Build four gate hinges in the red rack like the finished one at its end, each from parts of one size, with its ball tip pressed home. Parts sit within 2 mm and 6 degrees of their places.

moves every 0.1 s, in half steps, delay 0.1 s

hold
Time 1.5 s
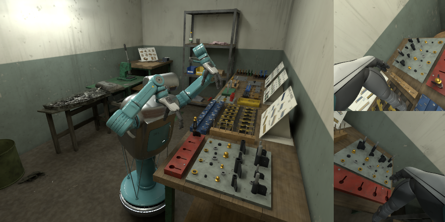C523 R510613476500600500570500429096t515488623i521606624m504606625e451596442 L570580536500600500430500571096t515512623i524395624m506394625e584579600

hold
Li501500500
Li502500500m501500500
Lm502500500
Li502500500
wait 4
R500498500 L500498500
R498492501e498494501 L498492501e498494501
R498484501e496486505 L497484502e497486502
R499478503e494480506 L497478502e495480503
R499472503e494476506 L498474501e495474503
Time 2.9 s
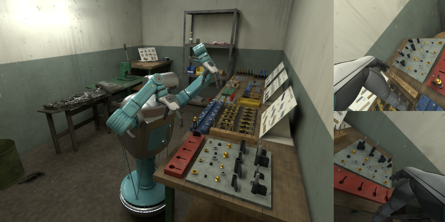C523 R510611476500600500570500429096t515488623i521606624m504606625e451595443 L570579536500600500430500571096t515512623i524395624m506394625e583577600

R498466501e494472509 L500468500e493468504
R498460501499500498500e492466510 L499458503499500498500e492462505
R498456501e492462510 L498454501e492460503
R500450500e491458513 L498448501e490456499
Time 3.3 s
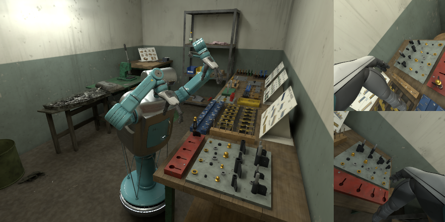C523 R510604476500600500570500429096t515488623i521606624m504606625e449588445 L569572536500600500430500571096t515512623i524395624m506394625e582570601

R500444500e494454513 L500444500e487454499
R500446500e494456513 L500448500e488456500
R500452500e493458511 L500452500e491458501
R500454500e493458511 L500454500e491458501
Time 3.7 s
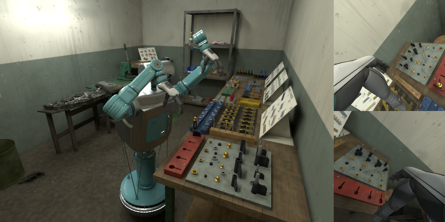C523 R510592476501600500570499429096t515488623i521606624m504606625e448579448 L569560537501600500430501571096t515512623i524395624m506394625e579561600

R500454500e493458511 L500454500e492458503
R500454500e493458511 L500456500e490458504
R500456500e493460511 L500456500e492460503
R500456500e493460511 L500456500e491460501
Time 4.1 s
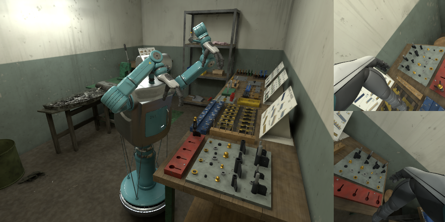C523 R510582476501600500570499429096t515488623i521606624m504606625e446570450 L569550537501600500430501571096t515512623i524395624m506394625e577552601

R500458500e495462510 L500456500e491462501
R500464500e494464509 L500462500e494466501
R500464500e494464509 L500464500e495466503
R500462500e494464509 L500462500e495464503
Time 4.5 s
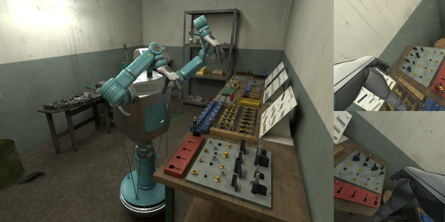C523 R510574476501600500570499429096t515488623i521606624m504606625e445562452 L569541537501600500430501571096t515512623i524395624m506394625e575544601

R500456500e496460509 L500456500e491460501
R500456500e496460509 L502456499e493460500
R500458500e495460508 L502458499e494460501
R500456500e494458509 L500458500e494458501
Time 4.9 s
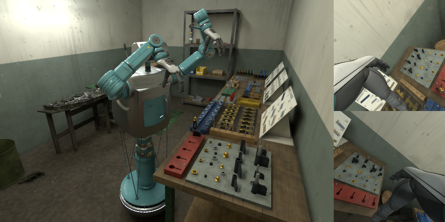C523 R510565476500600500570499429096t515488623i521606624m504606625e444554454 L569533537501600500430501571096t515512623i524395624m506394625e574535601

R500452500e496458509 L500454500e491458501
R500458500e496462509 L500458500e493462500
R502462499e497464507 L500462500e496464500
R501460497e497462507 L502458499e494460501
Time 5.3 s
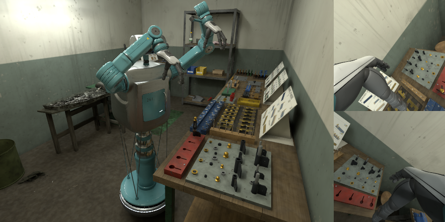C523 R510556476501600500570499429096t515488623i521606624m504606625e443546456 L569524536501600500430501571096t515512623i524395624m506394625e572527601

R500456500e497460507 L502456499e494458501
R500456500e497458507 L500456500e493458500
R500456500e498458508 L500456500e494460499
R502460499e497460507 L502458499e496460500
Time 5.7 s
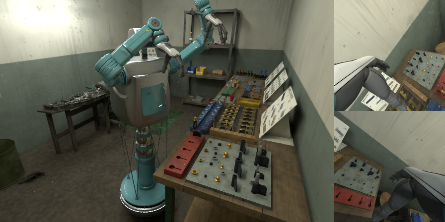C523 R510547476501600500570499429096t515488623i521606624m504606625e442538457 L569515536501600500430501571096t515512623i524395624m506394625e571518601

R502456499e500458507 L501456497e494458499
R500454500e500458507 L499456498e493456500
R500456500e499460506 L500456500e493458500
R499460498e499462506 L502460499e496462500
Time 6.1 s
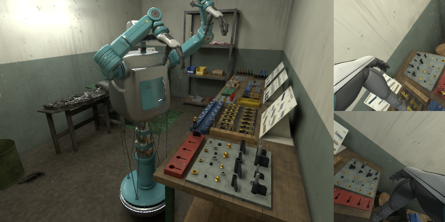C523 R510538476501600500570499429096t515488623i521606624m504606625e442529459 L569505536501600500430501571096t515512623i524395624m506394625e570509601

R501462497e500464504 L502462499e497462499
R502460499e500462504 L500460500e497460499
R500456500e501460506 L500456500e496458500
R500456500501500502500e501460506 L502456499e494458499
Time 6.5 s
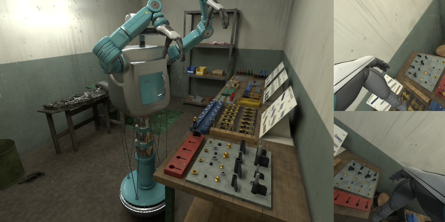C523 R510529476500600500570499429096t515488623i521606624m504606625e442521460 L569497536501600500430501571096t515512623i524395624m506394625e569501601

R500458500e503462505 L502458499e494460499
R502462499e502466503 L502462499e497462499
R502462499e501466502 L500464500501500502500e498462501
R500466500e501468502 L500466500e501462502
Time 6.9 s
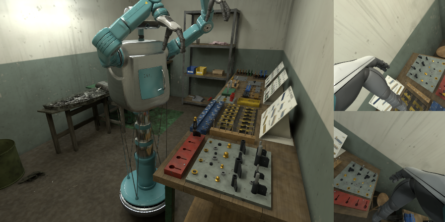C523 R510520476500600500570500429096t515488623i521606624m504606625e442513461 L570488536501600500430501571096t515512623i524395624m506394625e568493601

R500470500e500470500 L499470498e502466503
R500476500e500478500 L500476500e502474503
R500482500e503488501 L502482499e500482500
R500490500e508496502 L502490499
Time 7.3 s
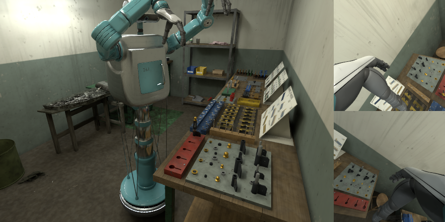C523 R510514476500600500570500429096t515488623i521606624m504606625e442507461 L570482536500600500430500571096t515512623i524395624m506394625e568486601

hold
L500498500
R500498500
hold
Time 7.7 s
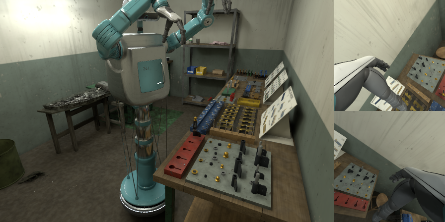C523 R510513476500600500570500429096t515488623i521606624m504606625e443507461 L570481536500600500430500571096t515512623i524395624m506394625e568485601

hold
hold
R500492500e500494500 L500492500e500494500
R500482500e498482501 L498482501e498482501
R500474500e498474501 L498474501e498474501
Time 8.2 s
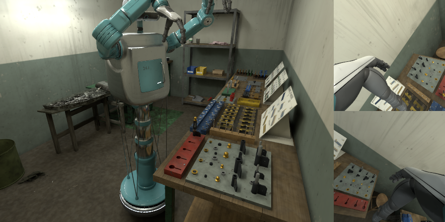C523 R510512475500600500570500429096t515488623i521606624m504606625e443506461 L570479536500600500430500571096t515512623i524395624m506394625e568484601

R500478500e500480500 L500478500e498478501
hold
hold
hold
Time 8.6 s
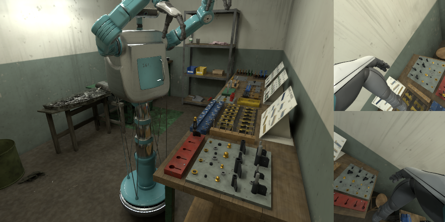C523 R510508476500600500570500429096t515488623i521606624m504606625e443503461 L570476536500600500430500571096t515512623i524395624m506394625e568480601

hold
hold
B501500498
B506498491
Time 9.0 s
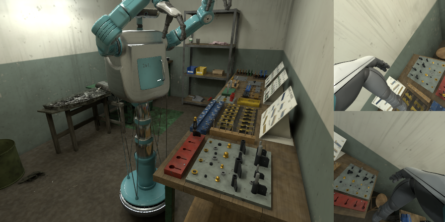C523 R510508476500600500570500429096t515488623i521606624m504606625e443503461 L570476536500600500430500571096t515512623i524395624m506394625e568480601

B514495480
R501502494 B522491468
B529488456
B535486446
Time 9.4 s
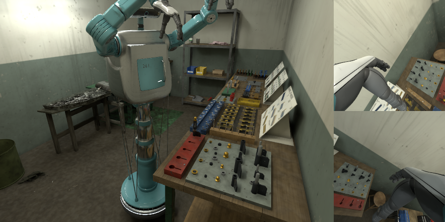C523 R506508466500600500565500424096t515488623i521606624m504606625e439503457 L569476522500600500435500576096t515512623i524395624m506394625e571480590

B540484438
B545481432
B548479427
B549479424
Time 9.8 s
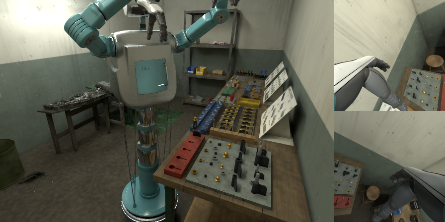C523 R490508441500600500549500413096t515488623i521606624m504606625e424503445 L563476483500600500451500587096t515512623i524395624m506394625e578480552

B549479423
B549479425
B547479428
B544481433
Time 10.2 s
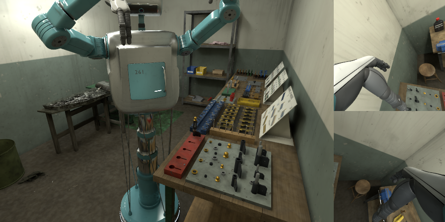C523 R465508414500600500528500404096t515488623i521606624m504606625e402503435 L546476439500600500472500596096t515512623i524395624m506394625e576480503

B539483439
B534486448
B528489458
B520492469
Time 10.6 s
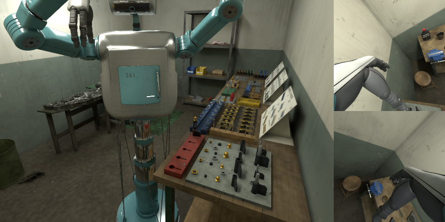C523 R442509399500600500510500401096t515488623i521606624m504606625e382503430 L526476408500600501490499599096t515512623i524395624m506394625e566480464

B512495480
hold
hold
hold
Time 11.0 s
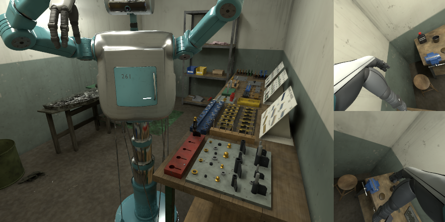C523 R435509395500600500505500400096t515488623i521606624m504606625e375503430 L519476401500600500495500600096t515512623i524395624m506394625e561480452

hold
hold
hold
hold
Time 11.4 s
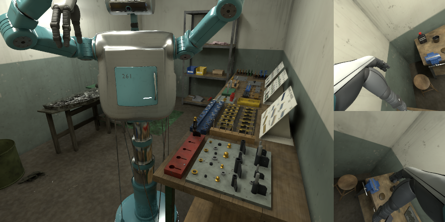C523 R435508396500600500506500400096t515488623i521606624m504606625e376503430 L520476401500600500495500600096t515512623i524395624m506394625e561480452

hold
L517522508500502500500e527514509
L534548512500504500500e555534515
L553572516500512500500e578556522
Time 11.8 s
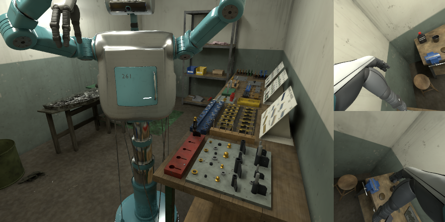C523 R435508396500600500506500400096t515488623i521606624m504606625e376503430 L521479403500600500496500600096t515512623i524395624m506394625e563481453

L563584522500518500500
L566592527501522502500
L564592526501524502500
L565592525502526499500
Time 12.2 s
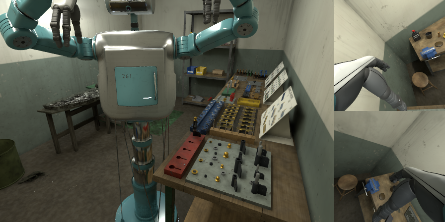C523 R435508396500600500506500400096t515488623i521606624m504606625e375503430 L534497407500600500509500600096t515512623i524395624m506394625e580495459

L565592525502526499500
L565592525501524502500
L565592525501524502500
L565592525500524500500
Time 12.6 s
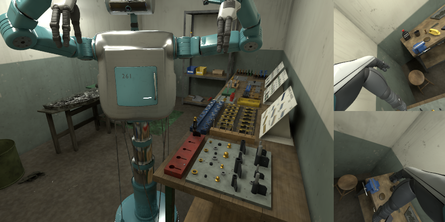C523 R435508396500600500506500400096t515488623i521606624m504606625e375503430 L548517412500600500527500596096t515512623i524395624m506394625e594511474

L565592525500524500500
L565592525500524500500
L565592525500524500500
L564592523500524500500
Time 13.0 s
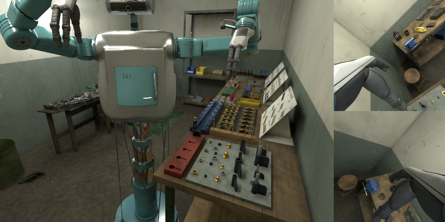C523 R435508396500600500506500400096t515488623i521606624m504606625e375503430 L562536418500600500544500590096t515512623i524395624m506394625e601519495

L564592523500524500500
L565592525502526499500e500506552
L565592525502526499500
L565592525500524500500
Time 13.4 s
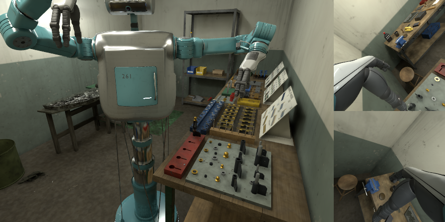C523 R435508396500600500506500400096t515488623i521606624m504606625e375503430 L575556423500600500559500581096t515512623i524395624m506394625e601520509

L567592524500524500500
L565592525499524498500
L565592525499526498500
L565592525499526498500
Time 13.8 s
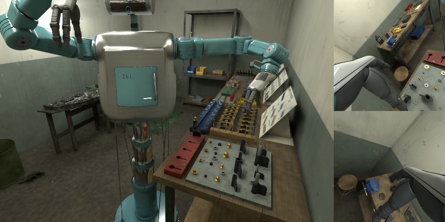C523 R435508396500600500506500400096t515488623i521606624m504606625e376503430 L589575428499600500572500569096t515512623i524395624m506394625e600521513

L564592523500526500500
L564592523500524500500
L564592523501524497500
L562588523501522497500
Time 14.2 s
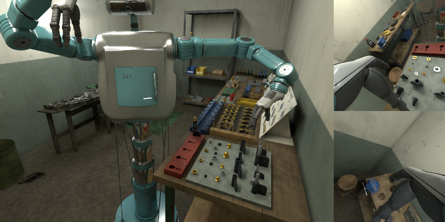C523 R435508396500600500506500400096t515488623i521606624m504606625e376503430 L603594434499600500583501555096t515512623i524395624m506394625e601523507

L556580522499518498500
L544560517499510498500
L529540512
L516522507
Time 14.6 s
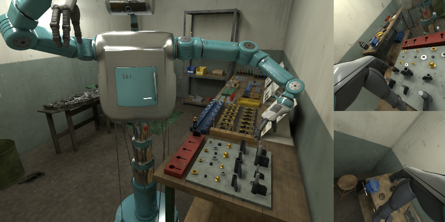C523 R435508396500600500506500400096t515488623i521606624m504606625e376503430 L613609438499600500589501546096t515512623i524395624m506394625e601529497

L507510503
L503504501
hold
hold
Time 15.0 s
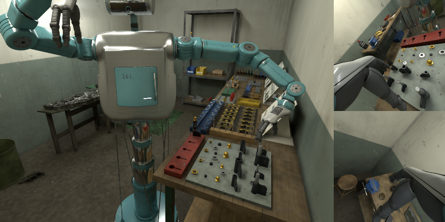C523 R435508396500600500506500400096t515488623i521606624m504606625e376503430 L615611438500600500589501546096t515512623i524395624m506394625e600530495

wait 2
L501510509500488500500t500495501i500508501m500506500
L502522518500474500500t500489501i500514501m500511500
L504528521500464500500t500488501i500514501m500512500
L504528521500462500500t500487500i500511500m500512500
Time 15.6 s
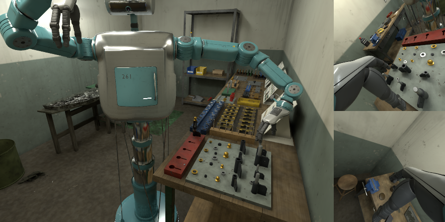C523 R435508396500600500506500400096t515488623i521606624m504606625e376503430 L615614440500600500584500554091t515507624i524402626m506399625e601530498

L504528521500460500500t500488500i500511500m500512500
L503526520500462500500t500488500i500511500m500512500
L502524518500464500500t500494500i500504500m500511500
L503522520500466500500t500495500i500504500m500505500
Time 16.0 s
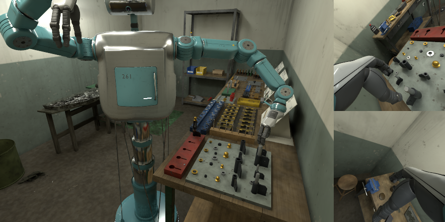C523 R435508396500600500506500400096t515488623i521606624m504606625e376503430 L616620444500600500566500575061t515492624i524417626m506414625e601527504

L503522517500470500500t500496500m500503500
L503522517500472500500t500501500i500500499
L500520512500478500500t500494499i500504499m500505499
L500514512t500499500i500501500m500501500
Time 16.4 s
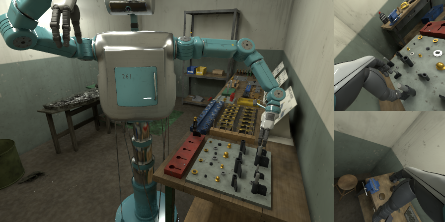C523 R435508396500600500506500400096t515488623i521606624m504606625e376503430 L616624448500600500547500588052t515487624i524421625m506420625e601527508

Lt500494500i500503501m500502500
L501502502t500501500i500499500m500498500
Li500499500
Lt500502500
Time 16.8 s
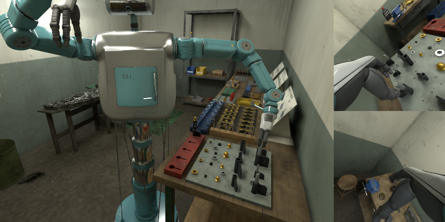C523 R435508396500600500506500400096t515488623i521606624m504606625e376503430 L616626449500600501543500590046t515484624i524423626m506422625e601528510

hold
hold
L500482500
L500464500
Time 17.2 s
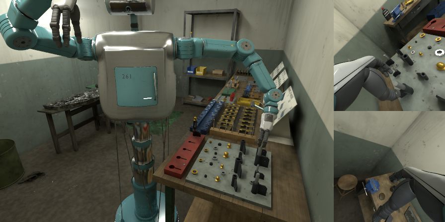C523 R435508396500600500506500400096t515488623i521606624m504606625e376503430 L616626449500600501543499590050t515486624i524421625m506421625e601528510

L500452500
L500448500
L500456500
L500470500
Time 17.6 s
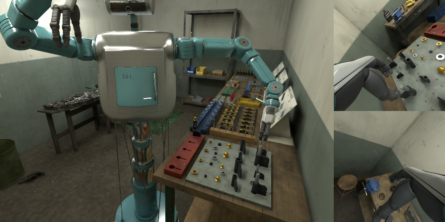C523 R435508396500600500506500400096t515488623i521606624m504606625e376503430 L616616449500600501543499590050t515486624i524421625m506421625e600525516

L500486500
hold
L500500500
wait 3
L501498497
L500494493499502498500
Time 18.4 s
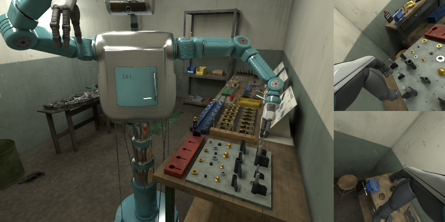C523 R435508396500600500506500400096t515488623i521606624m504606625e376503430 L616613449500600501543500590050t515486624i524421625m506421625e599524519

L497492488501506497500
L497490483501508497500
L495486477500508496500
L495484473500510496500
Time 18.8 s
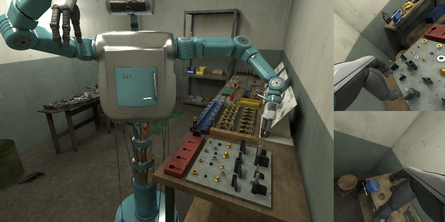C523 R435508396500600500506500400096t515488623i521606624m504606625e376503430 L616611446502600501546499589050t515486624i524421625m506421625e600524517

L491484468500512496500e505494478
Re498496501 L488484462500514496500e504490472
L482484460500516496500e505494471
Re501500502 L476484458500516496500e503500470
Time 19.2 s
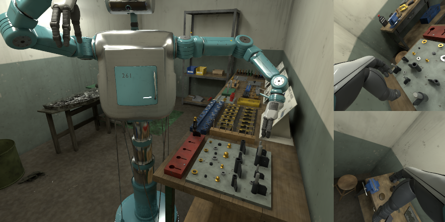C523 R435508396500600500506500400096t515488623i521606624m504606625e375502430 L614608439505600500554497584050t515486624i524421625m506421625e600523513

L473482453498518497500e501502468
L466490453499518498500e503508467
L464488450499518498500e504510465
L458494451500518500500
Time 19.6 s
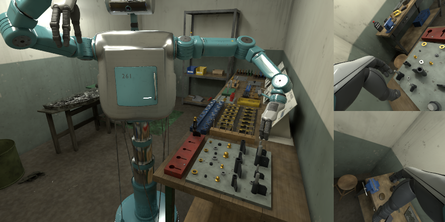C523 R435508396500600500506500400096t515488623i521606624m504606625e375502430 L608605429507600498565497576050t515486624i524421625m506421625e601523507

L454496453498518501500
L451498455498518504500
L449502461498516504500e495520470
Re501502497 L451506467496514505500e496538479
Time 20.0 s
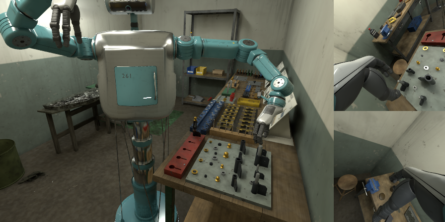C523 R435508396500600500506500400096t515488623i521606624m504606625e375502430 L598604420506600497574498567050t515486624i524421625m506421625e601526499

L454506472497512507500e494544487
L454510475496508509500e493554488
L456514478496506509500e491558494
L468514487496502509500e490554504
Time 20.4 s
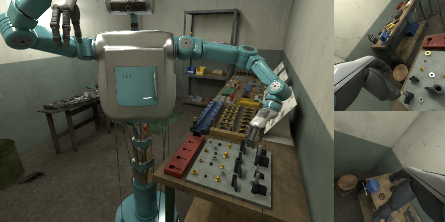C523 R435508396500600500506500400096t515488623i521606624m504606625e375502430 L589606414501600495579503561050t515486624i524421625m506421625e600533495

L480510494496498509500e491546508
L492512503498496508500e489544516
L502512511500492507500e489542521
L511514517499490506500e489538528
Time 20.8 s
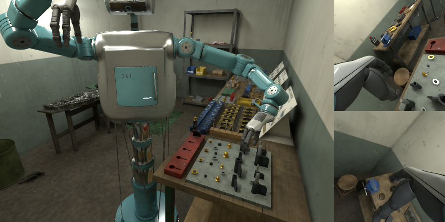C523 R435508396500600500506500400096t515488623i521606624m504606625e375502430 L585608414495600493578508563050t515486624i524421625m506421625e598544497

L519514523500486504500e490534532
L529514531502484503500e489532535
L537512536502484503500e488528538
L543512542503482501500e487524543
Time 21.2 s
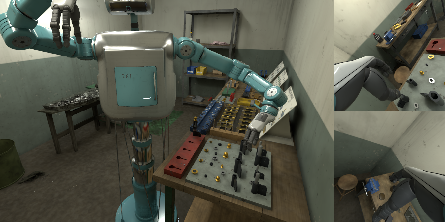C523 R435508396500600500506500400096t515488623i521606624m504606625e375502430 L590611419492599493570511570050t515486624i524421625m506421625e596551503

L549510547503482498500e488518545
L551508551505480497500e488514545
L550506554505480497500e489510542
L548506555505482497500e489506540
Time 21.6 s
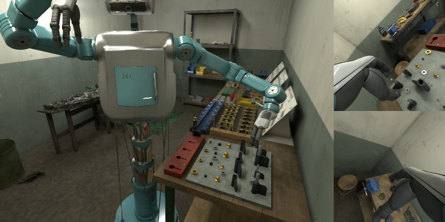C523 R435508396500600500506500400096t515488623i521606624m504606625e375502430 L600613429494600494560508580050t515486624i524421625m506421625e593556512

L547504553507484496500e492502536
L544502551507484496500
L539500547505486497500
L535498542504488495500
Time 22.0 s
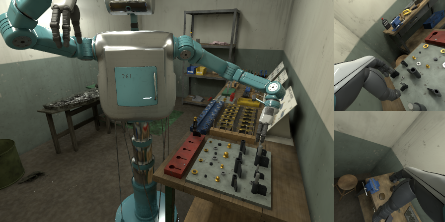C523 R435508396500600500506500400096t515488623i521606624m504606625e375502430 L610614441497600497550504587050t515486624i524421625m506421625e591557521

L530498536504490495500
L524498530505492497500
L515498521503494498500
L510498512
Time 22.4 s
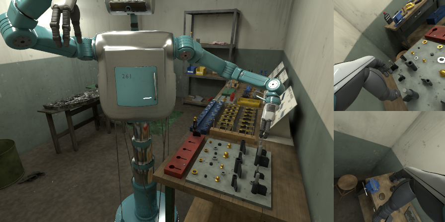C523 R435508396500600500506500400096t515488623i521606624m504606625e375502430 L616613448499600500544500590050t515486624i524421625m506421625e590556526

hold
hold
hold
L499518498
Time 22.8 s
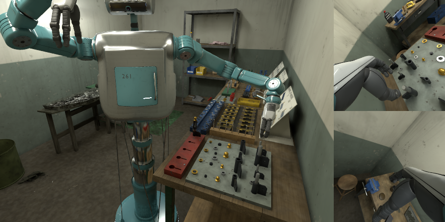C523 R435508396500600500506500400096t515488623i521606624m504606625e375502430 L616613449500600500543500590050t515486624i524421625m506421625e589556526

L499534498
L500546500500498500500
L500550500
L500542500
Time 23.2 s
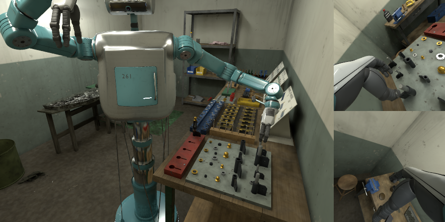C523 R435508396500600500506500400096t515488623i521606624m504606625e375502430 L616620449499600500542500591050t515486624i524421625m506421625e589558525

L500528500499500498500
L500516500
L500510500
hold
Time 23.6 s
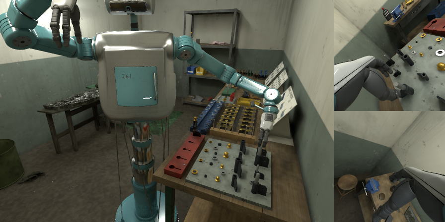C523 R435508396500600500506500400096t515488623i521606624m504606625e375502430 L616626449500600500543500590050t515486624i524421625m506421625e588561524

hold
hold
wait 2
L500524500t500495500i500505500m500504500
L501550502
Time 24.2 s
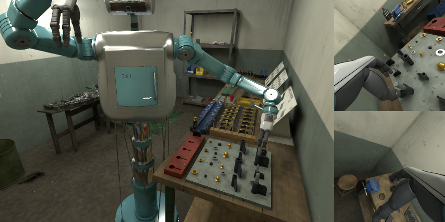C523 R435508396500600500506500400096t515488623i521606624m504606625e375502430 L616627449500600500543500590049t515486624i524421625m506421625e587561523

L503570501t500495500i500505500m500504500
L502574499t500496500i500505500m500504500
L500564500t500496500i500505500m500504500
L500544500i500505500m500504500
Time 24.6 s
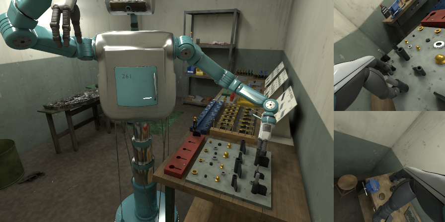C523 R435508396500600500506500400096t515488623i521606624m504606625e375502430 L617641449500600500543500590038t515480624i524428625m506426625e585567518

L500524500t500496500i500505500m500504500
L500510500t500496500i500505500m500504500
Li500505500m501504500
Lt499496500i500505500m501504500
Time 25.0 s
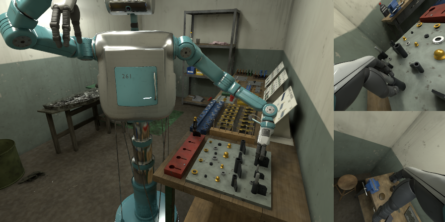C523 R435508396500600500506500400096t515488623i521606624m504606625e375502430 L617646449500600500543500591028t516476624i524434625m506431625e584570515

Lt499496500i500505500m500504500
Lt500499500i500500499m500504501
Lt500501500m500504501
Lm500505500
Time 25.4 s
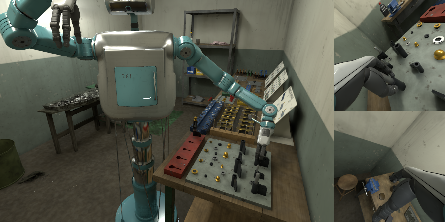C523 R435508396500600500506500400096t515488623i521606624m504606625e375502430 L617645449500600500543500591024t515474625i524436626m506435626e584570515

Lt501489498i499507499m500504498
Lt502480495i498511498m499507496
Lt501485496i499508499m500504497
Lt501484496i499508498m500506497
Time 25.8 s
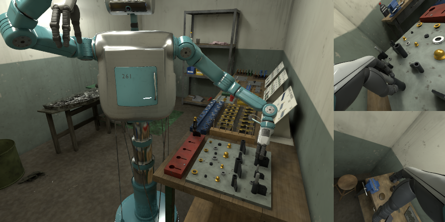C523 R435508396500600500506500400096t515488623i521606624m504606625e375502430 L617645449500600500543500591021t515472624i524437626m506436625e584570515

L500496500t501481494i498511496m500508496
L500474500
L500446500t502479493i498512496m499510496e515470528
L496414498t503477492i498513496m499511495
L487396499t503474491i498514496m499512495
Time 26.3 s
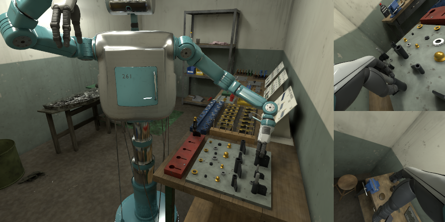C523 R436508396500600500506500400096t515488623i521606624m504606625e375502430 L617641449500600500542500591020t515472624i524437625m506436625e585567518

L460406497499500498500t503473490i497515495m499513494
L430430494
L406460493499500498500m500512495
L395482490498500497500
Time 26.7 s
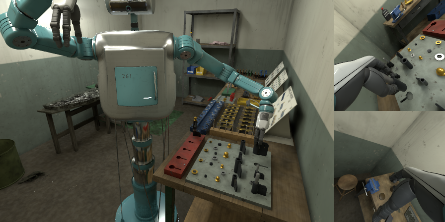C523 R435508396500600500506500400096t515488623i521606624m504606625e375502430 L609623449501600500542499591019t514471624i524438626m505437625e586560529

L389496489
L389500489497500499500
L389500489496500498500
L389498492
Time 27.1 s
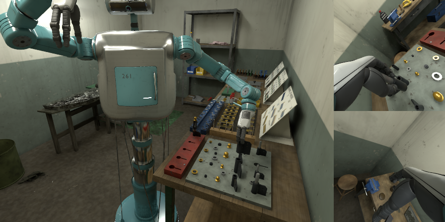C523 R435508396500600500506500400096t515488623i521606624m504606625e375502430 L587621446504600499542499591019t514471624i524437626m506436625e582561536

L389498492497500499500
L389498489499500498500
L389498489499502498500
L390498491498502497500
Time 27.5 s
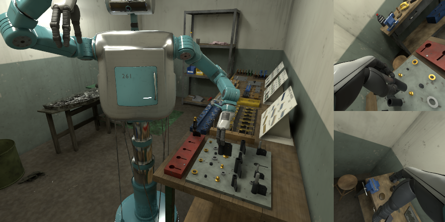C523 R435508396500600500506500400096t515488623i521606624m504606625e375502430 L563622444506600498542499591019t514471624i524437626m506436625e578566537

L390500491
L390498491496500498500
L390498491e432564479
L390498491499500498500
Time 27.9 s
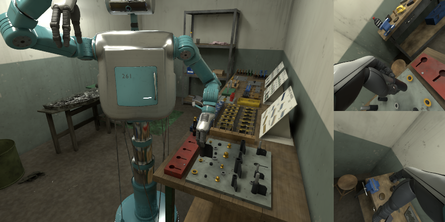C523 R435508396500600500506500400096t515488623i521606624m504606625e375502430 L541622442508600497542500591019t514471624i524437626m506436625e569577534

L390502491499500498500
L395508490498500497500
L412530491t504474490i497516494
L436548495
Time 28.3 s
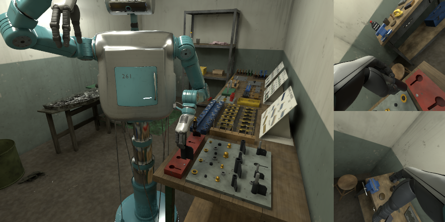C523 R435508396500600500506500400096t515488623i521606624m504606625e375502430 L518624440510599496542500591019t514471624i524437626m506436625e552589528

L464550499499502498500
L487540501
L498524501498500501500
L500510500
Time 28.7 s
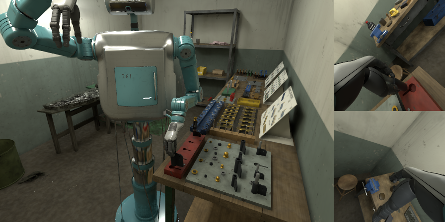C523 R435508396500600500506500400096t515488623i521606624m504606625e375502430 L509634439511599495543500590019t515471624i524437626m506437625e544592528

hold
hold
hold
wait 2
L499498503
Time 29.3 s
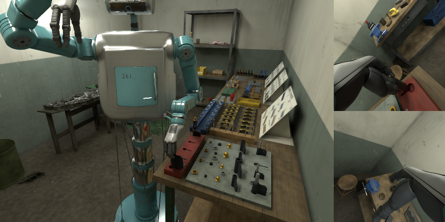C523 R435508396500600500506500400096t515488623i521606624m504606625e375502430 L509635439510599495542500591019t515471624i524437626m506437625e544592529

L497500507499500498500
L495502508
L494504509499500498500
L494504509
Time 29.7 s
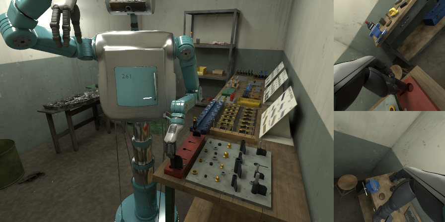C523 R435508396500600500506500400096t515488623i521606624m504606625e375502430 L508636440511599494542501591019t515471624i524437626m506437625e544591530

L492504510499500498500
L494502509498500497500
L494504509
L494504509501500497500
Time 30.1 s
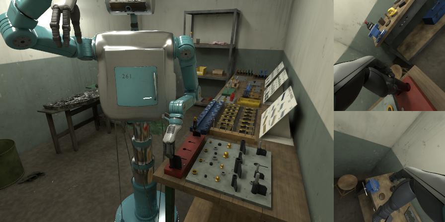C523 R435508396500600500506500400096t515488623i521606624m504606625e375502430 L507637442513599493542501591019t515471624i524437626m506437625e542591532

L495504508
L498504504
L498504501t504474491i497517494
L498502501
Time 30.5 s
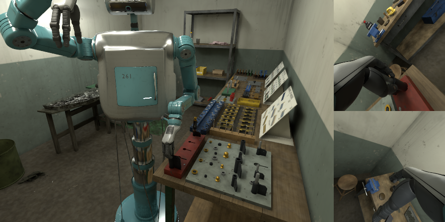C523 R435508396500600500506500400096t515488623i521606624m504606625e375502430 L506639443514599494542500591019t515471624i524437626m506437625e541591533

L497500502
L496500500
L498500501
hold
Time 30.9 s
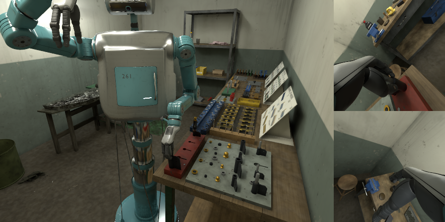C523 R435508396500600500506500400096t515488623i521606624m504606625e375502430 L506640443514599494542500591019t515472624i524438626m506437625e541591533

L503502501502500503500
L506504499504500510500
L511504495505500511500
L510504494505500511500
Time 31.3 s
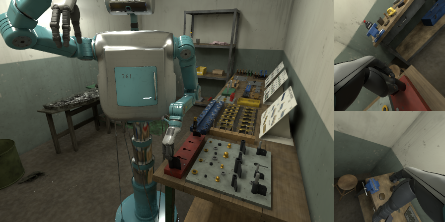C523 R435508396500600500506500400096t515488623i521606624m504606625e375502430 L507641443509599495542500591019t515472624i524438626m506437625e542591533

L508506495506500510500
L508506497505500508500
L504508500
L500508500
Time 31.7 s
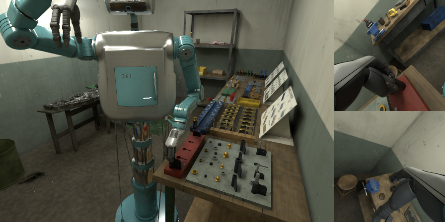C523 R435508396500600500506500400096t515488623i521606624m504606625e375502430 L508643442503600499542500591019t515472624i524438626m506437625e547590530

L498506501
L500504500
hold
hold
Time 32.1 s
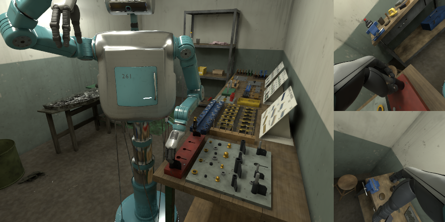C523 R435508396500600500506500400096t515488623i521606624m504606625e375502430 L508644442503600499542500591019t515472624i524438626m506437625e547590530

Lt504475492m500511496
L500502500t502488497i498508497m500505498
Lt499500500i500499500m499500500
Lt500501500m500499500
L500500500i500498500m500498500
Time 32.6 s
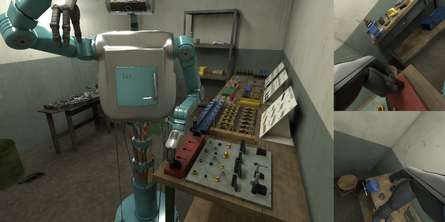C523 R435508396500600500506500400096t515488623i521606624m504606625e375502430 L508644442503600499542500591021t515473625i524438625m506437625e547590530

Lt500501500i500498500m500497500
Lt500502500i500497500m500496500
Lt500508499i500490500m500491500
Lt500511499i500488500m500489500
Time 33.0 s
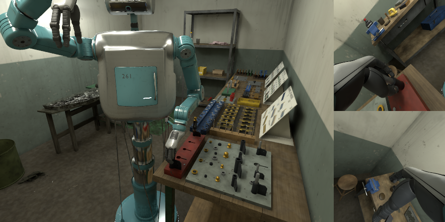C523 R435508396500600500506500400096t515488623i521606624m504606625e375502430 L508644442503600499542500591027t515476625i524434626m506433625e547590530

Lt500507500
hold
Lt500499500
Lt500499500
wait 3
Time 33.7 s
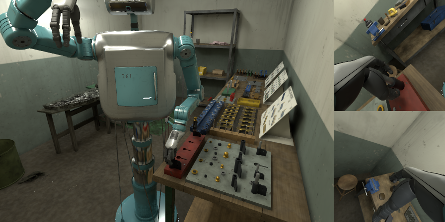C523 R435508396500600500506500400096t515488623i521606624m504606625e375502430 L508644442503600499542500591045t515483624i524423626m506423625e547590530

hold
L502484499
L503460498
L526446489
L558448476
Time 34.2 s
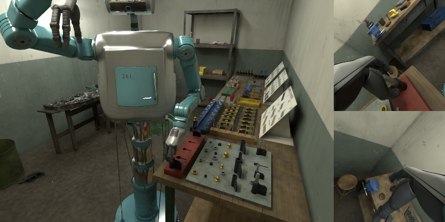C523 R435508396500600500506500400096t515488623i521606624m504606625e375502430 L509639442503600499542500591045t515483624i524423626m506423625e548590530

L584462464e562484471
L596480457e565480469
L599492455501500502500e566476466
L599496455
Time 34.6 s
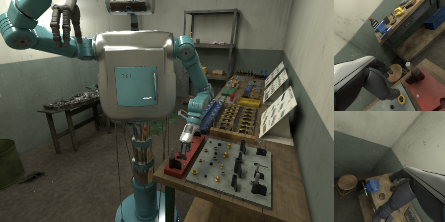C523 R435508396500600500506500400096t515488623i521606624m504606625e375502430 L526632434503600499542500591045t515483624i524423626m506423625e559587524

L600498456
L602496455
L602496455
L600496456501500502500
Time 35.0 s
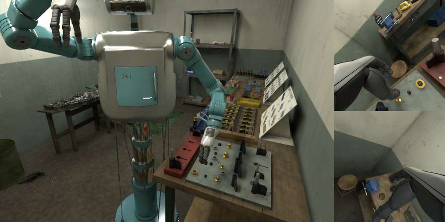C523 R435508396500600500506500400096t515488623i521606624m504606625e375502430 L547632425502600499543500590045t515483624i524423626m506423625e572581517

L600498456
L600498456e526480458
L600496456e517486456
L599496455
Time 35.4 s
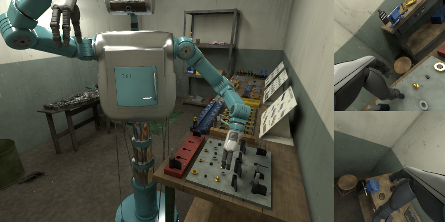C523 R435508396500600500506500400096t515488623i521606624m504606625e375502430 L568631416501600500543500590045t515483624i524423626m506423625e581575509

L596496457500498500500
L589498461
L571498470500500500500
L550498478
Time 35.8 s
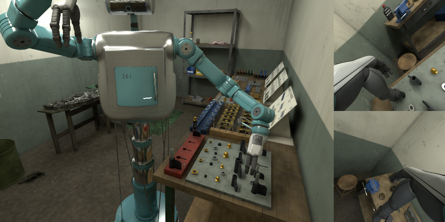C523 R435508396500600500506500400096t515488623i521606624m504606625e375502430 L588630407500600500542500591045t515483624i524423626m506423625e583572497

L529498486
L515500493
L506500499
hold
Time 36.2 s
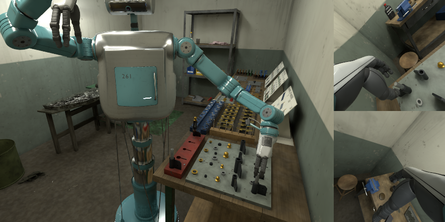C523 R435508396500600500506500400096t515488623i521606624m504606625e375502430 L593630405500600500542500591045t515483624i524423626m506423625e583571491

hold
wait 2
L502524499t500497500i500504500m500503500
L502548499t500495500i500506500m500505500
L500566500t500495500
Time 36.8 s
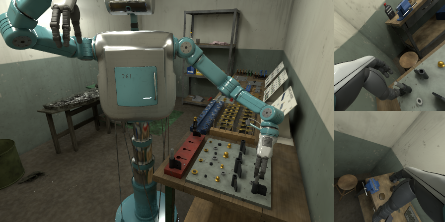C523 R435508396500600500506500400096t515488623i521606624m504606625e375502430 L594632405500600500542500591045t515483624i524423626m506423625e583571491

L500568500t500495500i500506500m500505500
L500558500t500496500i500506500m500505500
L500540500t500496500i500506500m500505500
L500522500500500500500t500496500i499506500m500505500
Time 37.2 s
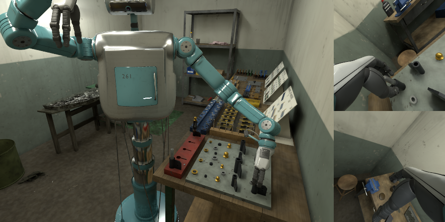C523 R435508396500600500506500400096t515488623i521606624m504606625e375502430 L594645405500600500542500591032t515477624i524431626m506430625e578575486

L500512500t500496500i500506500m500505500
Lt500496500i500506500m500505500
Lt500495500m500505500
Lt500495500i500500499m500505500
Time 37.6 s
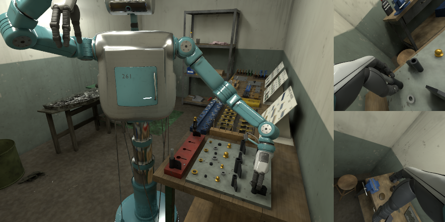C523 R435508396500600500506500400096t515488623i521606624m504606625e375502430 L594648405500600500542500591021t515473624i524438626m506436625e576576484

Lt500500499m500505500
Lt500495499i499505499m500502499
Lt501488496i498510498m500505497
Lt501486496m500505497
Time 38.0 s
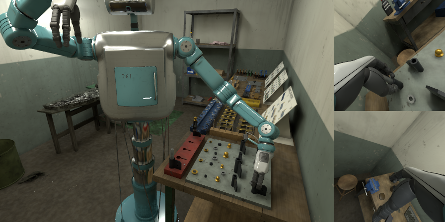C523 R435508396500600500506500400096t515488623i521606624m504606625e375502430 L594648405500600500542500591018t515472624i524438625m506439626e576576484

Lt501485496m500506497
Lt501484495i498509497m500507497
L500486500
L500460500t502484495
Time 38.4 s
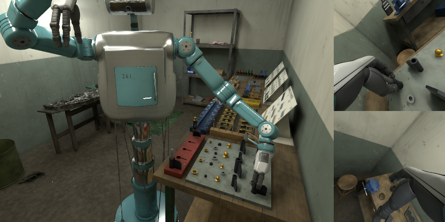C523 R435508396500600500506500400096t515488623i521606624m504606625e375502430 L594648405500600500542500591016t515470624i524440626m506439625e576576484

L500428500t502482495i498510497m500508497
L496404505t502480494i498511496m499509496
L479404515499500498500t502479493i498512496m499510495
L453426534498500497500
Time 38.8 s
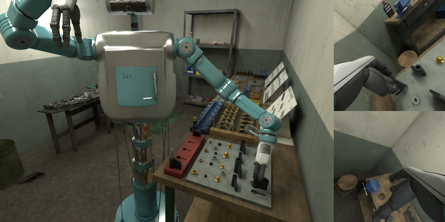C523 R435508396500600500506500400096t515488623i521606624m504606625e375502430 L594636405500600500542500591015t515470624i524440626m506439625e581573490

L428460550t503479493
L414490559499500498500
L411508561498500497500
L410514563
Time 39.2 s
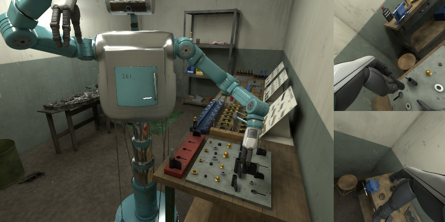C523 R435508396500600500506500400096t515488623i521606624m504606625e375502430 L581626414503600499542500591015t515470624i524440626m506439625e585570506

L410514563498502497500
L410514563
L410516563498500497500e454526562
L410516563e445530563
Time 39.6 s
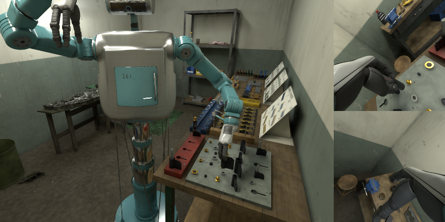C523 R435508396500600500506500400096t515488623i521606624m504606625e375502430 L562629428506600497542500591015t515470624i524440626m506439625e580572520

L410514563498500497500
L412514562
L412516562498502497500
L410516563
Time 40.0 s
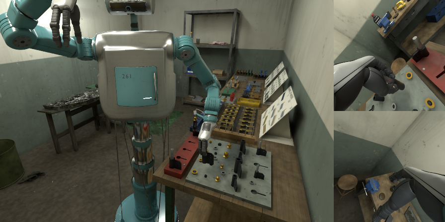C523 R435508396500600500506500400096t515488623i521606624m504606625e375502430 L543633441508600496542500591015t515470624i524440626m506439625e568578533

L413514561499500498500
L419512555499500498500
L434510546499500498500
L453508534
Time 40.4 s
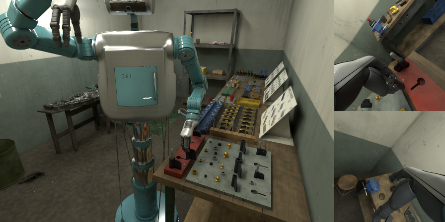C523 R435508396500600500506500400096t515488623i521606624m504606625e375502430 L525636453510599495542501591015t515470624i524440626m506439625e553580545

L471506521
L483502511
hold
L498498501i498513495m500509496
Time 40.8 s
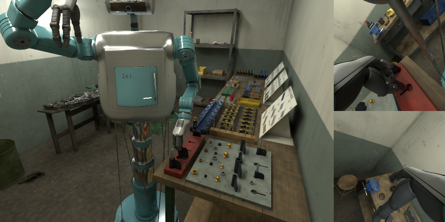C523 R435508396500600500506500400096t515488623i521606624m504606625e375502430 L518638458510599494542501591015t515470624i524440626m506439625e546579550

hold
hold
L500498500499500498500
hold
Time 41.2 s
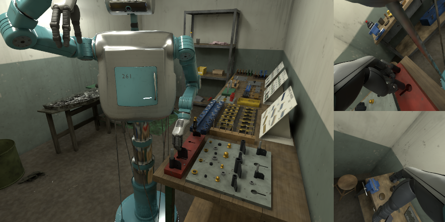C523 R435508396500600500506500400096t515488623i521606624m504606625e375502430 L518638458510599495542501591014t515470624i525441625m506439625e546579550

hold
L499498503
L498502504502500499500
L497504507501500497500
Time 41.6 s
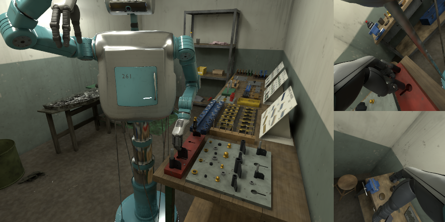C523 R435508396500600500506500400096t515488623i521606624m504606625e375502430 L518638459511599494542501591014t515470624i525441625m506439625e545579550

L495504508
L495504510499498498500
L495506510499498498500
L495506510501500497500
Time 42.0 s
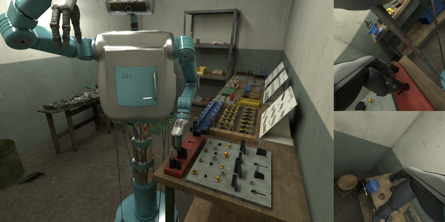C523 R435508396500600500506500400096t515488623i521606624m504606625e375502430 L517639460512599494542500591014t515470624i525441625m506439625e543578552

L495506508501500497500
L495504508501498497500
L496504505
L499506503499500498500
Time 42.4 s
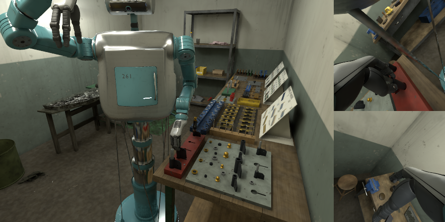C523 R435508396500600500506500400096t515488623i521606624m504606625e375502430 L516641462514599495541499591014t515470624i525441625m506439625e541578553

L498504501t504479493i496513495
L497504502
hold
L497502499
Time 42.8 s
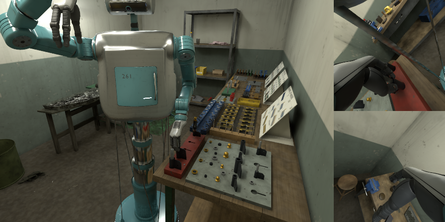C523 R435508396500600500506500400096t515488623i521606624m504606625e375502430 L516642462514599494541499591015t515470624i524441626m506439625e540577554

L498502501
L501502502
L504502500503500505500
L508506497505500511500
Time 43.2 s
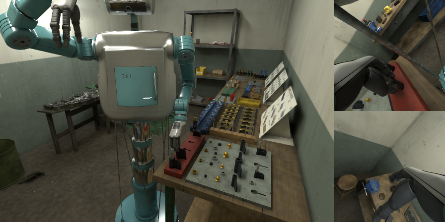C523 R435508396500600500506500400096t515488623i521606624m504606625e375502430 L516643462515599494541499591015t516470624i524441626m506440625e540578554

L508506495506500513500
L510506496507500512500
L510508496506500510500m500508497
L505508497
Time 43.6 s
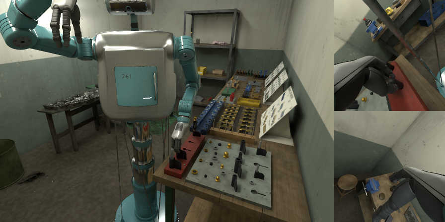C523 R435508396500600500506500400096t515488623i521606624m504606625e375502430 L517644462506600498541499591015t516470624i524441626m506440625e546578550

L502510499
L500508500500500500500
L498506501
hold
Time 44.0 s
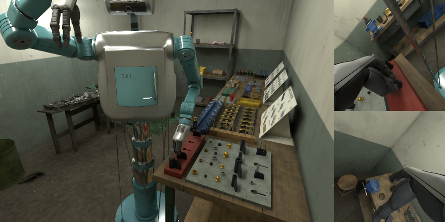C523 R435508396500600500506500400096t515488623i521606624m504606625e375502430 L518647461504600500541499591015t516470624i524441626m506440625e548579549

L500500500
hold
hold
L501502502t502485496i498510497m500505498
Lt500496499i499503499m500502499
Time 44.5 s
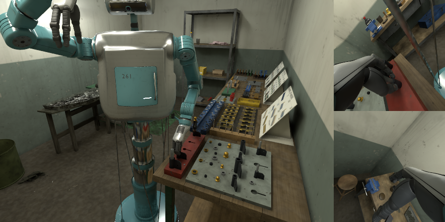C523 R435508396500600500506500400096t515488623i521606624m504606625e375502430 L517647461504600500541499591015t516470624i524441626m506440625e548579549

L501500502t500501500i500499500m500499500
Lt500501500i500499500m500499500
Lt500502500i500498500m500498500
Lt500502500i500498500m500498500
Lt500506500i500492500m500493500
Lt500510500i500486499m500487500
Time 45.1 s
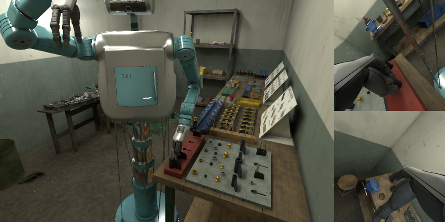C523 R435508396500600500506500400096t515488623i521606624m504606625e375502430 L518647462504600500541499591021t515473625i524437626m506437625e548579549

Lt500507500m500489500
Li500493500m500494500
Li500499500
hold
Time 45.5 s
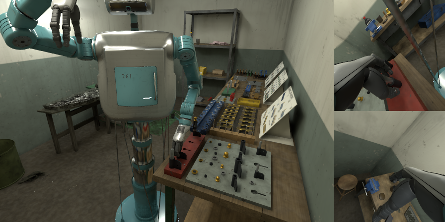C523 R435508396500600500506500400096t515488623i521606624m504606625e375502430 L518647462504600500541499591041t515481625i524425625m506425625e548579549

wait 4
L500494500
L500470500
L504444500
L518420498e521480511
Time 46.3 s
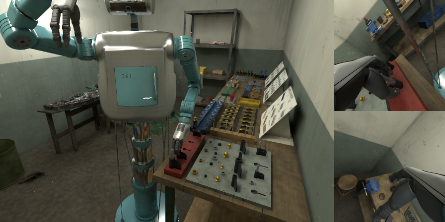C523 R435508396500600500506500400096t515488623i521606624m504606625e375502430 L518643462504600500541499591041t515481625i524425625m506425625e549578549

L539412499e543470508
L571430500501500502500e572456502
L596456499
L608474499
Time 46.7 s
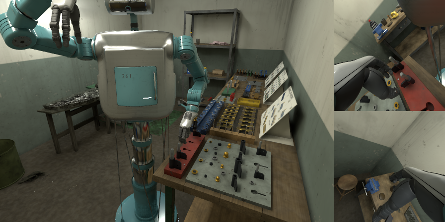C523 R435508396500600500506500400096t515488623i521606624m504606625e375502430 L528627462503600500541499591041t515481625i524425625m506425625e558572551

L609480498
L612484498500500500500e562426497
L612484498e528452504
L614484497500500500500e503484508
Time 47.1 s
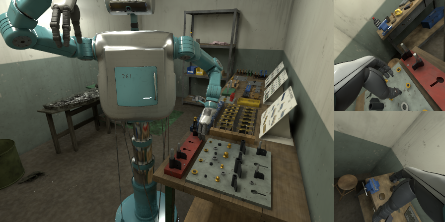C523 R435508396500600500506500400096t515488623i521606624m504606625e375502430 L552623461503600500542499591041t515481625i524425625m506425625e575556550

L612484498e490508506
L612482501e482526502
L610484506501500502500e479542492
L610488514e479550482
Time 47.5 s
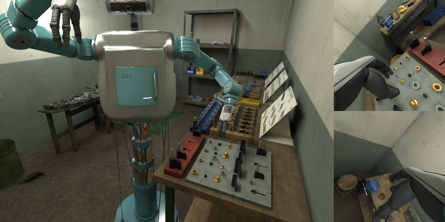C523 R435508396500600500506500400096t515488623i521606624m504606625e375502430 L575619461502600500542499591041t515481625i524425625m506425625e574556551

L609490516e497534476
L610492521500500500500
L610492521
L611492523
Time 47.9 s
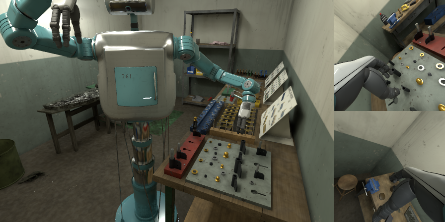C523 R435508396500600500506500400096t515488623i521606624m504606625e375502430 L598617465500600500542500591041t515481625i524425625m506425625e573562546

L610494521500500500500
L605508521
L595528520502500499500
L566558515
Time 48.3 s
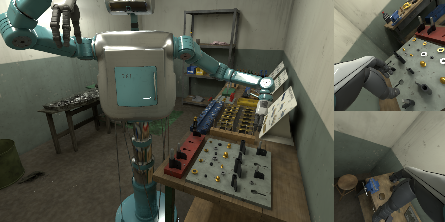C523 R435508396500600500506500400096t515488623i521606624m504606625e375502430 L621618470500600499542501591041t515481625i524425625m506425625e581560538

L536576508502500499500
L514570503
L503548501502500499500
L500526500
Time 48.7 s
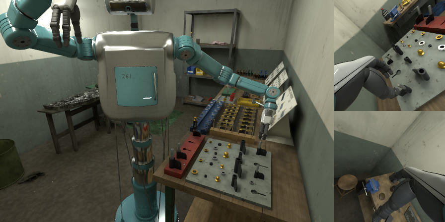C523 R435508396500600500506500400096t515488623i521606624m504606625e375502430 L628631471499600499542501591041t515481625i524425625m506425625e584563528

L500512500
hold
hold
hold
hold
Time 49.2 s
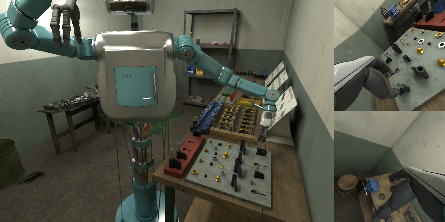C523 R435508396500600500506500400096t515488623i521606624m504606625e375502430 L628633471500600500542500591041t515481625i524425625m506425625e584565526

hold
L498522501t500496500i500503500m500504500
L498544501t500494500i500505500m500505500
L499560498m500505500
L500564500t500495500i500505500m500505500
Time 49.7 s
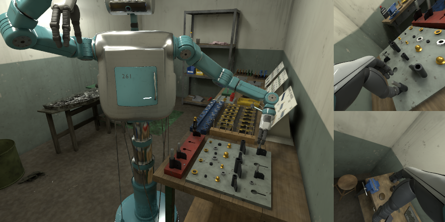C523 R435508396500600500506500400096t515488623i521606624m504606625e375502430 L628639471500600500542500591033t515477625i524429625m506429625e584566524

L500554500t500496500i500505500m500505500
L500538500t500496500i500505500m500505500
L502522499t499495500i500505500m500505500
L500510500t499495500i500505500m500505500
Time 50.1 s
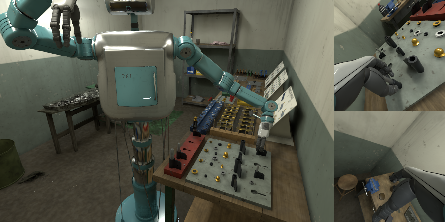C523 R435508396500600500506500400096t515488623i521606624m504606625e375502430 L628650471500600500542500591023t516473625i524434625m506435626e583570516

L500504500t500495500i500505500m500505500
Lt500499500i500505500m500506500
Lt500501500i500505500m500506500
Li500505500m500500499
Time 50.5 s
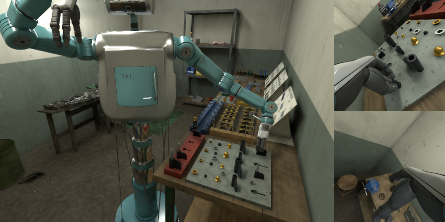C523 R435508396500600500506500400096t515488623i521606624m504606625e375502430 L628650471500600500542500591015t515470625i524440625m506440626e583570515

Li500505500
L501500502i499506500
Lt501492498i499503499m500505499
Lt501487497i498504498m500507499
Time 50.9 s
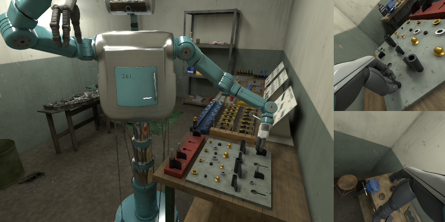C523 R435508396500600500506500400096t515488623i521606624m504606625e375502430 L628650471500600500542500591014t515471625i524444626m506440625e583570515

Lt501489497i499502498m500506499
L502484499t501488497i499504498m500506498
L500456500t501487496i499506497m499507497
L496426500e503472564
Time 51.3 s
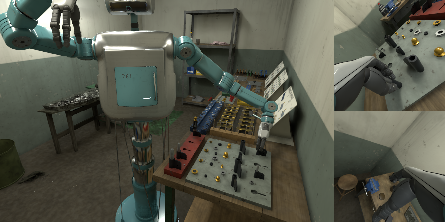C523 R435508396500600500506500400096t515488623i521606624m504606625e375502430 L628648471500600500542500591012t515469625i524443625m507441626e583570516

L489400502499500498500t501487496
L466406502t501485496i498506498m500509496
L429434504499500498500t501484495i498507498m500510495
L400468506498500497500t501483495
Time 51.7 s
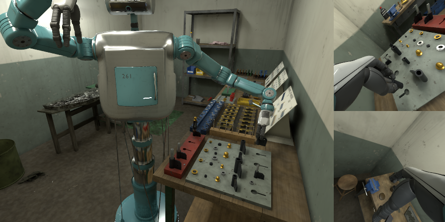C523 R435508396500600500506500400096t515488623i521606624m504606625e375502430 L623630472501600500542499591011t515468624i524444625m506441626e583564531

L388494506i498508497
L384510507496502498500
L384516507496502498500e438506555
L382516508496500498500e435508550
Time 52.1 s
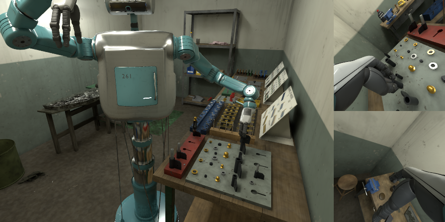C523 R435508396500600500506500400096t515488623i521606624m504606625e375502430 L600630473504600499542499591010t515468624i524444625m506441626e571565547

L382516508496500498500e417526540
L384516507e411528535
L384514507499502498500e417516529
L385516508498500497500e425502531
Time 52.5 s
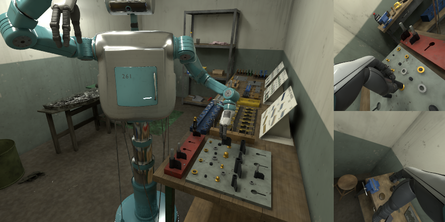C523 R435508396500600500506500400096t515488623i521606624m504606625e375502430 L575633475506600497542500591010t515468624i524444625m506441626e554569556

L385516508498500497500e429496530
L385516508498500497500e423496524
L384514507e410498519
L387514507496500498500i499506498m499511495e409494512
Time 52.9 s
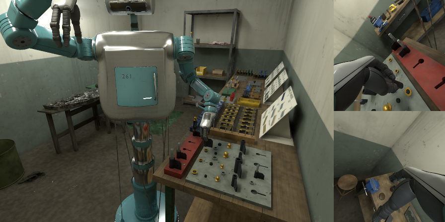C523 R435508396500600500506500400096t515488623i521606624m504606625e375502430 L551637476510599496542500591010t515468624i524444625m506441626e538569562

L393512506e436484514
L412510506499502498500e469480515
L437506504e490484511
L462504503e500490507
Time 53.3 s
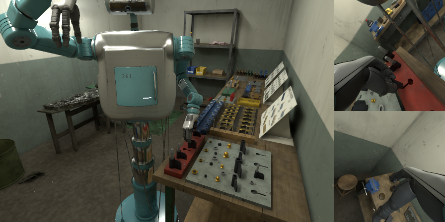C523 R435508396500600500506500400096t515488623i521606624m504606625e375502430 L531639477511599495542500591010t515468624i524444625m506441626e524566565

L479502501e509494504
Le511496503
hold
hold
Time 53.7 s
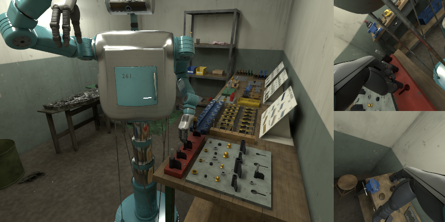C523 R435508396500600500506500400096t515488623i521606624m504606625e375502430 L527640478511599495543500590010t515468624i524444625m506441626e524565566

hold
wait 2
L499502503t500484495m500512494
L497504507498502497500
L495506508500502496500e506494506
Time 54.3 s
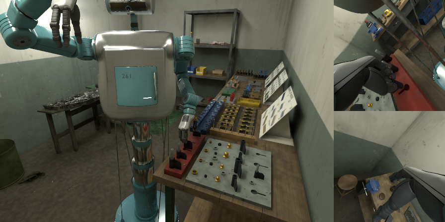C523 R435508396500600500506500400096t515488623i521606624m504606625e375502430 L527640478511599494543500590010t515468624i524444625m506441626e524565566

L495506508500504496500
L495506508500504496500
L495508508497504495500
L495508508497502495500e505492504
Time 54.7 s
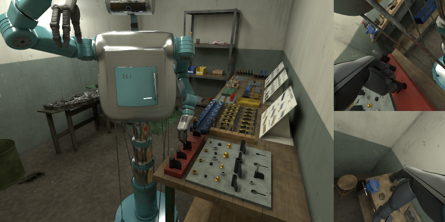C523 R435508396500600500506500400096t515488623i521606624m504606625e375502430 L526642480514599493545499589010t515468624i524444625m506441626e526563567

L496508509500504496500e509492504
L497506507e510496501
L498506501e512500500
L498506501e514500500
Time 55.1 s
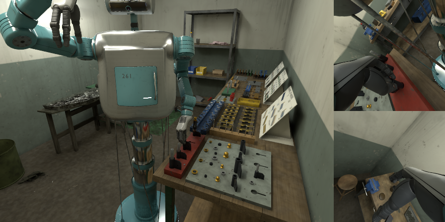C523 R435508396500600500506500400096t515488623i521606624m504606625e375502430 L526644481517598492547499588010t515468624i524444625m506441626e527562568

L497504502e513498501
L497502502e510498501
L497502499e509500499
Le512500500
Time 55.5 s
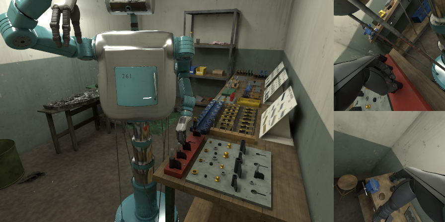C523 R435508396500600500506500400096t515488623i521606624m504606625e375502430 L525645481517598492547499588010t515468624i524444625m506441626e529562568

L501502502
L503504501503500505500e527502497
L506506499505500511500
L508508495506500513500
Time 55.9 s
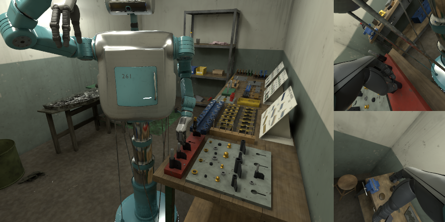C523 R435508396500600500506500400096t515488623i521606624m504606625e375502430 L525646481514599494547499588010t515468624i524444625m506441626e533563567

L508508495506500513500m499513493
L507508496506500510500
L503510498
L502510499
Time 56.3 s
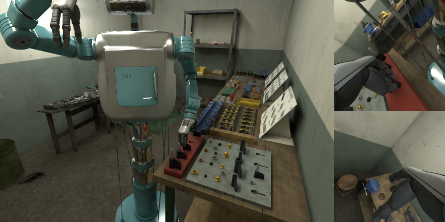C523 R435508396500600500506500400096t515488623i521606624m504606625e375502430 L527648480506600498547499588010t515468625i524444625m506442625e541564564

L500508500
L500506500
L500504500
hold
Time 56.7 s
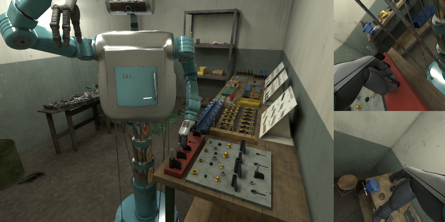C523 R435508396500600500506500400096t515488623i521606624m504606625e375502430 L527650480506600498547499588010t515468625i524445625m506442625e542565563

hold
Lt500490497i499503499m500508496
Lt500498500i500501500m500501500
Lt500501500i500499500m500499500
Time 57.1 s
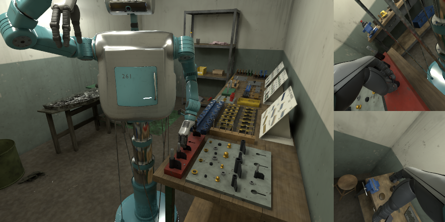C523 R435508396500600500506500400096t515488623i521606624m504606625e375502430 L527650480506600498547499588011t515469625i524445625m506442625e542565563

Lt500501500i500498500m500498500
Lt500501500i500497500m500498500
Lt500502500i500497500m500498500
Lt500507500i500490500m500492500
Lt500511499i500486500m500487499
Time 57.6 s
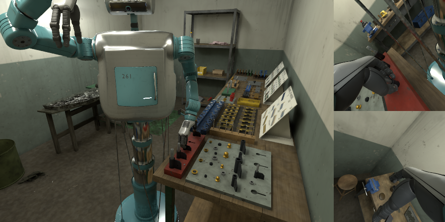C523 R435508396500600500506500400096t515488623i521606624m504606625e375502430 L527650480506600498547499588017t515472625i524441625m506439626e542565563

Lt500507499m500489500
Lm500494500
Li499497500
hold
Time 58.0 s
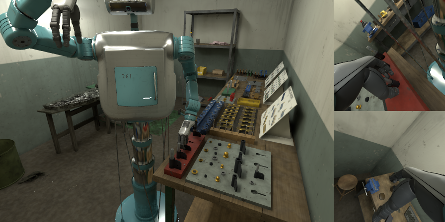C523 R435508396500600500506500400096t515488623i521606624m504606625e375502430 L527650480506600498547499588038t515480624i524427625m506427625e542565563

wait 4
L500490500
L503466498
L516448488
L545446470
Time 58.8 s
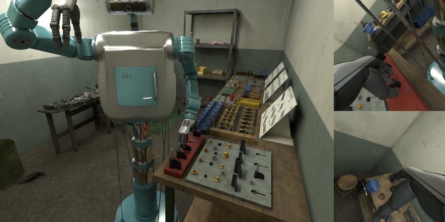C523 R435508396500600500506500400096t515488623i521606624m504606625e375502430 L527647480506600498547499588038t515480624i523427625m506427625e542564564

L572456453501500502500
L588474440
L592488435499500503500e585510444
L592494435499500503500e582506439
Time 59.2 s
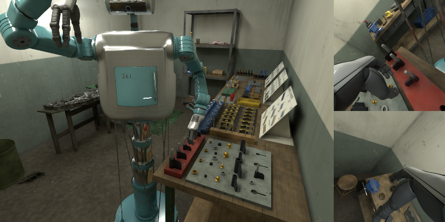C523 R435508396500600500506500400096t515488623i521606624m504606625e375502430 L540637472505600498547499588038t515480624i523427625m506427625e556564559

L593494437501500502500e578498437
L593492437501500502500e573494435
L594494436e565492434
L593494437501502502500e557494433
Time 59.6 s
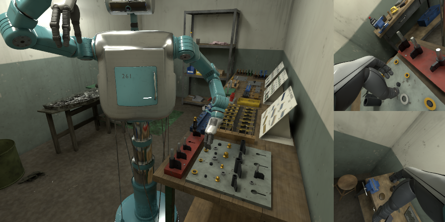C523 R435508396500600500506500400096t515488623i521606624m504606625e375502430 L559636458503600499547499588038t515480624i523427625m506427625e573564546

L593494437
L593494437501500502500
L592494435
L593494437501500502500
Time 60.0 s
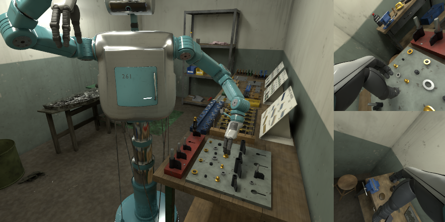C523 R435508396500600500506500400096t515488623i521606624m504606625e375502430 L579635445502600500548500588038t515480624i523427625m506427625e583563531

L589496439
L584498442
L571504451500500500500
L550512466
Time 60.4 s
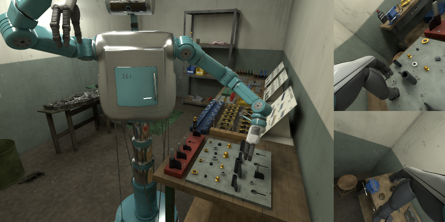C523 R435508396500600500506500400096t515488623i521606624m504606625e375502430 L598634432500600500548500588038t515480624i523427625m506427625e588564515

L528516480500500500500
L512514493
hold
hold
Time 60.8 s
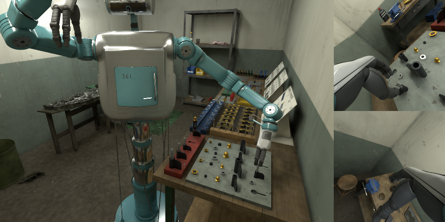C523 R435508396500600500506500400096t515488623i521606624m504606625e375502430 L605637427500600500548500588038t515480624i523427625m506427625e588566506

L500500500
hold
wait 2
L500520500t500496500i500504500m500504500
L502540499i500505500m500505500
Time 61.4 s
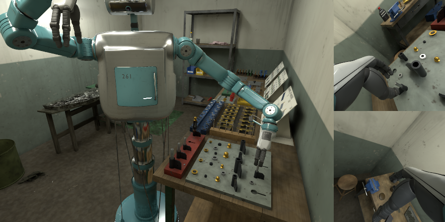C523 R435508396500600500506500400096t515488623i521606624m504606625e375502430 L605637427500600500548500588038t515480624i523427625m506427625e588566506

L502554499t500496500m500505500
L502556499t500496500i500505500m500505500
L500548500i500505500m500505500
L500534500t500497500i500505500m500505500
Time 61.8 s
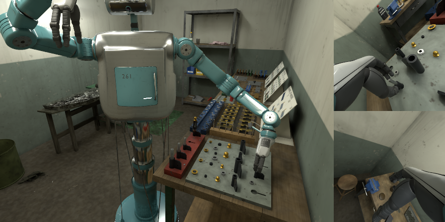C523 R435508396500600500506500400096t515488623i521606624m504606625e375502430 L605647427500600500548500588028t515476624i523432625m506432625e584571501

L500520500t500497500i500505500m500505500
L500510500t500497500i500505500m500505500
Lt500497500i500505500m500505500
Lt500496500i500505500m500505500
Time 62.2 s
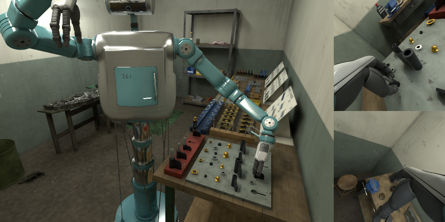C523 R435508396500600500506500400096t515488623i521606624m504606625e375502430 L605652427500600500548500588019t515472624i524438625m506439625e582574498

L500500500i500505500m500505500
Lt500496500i500505500m500505500
Lt500501501i500506500m500501500
Lt500497499i500502499m500501499
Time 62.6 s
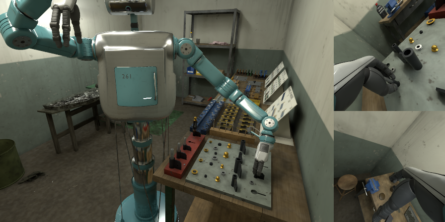C523 R435508396500600500506500400096t515488623i521606624m504606625e375502430 L605652427500600500548500588011t515469624i524444626m506444626e582574498

Lt501491498i499503498m500503498
Lt501487496i499503498m500505498
Lt501491497m500504498
L500484500t501491497i499505498m499505498
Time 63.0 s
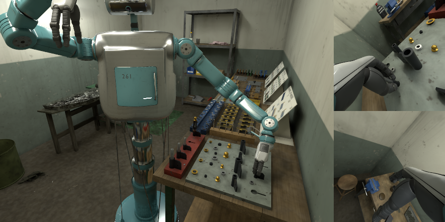C523 R435508396500600500506500400096t515488623i521606624m504606625e375502430 L605652427500600500548500588009t515468624i524444625m507444625e582574498

L500458500t500492498
L499428503
L495402508
L479404523497500499500t501489497i499505498m500506497
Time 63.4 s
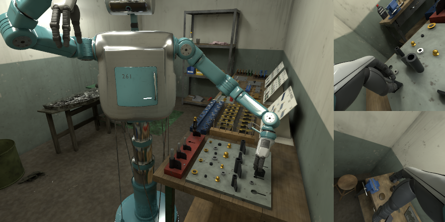C523 R435508396500600500506500400096t515488623i521606624m504606625e375502430 L605644427500600500548500588008t515468624i524445625m506445625e585570503

L452430547498502497500i499506498
L429466568t501487496m500507497
L422492579499500498500i498506498
L420508583497500499500e470488595
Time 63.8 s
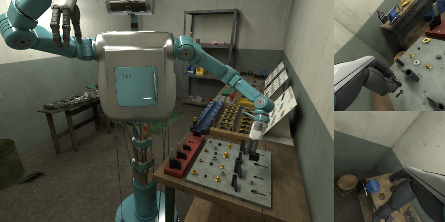C523 R435508396500600500506500400096t515488623i521606624m504606625e375502430 L597629436503600499549500587007t515468624i524445625m506445625e589561520

L420512583498500497500
L420510583498500497500
L420512583e436506587
L419512582499502498500e408528586
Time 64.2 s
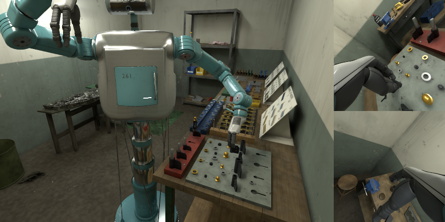C523 R435508396500600500506500400096t515488623i521606624m504606625e375502430 L580631453505600497548500588007t515467624i524445625m506445625e581558540

L421512580498502497500e379538583
L420512583498500497500e362530577
L420512583e355516567
L419512582501500497500e373488561
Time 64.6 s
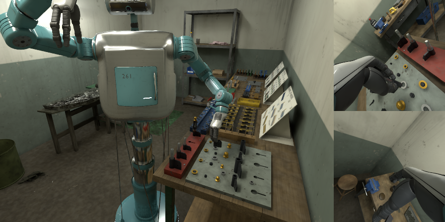C523 R435508396500600500506500400096t515488623i521606624m504606625e375502430 L563634470507600495549500587007t515467624i524445625m506445625e557564558

L419512582500500496500e396460553
L422514579e394454545
L429516575499500498500e358474523
L441520560e361492500
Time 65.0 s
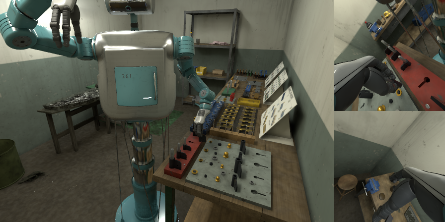C523 R435508396500600500506500400096t515488623i521606624m504606625e375502430 L547636488510599495548500588007t516467624i524445625m506445625e532559569

L458522538e408498492
L478520521e461500494
L494514509
L499506503
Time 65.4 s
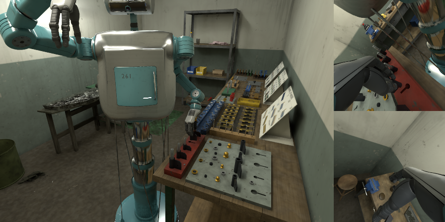C523 R435508396500600500506500400096t515488623i521606624m504606625e375502430 L537641497511599494548500588007t516467624i524445625m506445625e511557569

hold
hold
hold
hold
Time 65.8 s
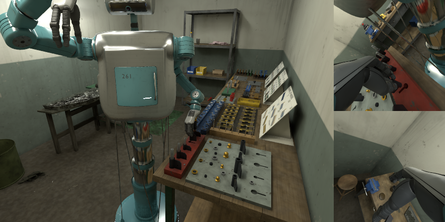C523 R435508396500600500506500400096t515488623i521606624m504606625e375502430 L537641497510599495548500587007t516467624i524445625m506445625e511558569

hold
hold
L500500500499500498500
L498504501501504497500
L496506505502506496500
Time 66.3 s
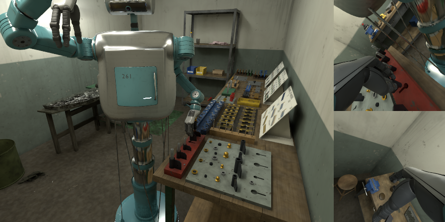C523 R435508396500600500506500400096t515488623i521606624m504606625e375502430 L537642497511599494549500587007t516467624i524445625m506445625e511558569

L496508505502508496500
L494508506502508496500
L494510506502510496500
L494510506504508495500
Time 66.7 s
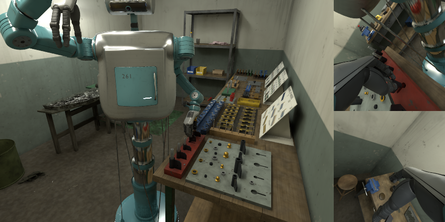C523 R435508396500600500506500400096t515488623i521606624m504606625e375502430 L536643498513599495554497584007t516467624i524445625m506445625e512558569

L498508504502506496500
L498504501
Le508498502
L500502500
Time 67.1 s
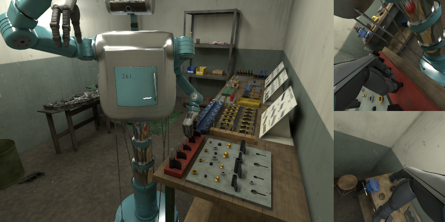C523 R435508396500600500506500400096t515488623i521606624m504606625e375502430 L536645499515599496557495582007t516467624i524445625m506445625e512558569

L499504503
L497504502
L497502502
L496502500
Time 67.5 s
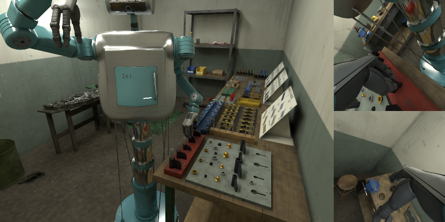C523 R435508396500600500506500400096t515488623i521606624m504606625e375502430 L536646499515599496557495582007t516467624i524445625m506445625e513558569

L497504499
L501504502
L503504501501500502500e514502500
L506506499505500508500e533508500
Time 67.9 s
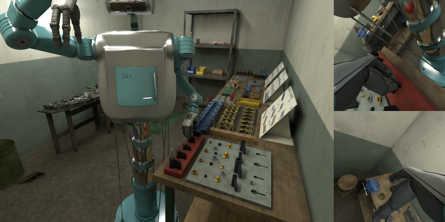C523 R435508396500600500506500400096t515488623i521606624m504606625e375502430 L535647499515599496556494582007t516467624i524445625m506445625e513558569

L507508496506500513500e546514497
L508508495506500513500e546514497
L507508496506500510500e542512495
L503508498507500507500e533508496
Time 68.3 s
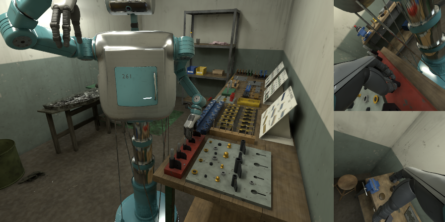C523 R435508396500600500506500400096t515488623i521606624m504606625e375502430 L537648499507600500557496582007t516467624i524445625m506445625e521560569

L502510499507500503500t500488497e525508494
L500510500504500500500e514506496
L500508500504500500500
L498504501
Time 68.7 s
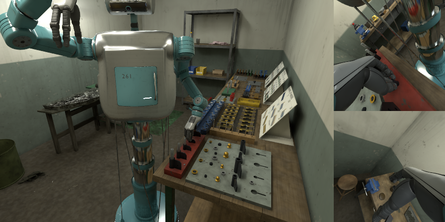C523 R435508396500600500506500400096t515488623i521606624m504606625e375502430 L537651499505600505557493582007t515467624i524445625m506445626e526562568

L500502500
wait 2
Lt500490497i499505498m500505497
Lt500496499i500502499m500502499
Lt500501500i500499500m500499500
Lt500501500i500499500m500499500
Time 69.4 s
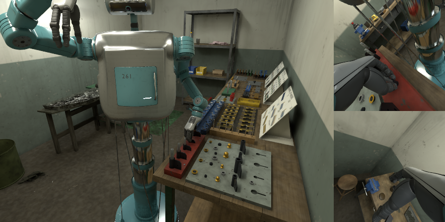C523 R435508396500600500506500400096t515488623i521606624m504606625e375502430 L537651499505600506557493582008t516468624i524445625m506445625e526562568

Lt500502500i499498500m500498500
Lt500502500i500498500m500497500
Lt500505500i500494500m500493500
Lt500510500i500487500m500487500
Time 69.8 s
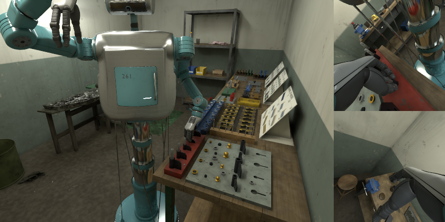C523 R435508396500600500506500400096t515488623i521606624m504606625e375502430 L537651499505600506557493582013t516470624i524442625m506443625e526562568

Lt500514500i500483500m500483500
Li500485500m500486500
Lt500505500
hold
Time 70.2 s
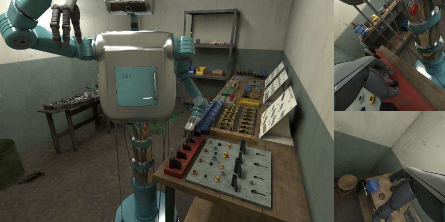C523 R435508396500600500506500400096t515488623i521606624m504606625e375502430 L537651499505600506557493582041t516482625i524426625m506426625e526562568

hold
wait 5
L500496500
L500476500
L499448498
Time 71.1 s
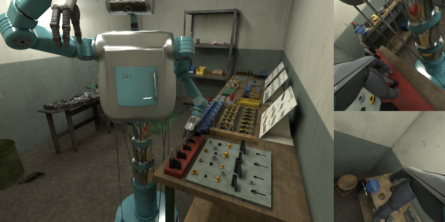C523 R435508396500600500506500400096t515488623i521606624m504606625e375502430 L537651499505600506557493582046t516483625i524422625m506423625e526562568

L499420491e475474513
L498404482498500501500e457486506
L497414454498498501500e492508495
L497436424499498503500e534540479
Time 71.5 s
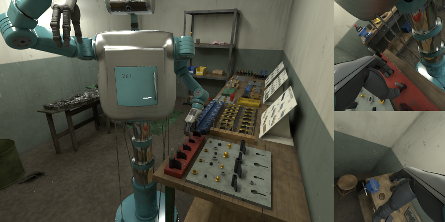C523 R435508396500600500506500400096t515488623i521606624m504606625e375502430 L537636497505600505557493582046t516483625i524422625m506423625e522558570

L498460400499498503500
L499476390497498502500e558586435
L497484386e586576427
L495486387497498502500e593568416
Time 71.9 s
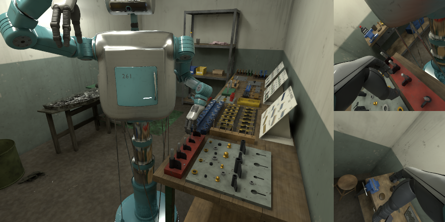C523 R435508396500600500506500400096t515488623i521606624m504606625e375502430 L536626478503600504556495583046t516483625i524422625m506423625e531570562

L495488387
L496488389497498502500
L496492389497498502500
L496502392
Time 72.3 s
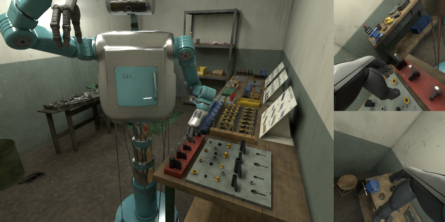C523 R435508396500600500506500400096t515488623i521606624m504606625e375502430 L535623454502600503555497583046t516483625i524422625m506423625e546585542

L497536412497498502500e496534418
L500572439
L498594471497498502500
L499596491
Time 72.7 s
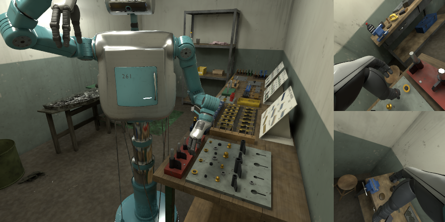C523 R435508396500600500506500400096t515488623i521606624m504606625e375502430 L535630436501600502554498584046t516483625i524422625m506423625e547593524

L499578503
L500554504
L499530503
L498514501
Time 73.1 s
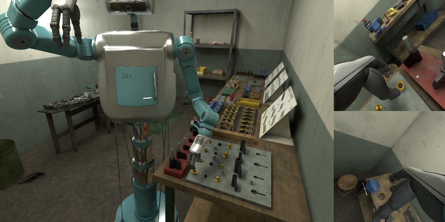C523 R435508396500600500506500400096t515488623i521606624m504606625e375502430 L535646434500600501554499584046t516483625i524422625m506423625e545593524

hold
L501502502
hold
hold
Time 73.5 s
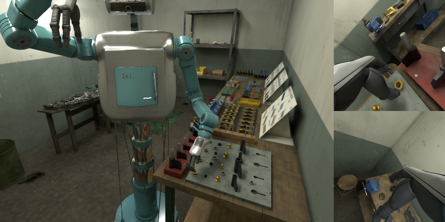C523 R435508396500600500506500400096t515488623i521606624m504606625e375502430 L535648435500600500554500584046t516483625i524422625m506423625e544593524

hold
L500518500498498501500t500494500i500505500m500505500e488504500
L500536500e486504497
L500540500t500494500i500505500m500505500
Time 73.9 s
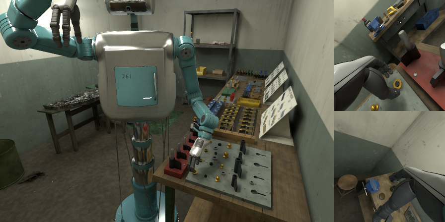C523 R435508396500600500506500400096t515488623i521606624m504606625e375502430 L535651435500600500553500585041t516481625i524425625m506425625e543594524

L500532500t499495500i500505500m500505500
L500522500t499496500i500505500m500505500
L500510500t500496500i500505500m500505500
L500504500t500495500i500505500m500505500
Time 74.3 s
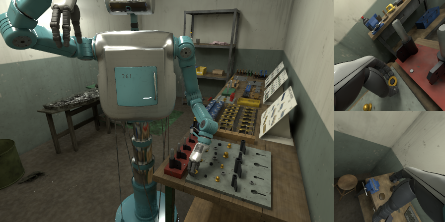C523 R435508396500600500506500400096t515488623i521606624m504606625e375502430 L535657435500600500553500585029t515475625i524431625m506431625e542594523

Lt500495500i500505500m500505500
Lt500499500i500505500m500503500
Lt500495499i499501500m500502499
Lt501490497i499503499m500503498
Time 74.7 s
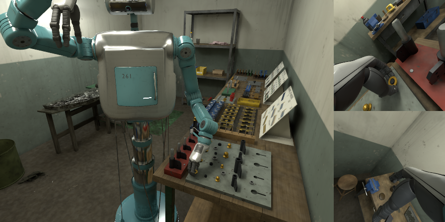C523 R435508396500600500506500400096t515488623i521606624m504606625e375502430 L535657435500600500553500585025t515474625i524435626m506435626e542594523

Lt501485496i499505498m500505497
Li499506498m500506498
Lt501486497i499508498m500507498
hold
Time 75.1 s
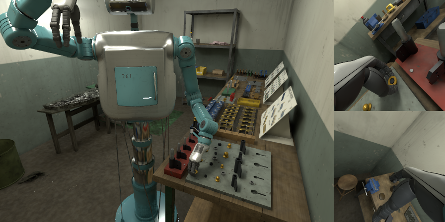C523 R435508396500600500506500400096t515488623i521606624m504606625e375502430 L535657435500600500553500585023t515472624i524434625m506435625e542594523

L498490501
L498468501
L492444503
L478424507
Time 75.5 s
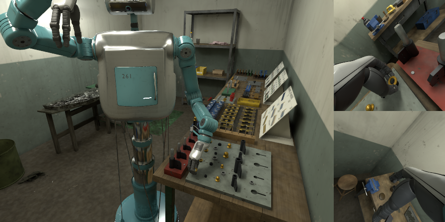C523 R435508396500600500506500400096t515488623i521606624m504606625e375502430 L535653435500600500553500585022t515472625i524434626m506435625e543594523

L462418512
L447422517e497494518
L436428519e493496516
L433432521e497496511
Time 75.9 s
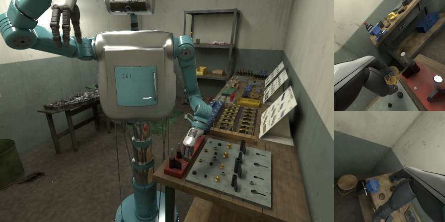C523 R435508396500600500506500400096t515488623i521606624m504606625e375502430 L526636437500600499553500585022t515472625i524434626m506435625e542593527

L435438520e500498504
L439446519e491502501
L450462515e485504498
L464482511e490502499
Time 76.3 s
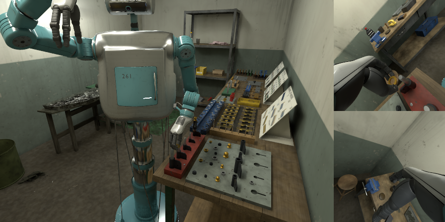C523 R435508396500600500506500400096t515488623i521606624m504606625e375502430 L513624442500600499553500585022t515472625i524434626m506435625e541593529

L478498507e504500500
L490504504e515498498
L498504501e515496498
Le508496497
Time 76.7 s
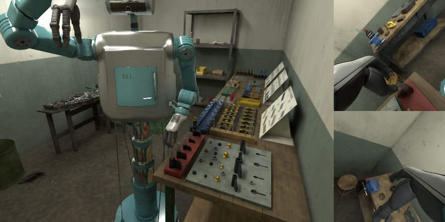C523 R435508396500600500506500400096t515488623i521606624m504606625e375502430 L509623443500600500553500585022t515472625i524434626m506435625e541593529

L500502500
hold
hold
hold
L500514500
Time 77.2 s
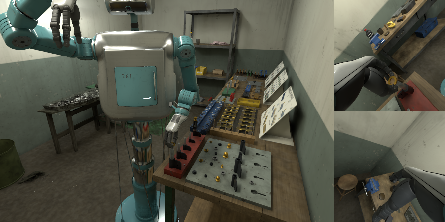C523 R435508396500600500506500400096t515488623i521606624m504606625e375502430 L509623443500600500553500585022t515472625i524434626m506435625e542592529

L499526498
L499530498
L500524500
L500516500
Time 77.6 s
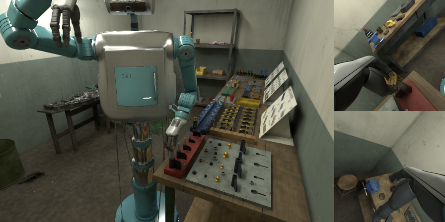C523 R435508396500600500506500400096t515488623i521606624m504606625e375502430 L509628443500600500553500585022t515472625i524434626m506435625e542592530

L500510500
L500506500
L500510500
L500530500
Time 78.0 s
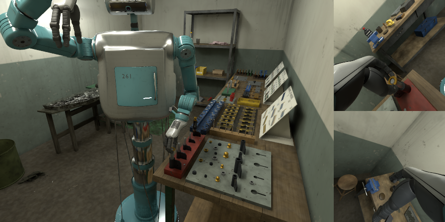C523 R435508396500600500506500400096t515488623i521606624m504606625e375502430 L509630443500600500553500585022t515472625i524434626m506435625e542592530

L500550500
L500554500
L498546501
L498528501
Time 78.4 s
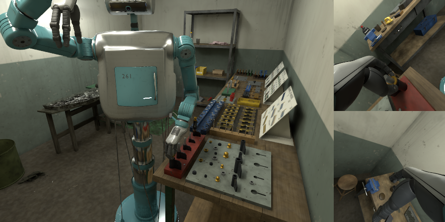C523 R435508396500600500506500400096t515488623i521606624m504606625e375502430 L509640443500600500553500585022t515472625i524434626m506435625e541592531

L500514500
hold
hold
hold
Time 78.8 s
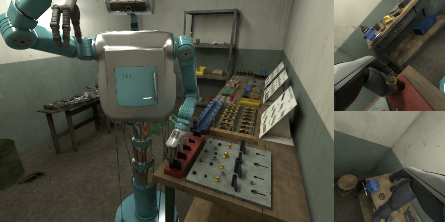C523 R435508396500600500506500400096t515488623i521606624m504606625e375502430 L508643443500600500553500585022t515472625i524435626m506435625e541592531

Lt500493498i499504499m500503499
Lt499500500i500501500m500501500
Lt500501500i500499500m500499500
Lt500501500i500498500m500498500
Lt500501500i500497500m500497500
Lt500502500i500497500m500497500
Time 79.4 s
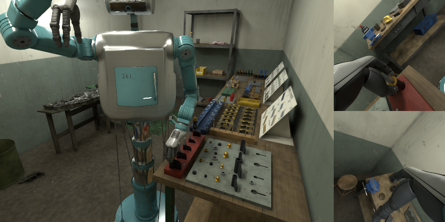C523 R435508396500600500506500400096t515488623i521606624m504606625e375502430 L508643443500600500553500585027t515475625i524433626m506433626e541592531

Lt500508500i500492500m500492500
Lt500507500
Li500495500
hold
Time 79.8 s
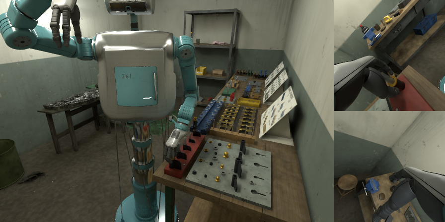C523 R435508396500600500506500400096t515488623i521606624m504606625e375502430 L508643443500600500553500585040t515481625i524425626m506426626e541592531

hold
hold
Lt501500500
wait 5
L500486500
L500464500
L502438503
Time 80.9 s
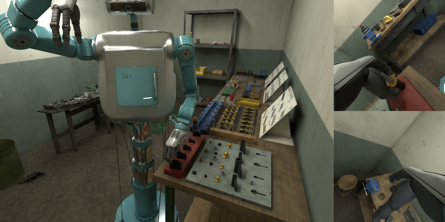C523 R435508396500600500506500400096t515488623i521606624m504606625e375502430 L508642443500600500553500585042t515482625i524425626m506425626e541592531

L506416506e507500496
L525420517502502499500e521492508
L552450538502504499500e546472532
L572486554e562450558
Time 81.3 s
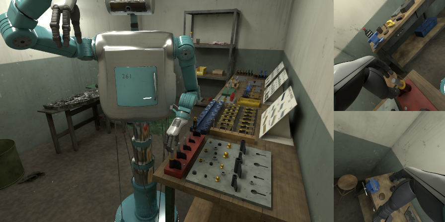C523 R435508396500600500506500400096t515488623i521606624m504606625e375502430 L511627444500600500553500585042t515482625i524425626m506425626e544591531

L580516561501504502500e560436569
L582530559500504500500
L581534558500504500500
L579534559500504500500
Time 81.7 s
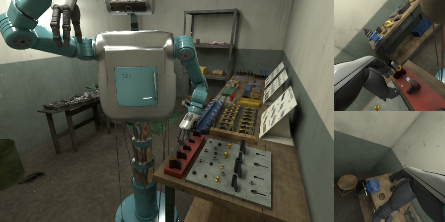C523 R435508396500600500506500400096t515488623i521606624m504606625e375502430 L526627456500600500556500583042t515482625i524425626m506425626e556578545

L580536561502504499500
L580536561501504497500e538430530
L579536559499504498500e529438524
L574540555e506466520
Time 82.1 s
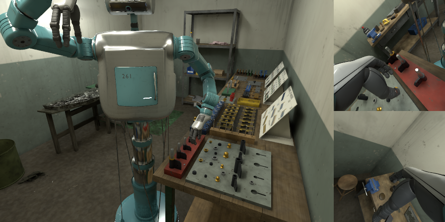C523 R435508396500600500506500400096t515488623i521606624m504606625e375502430 L543635469500600500558500581042t515482625i524425626m506425626e566562553

L565546547502502499500e477502517
L545546533502502499500e469522507
L521542518e482522497
L507530507500502500500e493516493
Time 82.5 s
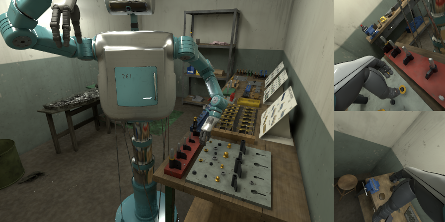C523 R435508396500600500506500400096t515488623i521606624m504606625e375502430 L556644479500600500560500580042t515482625i524425626m506425626e564560557

L501518502
hold
L500502500
hold
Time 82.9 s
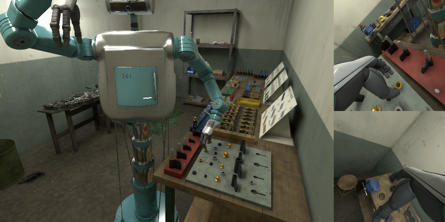C523 R435508396500600500506500400096t515488623i521606624m504606625e375502430 L557648479500600500560500580042t515482625i524425626m506425626e563562556

hold
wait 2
L500520500t500493500i500506500m500506500
L502538499
L501542497i500506500m500506500
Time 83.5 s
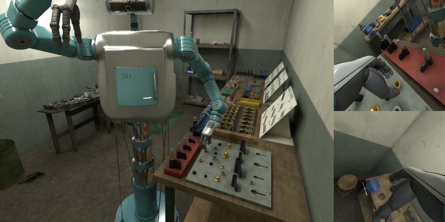C523 R435508396500600500506500400096t515488623i521606624m504606625e375502430 L557651480500600500560500580036t515479625i524427626m506427626e563563555

L499534498t500494500i500507500m500506500
L500520500t500495500i500506500m500506500
L500510500t500494500i500507500m500506500
Lt500494500i500507500m500506500
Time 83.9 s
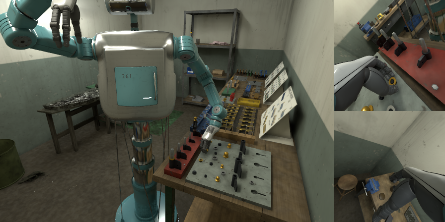C523 R435508396500600500506500400096t515488623i521606624m504606625e375502430 L558657479500600500560500580022t516472625i524435626m506435626e562567553

Lt500498499i499502499m500501499
Lt500493498i499503499m500503499
Lt500488496i499504498m500504497
Lt501484496i499507498m500506498
hold
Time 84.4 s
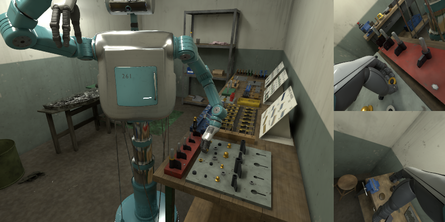C523 R435508396500600500506500400096t515488623i521606624m504606625e375502430 L557657479500600500560500580019t515471625i524437626m507437626e562567552

Lt501486496m499507498
Lm499507497
hold
L500488500
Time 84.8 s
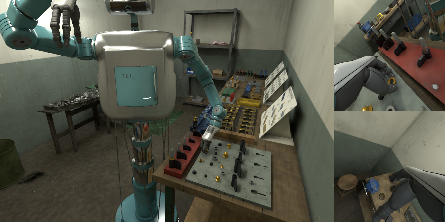C523 R435508396500600500506500400096t515488623i521606624m504606625e375502430 L557657479500600500560500580018t515470624i524437626m506437626e562567552

L500468500
L493442497
L479422492
L461420482
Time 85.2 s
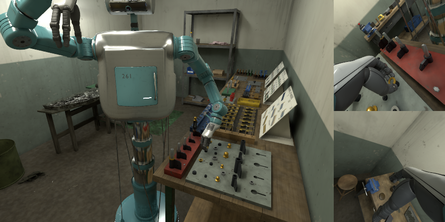C523 R435508396500600500506500400096t515488623i521606624m504606625e375502430 L557651479500600500560500580018t515470624i524437626m506437625e563564555

L438434473
L423448468e471520506
L417456465498500501500
L416460463
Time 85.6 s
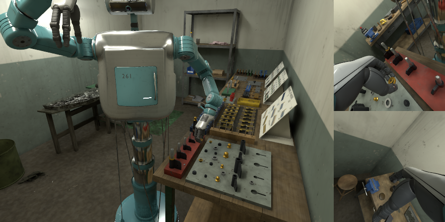C523 R435508396500600500506500400096t515488623i521606624m504606625e375502430 L545636474500600500560499580018t515470624i524437626m506437625e561562557

L413462463
L417466462e453556478
L423472468
L439484474
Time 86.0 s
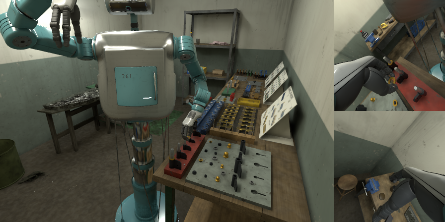C523 R435508396500600500506500400096t515488623i521606624m504606625e375502430 L528628466500600500560500580018t515470624i524437626m506437625e552572554

L458498482
L476506489
L491508496
L498506501
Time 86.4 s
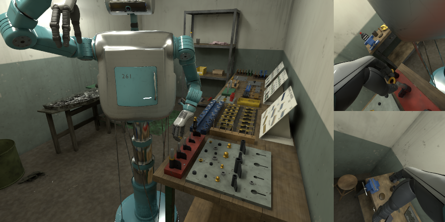C523 R435508396500600500506500400096t515488623i521606624m504606625e375502430 L518627462500600500560500580018t515470624i524437626m506437625e545579550

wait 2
L500500500
hold
Li498508497
hold
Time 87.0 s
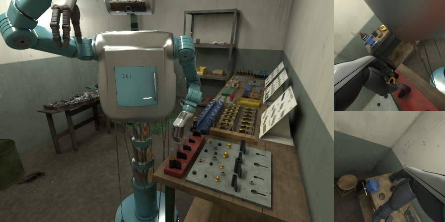C523 R435508396500600500506500400096t515488623i521606624m504606625e375502430 L518628462500600500560500580018t515470624i524437626m506437625e545579550

hold
L500512500
L500524500
L500528500
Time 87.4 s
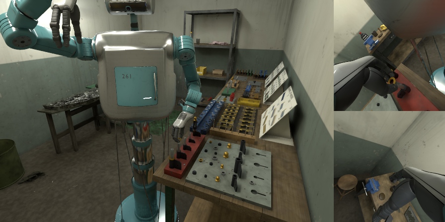C523 R435508396500600500506500400096t515488623i521606624m504606625e375502430 L518629462500600500560500580018t515470624i524438625m506437625e545579550

L500522500
L498514501
L498510501
L500508500
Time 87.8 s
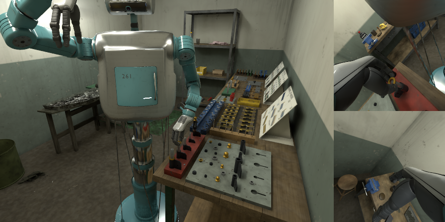C523 R435508396500600500506500400096t515488623i521606624m504606625e375502430 L518633462500600500560500580018t515470624i524438625m506437625e545579550

L500510500
L500526500
L500544500
L500546500e490508495
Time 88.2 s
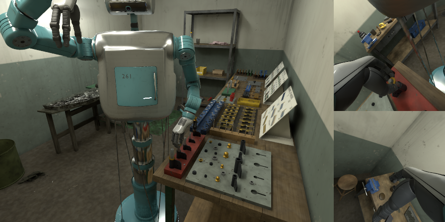C523 R435508396500600500506500400096t515488623i521606624m504606625e375502430 L518638462500600500560500580018t515470624i524438625m506437625e545579550

L500540500
L500526500
L500514500
hold
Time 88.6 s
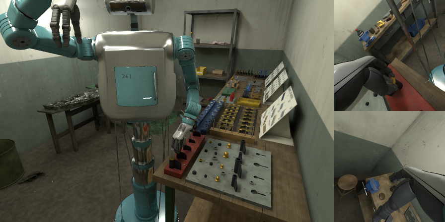C523 R435508396500600500506500400096t515488623i521606624m504606625e375502430 L517645462500600500560500580018t515470624i524438625m506437625e543581549

hold
hold
Lt500493498i500504499m500503499
Lt500499500i500501500m500501500
Lt500501500i500499500m500499500
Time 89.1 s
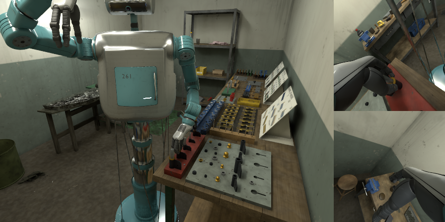C523 R435508396500600500506500400096t515488623i521606624m504606625e375502430 L517645462500600500560500580018t515471625i524438625m506437625e543581549

Lt500501500i499498500m500498500
Lt500502500i500497500m500497500
Lt500502500i500497500m500497500
Lt500508500i500492500m500492500
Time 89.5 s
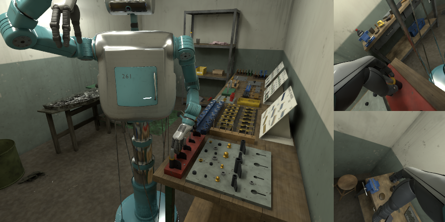C523 R435508396500600500506500400096t515488623i521606624m504606625e375502430 L517645462500600500560500580023t515473625i524435625m506434625e543581549

Lt500507500
Lt500505500
hold
Lm501500500
hold
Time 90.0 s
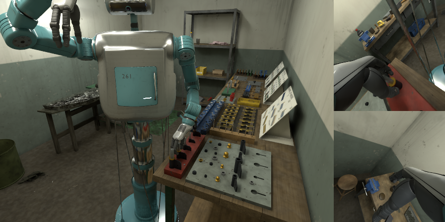C523 R435508396500600500506500400096t515488623i521606624m504606625e375502430 L517645462500600500560500580037t515480625i524428625m506427625e543581549

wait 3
L500498500
L500486500
L501464502
L503438501
L509416499
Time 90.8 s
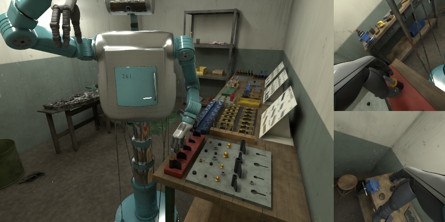C523 R435508396500600500506500400096t515488623i521606624m504606625e375502430 L518642462500600500560500580037t515480625i524427625m507427625e544580549

L529434494e523490500
L557484490
L576530485
L582556484
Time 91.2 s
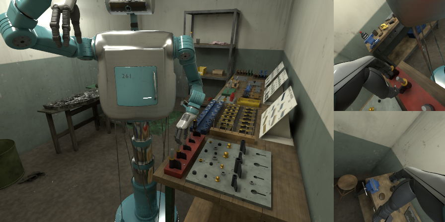C523 R435508396500600500506500400096t515488623i521606624m504606625e375502430 L524630461500600500560500580037t515480625i524427625m507427625e549578549

L578564484
L570562487
L556550491
L541536493e509506485
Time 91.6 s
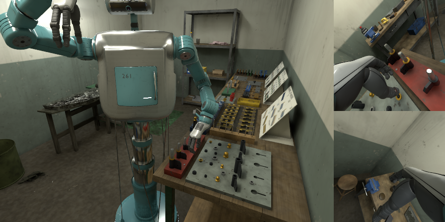C523 R435508396500600500506500400096t515488623i521606624m504606625e375502430 L540642458500600500560500580037t515480625i524427625m507427625e559576544

L524522497e502506492
L511512498
L504504500501500497500
hold
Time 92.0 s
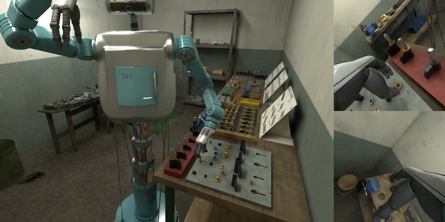C523 R435508396500600500506500400096t515488623i521606624m504606625e375502430 L546648457500600500560500580037t515480625i524427625m507427625e561577542

L500500500
hold
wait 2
L500520500t500493500i500505500m500505500
L499538498
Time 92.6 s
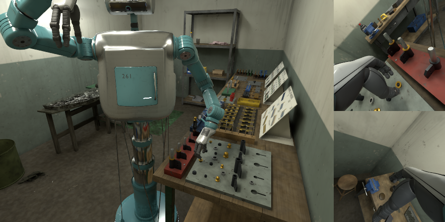C523 R435508396500600500506500400096t515488623i521606624m504606625e375502430 L546648457501600500560500580037t515480625i524427625m507427625e561577542

L499542498499498503500i500505500m500505500
L502534499t500494500i500505500m500505500
L501522502t500495500i500505500m500505500
L500510500t500495500i500505500m500505500
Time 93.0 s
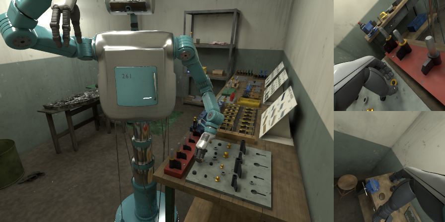C523 R435508396500600500506500400096t515488623i521606624m504606625e375502430 L546656457499600500560500580024t515473625i524433625m507433625e560579540

Lt500494500i500505500m500505500
Li500505500m500505500
Lt500499499i500506500m500500499
Lt500493498i500502499m499503499
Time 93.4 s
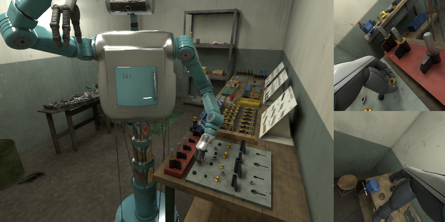C523 R435508396500600500506500400096t515488623i521606624m504606625e375502430 L546657457500600500560500580016t515469625i524438626m507438626e560580539

Lt501488496i499503498m499505498
Lt502483495i499504498m499507498
Li499505498
Lt501486496i499506498m500507497
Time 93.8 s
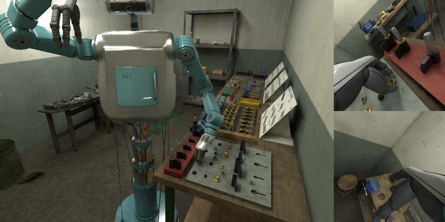C523 R435508396500600500506500400096t515488623i521606624m504606625e375502430 L546657457500600500560500580014t515468624i524439625m506438626e560580539

hold
L500488500
L498464501
L490440514
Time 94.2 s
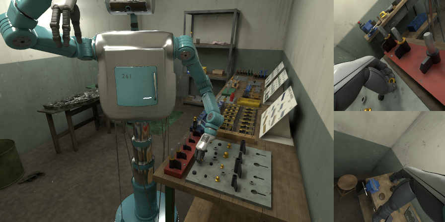C523 R435508396500600500506500400096t515488623i521606624m504606625e375502430 L546656457499600500560500580013t515467624i524439625m506438625e560579540

L475426535e493468549
L460428553e478460563
L448442568500502500500e466456571
L444454573e461452569
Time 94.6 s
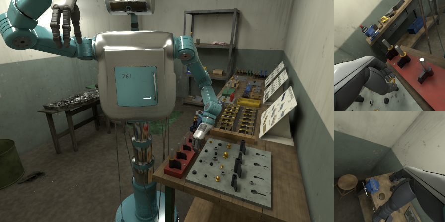C523 R435508396500600500506500400096t515488623i521606624m504606625e375502430 L541642463500600500560500580013t515467624i524439625m506438625e559573549

L445462570
L453468558
L467478542
L480486524
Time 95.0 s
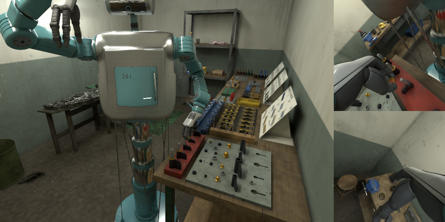C523 R435508396500600500506500400096t515488623i521606624m504606625e375502430 L530634477500600499560500580013t515467624i524439625m506438625e550563562

L491494513
L496498505
hold
hold
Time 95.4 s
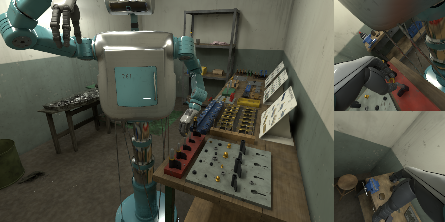C523 R435508396500600500506500400096t515488623i521606624m504606625e375502430 L528632481500600500560500580013t515467624i524440625m506438625e548559565

hold
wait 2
L500512500
L501522502
L501524502
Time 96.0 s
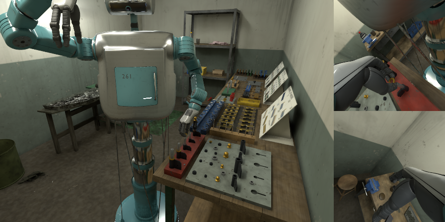C523 R435508396500600500506500400096t515488623i521606624m504606625e375502430 L527633481500600500560500580013t515467624i524440625m506438625e548560565

L500520500
L500514500
L500508500t500487496
L500506500
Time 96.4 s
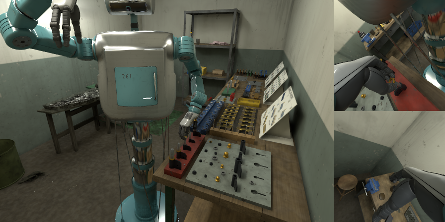C523 R435508396500600500506500400096t515488623i521606624m504606625e375502430 L528637481500600500560500580013t515467624i524439625m506438625e548561564

L500510500
L500524500
L500538500
L500540500
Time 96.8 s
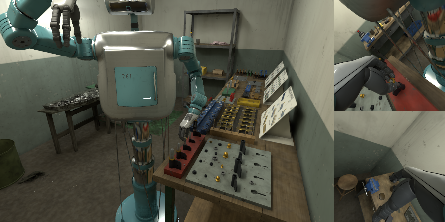C523 R435508396500600500506500400096t515488623i521606624m504606625e375502430 L528640481500600500560500580013t515467624i524440625m506438625e548562563

L500534500
L500522500
L500512500
hold
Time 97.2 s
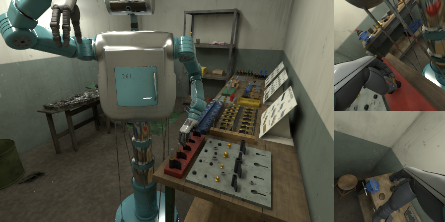C523 R435508396500600500506500400096t515488623i521606624m504606625e375502430 L528647481500600500561500580013t515467624i524440625m506438625e549565561

L500502500
hold
hold
Lt500490497i499504499m500505498
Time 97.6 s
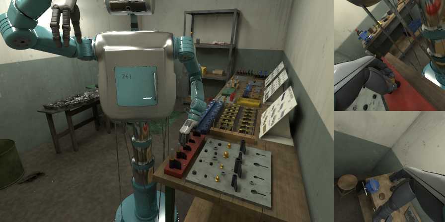C523 R435508396500600500506500400096t515488623i521606624m504606625e375502430 L528648481500600500560500580013t515467624i524440625m506438625e549566561

Lt500497499i500502499m500502499
Lt500501500i500499500m500499500
Lt500501500i500499500m500499500
Lt500501500i500498500m500498500
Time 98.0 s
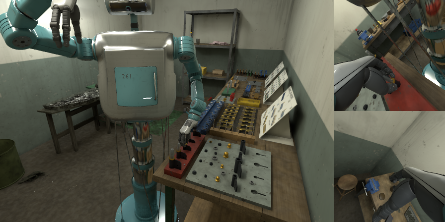C523 R435508396500600500506500400096t515488623i521606624m504606625e375502430 L528648481500600500560500580016t515469625i524439625m506437626e549566561

Lt500502500i500497500m500498500
Lt500506500i500494500m500494500
Lt500509500i500492500m500492500
Lt500507500m500494500
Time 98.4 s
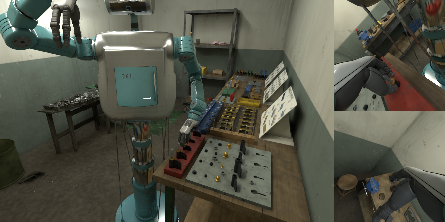C523 R435508396500600500506500400096t515488623i521606624m504606625e375502430 L528648481500600500560500580024t515473625i524434625m506433626e549566561

hold
Lt500501500
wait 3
L500498500
hold
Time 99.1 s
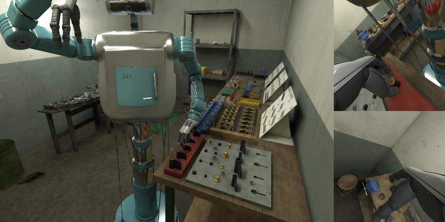C523 R435508396500600500506500400096t515488623i521606624m504606625e375502430 L528648481500600500560500580034t515478625i524429625m506429626e549566561

L500496500e489500502
L500474500e489492509
L500448500500502500500e500480514
L508424505502510499500
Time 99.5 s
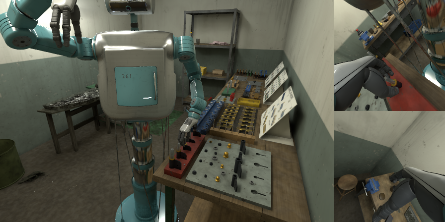C523 R435508396500600500506500400096t515488623i521606624m504606625e375502430 L528644481500600500561501580034t515478625i524429625m506429626e548565562

L520414509502520499500
L548446524500528500500e543452508
L574492539500534500500e515476505
L589526544500536500500e505500497
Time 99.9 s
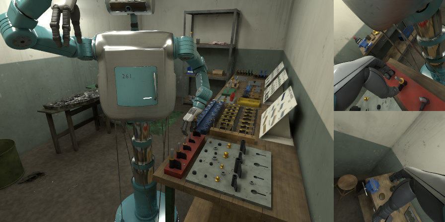C523 R435508396500600500506500400096t515488623i521606624m504606625e375502430 L535631485500600500572500569034t515478625i524429625m506429626e555556564

L590542543500536500500e503520489
L589548541500536500500e496536482
L588550542502534499500e492546476
L582548541501532497500e491552470
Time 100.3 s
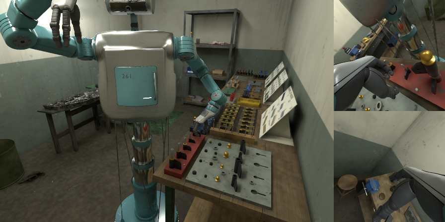C523 R435508396500600500506500400096t515488623i521606624m504606625e375502430 L553639494500600499588500548034t515478625i524429625m506429626e555559562

L573542537501530497500e501542468
L555532527502520499500e513522475
L538522519502512499500
L521514511
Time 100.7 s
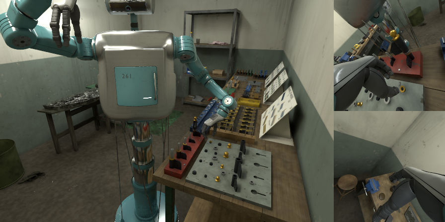C523 R435508396500600500506500400096t515488623i521606624m504606625e375502430 L567647500500600499595500532034t515478625i524429625m506429626e556567557

L510506505
hold
hold
hold
hold
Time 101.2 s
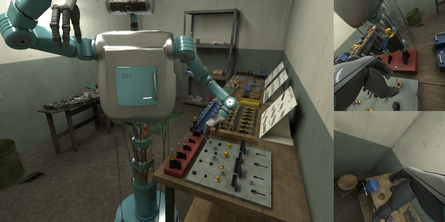C523 R435508396500600500506500400096t515488623i521606624m504606625e375502430 L569648501500600500595500531034t515478625i524429625m506429626e557567556

hold
L500520500t500493500i500504501m500506500
L501540502
L502542499i500505500m500506500
L500534500503500501500t500494500i499507500m500506500
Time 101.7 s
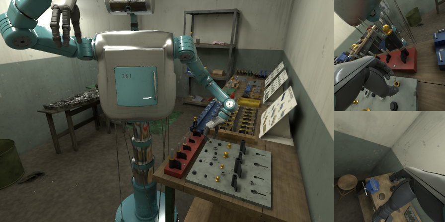C523 R435508396500600500506500400096t515488623i521606624m504606625e375502430 L569652501500600500595500531026t515474625i524432626m506433626e557569554

L500522500t500495500i500507500m500506500
L501512502t500495500i500506500m500506500
Lt500495499i500507499m500506499
Li500507499m500503499
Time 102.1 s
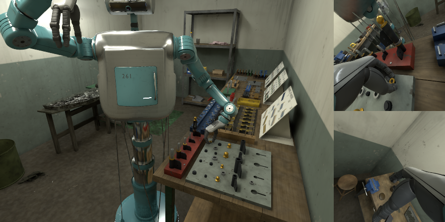C523 R435508396500600500506500400096t515488623i521606624m504606625e375502430 L569657501500600501595500531014t515468625i524439626m506439626e557571552

Lt500497499i500502499
L500502500t501492498i499503499m500503499
Lt501487496i498504498m500505497
Lt502485495i498506498m500507497
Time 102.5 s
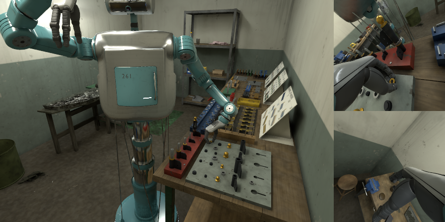C523 R435508396500600500506500400096t515488623i521606624m504606625e375502430 L569657501500600501595500531011t515468625i525441626m506441626e557571552

hold
Li499507498
hold
L500486500
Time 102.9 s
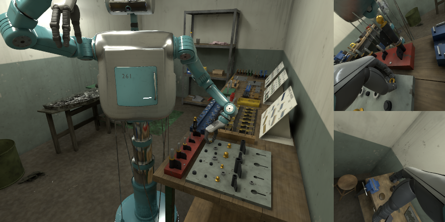C523 R435508396500600500506500400096t515488623i521606624m504606625e375502430 L569657502500600501595500531010t515466624i524441625m507442625e558571552

L498460501
L486432500
L461416498e472470541
L434420496498500501500e454476543
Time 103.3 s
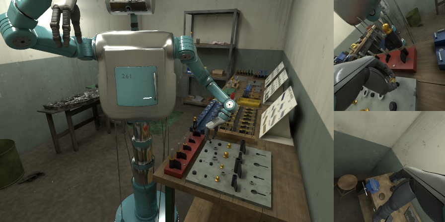C523 R435508396500600500506500400096t515488623i521606624m504606625e375502430 L568649501500600501595499531009t515466624i525441626m507441625e557567555

L410438495e447480540
L399458493e446486534
L399470493
L416482494
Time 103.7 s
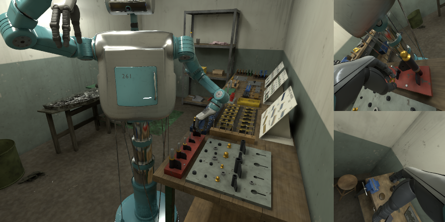C523 R435508396500600500506500400096t515488623i521606624m504606625e375502430 L551636500501600500595499531009t515466624i525441626m507441625e547563563

L440498495
L467508497498498501500
L487510499
hold
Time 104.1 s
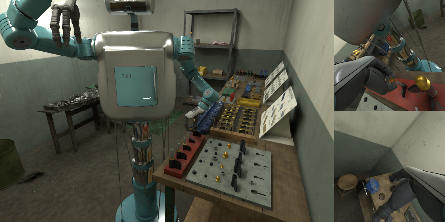C523 R435508396500600500506500400096t515488623i521606624m504606625e375502430 L538634499500600500595500531009t515466624i525441626m507441625e540563566

hold
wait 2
L500502500
hold
L500500500t501488496i498508497
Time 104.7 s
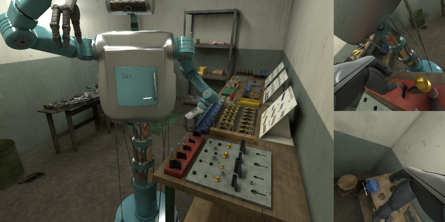C523 R435508396500600500506500400096t515488623i521606624m504606625e375502430 L537635499500600499595500531009t515466624i525441626m507441625e540563566

hold
hold
L500510500
L500520500
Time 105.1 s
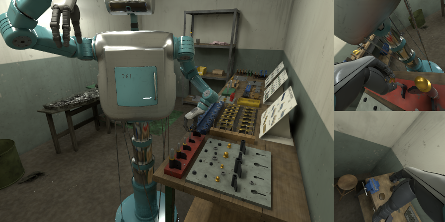C523 R435508396500600500506500400096t515488623i521606624m504606625e375502430 L537635499500600499595500532009t515466624i524441625m507442625e540563566

L500522500
L501518502
L500514500
L500510500
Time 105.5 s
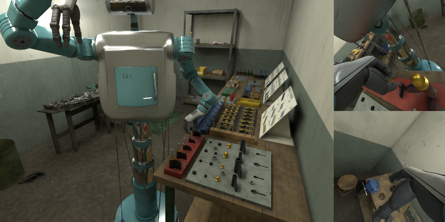C523 R435508396500600500506500400096t515488623i521606624m504606625e375502430 L537639499500600499595500532009t515466624i524441625m507442625e540564565

L500506500
L500508500
L500522500
L500534500
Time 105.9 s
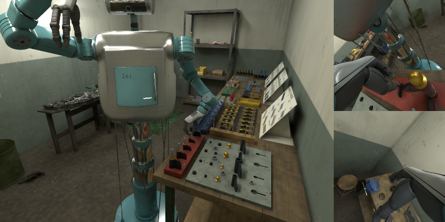C523 R435508396500600500506500400096t515488623i521606624m504606625e375502430 L537641499500600499595500531009t515466624i524441625m507442625e540565564

L500536500
L500530500e494516490
L500520500e493512493
L500510500
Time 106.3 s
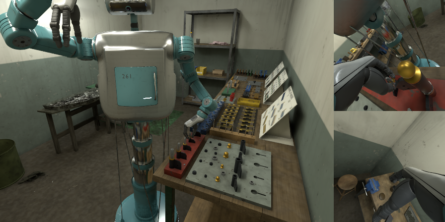C523 R435508396500600500506500400096t515488623i521606624m504606625e375502430 L537648499500600499595500531009t515466624i524441625m507442625e539568562

hold
hold
hold
Lt500493498i499504499m500503499
Lt500501500i500501500m500501500
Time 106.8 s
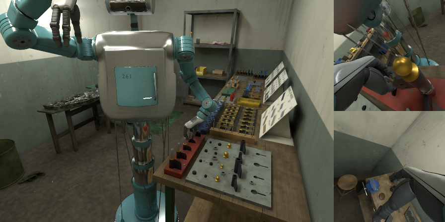C523 R435508396500600500506500400096t515488623i521606624m504606625e375502430 L537649499500600499595500531009t515466624i524441625m507442625e539569562

Li500499500m500499500
Lt500501500i500498500m500498500
Lt500501500i500497500m500497500
Lt500502500i500497500m500497500
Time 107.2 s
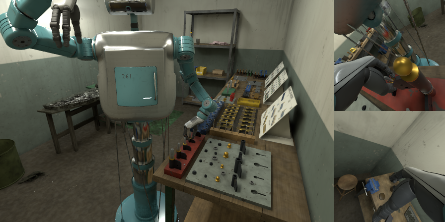C523 R435508396500600500506500400096t515488623i521606624m504606625e375502430 L537649499500600499595500532013t515468624i524440626m507440625e539569562

Lt500509500i500491500m500491500
Lt500514500i500487500m500486500
Lt500513500i499486500m500486500
hold
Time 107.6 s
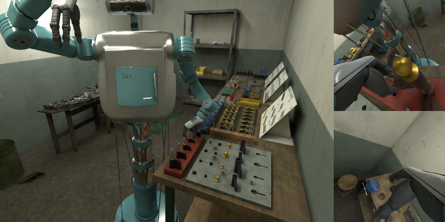C523 R435508396500600500506500400096t515488623i521606624m504606625e375502430 L537649499500600499595500532029t515475624i524431626m507432626e539569562

hold
hold
hold
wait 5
L500488500
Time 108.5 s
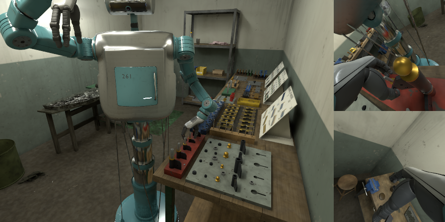C523 R435508396500600500506500400096t515488623i521606624m504606625e375502430 L537649499500600499595500531046t515484624i524422626m507423626e539569562

L500466500
L505442492500498500500
L514424482500490500500
L528438461500484500500e514500496
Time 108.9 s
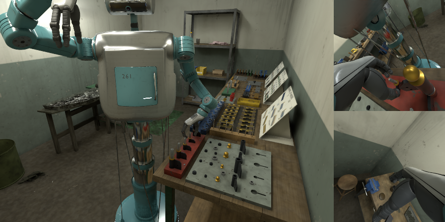C523 R435508396500600500506500400096t515488623i521606624m504606625e375502430 L538643499500600499595500532046t515484624i524422626m507423626e540566563

L546478441500478500500e523532469
L557512424501474502500e530552450
L560530422501474502500e531554440
L558534423500474500500e527550438
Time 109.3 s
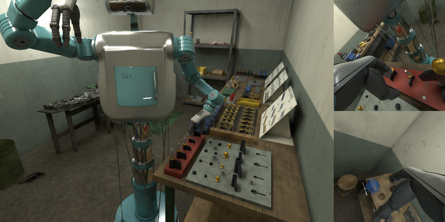C523 R435508396500600500506500400096t515488623i521606624m504606625e375502430 L546636488500600500589500546046t515484624i524422626m507423626e544571559

L558536423499474498500e525546437
L555534426501476497500e523542438
L550532433502478499500
L541526446500482500500
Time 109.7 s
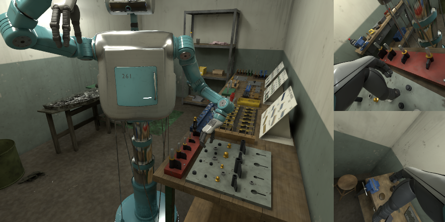C523 R435508396500600500506500400096t515488623i521606624m504606625e375502430 L558644472500600500579500561046t515484624i523422626m507423626e550581545

L530518462499490498500
L518510477499496498500
L509506487
hold
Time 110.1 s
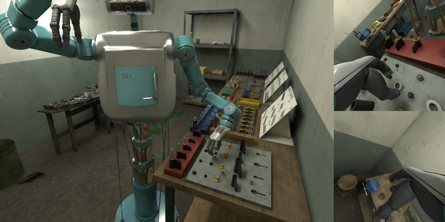C523 R435508396500600500506500400096t515488623i521606624m504606625e375502430 L565648463500600501574500568046t515484624i523422626m507423626e553585537

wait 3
L500500500
hold
hold
L500520500t500494500i500506500m500505500
L500538500
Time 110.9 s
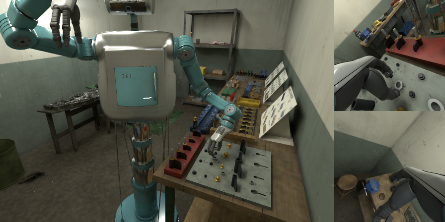C523 R435508396500600500506500400096t515488623i521606624m504606625e375502430 L566648462500600500574500568046t515484624i523422626m507423626e554585536

L502542499500498500500t500494500i500506500m500506500
L502532499t500496500i500507500m500506500
L500520500t500496500i500506500m500506500
L498510501t500496500i500507500m500506500
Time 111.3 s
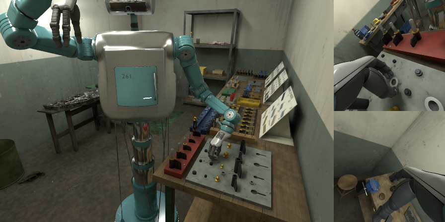C523 R435508396500600500506500400096t515488623i521606624m504606625e375502430 L566656462500600500573500568033t515477624i523429626m507429626e553586534

Lt500496500i500507500m500506500
L500502500t500496500i500507500m500506500
Lt500499499i500503499m500501499
L501504502500500500500t501493498i500503498m500502498
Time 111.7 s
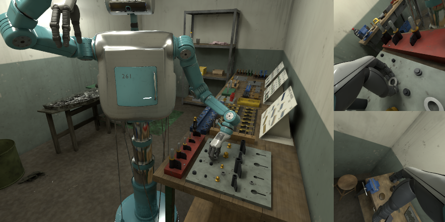C523 R435508396500600500506500400096t515488623i521606624m504606625e375502430 L566657462500600500573500568025t515475625i524436626m507435626e552587534

Lt501487497i499505498m499504498
Lt501485497i499507498m499506498
hold
Li499508498
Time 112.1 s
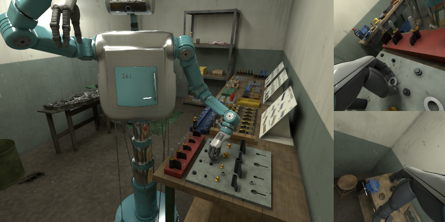C523 R435508396500600500506500400096t515488623i521606624m504606625e375502430 L566657462500600500573500568023t515473624i524436626m506436625e552587534

hold
L497490499
L492468498
L473450491
L447444484e479500515
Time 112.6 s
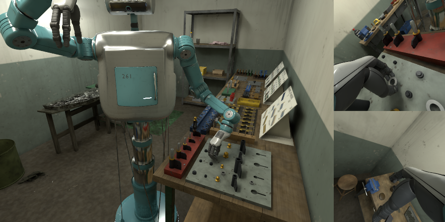C523 R435508396500600500506500400096t515488623i521606624m504606625e375502430 L564653462500600500573500568022t515474624i524436626m506436625e552586535

L426446476
L415450470
L413454470
L411456471
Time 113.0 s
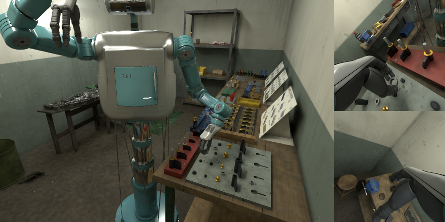C523 R435508396500600500506500400096t515488623i521606624m504606625e375502430 L549642456500600500573500568022t515474624i524436626m506436625e548587537

L413456470
L413456470e488512484
L411456471e489514479
L413456470e496514472
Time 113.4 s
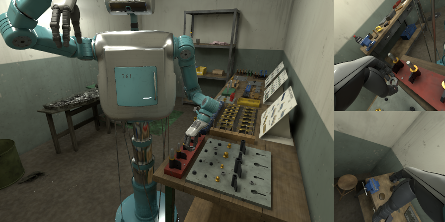C523 R435508396500600500506500400096t515488623i521606624m504606625e375502430 L530633450500600500573499568022t515474624i524436626m506436625e543589535

L416458472e499514465
L423462475
L438468480
L455476485e503510470
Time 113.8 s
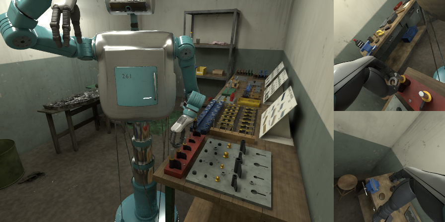C523 R435508396500600500506500400096t515488623i521606624m504606625e375502430 L513624445500600500573500568022t515474624i524436626m506436625e541593528

L473486491e518502479
L487494494
hold
hold
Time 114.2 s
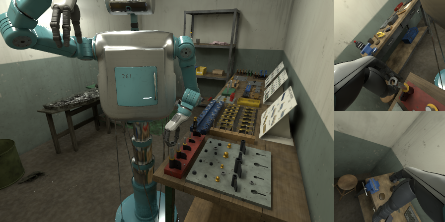C523 R435508396500600500506500400096t515488623i521606624m504606625e375502430 L508621443500600500573500568022t515474624i524436626m506436625e542594523

L498500501
hold
hold
hold
L500512500
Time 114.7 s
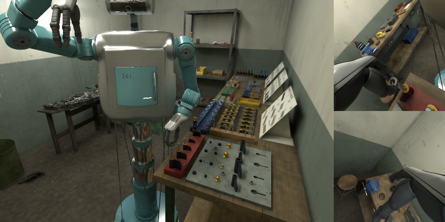C523 R435508396500600500506500400096t515488623i521606624m504606625e375502430 L508621443500600500573500568022t515474624i524436626m506436625e542594523

L500526500
L500528500
L500522500
L500516500
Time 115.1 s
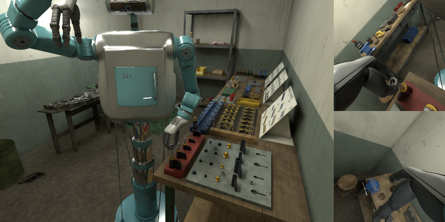C523 R435508396500600500506500400096t515488623i521606624m504606625e375502430 L508626443500600500573500568022t515474624i524436626m506436625e542594525

L500510500
L500508500
L500510500
L500528500
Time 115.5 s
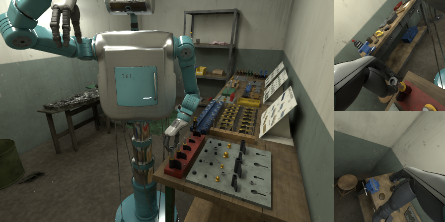C523 R435508396500600500506500400096t515488623i521606624m504606625e375502430 L508628443500600500573500568022t515474624i524436626m506436625e542594525

L500546500
L500550500t503487497i498508498
L500542500
L498528501
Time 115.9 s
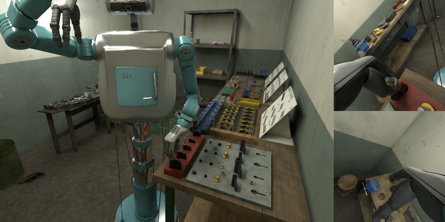C523 R435508396500600500506500400096t515488623i521606624m504606625e375502430 L508637443500600500573500568022t515474624i524436626m506436625e541593526

L498514501
hold
hold
hold
Lt501493499i499504499m500502499
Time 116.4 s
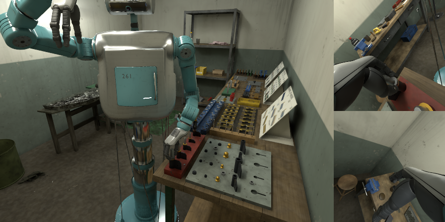C523 R435508396500600500506500400096t515488623i521606624m504606625e375502430 L508640443500600500573500568023t516474624i523436626m506436625e541593527

Lt500501500i500501500m500501500
Li500499500m500499500
Lt500501500i500498500m500498500
Lt500501500i500497500m500497500
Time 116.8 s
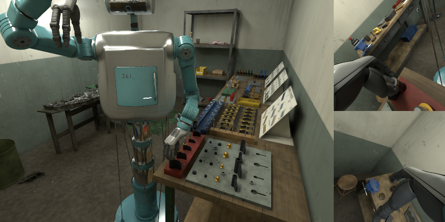C523 R435508396500600500506500400096t515488623i521606624m504606625e375502430 L508640443500600500573500568026t515476625i523435626m506435625e541593527

Lt500502500i500497500m500497500
Lt500508500i500490500m500491500
Lt500506500
Lt500503500
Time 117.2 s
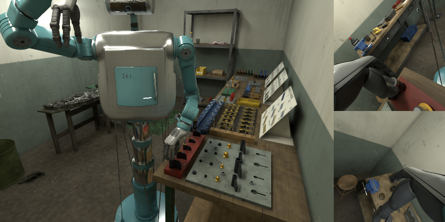C523 R435508396500600500506500400096t515488623i521606624m504606625e375502430 L508640443500600500573500568036t515480625i523429626m506429625e541593527

Li500498500
hold
hold
Li500501499
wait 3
L500486500
L500462500e496502498
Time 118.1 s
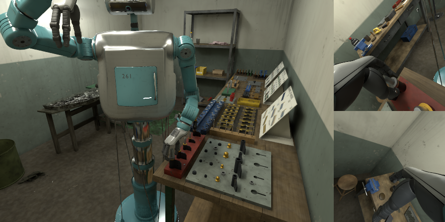C523 R435508396500600500506500400096t515488623i521606624m504606625e375502430 L508640443500600500573500568041t515481625i523426625m506425625e541593527

L504436502e501502494
L510414505e511500491
L529424517e525492503
L556458536e539476532
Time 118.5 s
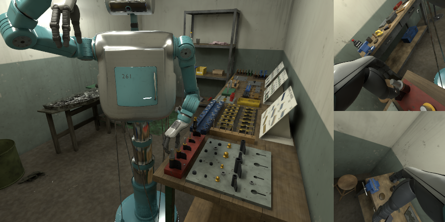C523 R435508396500600500506500400096t515488623i521606624m504606625e375502430 L509628443500600500573500568041t515481625i523426625m506425625e542593526

L574496550e547462560
L583522557e542452571
L584538556e535448570
L583542554e528446563
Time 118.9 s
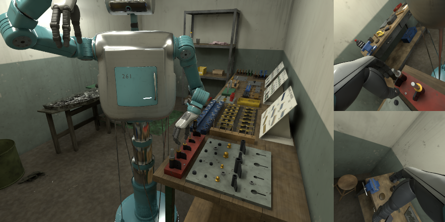C523 R435508396500600500506500400096t515488623i521606624m504606625e375502430 L523624453500600500573500568041t515481625i523425625m506425625e550586537

L583542554e524450553
L583540554e519454545
L584540556501502497500e516458537
L584540556
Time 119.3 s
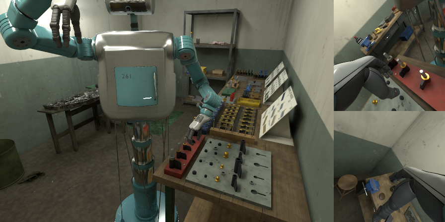C523 R435508396500600500506500400096t515488623i521606624m504606625e375502430 L540633464499600500573500568041t515481625i523425625m506425625e556576548

L583542554
L583540554
L580538552
L573536549
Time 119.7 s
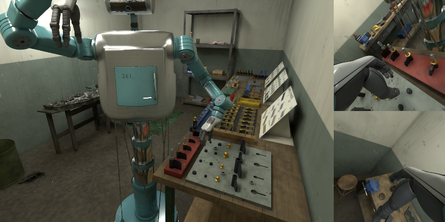C523 R435508396500600500506500400096t515488623i521606624m504606625e375502430 L558641476500600500574500568041t515481625i523425625m506425625e559569553

L560530540
L542522530
L527512516
L513506509
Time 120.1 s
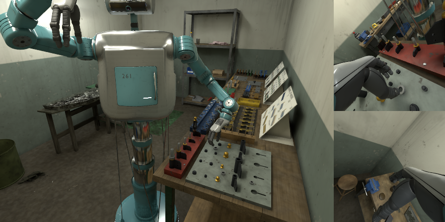C523 R435508396500600500506500400096t515488623i521606624m504606625e375502430 L571647484500600500574500568041t515481625i523425625m506425625e561567553

L505502504
hold
hold
hold
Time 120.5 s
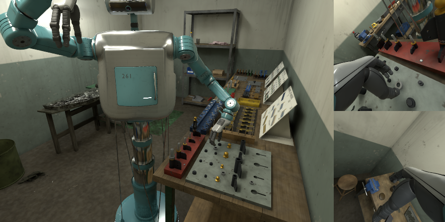C523 R435508396500600500506500400096t515488623i521606624m504606625e375502430 L572648485501600500574500568041t515481625i523425625m506425625e561567553

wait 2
L502520499t500494500i500504500m501505500
L502540499498498501500
L501542497m500505500
L501534497t500495500i500504500m500505500
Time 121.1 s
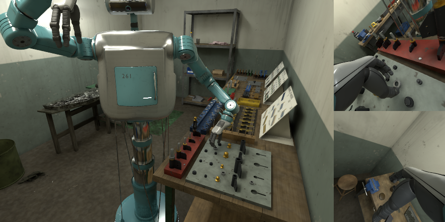C523 R435508396500600500506500400096t515488623i521606624m504606625e375502430 L573652485500600500573500568034t515477625i523428625m507428625e560569551

L500522500t500495500m500505500
L500510500t500495500i500504500m500505500
L500504500t500495500i500504501m500505500
Lt500495500m500505500
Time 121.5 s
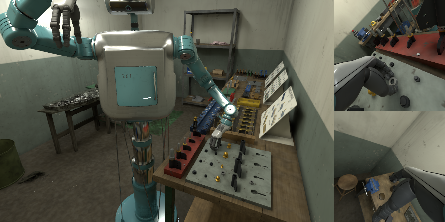C523 R435508396500600500506500400096t515488623i521606624m504606625e375502430 L573657485500600499573500568024t515473625i523432625m507434625e560572549

Lt500494500i500505500m500506500
Lt500499499i500507499m500500499
Li500507499
Lt500492498i500502499m500504498
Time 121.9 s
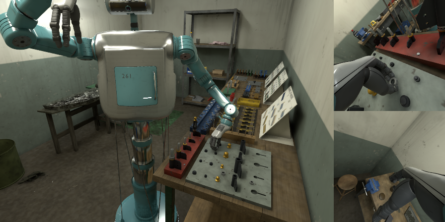C523 R435508396500600500506500400096t515488623i521606624m504606625e375502430 L573657485501600500573500568020t516472625i524437626m507437626e560572549

Lt500486497i499503499m500507499
Lt501481495i499505498m499508498
Li499506498
L494490499
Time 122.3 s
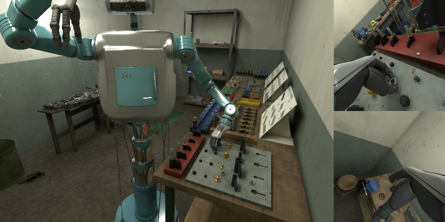C523 R435508396500600500506500400096t515488623i521606624m504606625e375502430 L573657485501600500573500568018t516471625i524437626m507438626e560572549

L487466494m500507497
L467446485t501484496i499507498
L436442474501500502500
L414446464e478496518
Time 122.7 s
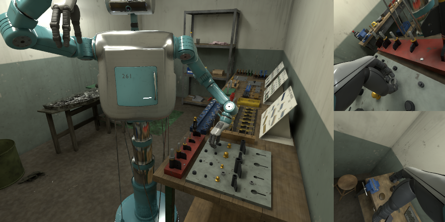C523 R435508396500600500506500400096t515488623i521606624m504606625e375502430 L570651483500600499573500568018t516470625i524437625m506438626e560569552

L405452458
L403456459
L403456459
L403456459
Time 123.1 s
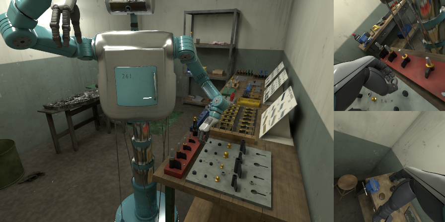C523 R435508396500600500506500400096t515488623i521606624m504606625e375502430 L551641475500600500573500568018t516470625i524437625m506438626e555569555

L403458459e469534484
L406458460e465542477
L412460461e465542470
L428468467e470536471
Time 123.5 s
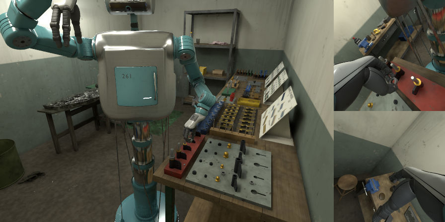C523 R435508396500600500506500400096t515488623i521606624m504606625e375502430 L530632467500600500573500568018t516470625i524437625m506438626e549576552

L448476478e476528477
L468486487m500509496e485518483
L484492493
L493498497
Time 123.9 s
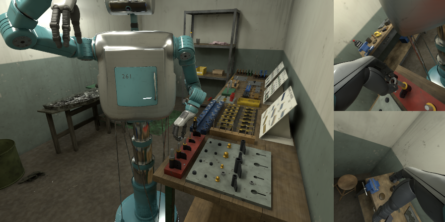C523 R435508396500600500506500400096t515488623i521606624m504606625e375502430 L519626462500600500573500568018t516470625i524437625m506438626e544582547

L497500499
hold
hold
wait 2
L503512501
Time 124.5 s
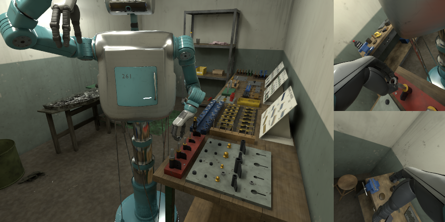C523 R435508396500600500506500400096t515488623i521606624m504606625e375502430 L518626461500600500573500568018t516471625i524437625m507438625e544582546

L503524501
L501524502
L500520500
L500514500
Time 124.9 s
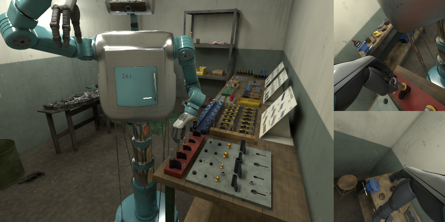C523 R435508396500600500506500400096t515488623i521606624m504606625e375502430 L518630462500600500573500568018t516471625i524437625m507438625e544582546

L500510500
L500506500
L500510500
L498526501
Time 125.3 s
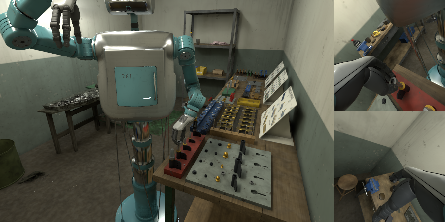C523 R435508396500600500506500400096t515488623i521606624m504606625e375502430 L518632462500600500573500568018t516471625i524437625m507438625e543582547

L498542501
L500544500e491506496
L502536499e491506496
L500522500
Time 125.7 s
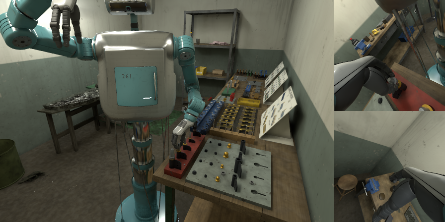C523 R435508396500600500506500400096t515488623i521606624m504606625e375502430 L518639462500600500573500568018t516471625i524437625m507438625e542583546

L500512500
hold
hold
hold
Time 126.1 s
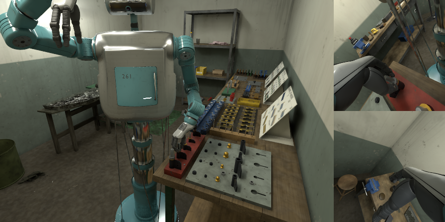C523 R435508396500600500506500400096t515488623i521606624m504606625e375502430 L518642462500600500573500568018t516471625i524437625m507438625e542583546

Lt501492498i499503499m499505498
Lt500499500i500501500m500501500
Lt500501500i500499500m500499500
Lt500501500i500498500m500498500
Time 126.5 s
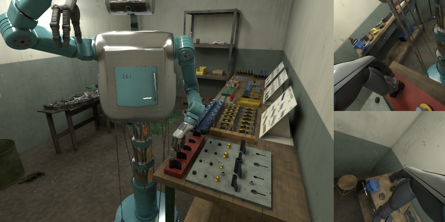C523 R435508396500600500506500400096t515488623i521606624m504606625e375502430 L518642462500600500573500568019t516471625i524437626m506438625e542583546

Lt500502500i500497500m500498500
Lt500502500i500497500m500497500
Lt499507499i500492500m500492500
Lm500492500
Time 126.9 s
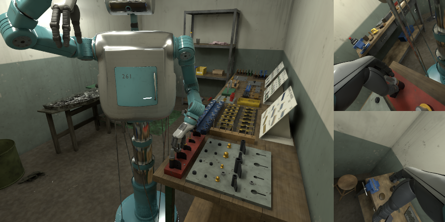C523 R435508396500600500506500400096t515488623i521606624m504606625e375502430 L518642462500600500573500568024t516474625i524434626m507435626e542583546

hold
hold
hold
hold
hold
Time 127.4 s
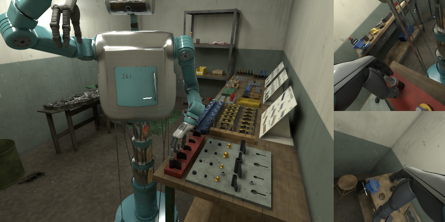C523 R435508396500600500506500400096t515488623i521606624m504606625e375502430 L518642462500600500573500568037t515480624i524427626m507427626e542583546

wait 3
L500486500
L500464500
L508440495
L522424486500496500500e520500490
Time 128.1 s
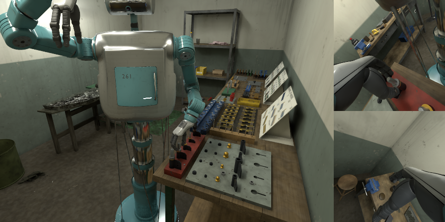C523 R435508396500600500506500400096t515488623i521606624m504606625e375502430 L518637462500600500573500568037t515480624i524427626m507427626e542583546

L545442474500494500500e528504477
L567484460500492500500e537510465
L582520451500492500500e541512456
L587536450500492500500e535512454
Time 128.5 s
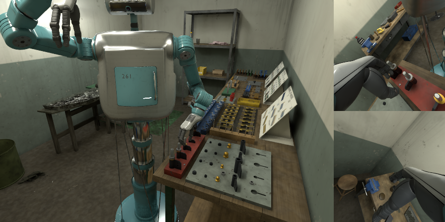C523 R435508396500600500506500400096t515488623i521606624m504606625e375502430 L529629455500600500570500571038t515480624i524427626m507427626e548584542

L585540451500492500500
L583542452500492500500
L585542451500492500500
L585542451499490498500
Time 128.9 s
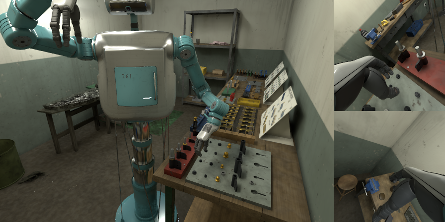C523 R435508396500600500506500400096t515488623i521606624m504606625e375502430 L547638445499600500566501575038t515480624i524427626m507427626e556586532

L582538453501490497500
L575536458501492497500e516508447
L560528465499494498500
L542520476
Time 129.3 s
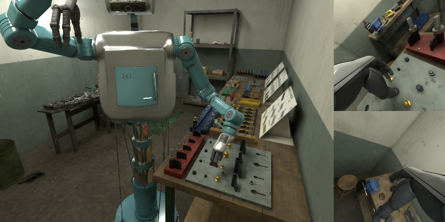C523 R435508396500600500506500400096t515488623i521606624m504606625e375502430 L563646436499600500561500579038t515480624i524427626m507427626e561587521

L526512486
L514508492
L505504497
hold
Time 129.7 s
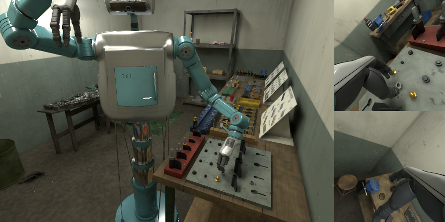C523 R435508396500600500506500400096t515488623i521606624m504606625e375502430 L568648433500600500561500580038t515480624i524427626m507427626e563587516

hold
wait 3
L500520500t500495500i500506500m500506500
L502538499
L502542499t500495500i500506500m500506500
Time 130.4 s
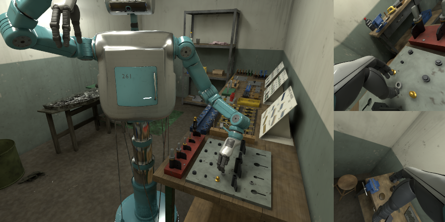C523 R435508396500600500506500400096t515488623i521606624m504606625e375502430 L569650433500600500561500580036t515479624i524428626m507428626e563588515

L500534500500498500500t500496500i500506500m500506500
L500522500t500496500i500506500m500506500
L501510502500500500500t500496500i500506500m500506500
L500504500t500496500i500506499m500506499
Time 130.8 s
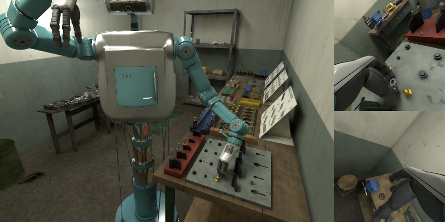C523 R435508396500600500506500400096t515488623i521606624m504606625e375502430 L569657433500600500560500580022t515473624i524436626m507436626e561589513

Lt500496500i500506500m500506500
Lt500501500i500506500m500501500
Lt500496499i499501499m500502499
Lt500491497i499502498m499503497
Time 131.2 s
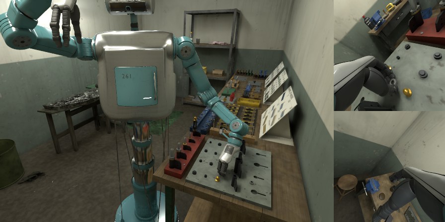C523 R435508396500600500506500400096t515488623i521606624m504606625e375502430 L569657432500600500560500580016t515472625i524442626m507441626e561589513

Lt501485496i498503498m499506497
Li499505498
Li499506498
hold
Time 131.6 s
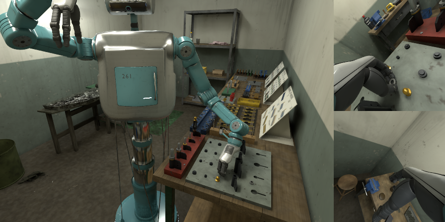C523 R435508396500600500506500400096t515488623i521606624m504606625e375502430 L569657433500600500560500580014t515470624i524441625m506441625e561589513

L496488505
L490464514
L474448530
L452446556
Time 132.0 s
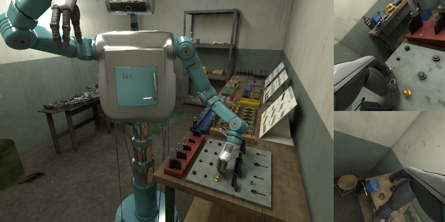C523 R435508396500600500506500400096t515488623i521606624m504606625e375502430 L568654434500600500560500580014t515470624i524441625m506441625e562588516

L436454575e467486591
L427460583
L425464584
L427466583
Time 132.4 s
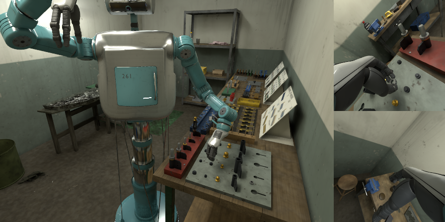C523 R435508396500600500506500400096t515488623i521606624m504606625e375502430 L556644448500600500560500580014t515470624i524441625m506441625e556585533

L427466583
L427464583e442456584
L431466581e443448578
L435468576e466434573
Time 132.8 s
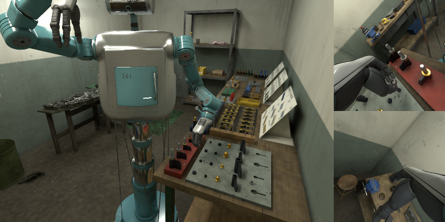C523 R435508396500600500506500400096t515488623i521606624m504606625e375502430 L540636465500600500560500580014t515470624i524441625m506441625e545577552

L445474563e481434559
L459482547e489448542
L475488528e502464525
L488494515e514478510
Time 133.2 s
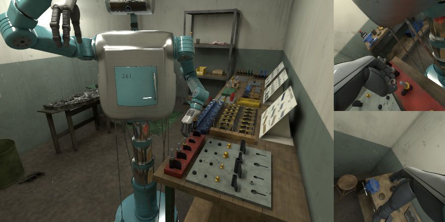C523 R435508396500600500506500400096t515488623i521606624m504606625e375502430 L529631479500600500560500580014t515470624i524441625m506441625e539565565

Le514488503
hold
L500500500
hold
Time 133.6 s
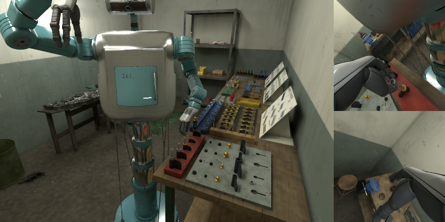C523 R435508396500600500506500400096t515488623i521606624m504606625e375502430 L527630481500600500560500580014t515470624i524441625m506441625e541561566

hold
hold
L500512500
L500522500
L502524499
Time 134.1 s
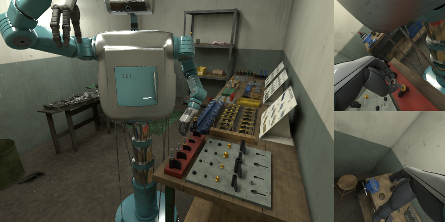C523 R435508396500600500506500400096t515488623i521606624m504606625e375502430 L527631481500600500560500580014t515470624i524441625m506441625e541562566

L502520499
L500514500
L500510500
L500508500t499488497
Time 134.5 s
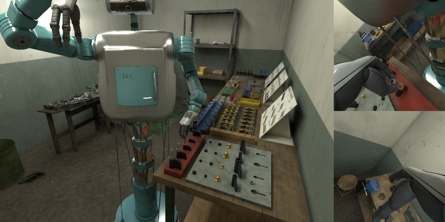C523 R435508396500600500506500400096t515488623i521606624m504606625e375502430 L527635481500600500560500580014t515470624i524441625m506441625e541563565

L500510500
L500522500
L500534500
L500538500
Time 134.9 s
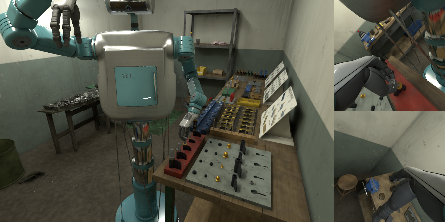C523 R435508396500600500506500400096t515488623i521606624m504606625e375502430 L527639480500600500560500580014t514470624i524442625m506441625e541564564

L500532500
L500520500
L498510501
L500504500
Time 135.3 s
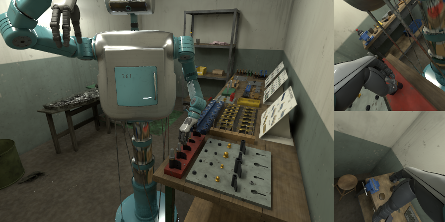C523 R435508396500600500506500400096t515488623i521606624m504606625e375502430 L527645480500600500560500580014t514470624i524442625m506441625e542567563

hold
L500500500t502488496m500507497
hold
hold
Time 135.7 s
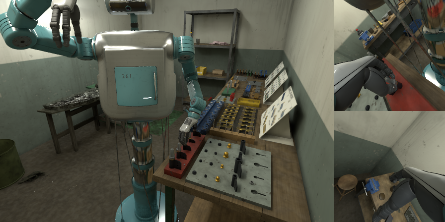C523 R435508396500600500506500400096t515488623i521606624m504606625e375502430 L527645480500600500560500580014t515470624i524442625m506441625e542567562

Lt500494499i499503499m500504499
Lt499500500i500501500m499500500
Lt499501500i500499500m500499500
Lt500501500i500498500m500498500
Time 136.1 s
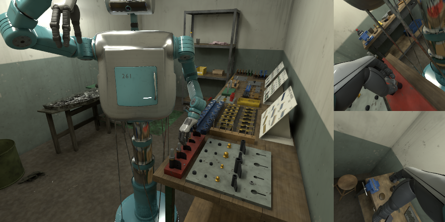C523 R435508396500600500506500400096t515488623i521606624m504606625e375502430 L527645481500600500560500580015t515471624i524441625m506440626e542567562

Lt500502500i500497500m500497500
Lt500502500i500497500m500497500
Lt500508500i500490500m500490500
Lt501506500
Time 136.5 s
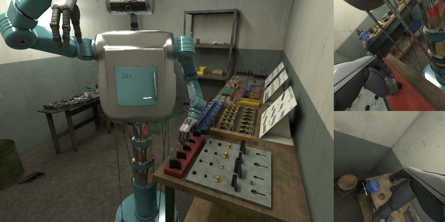C523 R435508396500600500506500400096t515488623i521606624m504606625e375502430 L527645481500600500560500580021t514473624i524438625m506437626e541567562

Lt501503500
Li500497500
hold
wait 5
L500486500
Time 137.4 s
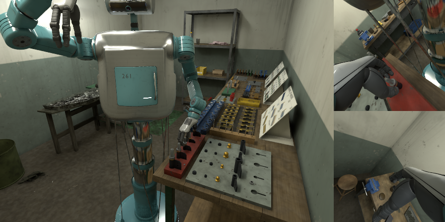C523 R435508396500600500506500400096t515488623i521606624m504606625e375502430 L527645481500600500560500580033t515478624i524429625m506429626e542567562

L502462499
L513442487e509488506
L533432470e526500493
L552446451
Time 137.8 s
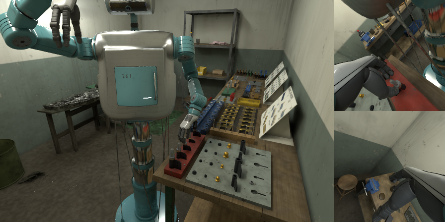C523 R435508396500600500506500400096t515488623i521606624m504606625e375502430 L528638480500600500560500580033t515477624i524429625m506429626e542565564

L568474436
L579496427
L581506426
L580506424
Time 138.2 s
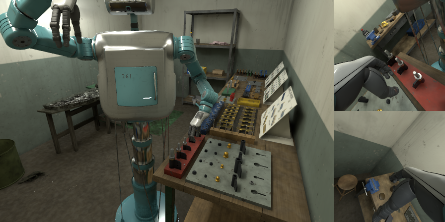C523 R435508396500600500506500400096t515488623i521606624m504606625e375502430 L541631467500600500560500580033t515477624i524429625m506429626e555570554

L580506424e553526427
L581508426
L579508427
L579506427
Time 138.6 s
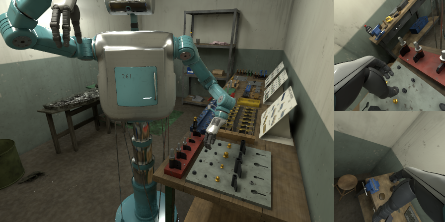C523 R435508396500600500506500400096t515488623i521606624m504606625e375502430 L558633452499600500560500580033t515477624i524429625m506429626e567575539

L581506426
L581506426
L578508425
L578510425499500498500
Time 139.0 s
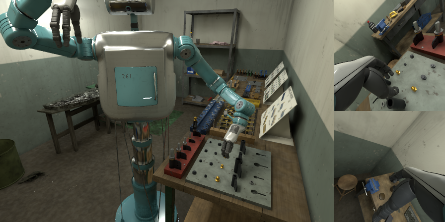C523 R435508396500600500506500400096t515488623i521606624m504606625e375502430 L575634436499600500560500580033t515477624i524429625m506429626e576576521

L579512427
L571526437
L555548452
L535558469
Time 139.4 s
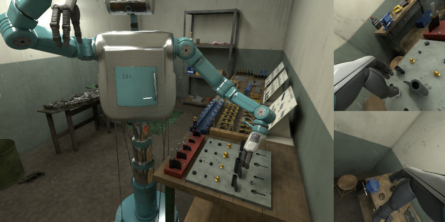C523 R435508396500600500506500400096t515488623i521606624m504606625e375502430 L591637421499600500560500580033t515477624i524429625m506429626e580576501

L515552486
L502536496
L498520501
hold
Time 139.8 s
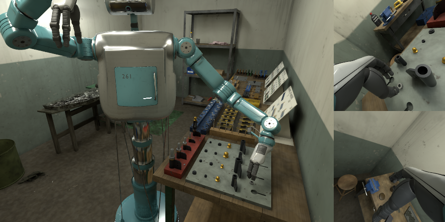C523 R435508396500600500506500400096t515488623i521606624m504606625e375502430 L596647417499600500560500580033t515477624i524429625m506429626e577577490

L500504500
hold
hold
hold
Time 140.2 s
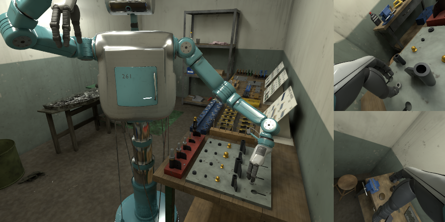C523 R435508396500600500506500400096t515488623i521606624m504606625e375502430 L596648417500600500560500580033t515477624i524429625m506429626e577577490

hold
L500518500t500495500i500504500m500506499
L503536501
L502542499i500504500m500505500
L502534499t500496500i500504500m500504500
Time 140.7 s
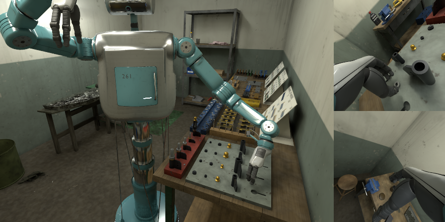C523 R435508396500600500506500400096t515488623i521606624m504606625e375502430 L596652417500600500560500580027t515474624i524432625m506433625e576578488

L500522500t500497500i500504500m500504500
L501510502t500497500i500504500m500505500
Lt500496500i500504500m500505500
Li500504500m500504500
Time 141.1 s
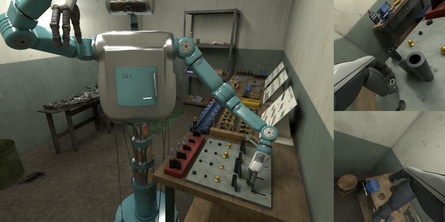C523 R435508396500600500506500400096t515488623i521606624m504606625e375502430 L596657417500600500560500580018t515471624i524436625m506438625e574578483

L500502500t500496500i500505500m500505500
Lt500501500i500505500m501500500
Li500505500
Lt500496499i499501499m500502499
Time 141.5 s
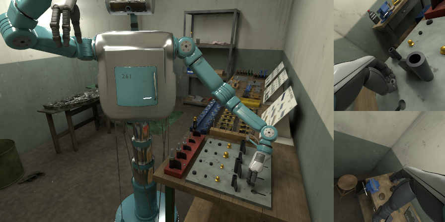C523 R435508396500600500506500400096t515488623i521606624m504606625e375502430 L596657417500600500560500580012t516469625i524441626m506441626e574578483

Lt501490498i499502499m499505499
Lt501485496i499503498m499507497
Li499505498
L500486500t501486496i499506498m500507497
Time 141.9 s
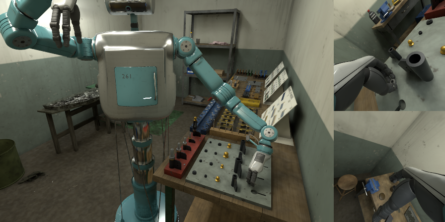C523 R435508396500600500506500400096t515488623i521606624m504606625e375502430 L596657417500600500560500580011t516467624i524442625m506442625e574578483

L500460500t501487496
L498428504500504500500
L490406514500508500500
L476410534500512500500
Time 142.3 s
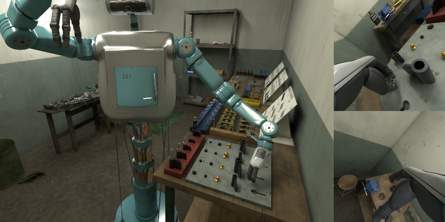C523 R435508396500600500506500400096t515488623i521606624m504606625e375502430 L596649417500600500561500579010t516467624i524442625m506442625e577577489

L456436561498514501500
L441466582499516503500
L435486593501518502500
L434496594501518502500
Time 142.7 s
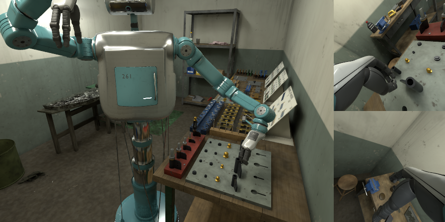C523 R435508396500600500506500400096t515488623i521606624m504606625e375502430 L588635428501600499568500573010t516467624i524442625m506442625e581574508

L434500594501516502500
L434500594501516502500
L434500594501518502500
L434498594501518502500
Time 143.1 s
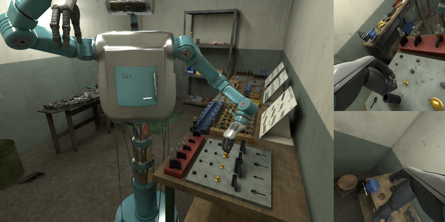C523 R435508396500600500506500400096t515488623i521606624m504606625e375502430 L574634448501600500577500564010t516467624i524442625m506442625e577572528

L434498594501516502500e460482579
L434498594501516502500
L434500594501518502500
L434500594500518500500
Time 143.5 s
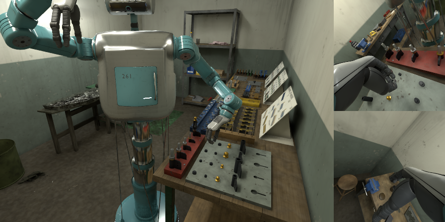C523 R435508396500600500506500400096t515488623i521606624m504606625e375502430 L560634468500600500584500555010t516467624i524442625m506442625e569568545

L432498592500516500500e439472569
L436498590501516502500e411488565
L440498585501514502500e390500555
L448498571501512502500t500488496e402496543
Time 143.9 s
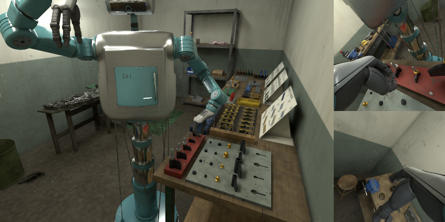C523 R435508396500600500506500400096t515488623i521606624m504606625e375502430 L546634487500600499590500544010t516467624i524442625m506442625e556562560

L463500549e438486529
L479500530e471484518
L491500515
L495500508
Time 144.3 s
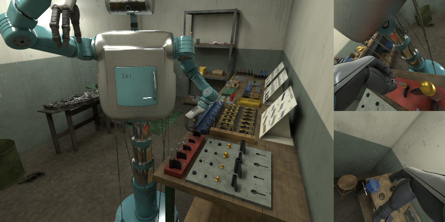C523 R435508396500600500506500400096t515488623i521606624m504606625e375502430 L537633498500600500592500539010t516467624i524442625m506442625e541560567

hold
hold
hold
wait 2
L502510499
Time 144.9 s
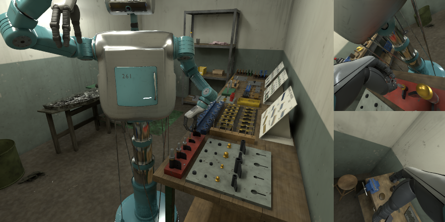C523 R435508396500600500506500400096t515488623i521606624m504606625e375502430 L537633499500600500592500539010t516467624i524442625m506442625e540560567

L502520499
L503522501
L501518502
L500514500
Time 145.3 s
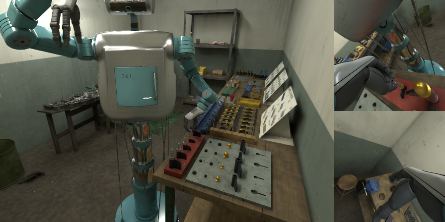C523 R435508396500600500506500400096t515488623i521606624m504606625e375502430 L537636499500600500592500539010t516467624i524442625m506442625e540561567

L500510500
L500506500
L500508500
L500520500
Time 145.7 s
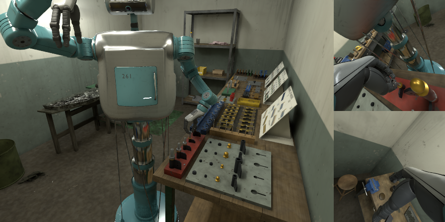C523 R435508396500600500506500400096t515488623i521606624m504606625e375502430 L537639499500600500592500539010t516467624i524442625m506442625e540562566

L500532500
L499532498t499488497
L500526500
L500518500
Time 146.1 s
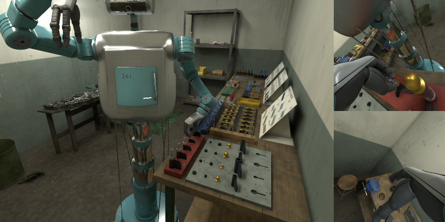C523 R435508396500600500506500400096t515488623i521606624m504606625e375502430 L537644499500600500592501539010t516467624i524442625m506442625e540564564

L500510500
L500504500
hold
hold
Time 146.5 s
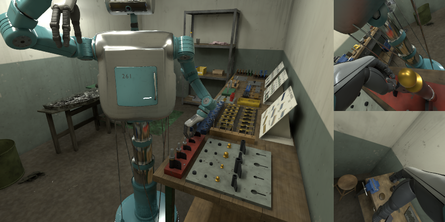C523 R435508396500600500506500400096t515488623i521606624m504606625e375502430 L537647499500600500592500539010t515467624i524442625m506442625e540566564

Lt500494498i499503499m500504498
Lt500501500i500501500m500501500
Li500499500m500499500
Lt500501500i500498500m500498500
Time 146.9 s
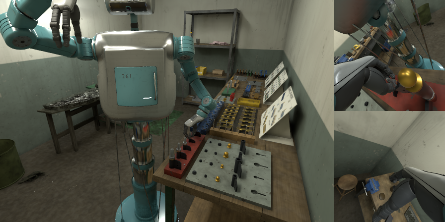C523 R435508396500600500506500400096t515488623i521606624m504606625e375502430 L537647499500600500592500539012t515469625i524442625m507442626e540566564

Lt500501500i500497500m500497500
Lt500502500i500497500m500497500
Lt500508500i500492500m500491500
Lt500512500i500487500m500486500
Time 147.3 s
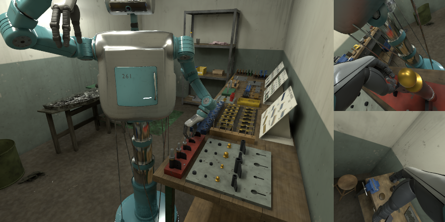C523 R435508396500600500506500400096t515488623i521606624m504606625e375502430 L537647499500600500592500539017t515470625i524438625m507438626e540566564

Lt500511500i500487500m500487500
hold
hold
hold
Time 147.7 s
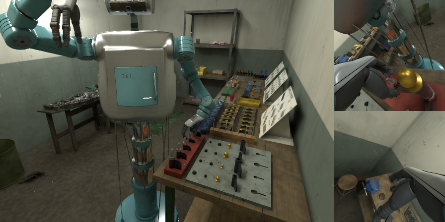C523 R435508396500600500506500400096t515488623i521606624m504606625e375502430 L537647499500600500592500539042t515482625i524425625m507424626e540566564

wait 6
L502486499
L502464496e500488507
L514450482500504500500e517492501
L533448455500506500500e547508480
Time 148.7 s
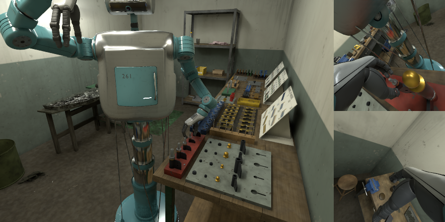C523 R435508396500600500506500400096t515488623i521606624m504606625e375502430 L538643499500600500592500539043t515482625i524424625m507424626e540564565

L552460432500510500500e572526457
L563478420500514500500e583538434
L566494416500516500500e584540419
L566498416500518500500e580534412
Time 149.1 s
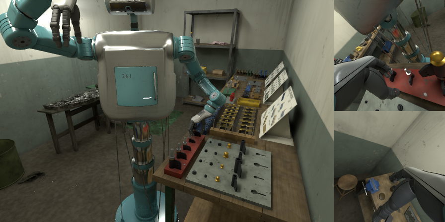C523 R435508396500600500506500400096t515488623i521606624m504606625e375502430 L547635487500600500595500532043t515482625i524424625m507424626e553569557

L566498416500518500500
L566496416499516498500
L565498415499516498500
L565498415499516498500
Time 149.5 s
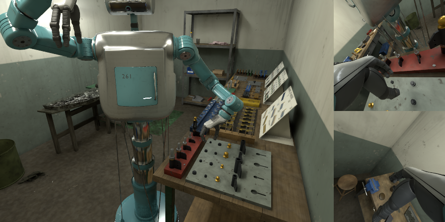C523 R435508396500600500506500400096t515488623i521606624m504606625e375502430 L561635469500600500598500520043t515482625i524424625m507424626e569574537

L566498416502516499500
L566498416502518499500
L562498419499516498500
L558498423499514498500
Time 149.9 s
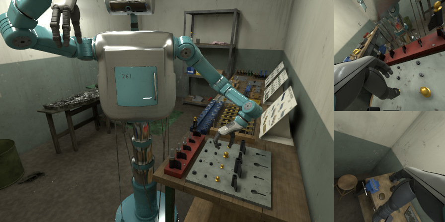C523 R435508396500600500506500400096t515488623i521606624m504606625e375502430 L575634451500600501600500508043t515482625i524424625m507424626e580574515

L547498440499510498500
L535496457499506498500
L521498473
L510500486
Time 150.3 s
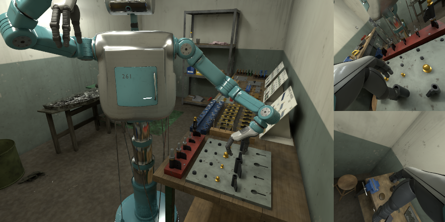C523 R435508396500600500506500400096t515488623i521606624m504606625e375502430 L585634438500600500600500500043t515482625i524424625m507424626e583572498

L504500495
hold
hold
hold
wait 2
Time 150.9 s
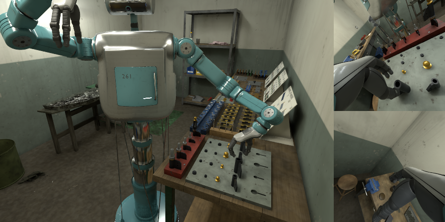C523 R435508396500600500506500400096t515488623i521606624m504606625e375502430 L586634437501600500600499500043t515482625i524424625m507424626e583572495

L499520498t500493500i500505500m500506500
L499538498
L500542500501500502500t500493500i500505500
L502534499t500494500i500505500m500506500
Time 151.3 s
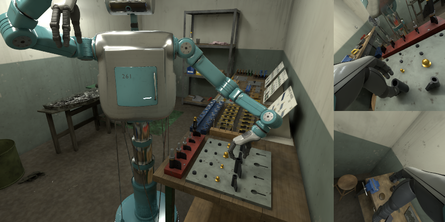C523 R435508396500600500506500400096t515488623i521606624m504606625e375502430 L586639437500600500600500500033t515477625i524428625m507429626e582573494

L500522500t500495500i500505500m500506500
L500510500t500495500i500505500m500506500
L500504500t500500499i500505500m500506500
Li500505500m500501499
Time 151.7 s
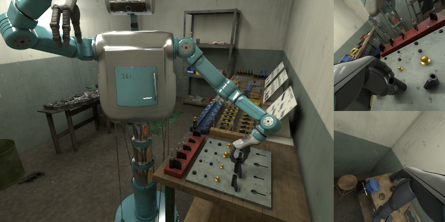C523 R435508396500600500506500400096t515488623i521606624m504606625e375502430 L586643436500600500600500500023t515473625i524434625m507435626e580574491

Lt500497499i499500500m500502499
Lt501486497i499503499m500505498
Lt502477493i498507497m499510496
Lt502479494i499509497
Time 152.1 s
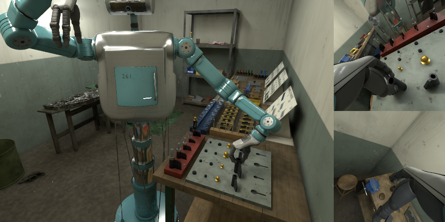C523 R435508396500600500506500400096t515488623i521606624m504606625e375502430 L586643436500600500600500500021t515472624i524435625m507435625e580574491

hold
Lm500510496
hold
L498486501
L496460500
L477438500t502480494i498509497m499511496
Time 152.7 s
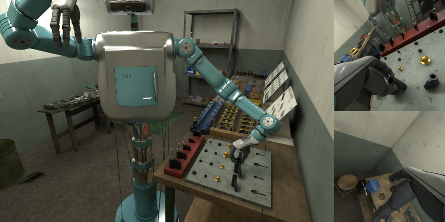C523 R435508396500600500506500400096t515488623i521606624m504606625e375502430 L586642436500600500600500500020t515471624i524436625m506436625e580574492

L444432505t502477492i498511497m499512495
L417438507498498501500t501481494i498509497m500510496
L402448509m500510496
L397460508501496502500t502479493i498510497m500512495e480522532
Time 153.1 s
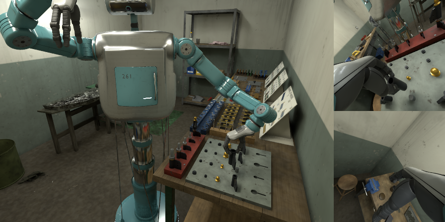C523 R435508396500600500506500400096t515488623i521606624m504606625e375502430 L576629437501600500600499500020t515471624i524436625m506436625e582573500

L394466508t502476492i498511497m499513495
L394466508499496503500t502473490i498512496m499514494
L392466509
L392464509499498503500i498513496
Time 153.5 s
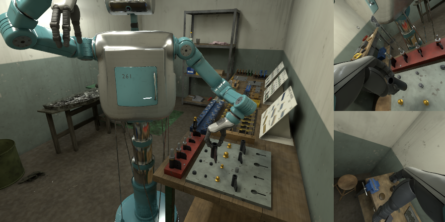C523 R435508396500600500506500400096t515488623i521606624m504606625e375502430 L554622439501600500600499503019t515470624i524436625m506436626e578578506

L394464508501498502500
L394466508501496502500e468526487
L395466509e462530481
L399468509499498503500
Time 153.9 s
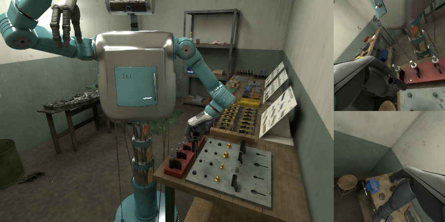C523 R435508396500600500506500400096t515488623i521606624m504606625e375502430 L532615441501600500600499505019t515470624i524436625m506436626e573582504

L405472507498498501500
L421482505
L444496505501498502500
L469506503
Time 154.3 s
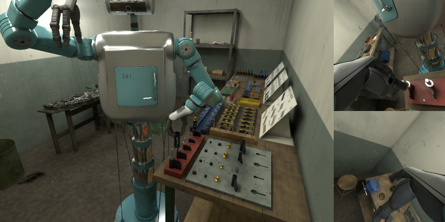C523 R435508396500600500506500400096t515488623i521606624m504606625e375502430 L512609442501600500600499506019t515470624i524436625m506436626e565587499

L489508502
L498504501
L500502500498500501500
hold
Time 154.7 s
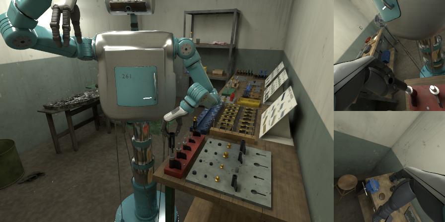C523 R435508396500600500506500400096t515488623i521606624m504606625e375502430 L508611443500600501600500507019t515470624i524436625m506436626e563589498

L500498500
hold
hold
hold
L500504500497500499500
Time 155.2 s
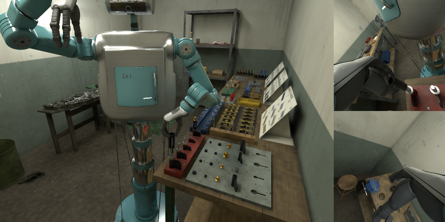C523 R435508396500600500506500400096t515488623i521606624m504606625e375502430 L508611443500600500600500507019t515470624i524436625m506436626e563589499

L501508502494498501500
L502510503493498500500
L502510503
L500510500497500499500
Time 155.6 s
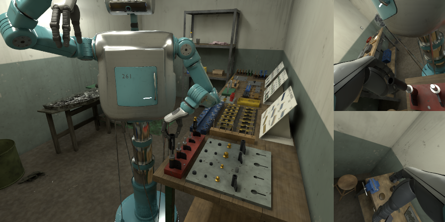C523 R435508396500600500506500400096t515488623i521606624m504606625e375502430 L508613443500600496600501508019t515470624i524436625m506436626e563589502

L502510499498500501500e492504510
L500510500e492504510
L498510501
L500510500
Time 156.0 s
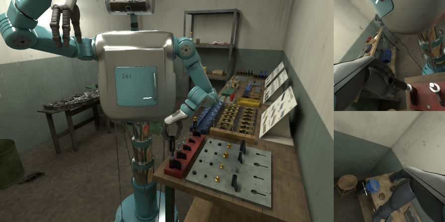C523 R435508396500600500506500400096t515488623i521606624m504606625e375502430 L509615443499600496600501508019t515470624i524436625m506436626e562589504

L500510500
L500510500
L500510500
L500510500
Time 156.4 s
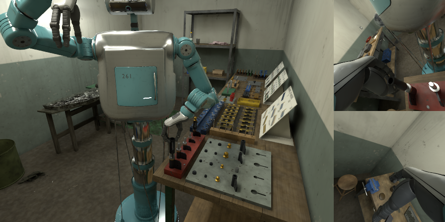C523 R435508396500600500506500400096t515488623i521606624m504606625e375502430 L509618443499600496600501508019t515470624i524436625m506436626e562589504

L500510500
L498510501
L500510500
L500510500
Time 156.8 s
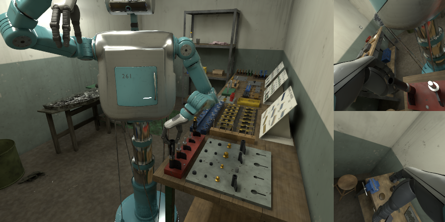C523 R435508396500600500506500400096t515488623i521606624m504606625e375502430 L508620443499600496600501508019t515470624i524436625m506436626e562589505

L500510500
L500510500t502475491
L500510500
L500508500
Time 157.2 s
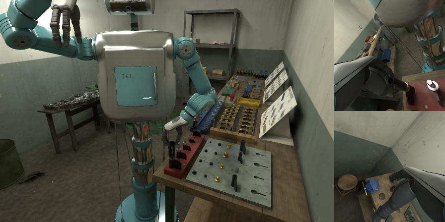C523 R435508396500600500506500400096t515488623i521606624m504606625e375502430 L508623443499600496600501508019t514470624i524436625m506436626e562590506

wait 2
L500502500t501485496i499507498m500508497
Lt500499500i500501500m500501500
Lt500501500i500499500m500499500
Lt500501500i500498500m500498500
Lt500501500i500498500m500498500
Lt500502500i500497500m500497500
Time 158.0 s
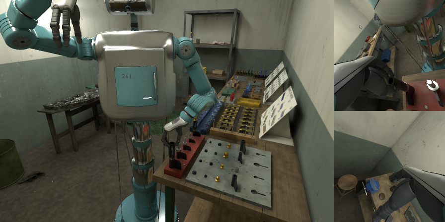C523 R435508396500600500506500400096t515488623i521606624m504606625e375502430 L508624443499600495600501508023t514473625i524435625m506434626e561590506

Lt500508500i500491500m500492500
Lt501508500
Lt501506500i499495500
Lt501502500m501498500
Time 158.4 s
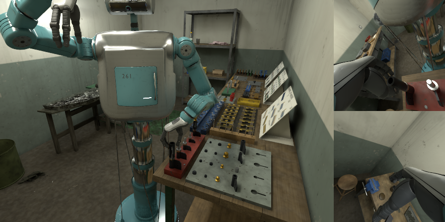C523 R435508396500600500506500400096t515488623i521606624m504606625e375502430 L508624443499600495600501508036t514479625i524427625m506428626e561590506

Lm501500499
hold
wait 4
L501486502
L503460501
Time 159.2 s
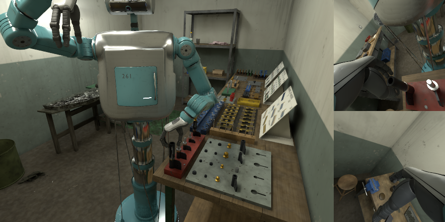C523 R435508396500600500506500400096t515488623i521606624m504606625e375502430 L508624443499600496600501508039t515481625i523426625m507426625e561590506

L519442507
L549442519e534478509
L578464531503502501500e547468537
L596496537e548460557
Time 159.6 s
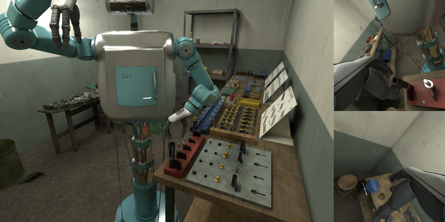C523 R435508396500600500506500400096t515488623i521606624m504606625e375502430 L515613445499600495600501508039t515481625i523426625m507426625e566587506

L604520538502504499500e541456569
L605530540e531456568
L605530540502502499500e524460561
L605530540503502498500e517464550
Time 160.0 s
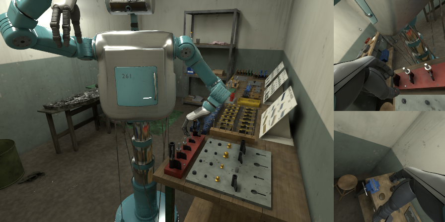C523 R435508396500600500506500400096t515488623i521606624m504606625e375502430 L537616454499600496600501506039t515481625i523426625m507426625e574578520

L607530539503504498500e514468541
L607532539
L605532540502502499500
L605530540503502498500
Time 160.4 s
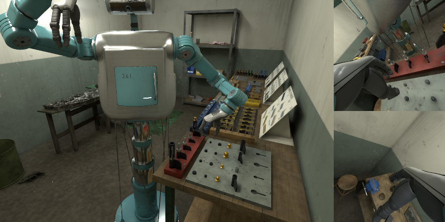C523 R435508396500600500506500400096t515488623i521606624m504606625e375502430 L559623462499600497600501504039t515481625i523426625m507426625e577571529

L604530538503504498500
L604530538
L605530540
L605530540502502496500
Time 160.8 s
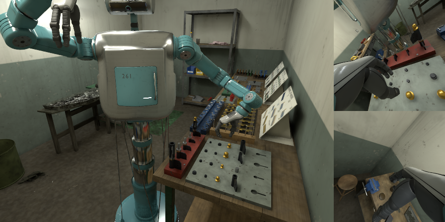C523 R435508396500600500506500400096t515488623i521606624m504606625e375502430 L581629470499600499600501502039t515481625i523426625m507426625e580567531

L603528540502504496500
L596528537
L583524531
L562518523
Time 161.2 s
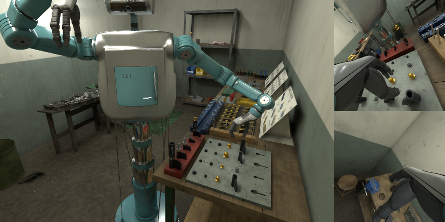C523 R435508396500600500506500400096t515488623i521606624m504606625e375502430 L602634478499600499600501500039t515481625i523426625m507426625e585564526

L537512514503502498500
L519506507
L508502502
hold
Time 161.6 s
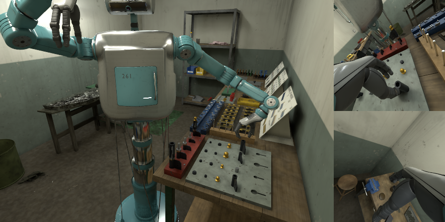C523 R435508396500600500506500400096t515488623i521606624m504606625e375502430 L609636481500600500600500500039t515481625i523426625m507426625e587563521

hold
hold
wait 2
L500520500t500494500i500505500m500504500
L500538500498500501500
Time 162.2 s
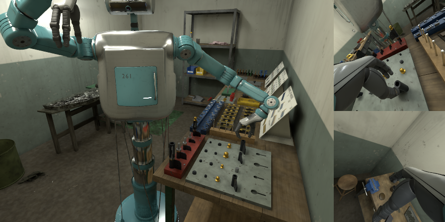C523 R435508396500600500506500400096t515488623i521606624m504606625e375502430 L609637481500600500600500500039t515481625i523426625m507426625e587563521

L500540500m500504500
L500532500t500495500i500505500m500504500
L500520500t500495500m500504500
L500510500t500495500i500505500m500504500
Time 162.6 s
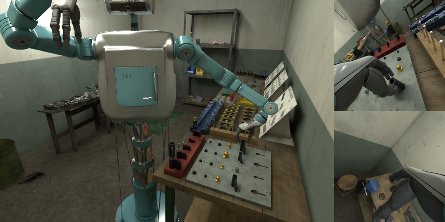C523 R435508396500600500506500400096t515488623i521606624m504606625e375502430 L609644481500600500600500500027t515474625i523432625m507432625e586566517

L500504500t500495500i500505500m500504500
Lt500495500i500505500m500504500
Lt500500499i500505500m500504500
Lt500498499i500501500m499500500
Lt500490497i499504499m500503499
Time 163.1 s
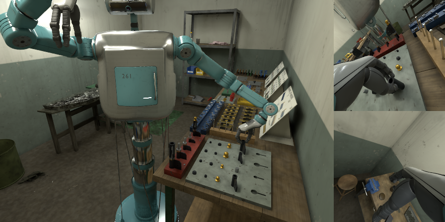C523 R435508396500600500506500400096t515488623i521606624m504606625e375502430 L609645481500600500600500500018t515470625i524437626m507436625e586566516

Lt502480494i499507497m500506497
Lt502476492i498511496m500509496
Lm499510496
Lt502479493i498511496
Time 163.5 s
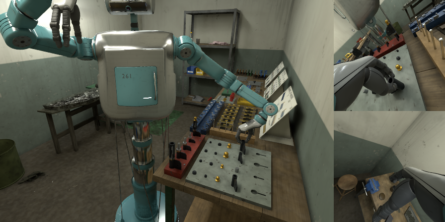C523 R435508396500600500506500400096t515488623i521606624m504606625e375502430 L609645481500600500600500500015t515467624i524438625m506436625e586567516

L498484501
L497458499m500510496
L481434496
L453424489500498500500
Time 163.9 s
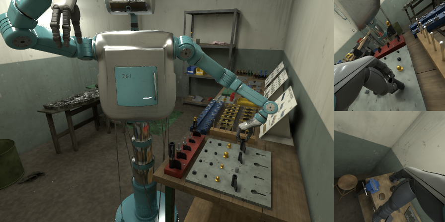C523 R435508396500600500506500400096t515488623i521606624m504606625e375502430 L609642481500600500600500500015t515467624i524438625m506437625e586565519

L425430486
L404452482
L394470477499498503500
L390478475499496503500
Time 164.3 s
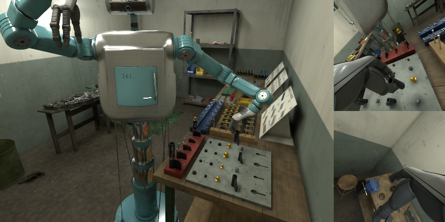C523 R435508396500600500506500400096t515488623i521606624m504606625e375502430 L595628478501600500600499500015t515467624i524438625m506437625e583562531

L388478476
L388478476498496501500
L388480476
L388480476499496503500
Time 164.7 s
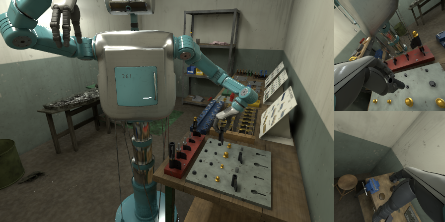C523 R435508396500600500506500400096t515488623i521606624m504606625e375502430 L572623473501600500600499503015t515467624i524438625m506437625e578566537

L388480476
L388478476499498503500
L388478476498498501500
L388478476
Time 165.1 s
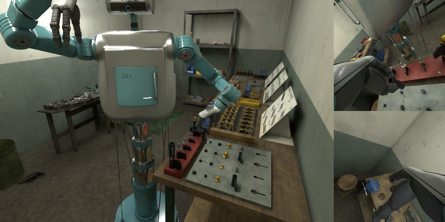C523 R435508396500600500506500400096t515488623i521606624m504606625e375502430 L549619469501600500600499505015t515467624i524438625m506437625e575570536

L392482475499496503500
L398484477e475544457
L415492480e471544461
L441504485
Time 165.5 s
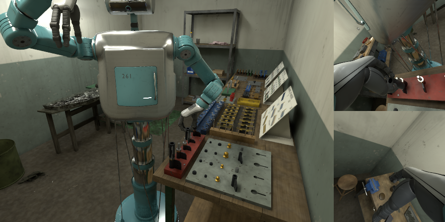C523 R435508396500600500506500400096t515488623i521606624m504606625e375502430 L526615464501600500600499507015t515467624i524438625m506437625e572577528

L467512492498500501500
L486510497
L497506499
hold
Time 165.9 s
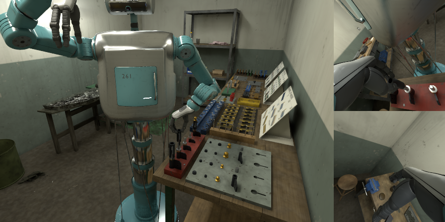C523 R435508396500600500506500400096t515488623i521606624m504606625e375502430 L518617462500600500600500507015t515467624i524438625m506437625e568582524

hold
hold
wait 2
L500500500498500501500
L501506502496500500500
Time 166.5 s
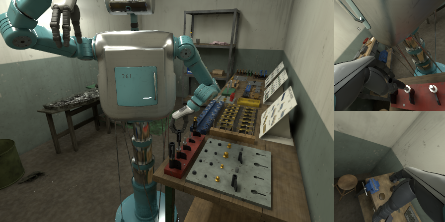C523 R435508396500600500506500400096t515488623i521606624m504606625e375502430 L518617462500600499600500507015t515467624i524438625m506437625e568582525

L503510501494500501500
L503510501496500500500
L501510502
L498510501
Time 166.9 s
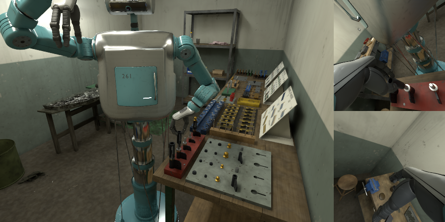C523 R435508396500600500506500400096t515488623i521606624m504606625e375502430 L518619462499600496600501507015t515467624i524438625m506437625e568581527

L500512500
L500510500
L500510500
L500510500498500501500
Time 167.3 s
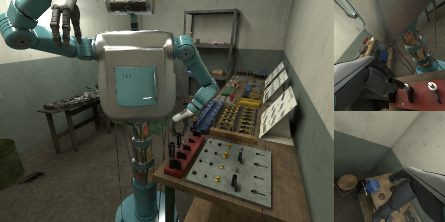C523 R435508396500600500506500400096t515488623i521606624m504606625e375502430 L518622462500600496600501507015t515467624i524438625m506437625e567581528

L500512500
L500512500
L498510501
L500510500
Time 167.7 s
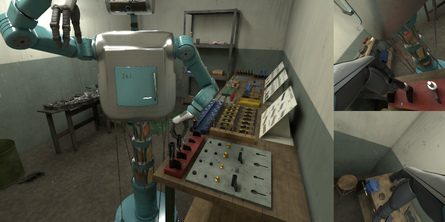C523 R435508396500600500506500400096t515488623i521606624m504606625e375502430 L518625462499600496600501507015t515467624i524438625m506437625e567581529

L500510500
L500510500
L500510500
L500510500
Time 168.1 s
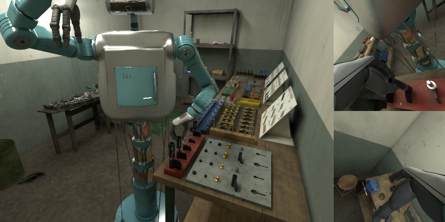C523 R435508396500600500506500400096t515488623i521606624m504606625e375502430 L518627462499600496600501507015t515467624i524438625m506437625e566581529

L500510500
hold
hold
L500500500t503482494
Lt501492498i499505499m500504499
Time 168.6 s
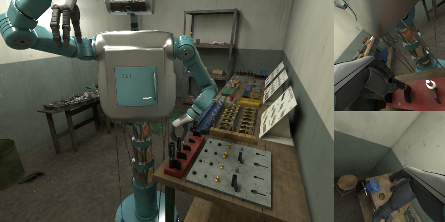C523 R435508396500600500506500400096t515488623i521606624m504606625e375502430 L518629462499600496600501507015t515467624i524438625m506437625e566582529

Lt500501500i500499500m500499500
hold
Lt500501500i500498500m500498500
Lt500502500i500498500m500498500
Lt500504500i500496500m500496500
Lt500510500i500492500m500492500
Lt500508500m500494500
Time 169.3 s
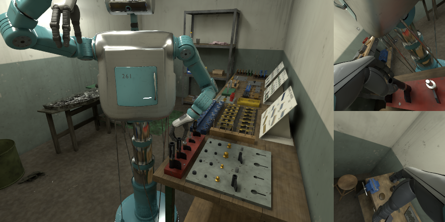C523 R435508396500600500506500400096t515488623i521606624m504606625e375502430 L518629462499600496600501507024t515472624i524434625m506432625e566582529

Lt500505500i500496500m500497500
hold
hold
hold
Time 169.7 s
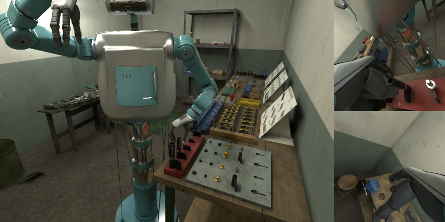C523 R435508396500600500506500400096t515488623i521606624m504606625e375502430 L518629462499600496600501507035t515478624i524428625m506428625e566582529

hold
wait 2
L500498500
L500482500
L502460499e507498493
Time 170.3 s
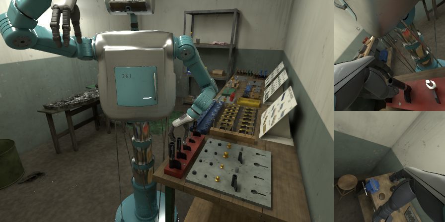C523 R435508396500600500506500400096t515488623i521606624m504606625e375502430 L518628462499600496600501507035t515478624i524428625m506428625e566582529

L518446484502502499500e517498478
L540446466
L560470448
L572506438502502499500
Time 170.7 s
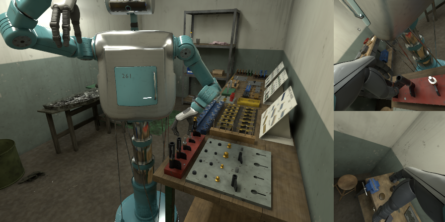C523 R435508396500600500506500400096t515488623i521606624m504606625e375502430 L524618457500600496600501506035t515478624i524428625m506428625e569581524

L577528435502504499500
L578534432
L576534433502502499500
L577534435502502499500e508502438
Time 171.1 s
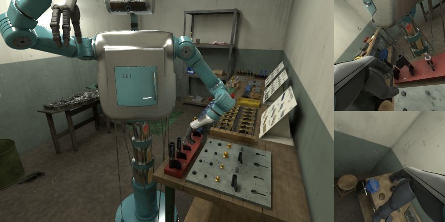C523 R435508396500600500506500400096t515488623i521606624m504606625e375502430 L540623444499600497600501504035t515478624i524428625m506428625e575579513

L576534436502504499500e504502434
L577534435
L576534433501502497500
L577534435501502497500
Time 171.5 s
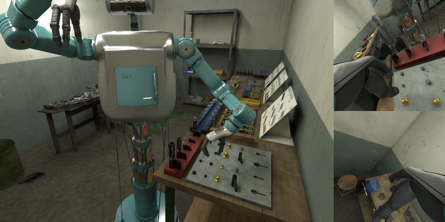C523 R435508396500600500506500400096t515488623i521606624m504606625e375502430 L556630430499600499600501502035t515478624i524428625m506428625e576579499

L572532438501502497500
L567530444501502497500
L552524455
L536518468
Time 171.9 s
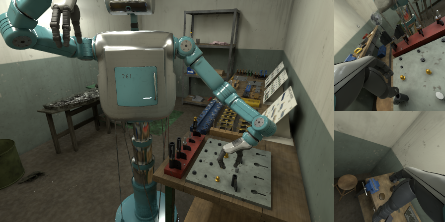C523 R435508396500600500506500400096t515488623i521606624m504606625e375502430 L571637418500600500600500500035t515478624i524428625m506428625e575576481

L522510482
L511506491
hold
hold
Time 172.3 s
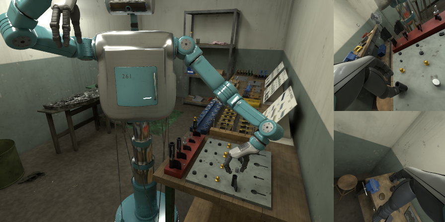C523 R435508396500600500506500400096t515488623i521606624m504606625e375502430 L575639414500600500600500500035t515478624i524428625m506428625e574573473

hold
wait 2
L503518501501500502500t500494500i500504500m500504500
L503536501t500493500i500505500m500505500
L500540500i500505500m500505500
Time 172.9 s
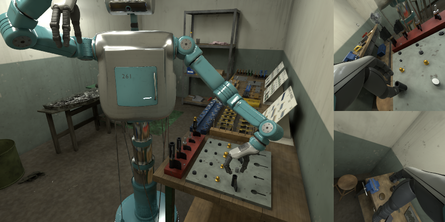C523 R435508396500600500506500400096t515488623i521606624m504606625e375502430 L575640414500600500600500500034t515478625i524429625m506428625e573573472

L499532498t500495500i500505500m500505500
L499520498t500495500i500505500m500505500
L500510500i500505500m500505500
L500504500t500495500i500506500m500505500
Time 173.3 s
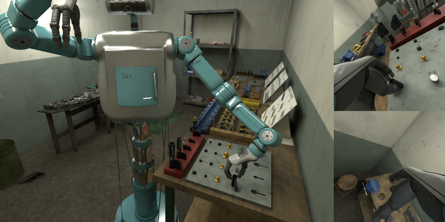C523 R435508396500600500506500400096t515488623i521606624m504606625e375502430 L575647414500600500600500500020t515470625i524436626m506435625e571573468

Lt500495500i500506500m500505500
Lt500500499i500506500m500502500
Lt500495498i499502499m500502499
Lt501488496i499504498m500504498
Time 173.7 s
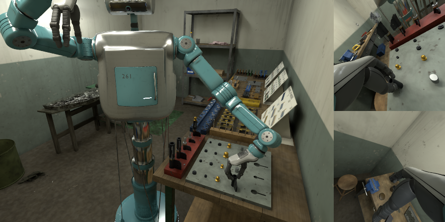C523 R435508396500600500506500400096t515488623i521606624m504606625e375502430 L575647414500600500600500500013t515468625i524441626m506439626e571573468

Lt502481494i498506497m500506497
Lt502482494i499508497m500507496
L500500500m500508496
hold
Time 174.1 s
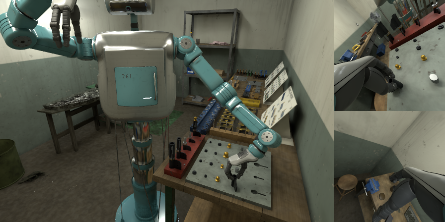C523 R435508396500600500506500400096t515488623i521606624m504606625e375502430 L575647414500600500600500500011t515466624i524441625m506439625e570573468

L500484500t502484495i498508497
L498458501
L491438515
L476428536
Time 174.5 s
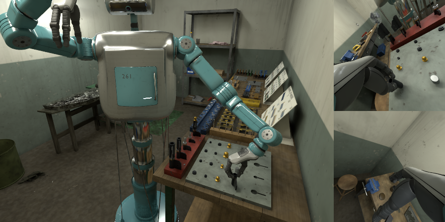C523 R435508396500600500506500400096t515488623i521606624m504606625e375502430 L575644414500600500600500500011t515466624i524441625m507439625e572573470

L461434558501498502500
L446452576
L438470589501498502500
L434480594501498502500
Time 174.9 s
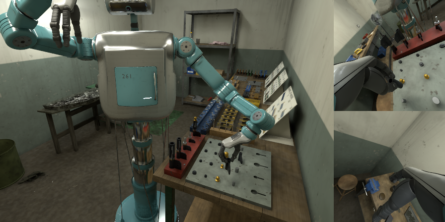C523 R435508396500600500506500400096t515488623i521606624m504606625e375502430 L567631425500600500600500501011t515466624i524441625m507439625e578576489

L435482593501496502500
L435482593
L434480594501498502500e487496596
L434480594499498503500
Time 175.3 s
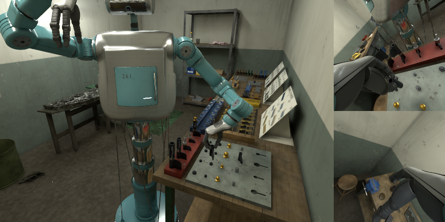C523 R435508396500600500506500400096t515488623i521606624m504606625e375502430 L554627444501600500600499503011t515466624i524441625m507439625e579576511

L435482593499496503500
L435482593
L436482590501498502500
L440486585e461480581
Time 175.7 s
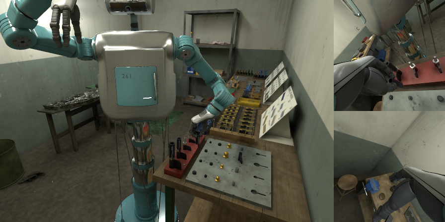C523 R435508396500600500506500400096t515488623i521606624m504606625e375502430 L540623464500600500600500505011t515466624i524441625m507439625e574573531

L447492573503498501500
L462504552
L479512530500500500500
L491512513
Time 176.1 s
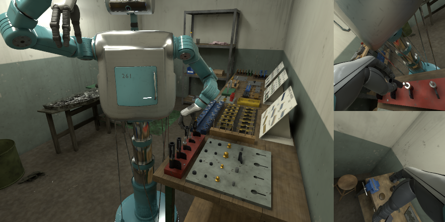C523 R435508396500600500506500400096t515488623i521606624m504606625e375502430 L529621479500600501600500507011t515466624i524441625m507439625e567569546

hold
L500502500
hold
hold
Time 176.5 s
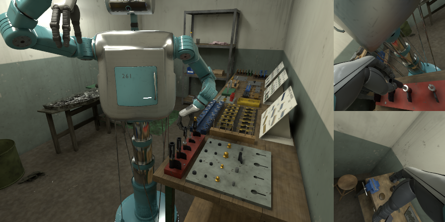C523 R435508396500600500506500400096t515488623i521606624m504606625e375502430 L528623481500600500600500507011t515466624i524441625m507439625e566569548

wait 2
L500502500
L500506500497498502500
L500510500494496501500
L501510502494496501500
L500510500
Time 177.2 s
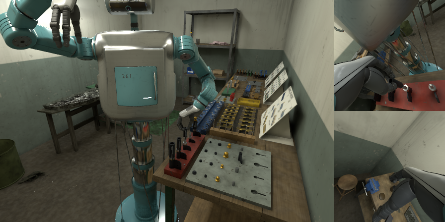C523 R435508396500600500506500400096t515488623i521606624m504606625e375502430 L528624481499600498600501508011t515466624i524441625m507439625e564569549

L500512500
L500512500
L500510500
L500510500
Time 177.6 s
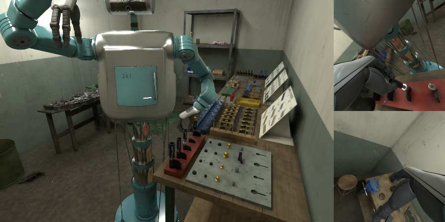C523 R435508396500600500506500400096t515488623i521606624m504606625e375502430 L528627481499600497600502509011t515466624i524441625m507439625e563569550

L500512500
L500512500
L500510500
L500510500
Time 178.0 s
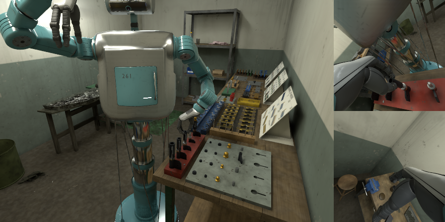C523 R435508396500600500506500400096t515488623i521606624m504606625e375502430 L528629481499600497600502509011t515466624i524441625m507439625e563569549

L500512500
L500512500
L500510500
L498510501
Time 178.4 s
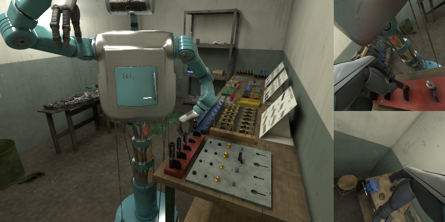C523 R435508396500600500506500400096t515488623i521606624m504606625e375502430 L528632481499600497600501509011t515466624i524441625m507439625e562570549

hold
L500502500
hold
hold
Lt501492498i499504499m500504499
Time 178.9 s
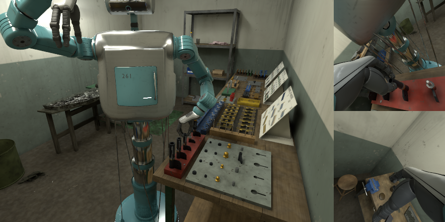C523 R435508396500600500506500400096t515488623i521606624m504606625e375502430 L528633481499600497600502509011t515466624i524441625m507439625e562570549

Lt500501500i500501500m500501500
Li500499500m500499500
Lt500501500i500498500m500498500
Lt500501500i500497500m500497500
Lt500502500i500497500m500497500
Lt500509500i500491500m500491500
Lt500508500m500493500
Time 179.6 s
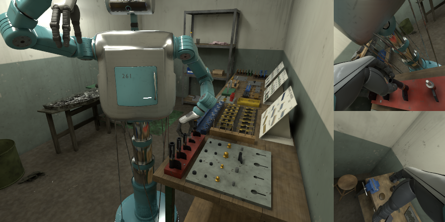C523 R435508396500600500506500400096t515488623i521606624m504606625e375502430 L528633481499600497600501509018t515469624i524437625m507435625e562570549

Lm500496500
hold
hold
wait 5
L500486500
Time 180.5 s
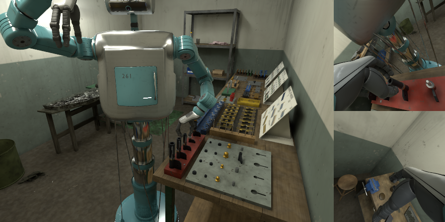C523 R435508396500600500506500400096t515488623i521606624m504606625e375502430 L528633481499600497600502509032t515477624i524430626m507430625e562570549

L502464499e505494504
L516448495e514488500
L541442486500502500500e531484490
L569460478502502499500e541484479
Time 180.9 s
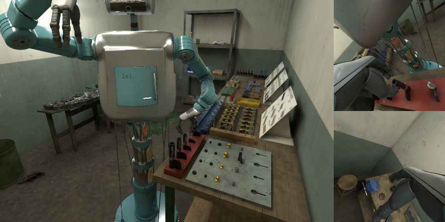C523 R435508396500600500506500400096t515488623i521606624m504606625e375502430 L529627480499600497600501509032t515477624i524430626m507430625e564569549

L586494472502504499500e540492470
L596520468
L597530467502504499500
L596532468
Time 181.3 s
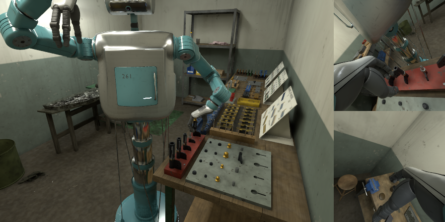C523 R435508396500600500506500400096t515488623i521606624m504606625e375502430 L546624475499600497600501506032t515477624i524430626m507430625e572567544

L596530468502504499500
L594530469
L596530468501504497500
L595532471
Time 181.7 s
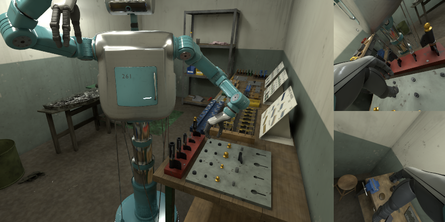C523 R435508396500600500506500400096t515488623i521606624m504606625e375502430 L566630469499600499600501504032t515477624i524430626m507430625e579567534

L597530470501504497500
L591530471
L585528473502502496500
L569522478502502496500
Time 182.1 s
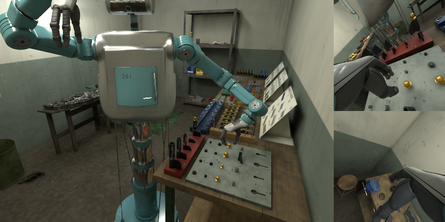C523 R435508396500600500506500400096t515488623i521606624m504606625e375502430 L586637462499600499600501501032t515477624i524430626m507430625e585567520

L549514484
L530510491
L516506495
hold
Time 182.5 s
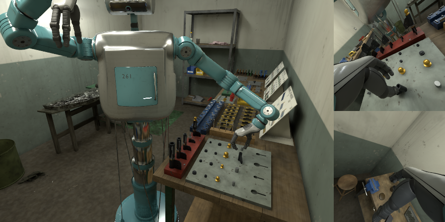C523 R435508396500600500506500400096t515488623i521606624m504606625e375502430 L597640459500600500600500500032t515477624i524430626m507430625e587567510

L502502499500500500500
L500500500
hold
hold
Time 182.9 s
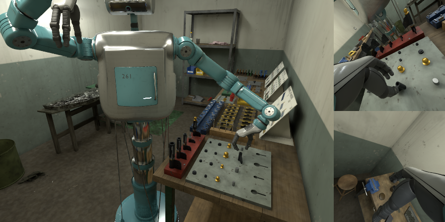C523 R435508396500600500506500400096t515488623i521606624m504606625e375502430 L598640459500600500600500500032t515477624i524430626m507430625e587567509

hold
L501520502t500495500i500506500m500505500
L501538502
L500540500t500495500i500506500m500505500
L500532500t500495500i499506500m500505500
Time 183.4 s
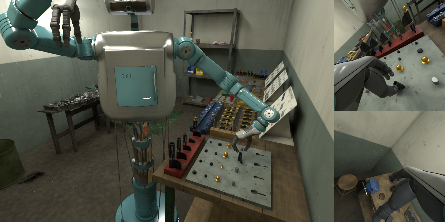C523 R435508396500600500506500400096t515488623i521606624m504606625e375502430 L598644459500600500600500500025t515474624i524434626m507433625e586569507

L500520500t500496500i500506500m500505500
L500510500t500496500i500506500m500505500
L500504500t500496500i500506500m500505500
Lt500496500i500506500m500505500
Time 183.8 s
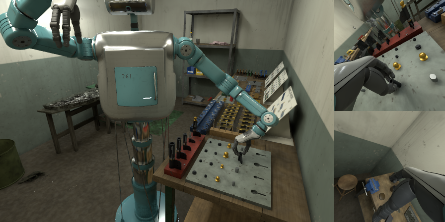C523 R435508396500600500506500400096t515488623i521606624m504606625e375502430 L598649459500600500600500500014t515469624i524440626m507439625e584571505

Lt500498500i500506500m500503500
Lt500497499i499502499m500502499
Lt501492497i499503498m499503498
Lt501487496i498504497m499505497
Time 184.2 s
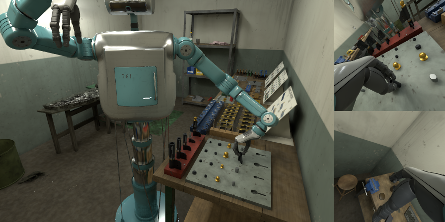C523 R435508396500600500506500400096t515488623i521606624m504606625e375502430 L598649459500600500600500500009t515468625i525445626m507442626e584571505

Lt501490497i499504498m500504498
Li499505499m500505498
hold
L500486500
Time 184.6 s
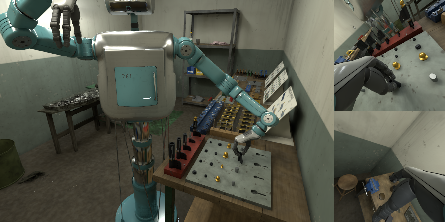C523 R435508396500600500506500400096t515488623i521606624m504606625e375502430 L598649459500600500600500500008t515466624i524444625m506442625e584571505

L500464500
L489442509
L469428522
L445434537t501490498i499505498m500506498
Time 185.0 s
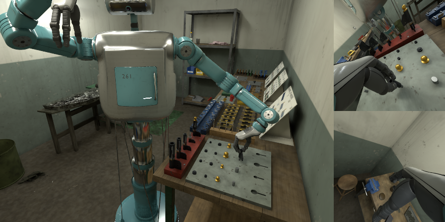C523 R435508396500600500506500400096t515488623i521606624m504606625e375502430 L597643459501600500600499500007t515466624i524445626m506442625e586568509

L428454550501498502500t501489496m500507497
L416474558501496502500t501487496i498506497
L414482559499496503500
L414484559t501488496
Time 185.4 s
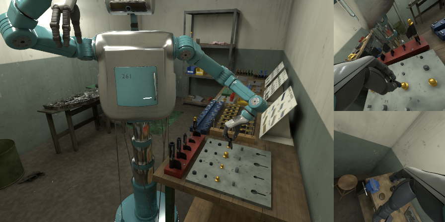C523 R435508396500600500506500400096t515488623i521606624m504606625e375502430 L583632469501600500600499502007t515466624i524445625m507442626e584564528

L414486559501498502500
L414486559501496502500
L414486559e445494570
L412484560e420512569
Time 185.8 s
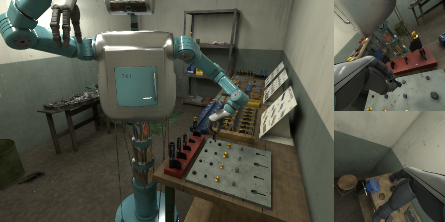C523 R435508396500600500506500400096t515488623i521606624m504606625e375502430 L565629481501600500600499504007t515466624i524445625m507442626e575562544

L413484557500498500500e399524565
L416488555500496500500e402510559
L423492551e409500550
L439500543e421500535
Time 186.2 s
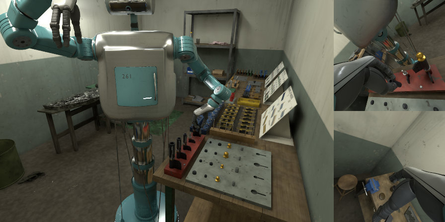C523 R435508396500600500506500400096t515488623i521606624m504606625e375502430 L547626493501600500600499506007t515466624i524445625m507442626e557565558

L459510528501500502500e446500522
L478512514
L492510505
L498506501
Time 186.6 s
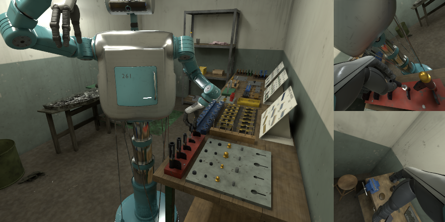C523 R435508396500600500506500400096t515488623i521606624m504606625e375502430 L537627500500600500600500506007t515466624i524445625m507442626e545564563

hold
hold
hold
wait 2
L501502502498500501500
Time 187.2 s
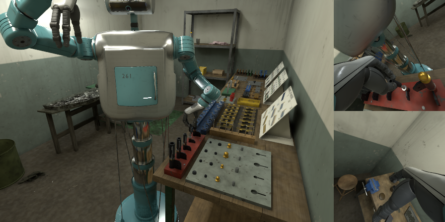C523 R435508396500600500506500400096t515488623i521606624m504606625e375502430 L537628500500600500600500506007t515466624i524445625m507442626e545564563

L501506502494502501500
L499510503489502502500
L499512503489502502500
L501512502
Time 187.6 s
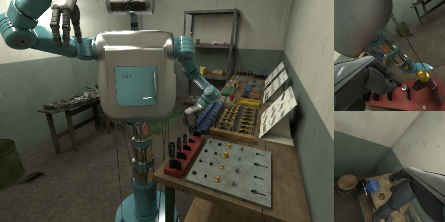C523 R435508396500600500506500400096t515488623i521606624m504606625e375502430 L537630500499600495600501505007t515466624i524445625m507442626e543564564

L500512500
L499512498t500488496i499505498m499508496
L499512498
L500510500
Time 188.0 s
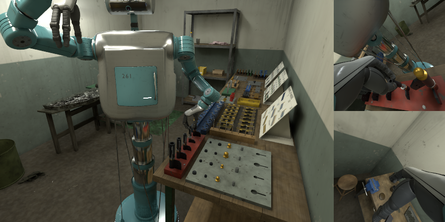C523 R435508396500600500506500400096t515488623i521606624m504606625e375502430 L537632500499600494600502505007t515466624i524445625m506442625e543564564

L500510500
L500510500
L500512500
L500512500
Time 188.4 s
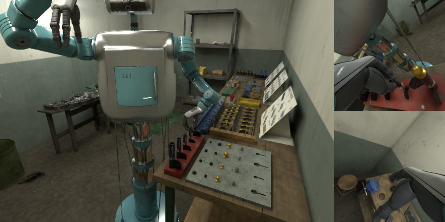C523 R435508396500600500506500400096t515488623i521606624m504606625e375502430 L537634500499600494600502505007t515466624i524445625m506442625e542565564

L500512500
L500510500
L500506500
hold
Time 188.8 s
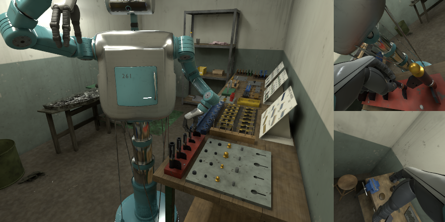C523 R435508396500600500506500400096t515488623i521606624m504606625e375502430 L537637500499600494600502505007t515466624i524445625m506442625e542566563

hold
Lt500494498i499502499m500504498
Lt500499500i500501500m500501500
Lt500501500i500499500m500499500
Lt500501500i500498500m500498500
Lt500502500i500497500m500498500
Lt500503500i500497500m500497500
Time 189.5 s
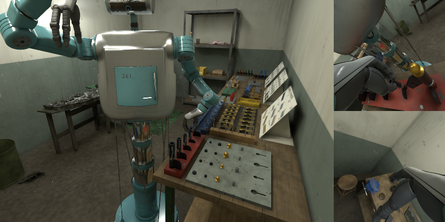C523 R435508396500600500506500400096t515488623i521606624m504606625e375502430 L537637500499600494600502505011t515468624i524443625m506440626e542566563

Lt500509500i500489500m500491500
Lt500513500i500484500m500486500
Lt501510500m500489500
hold
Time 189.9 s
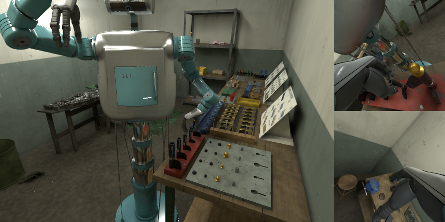C523 R435508396500600500506500400096t515488623i521606624m504606625e375502430 L537637500499600494600502505032t515477624i524431625m506430626e542566563

hold
hold
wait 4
L502486499
L503464498
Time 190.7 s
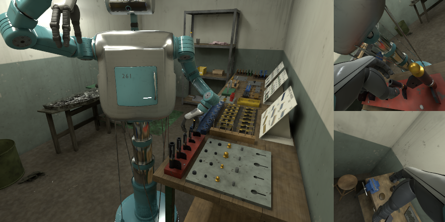C523 R435508396500600500506500400096t515488623i521606624m504606625e375502430 L537637500499600494600502505040t515481624i524426625m506426626e542566563

L521458485e518500496
L550472464502500499500
L572496445
L582518439504500500500
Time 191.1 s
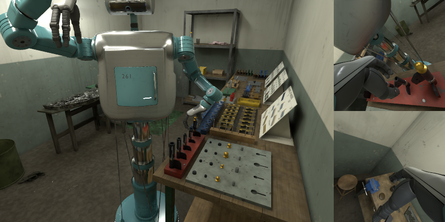C523 R435508396500600500506500400096t515488623i521606624m504606625e375502430 L542630496499600494600501505040t515481624i524426625m506426626e547566561

L582532439504500500500
L582536439503500498500
L580536440503500498500
L580536440503500498500
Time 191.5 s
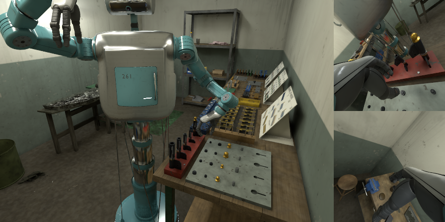C523 R435508396500600500506500400096t515488623i521606624m504606625e375502430 L559635484499600497600501505040t515481624i524426625m506426626e562573547

L579534441503500498500e542520420
L572530445
L558526457
L542518469501500497500
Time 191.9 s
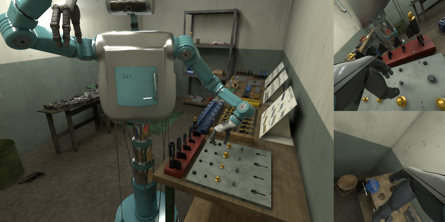C523 R435508396500600500506500400096t515488623i521606624m504606625e375502430 L575643472499600499600501505040t515481624i524426625m506426626e571577530

L526512481
L514506492
L505502497
L502500499
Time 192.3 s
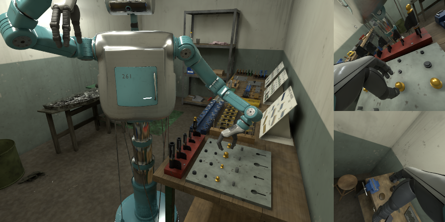C523 R435508396500600500506500400096t515488623i521606624m504606625e375502430 L582646467500600500600500505040t515481624i524426625m506426626e574577523

hold
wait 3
L500520500t500495500i500505500m500506500
L500538500501498502500
L499540498t500495500m500506500
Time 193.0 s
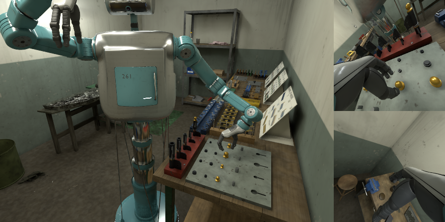C523 R435508396500600500506500400096t515488623i521606624m504606625e375502430 L582647467500600500600500505038t515480624i524427625m506427626e574578522

L501532497t500496500i500505500m500506500
L500520500t500496500m500506500
L500510500t500496500i500505500m500506500
Lt500496500i500505500m500506499
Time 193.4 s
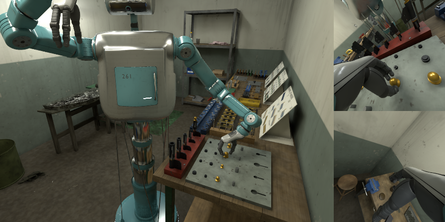C523 R435508396500600500506500400096t515488623i521606624m504606625e375502430 L582654467500600500600500506025t516474624i524433625m506435626e573580519

Lt500496500i500505500m500501499
Lt499496500i500505500
Lt499501500i500505500m500499500
Lt500495499i499502499m500503499
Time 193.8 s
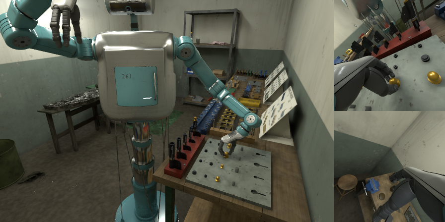C523 R435508396500600500506500400096t515488623i521606624m504606625e375502430 L582654467500600500600500506018t516471625i524438626m506438625e573580519

Lt501487496i498505498m500507498
hold
Lt501486496i499506498m500506498
Lt501486496i499507498m500507498
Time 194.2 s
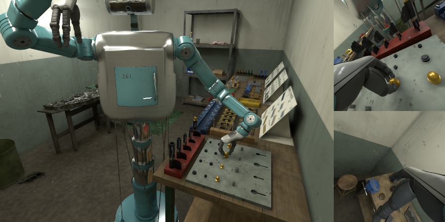C523 R435508396500600500506500400096t515488623i521606624m504606625e375502430 L582654467500600500600500506016t515470624i524439625m506439625e573580519

L500488500t501485495m499507497
L500464500i499508497
L492438498t502484495
L474418493m500507497
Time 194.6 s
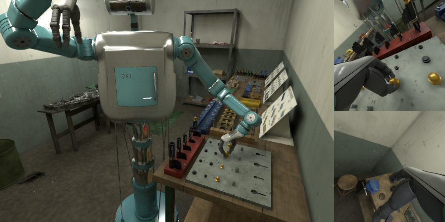C523 R435508396500600500506500400096t515488623i521606624m504606625e375502430 L582651467500600500600500506015t516469624i524439625m506440625e574579520

L453418485t502482494i498509497m500508496
L431432477t502480493i498510497m500509496
L416448472
L408456470t502479493m500510496
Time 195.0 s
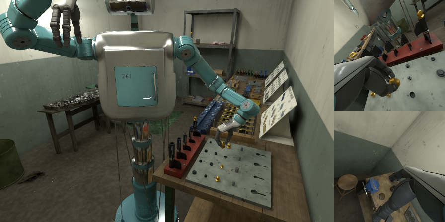C523 R435508396500600500506500400096t515488623i521606624m504606625e375502430 L573635464500600500600500506014t516469624i524439625m506440625e574577526

L405460470i498511496e478522490
L405462470e477524482
L407464469e480524475
L407462469e483522468
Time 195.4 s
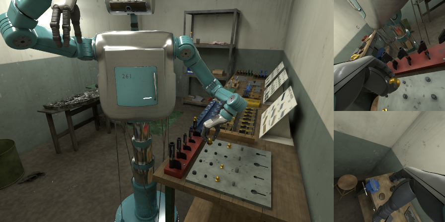C523 R435508396500600500506500400096t515488623i521606624m504606625e375502430 L554627457500600500600500506014t516469624i525439625m507440625e570581524

L405462470e481524462
L405462470e479526454
L407462469e490518447
L407462469e498510440
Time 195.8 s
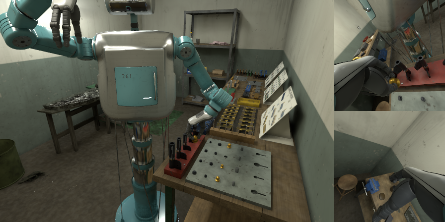C523 R435508396500600500506500400096t515488623i521606624m504606625e375502430 L534619451500600500600500506014t516469624i525439625m507440625e566586516

L411464471e487514437
L416470472e469520439
L430482478e465520451
L451496486
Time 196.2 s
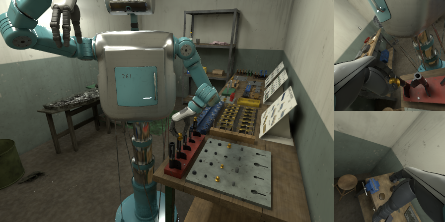C523 R435508396500600500506500400096t515488623i521606624m504606625e375502430 L515612445500600500600500506014t516469624i525439625m507440625e563589503

L474506493
L491508496
hold
L500502500
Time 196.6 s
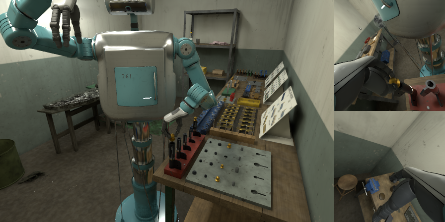C523 R435508396500600500506500400096t515488623i521606624m504606625e375502430 L508612442500600500600500506014t516469624i525439625m507440625e559591499

hold
hold
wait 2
L500502500
L501506502
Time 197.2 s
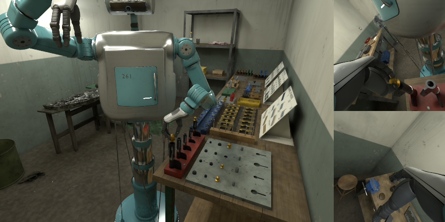C523 R435508396500600500506500400096t515488623i521606624m504606625e375502430 L508612442500600500600500506014t516469624i525439625m507440625e559591500

L501510502
L501512502
L501512502
L500510500
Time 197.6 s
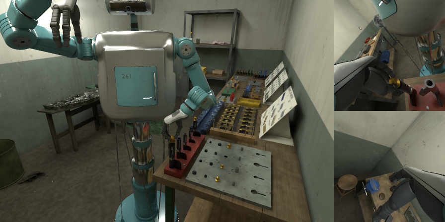C523 R435508396500600500506500400096t515488623i521606624m504606625e375502430 L508614443500600500600500506014t516469624i525439625m507440625e559591501

L498510501
L498512501
L500514500
L500498500
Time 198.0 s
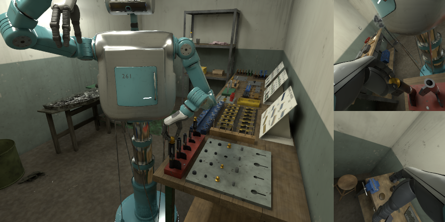C523 R435508396500600500506500400096t515488623i521606624m504606625e375502430 L508615442500600500600500506014t516469624i525440625m507440625e559591501

hold
hold
hold
hold
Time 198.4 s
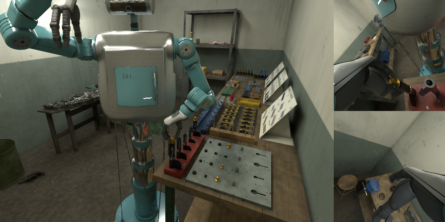C523 R435508396500600500506500400096t515488623i521606624m504606625e375502430 L508615443500600500600500506014t516469624i525440625m507440625e559591501

hold
L501502502
L501504502
L500506500
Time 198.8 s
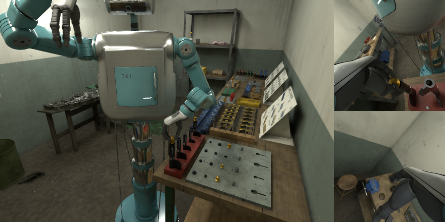C523 R435508396500600500506500400096t515488623i521606624m504606625e375502430 L508615443500600500600500506014t516469624i525440625m507440625e559591501

L500506500
L500506500
L500506500
L500506500
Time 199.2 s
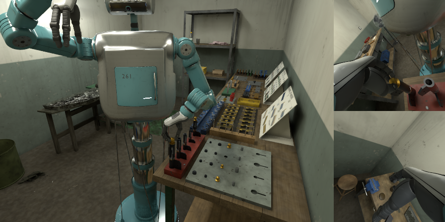C523 R435508396500600500506500400096t515488623i521606624m504606625e375502430 L508617443500600500600500506014t516469624i525440625m507440625e559591502

L501506502
L501506502
L500506500
L500508500
hold
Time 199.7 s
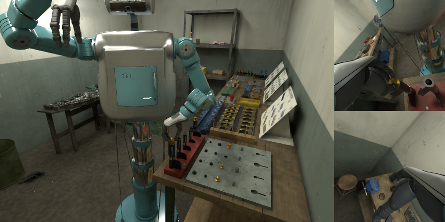C523 R435508396500600500506500400096t515488623i521606624m504606625e375502430 L508617443500600500600500505014t516469624i525440625m507440625e559591502

L501506502
hold
L500500500500500500500
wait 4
Lt502484495i498508497m499508496
Lt501495499i499503499m500503499
Lt500501500i500499500m500499500
Lt500501500i500499500
Lt500501500i500498500m500498500
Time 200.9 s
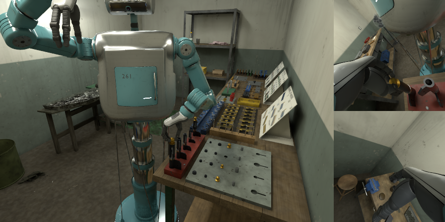C523 R435508396500600500506500400096t515488623i521606624m504606625e375502430 L508617443500600500600500505017t516471624i525438625m506439625e559591502

Lt500502500i500498500m500497500
Lt500505500i500494500m500492500
Lt500509500i500491500m500488500
Lt500506500i499492500m500492500
hold
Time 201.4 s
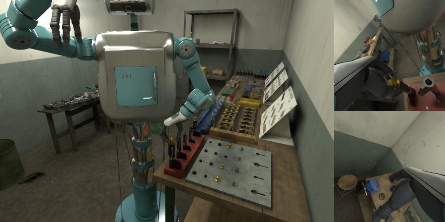C523 R435508396500600500506500400096t515488623i521606624m504606625e375502430 L508617443500600500600500505032t516477624i525431625m506429625e559591502

hold
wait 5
L500496500
L503476501
L512456504
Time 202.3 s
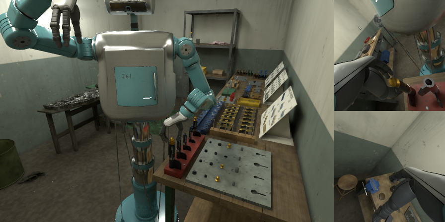C523 R435508396500600500506500400096t515488623i521606624m504606625e375502430 L508617443500600500600500505036t515479624i524428625m506428625e559591502

L539464521
L568488537e540476553
L586514547e542470578
L589532548e534466585
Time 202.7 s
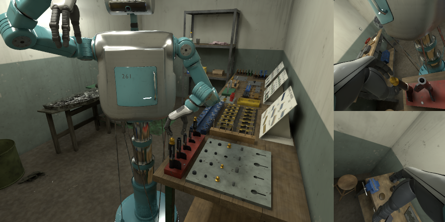C523 R435508396500600500506500400096t515488623i521606624m504606625e375502430 L516610447499600499600501506036t515479624i524428625m506428625e564588506

L586540547e527464580
L586542547e519464575
L588542546e514466567
L588542546e507468557
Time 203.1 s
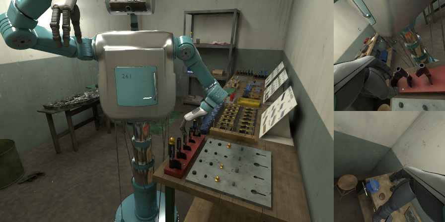C523 R435508396500600500506500400096t515488623i521606624m504606625e375502430 L534618457499600499600501505036t515479624i524428625m506428625e570581523

L586542547e505472549
L586542547e504474540
L586542547e506476532
L588542546e505480523
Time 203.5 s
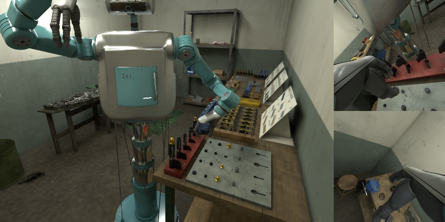C523 R435508396500600500506500400096t515488623i521606624m504606625e375502430 L552627467499600499600501506036t515479624i524428625m506428625e571575534

L588542546
L586540547
L586540547
L586540547
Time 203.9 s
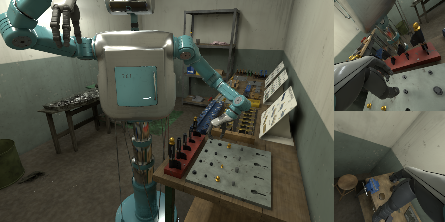C523 R435508396500600500506500400096t515488623i521606624m504606625e375502430 L571635477499600499600501506036t515479624i524428625m506428625e573571538

L581538543
L572534540
L554526530
L536518520
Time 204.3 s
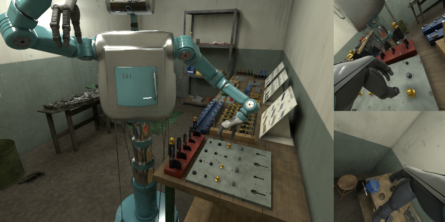C523 R435508396500600500506500400096t515488623i521606624m504606625e375502430 L588643486499600499600501506036t515479624i524428625m506428625e576569536

L520510509
L509504504503500498500
hold
hold
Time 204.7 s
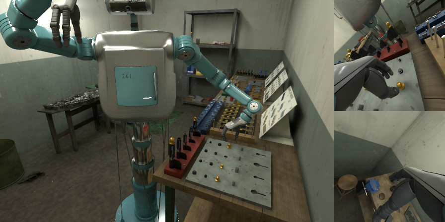C523 R435508396500600500506500400096t515488623i521606624m504606625e375502430 L593646489499600500600501505036t515479624i524428625m506428625e577569534

L500500500
hold
hold
L501520502t500495500i500504500m500504500
L501538502497502499500
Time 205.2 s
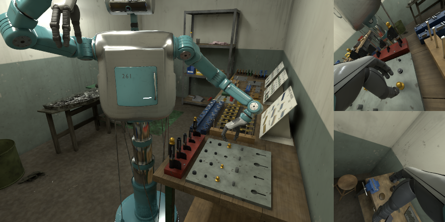C523 R435508396500600500506500400096t515488623i521606624m504606625e375502430 L593646489500600501600500505036t515479624i524428625m506428625e577569534

L500542500i500504500m500504500
L500534500t500496500i500504500m500504500
L500522500t500496500i500504500m500504500
L500510500i500504500m500504500
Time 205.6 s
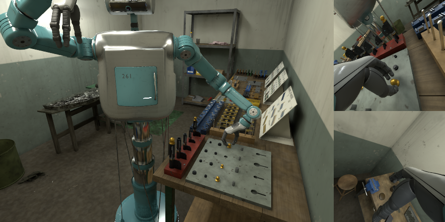C523 R435508396500600500506500400096t515488623i521606624m504606625e375502430 L594654489500600499600500505025t516473624i524433625m506433625e576572530

Lt499496500i500504500m500504500
Lt499496500i500504500m500504500
Li500504500m500504500
Lt500496500i500504500m500504500
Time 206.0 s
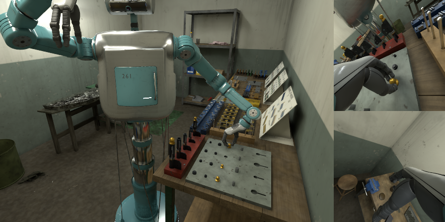C523 R435508396500600500506500400096t515488623i521606624m504606625e375502430 L594655489500600500600500505016t515469624i524438625m506438625e576572530

Lt500501500i500505500m500500501
Lt501495498i499502499m500501499
Lt501487496i499504498m500505497
L500502500t502481494i498506497m499508496
Lt501486496i499506498m500506498
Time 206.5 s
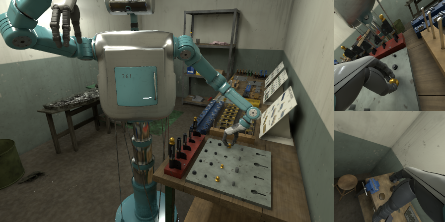C523 R435508396500600500506500400096t515488623i521606624m504606625e375502430 L594655489500600500600500505013t515468624i524440625m506439625e576572530

L499484498i499507498
L497458499t501487496m500506498
L485432495
L464416487t501486495m499507497
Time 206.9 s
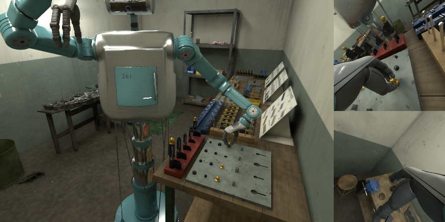C523 R435508396500600500506500400096t515488623i521606624m504606625e375502430 L593651489500600500600500505011t515466624i524440625m507440625e577571532

L438420477t501483494i498509497m499508496
L415440470t501481493i498510496m499509496
L399460464
L394468463
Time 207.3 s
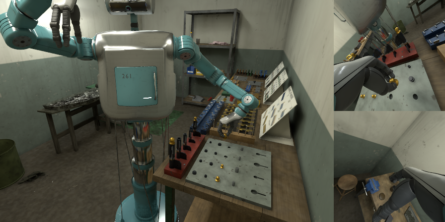C523 R435508396500600500506500400096t515488623i521606624m504606625e375502430 L582636485501600500600499504010t515466624i524440625m506440625e574567541

L393470461499498503500i498509497
L393472461
L395472460
L396470462e485530479
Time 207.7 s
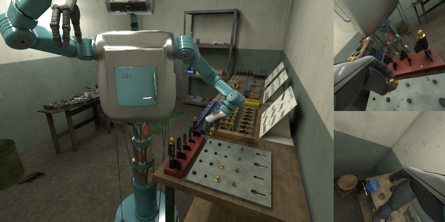C523 R435508396500600500506500400096t515488623i521606624m504606625e375502430 L559629477501600500600499505010t515465624i524441625m505440625e570570542

L394470463e484536470
L393470461e486538462
L397472463e485540453
L404472463501500502500e481542448
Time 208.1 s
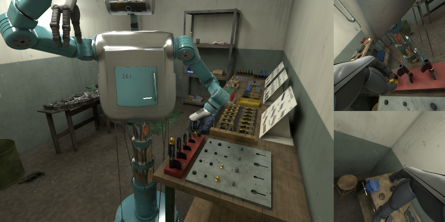C523 R435508396500600500506500400096t515488623i521606624m504606625e375502430 L537623469501600500600499505010t515465624i523440625m505440625e568577536

L420478470
L441484478
L464490487
L482494495
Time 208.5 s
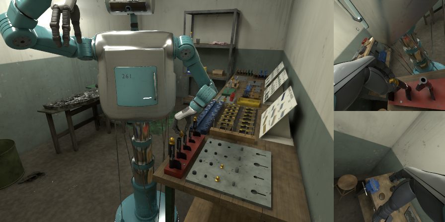C523 R435508396500600500506500400096t515488623i521606624m504606625e375502430 L520618462500600501600500505010t515465624i523440625m505440625e564584526

hold
hold
L500500500
hold
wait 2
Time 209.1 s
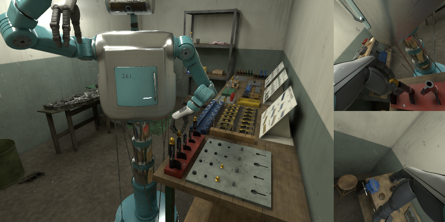C523 R435508396500600500506500400096t515488623i521606624m504606625e375502430 L518618462500600500600500505010t515465624i523440625m505440625e563585524

L500502500
L500506500
L499510503
L499512503
L501512502
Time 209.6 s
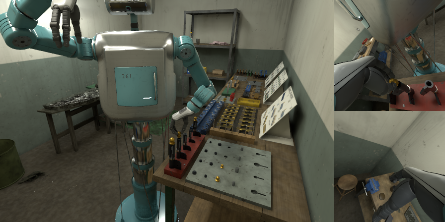C523 R435508396500600500506500400096t515488623i521606624m504606625e375502430 L518619462500600500600500505010t515465624i523440625m505440625e563585525

L501510502
L500510500
L500510500
L500510500
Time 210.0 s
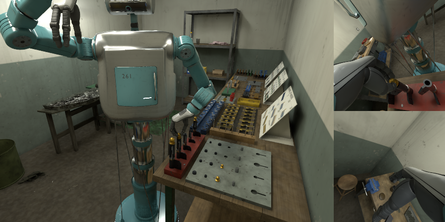C523 R435508396500600500506500400096t515488623i521606624m504606625e375502430 L518622462500600500600500505010t515465624i523440625m505440625e563585526

L500508500
L500508500
L500508500
L500500500
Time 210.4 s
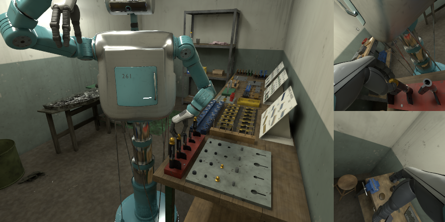C523 R435508396500600500506500400096t515488623i521606624m504606625e375502430 L518623462500600500600500505010t515465624i523441625m505440625e563585526

hold
hold
hold
Lt500482494i498510497m501509497
hold
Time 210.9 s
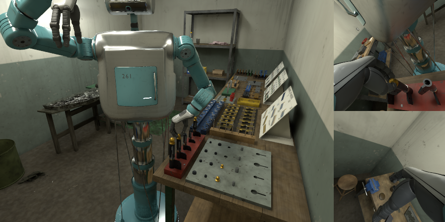C523 R435508396500600500506500400096t515488623i521606624m504606625e375502430 L518622462500600500600500505010t515465624i523441625m505440625e563585526

Lt500484494i499509497m500508497
Lt500492498i500504499m499503499
Lt500499500i500499500m499500500
Lt500501500i499498500m500499500
Lt500501500i499497500m500498500
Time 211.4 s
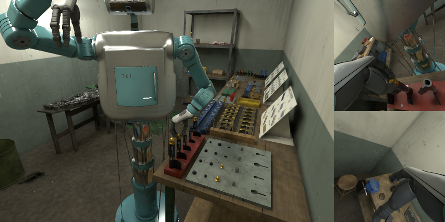C523 R435508396500600500506500400096t515488623i521606624m504606625e375502430 L518622462500600500600500505013t514468624i524440625m505439625e563585526

Lt500502500i500497500m500497500
Lt500503500i500496500m500495500
Lt501509500i500492500m500491500
Li500493500m501493500
Lt501506500
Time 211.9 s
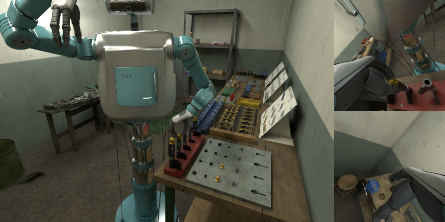C523 R435508396500600500506500400096t515488623i521606624m504606625e375502430 L518623462500600500600500505025t515473624i523433625m506432625e563585526

Lt500502500
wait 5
L502498499
L502482499
L503462498
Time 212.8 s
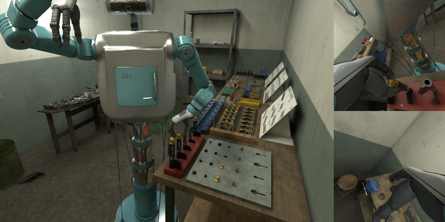C523 R435508396500600500506500400096t515488623i521606624m504606625e375502430 L518622462500600500600500505032t515477624i523430625m506430625e563585526

L522464479
L547486454
L563514439
L567536434e513502457
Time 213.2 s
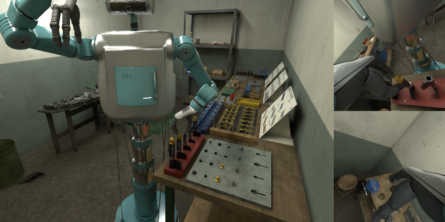C523 R435508396500600500506500400096t515488623i521606624m504606625e375502430 L523617458500600500600500505032t515477624i523430625m506429625e567584521

L566546435
L565548438
L565550438
L567550437
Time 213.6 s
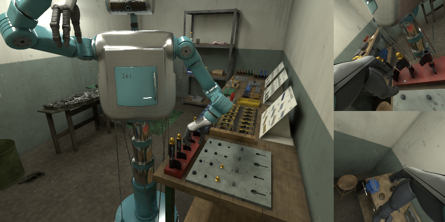C523 R435508396500600500506500400096t515488623i521606624m504606625e375502430 L537625444499600501600501505032t515477624i523430625m506429625e569584511

L564550436
L564550436
L559548444498500497500
L554548450
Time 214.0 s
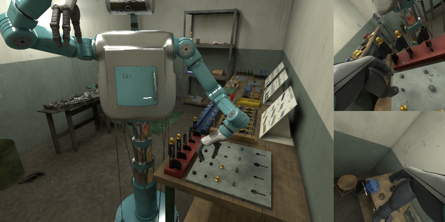C523 R435508396500600500506500400096t515488623i521606624m504606625e375502430 L550636431499600501600501505032t515477624i523430625m506429625e571584497

L539542464
L523534476
L511524491
L503512498
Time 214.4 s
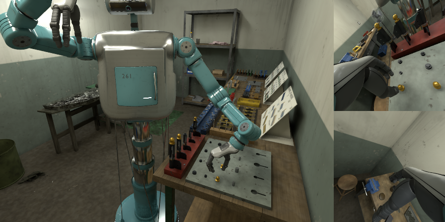C523 R435508396500600500506500400096t515488623i521606624m504606625e375502430 L559645423500600500600500505032t515477624i523430625m506429625e569583487

L502504499
hold
hold
hold
hold
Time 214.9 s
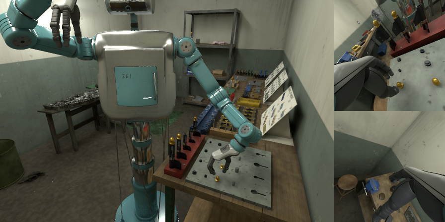C523 R435508396500600500506500400096t515488623i521606624m504606625e375502430 L559646422501600500600500505032t515477624i523430625m506429625e569583486

L500520500t500496500i500503500m500504500
L500538500t500494500i500504500m500505500
L498542501501500502500i500504500m500505500
L498532501t500495500i500504500m500505500
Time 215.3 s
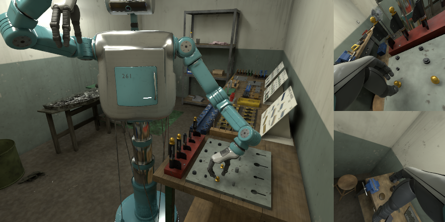C523 R435508396500600500506500400096t515488623i521606624m504606625e375502430 L559651422500600500600500505025t515473624i523433625m506433625e568583485

L500520500t500496500i500504500m500505500
L500510500t500496500i500504500m500505500
L500504500t500496500i500505500m500505500
Lt500496500i500505500m500505500
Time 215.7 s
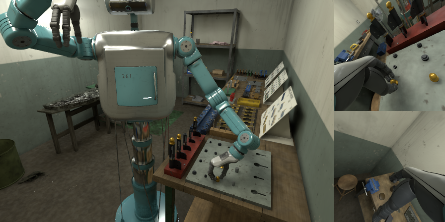C523 R435508396500600500506500400096t515488623i521606624m504606625e375502430 L559655422500600500600500505015t515468624i523437625m506439625e566583483

Lt500496500i500505500m500505500
Lt500501500i500505500m500501500
Lt500496499i500501500m500502499
Lt501489496i499504498m500505497
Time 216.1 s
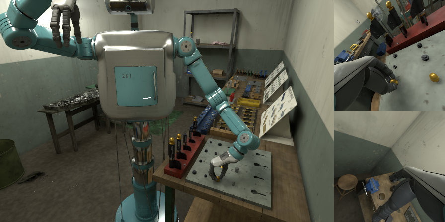C523 R435508396500600500506500400096t515488623i521606624m504606625e375502430 L559655422500600500600500505011t515468625i524442626m506442626e566584483

Lt502482494i499506497m499508496
Lt501486496i499505498m499506497
hold
L500486500
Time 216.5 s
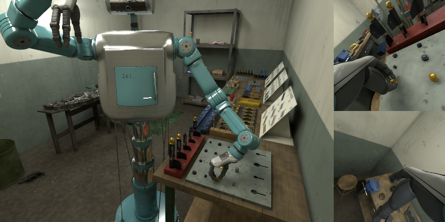C523 R435508396500600500506500400096t515488623i521606624m504606625e375502430 L559655422500600500600500505007t516465624i524442625m506443625e566584483

L500460500i499506498
L493434511m500506497
L484416531
L470422557t501487495m500507497e518502578
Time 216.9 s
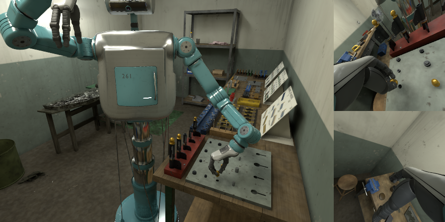C523 R435508396500600500506500400096t515488623i521606624m504606625e375502430 L558646424500600500600500505007t516465624i524442625m506443625e569583487

L459442578t501485495i498508498m500508497
L450460590t501483494i498508497m500509496
L447468597i498509497
L446472598
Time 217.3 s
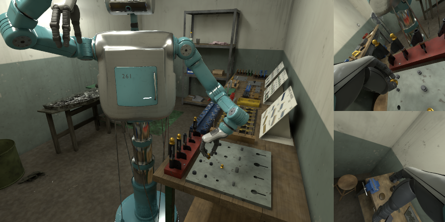C523 R435508396500600500506500400096t515488623i521606624m504606625e375502430 L550634440501600500600499505007t516464624i524442625m506443625e572583505

L447474597e487488596
L446474595e480486595
L446474595e478480594
L450474593e476474590
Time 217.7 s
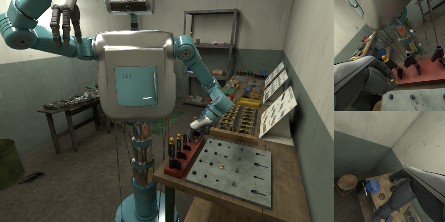C523 R435508396500600500506500400096t515488623i521606624m504606625e375502430 L538628460500600499600500505007t516464624i524442625m507443625e569580526

L453476586
L460480572
L471486551
L484492531
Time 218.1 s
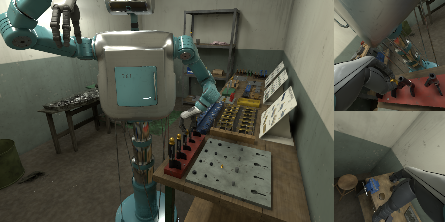C523 R435508396500600500506500400096t515488623i521606624m504606625e375502430 L529623477500600500600500505007t516464624i524442625m507443625e564574543

L491496515
L497498507
hold
L500500500
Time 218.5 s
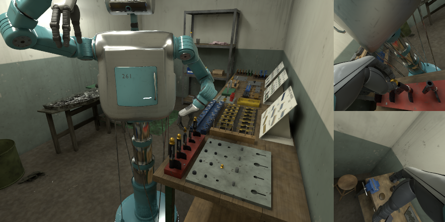C523 R435508396500600500506500400096t515488623i521606624m504606625e375502430 L527622480500600500600500505007t516464624i524442625m507443625e563572547

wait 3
L500502500
L500508500
L500510500
L503512501
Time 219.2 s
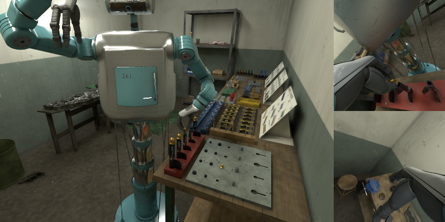C523 R435508396500600500506500400096t515488623i521606624m504606625e375502430 L527623480500600500600500505007t516464624i524442625m507443625e563572547

L503512501
L500512500
L500510500
L500510500
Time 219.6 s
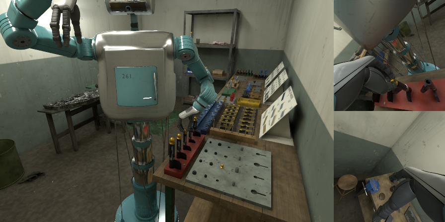C523 R435508396500600500506500400096t515488623i521606624m504606625e375502430 L528626480500600500600500505007t516464624i524442625m507443625e562572547

L500510500
L500508500
L500508500
L500508500
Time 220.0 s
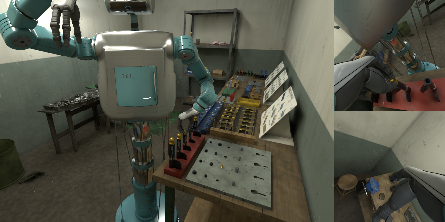C523 R435508396500600500506500400096t515488623i521606624m504606625e375502430 L527627480500600500600500505007t516464624i524442625m507443625e562572547

L500500500
hold
hold
hold
hold
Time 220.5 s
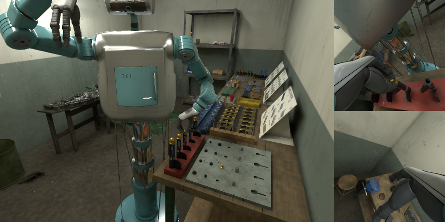C523 R435508396500600500506500400096t515488623i521606624m504606625e375502430 L527627480500600500600500505007t516464624i524442625m506443625e562572547

hold
L502502499t500486495i498507497m499507497
Lt500494498i499503499m500503499
Lt500501500i500499500m500499500
hold
Lt500501500i500498500m500498500
L500500500t500502500i500498500m500497500
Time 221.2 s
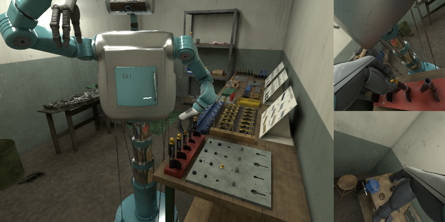C523 R435508396500600500506500400096t515488623i521606624m504606625e375502430 L528627480500600500600500505010t516467624i524441625m506441625e562572547

Lt500504500i500495500m500494500
L500500500t500510500i500490500m500489500
Lt500508500i500492500m500492500
Lt500505500
hold
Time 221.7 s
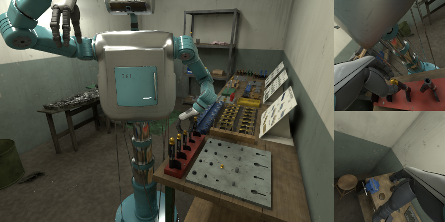C523 R435508396500600500506500400096t515488623i521606624m504606625e375502430 L528627480500600500600500505027t516474624i524432625m506432625e562572547

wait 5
L500498500
L500480500
L502460499
L518452484
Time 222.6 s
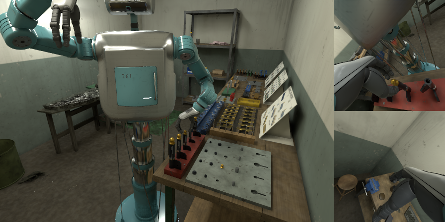C523 R435508396500600500506500400096t515488623i521606624m504606625e375502430 L528626480500600500600500505029t515476624i524431625m506431625e562572547

L543460466
L561492450
L568528446
L568548443e519520448
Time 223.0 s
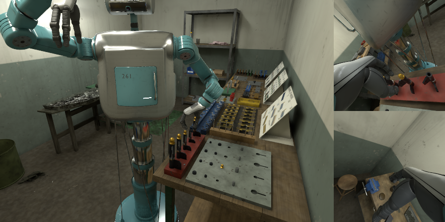C523 R435508396500600500506500400096t515488623i521606624m504606625e375502430 L535619474500600500600500505029t515476624i524431625m506431625e569572541

L568554443
L568554443
L569554445
L569554445
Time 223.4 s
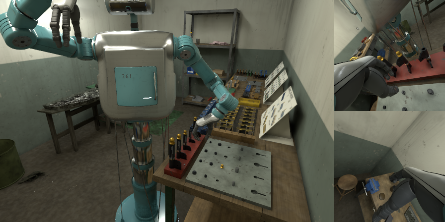C523 R435508396500600500506500400096t515488623i521606624m504606625e375502430 L549630462499600500600501505029t515476624i524431625m506431625e573575529

L567554444
L563550446
L557544452
L546534464
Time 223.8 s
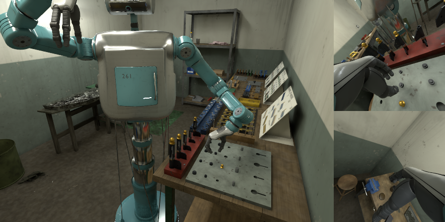C523 R435508396500600500506500400096t515488623i521606624m504606625e375502430 L564641451499600500600501505029t515476624i524431625m506431625e576578515

L532524475
L518514487
L508508495
L503504498
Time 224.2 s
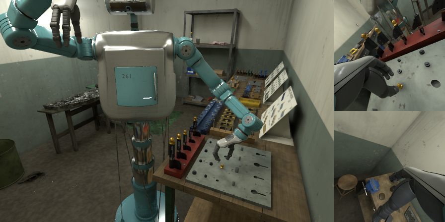C523 R435508396500600500506500400096t515488623i521606624m504606625e375502430 L571646445499600500600501505029t515476624i524431625m506431625e576579506

hold
hold
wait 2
L498518501t500495500i500504500m500504500
L498536501497500499500i500505500m500505500
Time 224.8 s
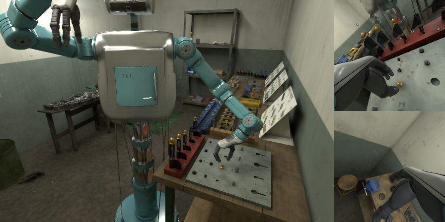C523 R435508396500600500506500400096t515488623i521606624m504606625e375502430 L571647444500600500600500505029t515476624i524431625m506431625e576579506

L499540498t500495500i500505500m500505500
L499532498t500496500i500505500m500505500
L500520500t500496500i500505500m500505500
L500512500i500505500m500505500
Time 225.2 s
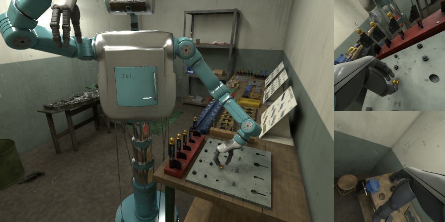C523 R435508396500600500506500400096t515488623i521606624m504606625e375502430 L571654444500600499600500505019t516470624i524436625m506436625e574581504

Lt499496500i500505500m500505500
Lt499496500i500505500m500505500
Lt500496500i500506500m500505500
Lt500495500i500506500m500505500
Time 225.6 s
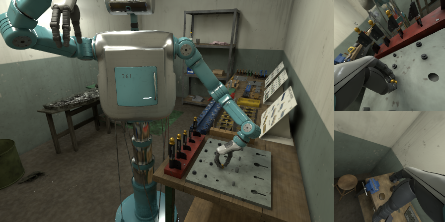C523 R435508396500600500506500400096t515488623i521606624m504606625e375502430 L571656444500600499600500505008t515466624i524442626m506442625e574581503

Lt500497499i499502499m500502499
Lt501491497i499503498m500503498
Lt502486495i498505497m499506496
Li498506497
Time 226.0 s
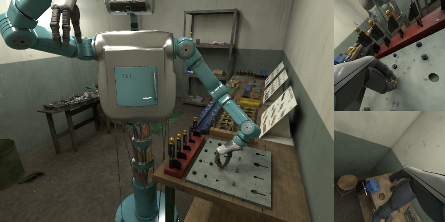C523 R435508396500600500506500400096t515488623i521606624m504606625e375502430 L571655444500600499600500505006t515465625i524444626m506444626e574581503

Lt501486495i498508497m499507496
L500486500m500507497
L498462501
L491442515
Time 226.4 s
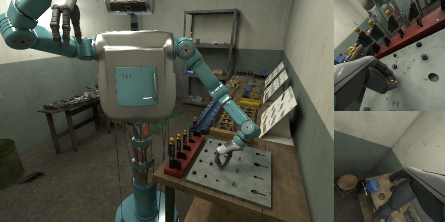C523 R435508396500600500506500400096t515488623i521606624m504606625e375502430 L571655444500600499600500505003t515463624i524444625m506445625e574581504

L478432540
L461438562501500502500e504482582
L452454577
L445468586
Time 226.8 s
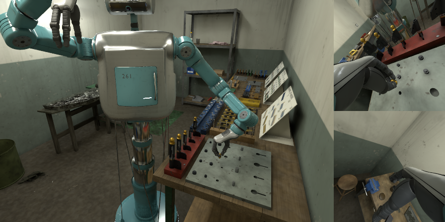C523 R435508396500600500506500400096t515488623i521606624m504606625e375502430 L567642451501600499600500505003t515463624i524444625m506445625e577577516

L445472589
L445474589
L446474588503500501500
L446474588e460470584
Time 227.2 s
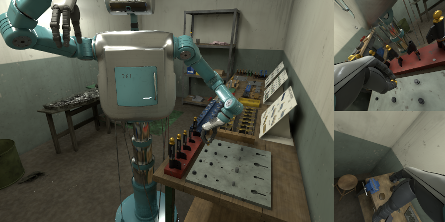C523 R435508396500600500506500400096t515488623i521606624m504606625e375502430 L555635470500600499600500505003t515463624i524444625m506445625e573572536

L446474588
L447476585
L452478577e437468573
L461482562e423486558
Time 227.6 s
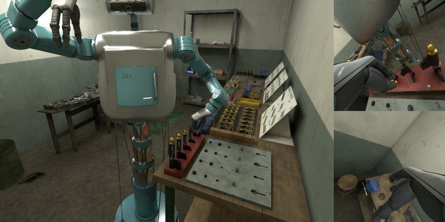C523 R435508396500600500506500400096t515488623i521606624m504606625e375502430 L544630488500600500600500505003t515463624i524444625m506445625e564564554

L472486546e427498538
L482492528e446504522
L491496515e466508510
Le480508503
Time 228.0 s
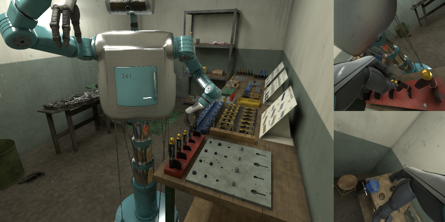C523 R435508396500600500506500400096t515488623i521606624m504606625e375502430 L538627498500600500600500505003t515463624i524444625m506445625e549563563

L498500501
hold
hold
hold
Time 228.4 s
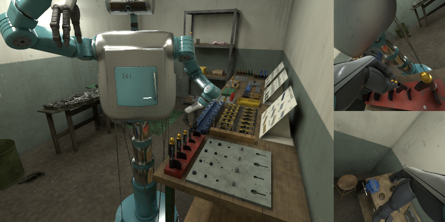C523 R435508396500600500506500400096t515488623i521606624m504606625e375502430 L537626499500600500600500505003t515463624i524444625m506445625e546564563

hold
L500502500t500487496
L501508502
L501512502
L501512502
L500510500
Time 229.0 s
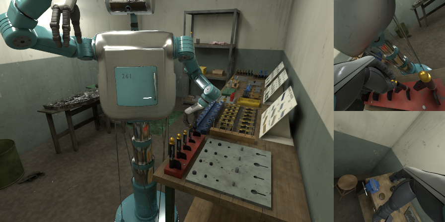C523 R435508396500600500506500400096t515488623i521606624m504606625e375502430 L537628499500600500600500505004t515463624i524445625m506445625e546564563

L500510500
L500512500
L500512500
L500510500
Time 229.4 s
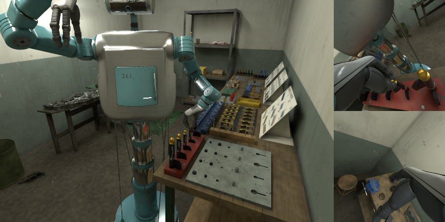C523 R435508396500600500506500400096t515488623i521606624m504606625e375502430 L537631499500600500600500505004t515463624i524445625m506445625e546564563

L500508500
L500508500
L500508500
L500500500
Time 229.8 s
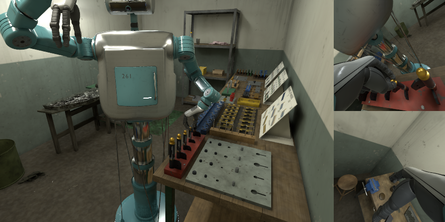C523 R435508396500600500506500400096t515488623i521606624m504606625e375502430 L537632499500600500600500505004t515464624i524445625m506445625e546565562

hold
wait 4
Lt500487495i499506498
L503502501t500494498i499503499m500503499
Lt500501500i499500500m500499500
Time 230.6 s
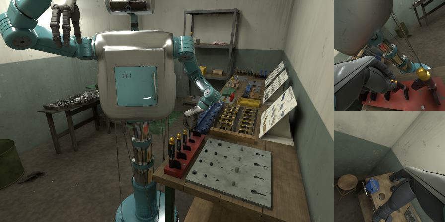C523 R435508396500600500506500400096t515488623i521606624m504606625e375502430 L537632499500600500600500505004t515463624i524445625m506445625e546565562

Li500499500
L500500500t500501500i500498500m500498500
Lt500502500i500498500m500498500
Lt500503500i500497500m500496500
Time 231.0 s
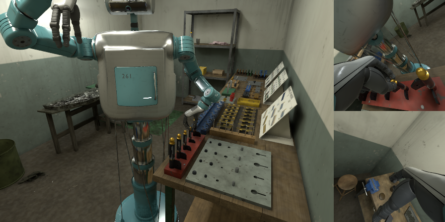C523 R435508396500600500506500400096t515488623i521606624m504606625e375502430 L537632499500600500600500505007t515466624i524443626m506443625e546565562

Lt500509500i500490500m500489500
Lt500513500i500485500m500484500
Lt500517500i500482500m500482500
Lt500518500i500482500m500483500
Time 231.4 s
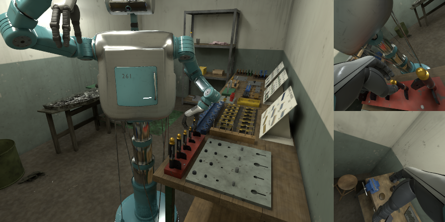C523 R435508396500600500506500400096t515488623i521606624m504606625e375502430 L537632499500600500600500505029t515475624i524431626m506431625e546565562

Li500487500m500488500
hold
hold
hold
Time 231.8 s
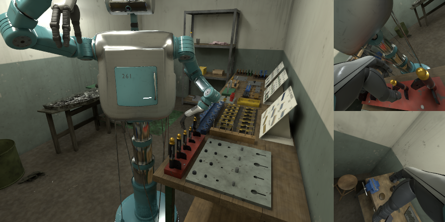C523 R435508396500600500506500400096t515488623i521606624m504606625e375502430 L537632499500600500600500505059t515490624i524416626m506416625e546565562

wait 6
L500486500
L503462498e498494504
L520444490500492500500e488506500
L542440481500482500500e497510495
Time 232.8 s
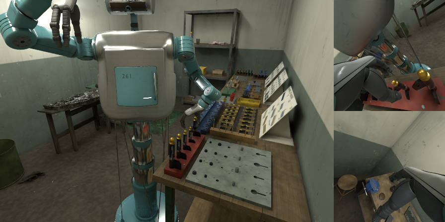C523 R435508396500600500506500400096t515488623i521606624m504606625e375502430 L538628499500600500600500505060t515491624i524416626m506416625e546564563

L562448471500472500500e516510488
L575464465500466500500e528510480
L581476463501464502500e530514476
L580480462500464500500e531516474
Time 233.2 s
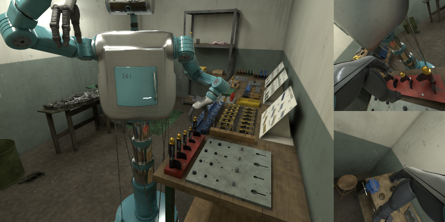C523 R435508396500600500506500400096t515488623i521606624m504606625e375502430 L549617494500600500597500523060t515491624i524415626m506416625e548566561

L578480463500464500500
L575482465500464500500
L564484470499472498500
L547490477499484498500
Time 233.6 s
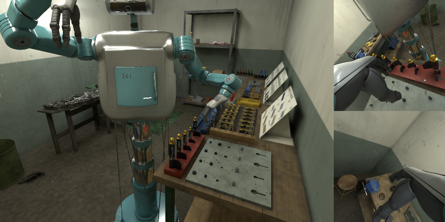C523 R435508396500600500506500400096t515488623i521606624m504606625e375502430 L565613486499600500588501548060t515491624i524415626m506416625e555569555

L528494487499492498500
L513496494
L505498497
L502500499
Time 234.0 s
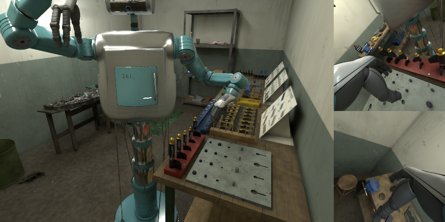C523 R435508396500600500506500400096t515488623i521606624m504606625e375502430 L572612483500600500584501555060t515491624i524415626m506416625e558569553

hold
hold
hold
hold
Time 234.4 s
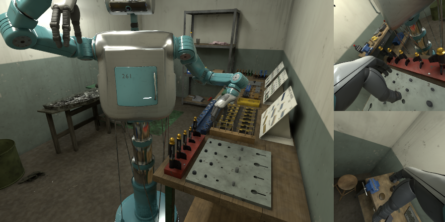C523 R435508396500600500506500400096t515488623i521606624m504606625e375502430 L573612483500600500584500555060t515491624i524415626m506416625e559569553

hold
hold
hold
hold
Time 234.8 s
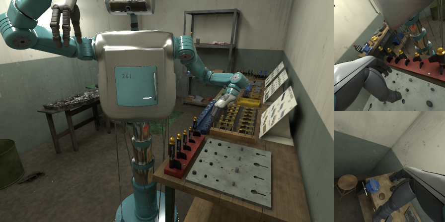C523 R435508396500600500506500400096t515488623i521606624m504606625e375502430 L573612483500600500584500555060t515491624i524415626m506416625e559569553

done
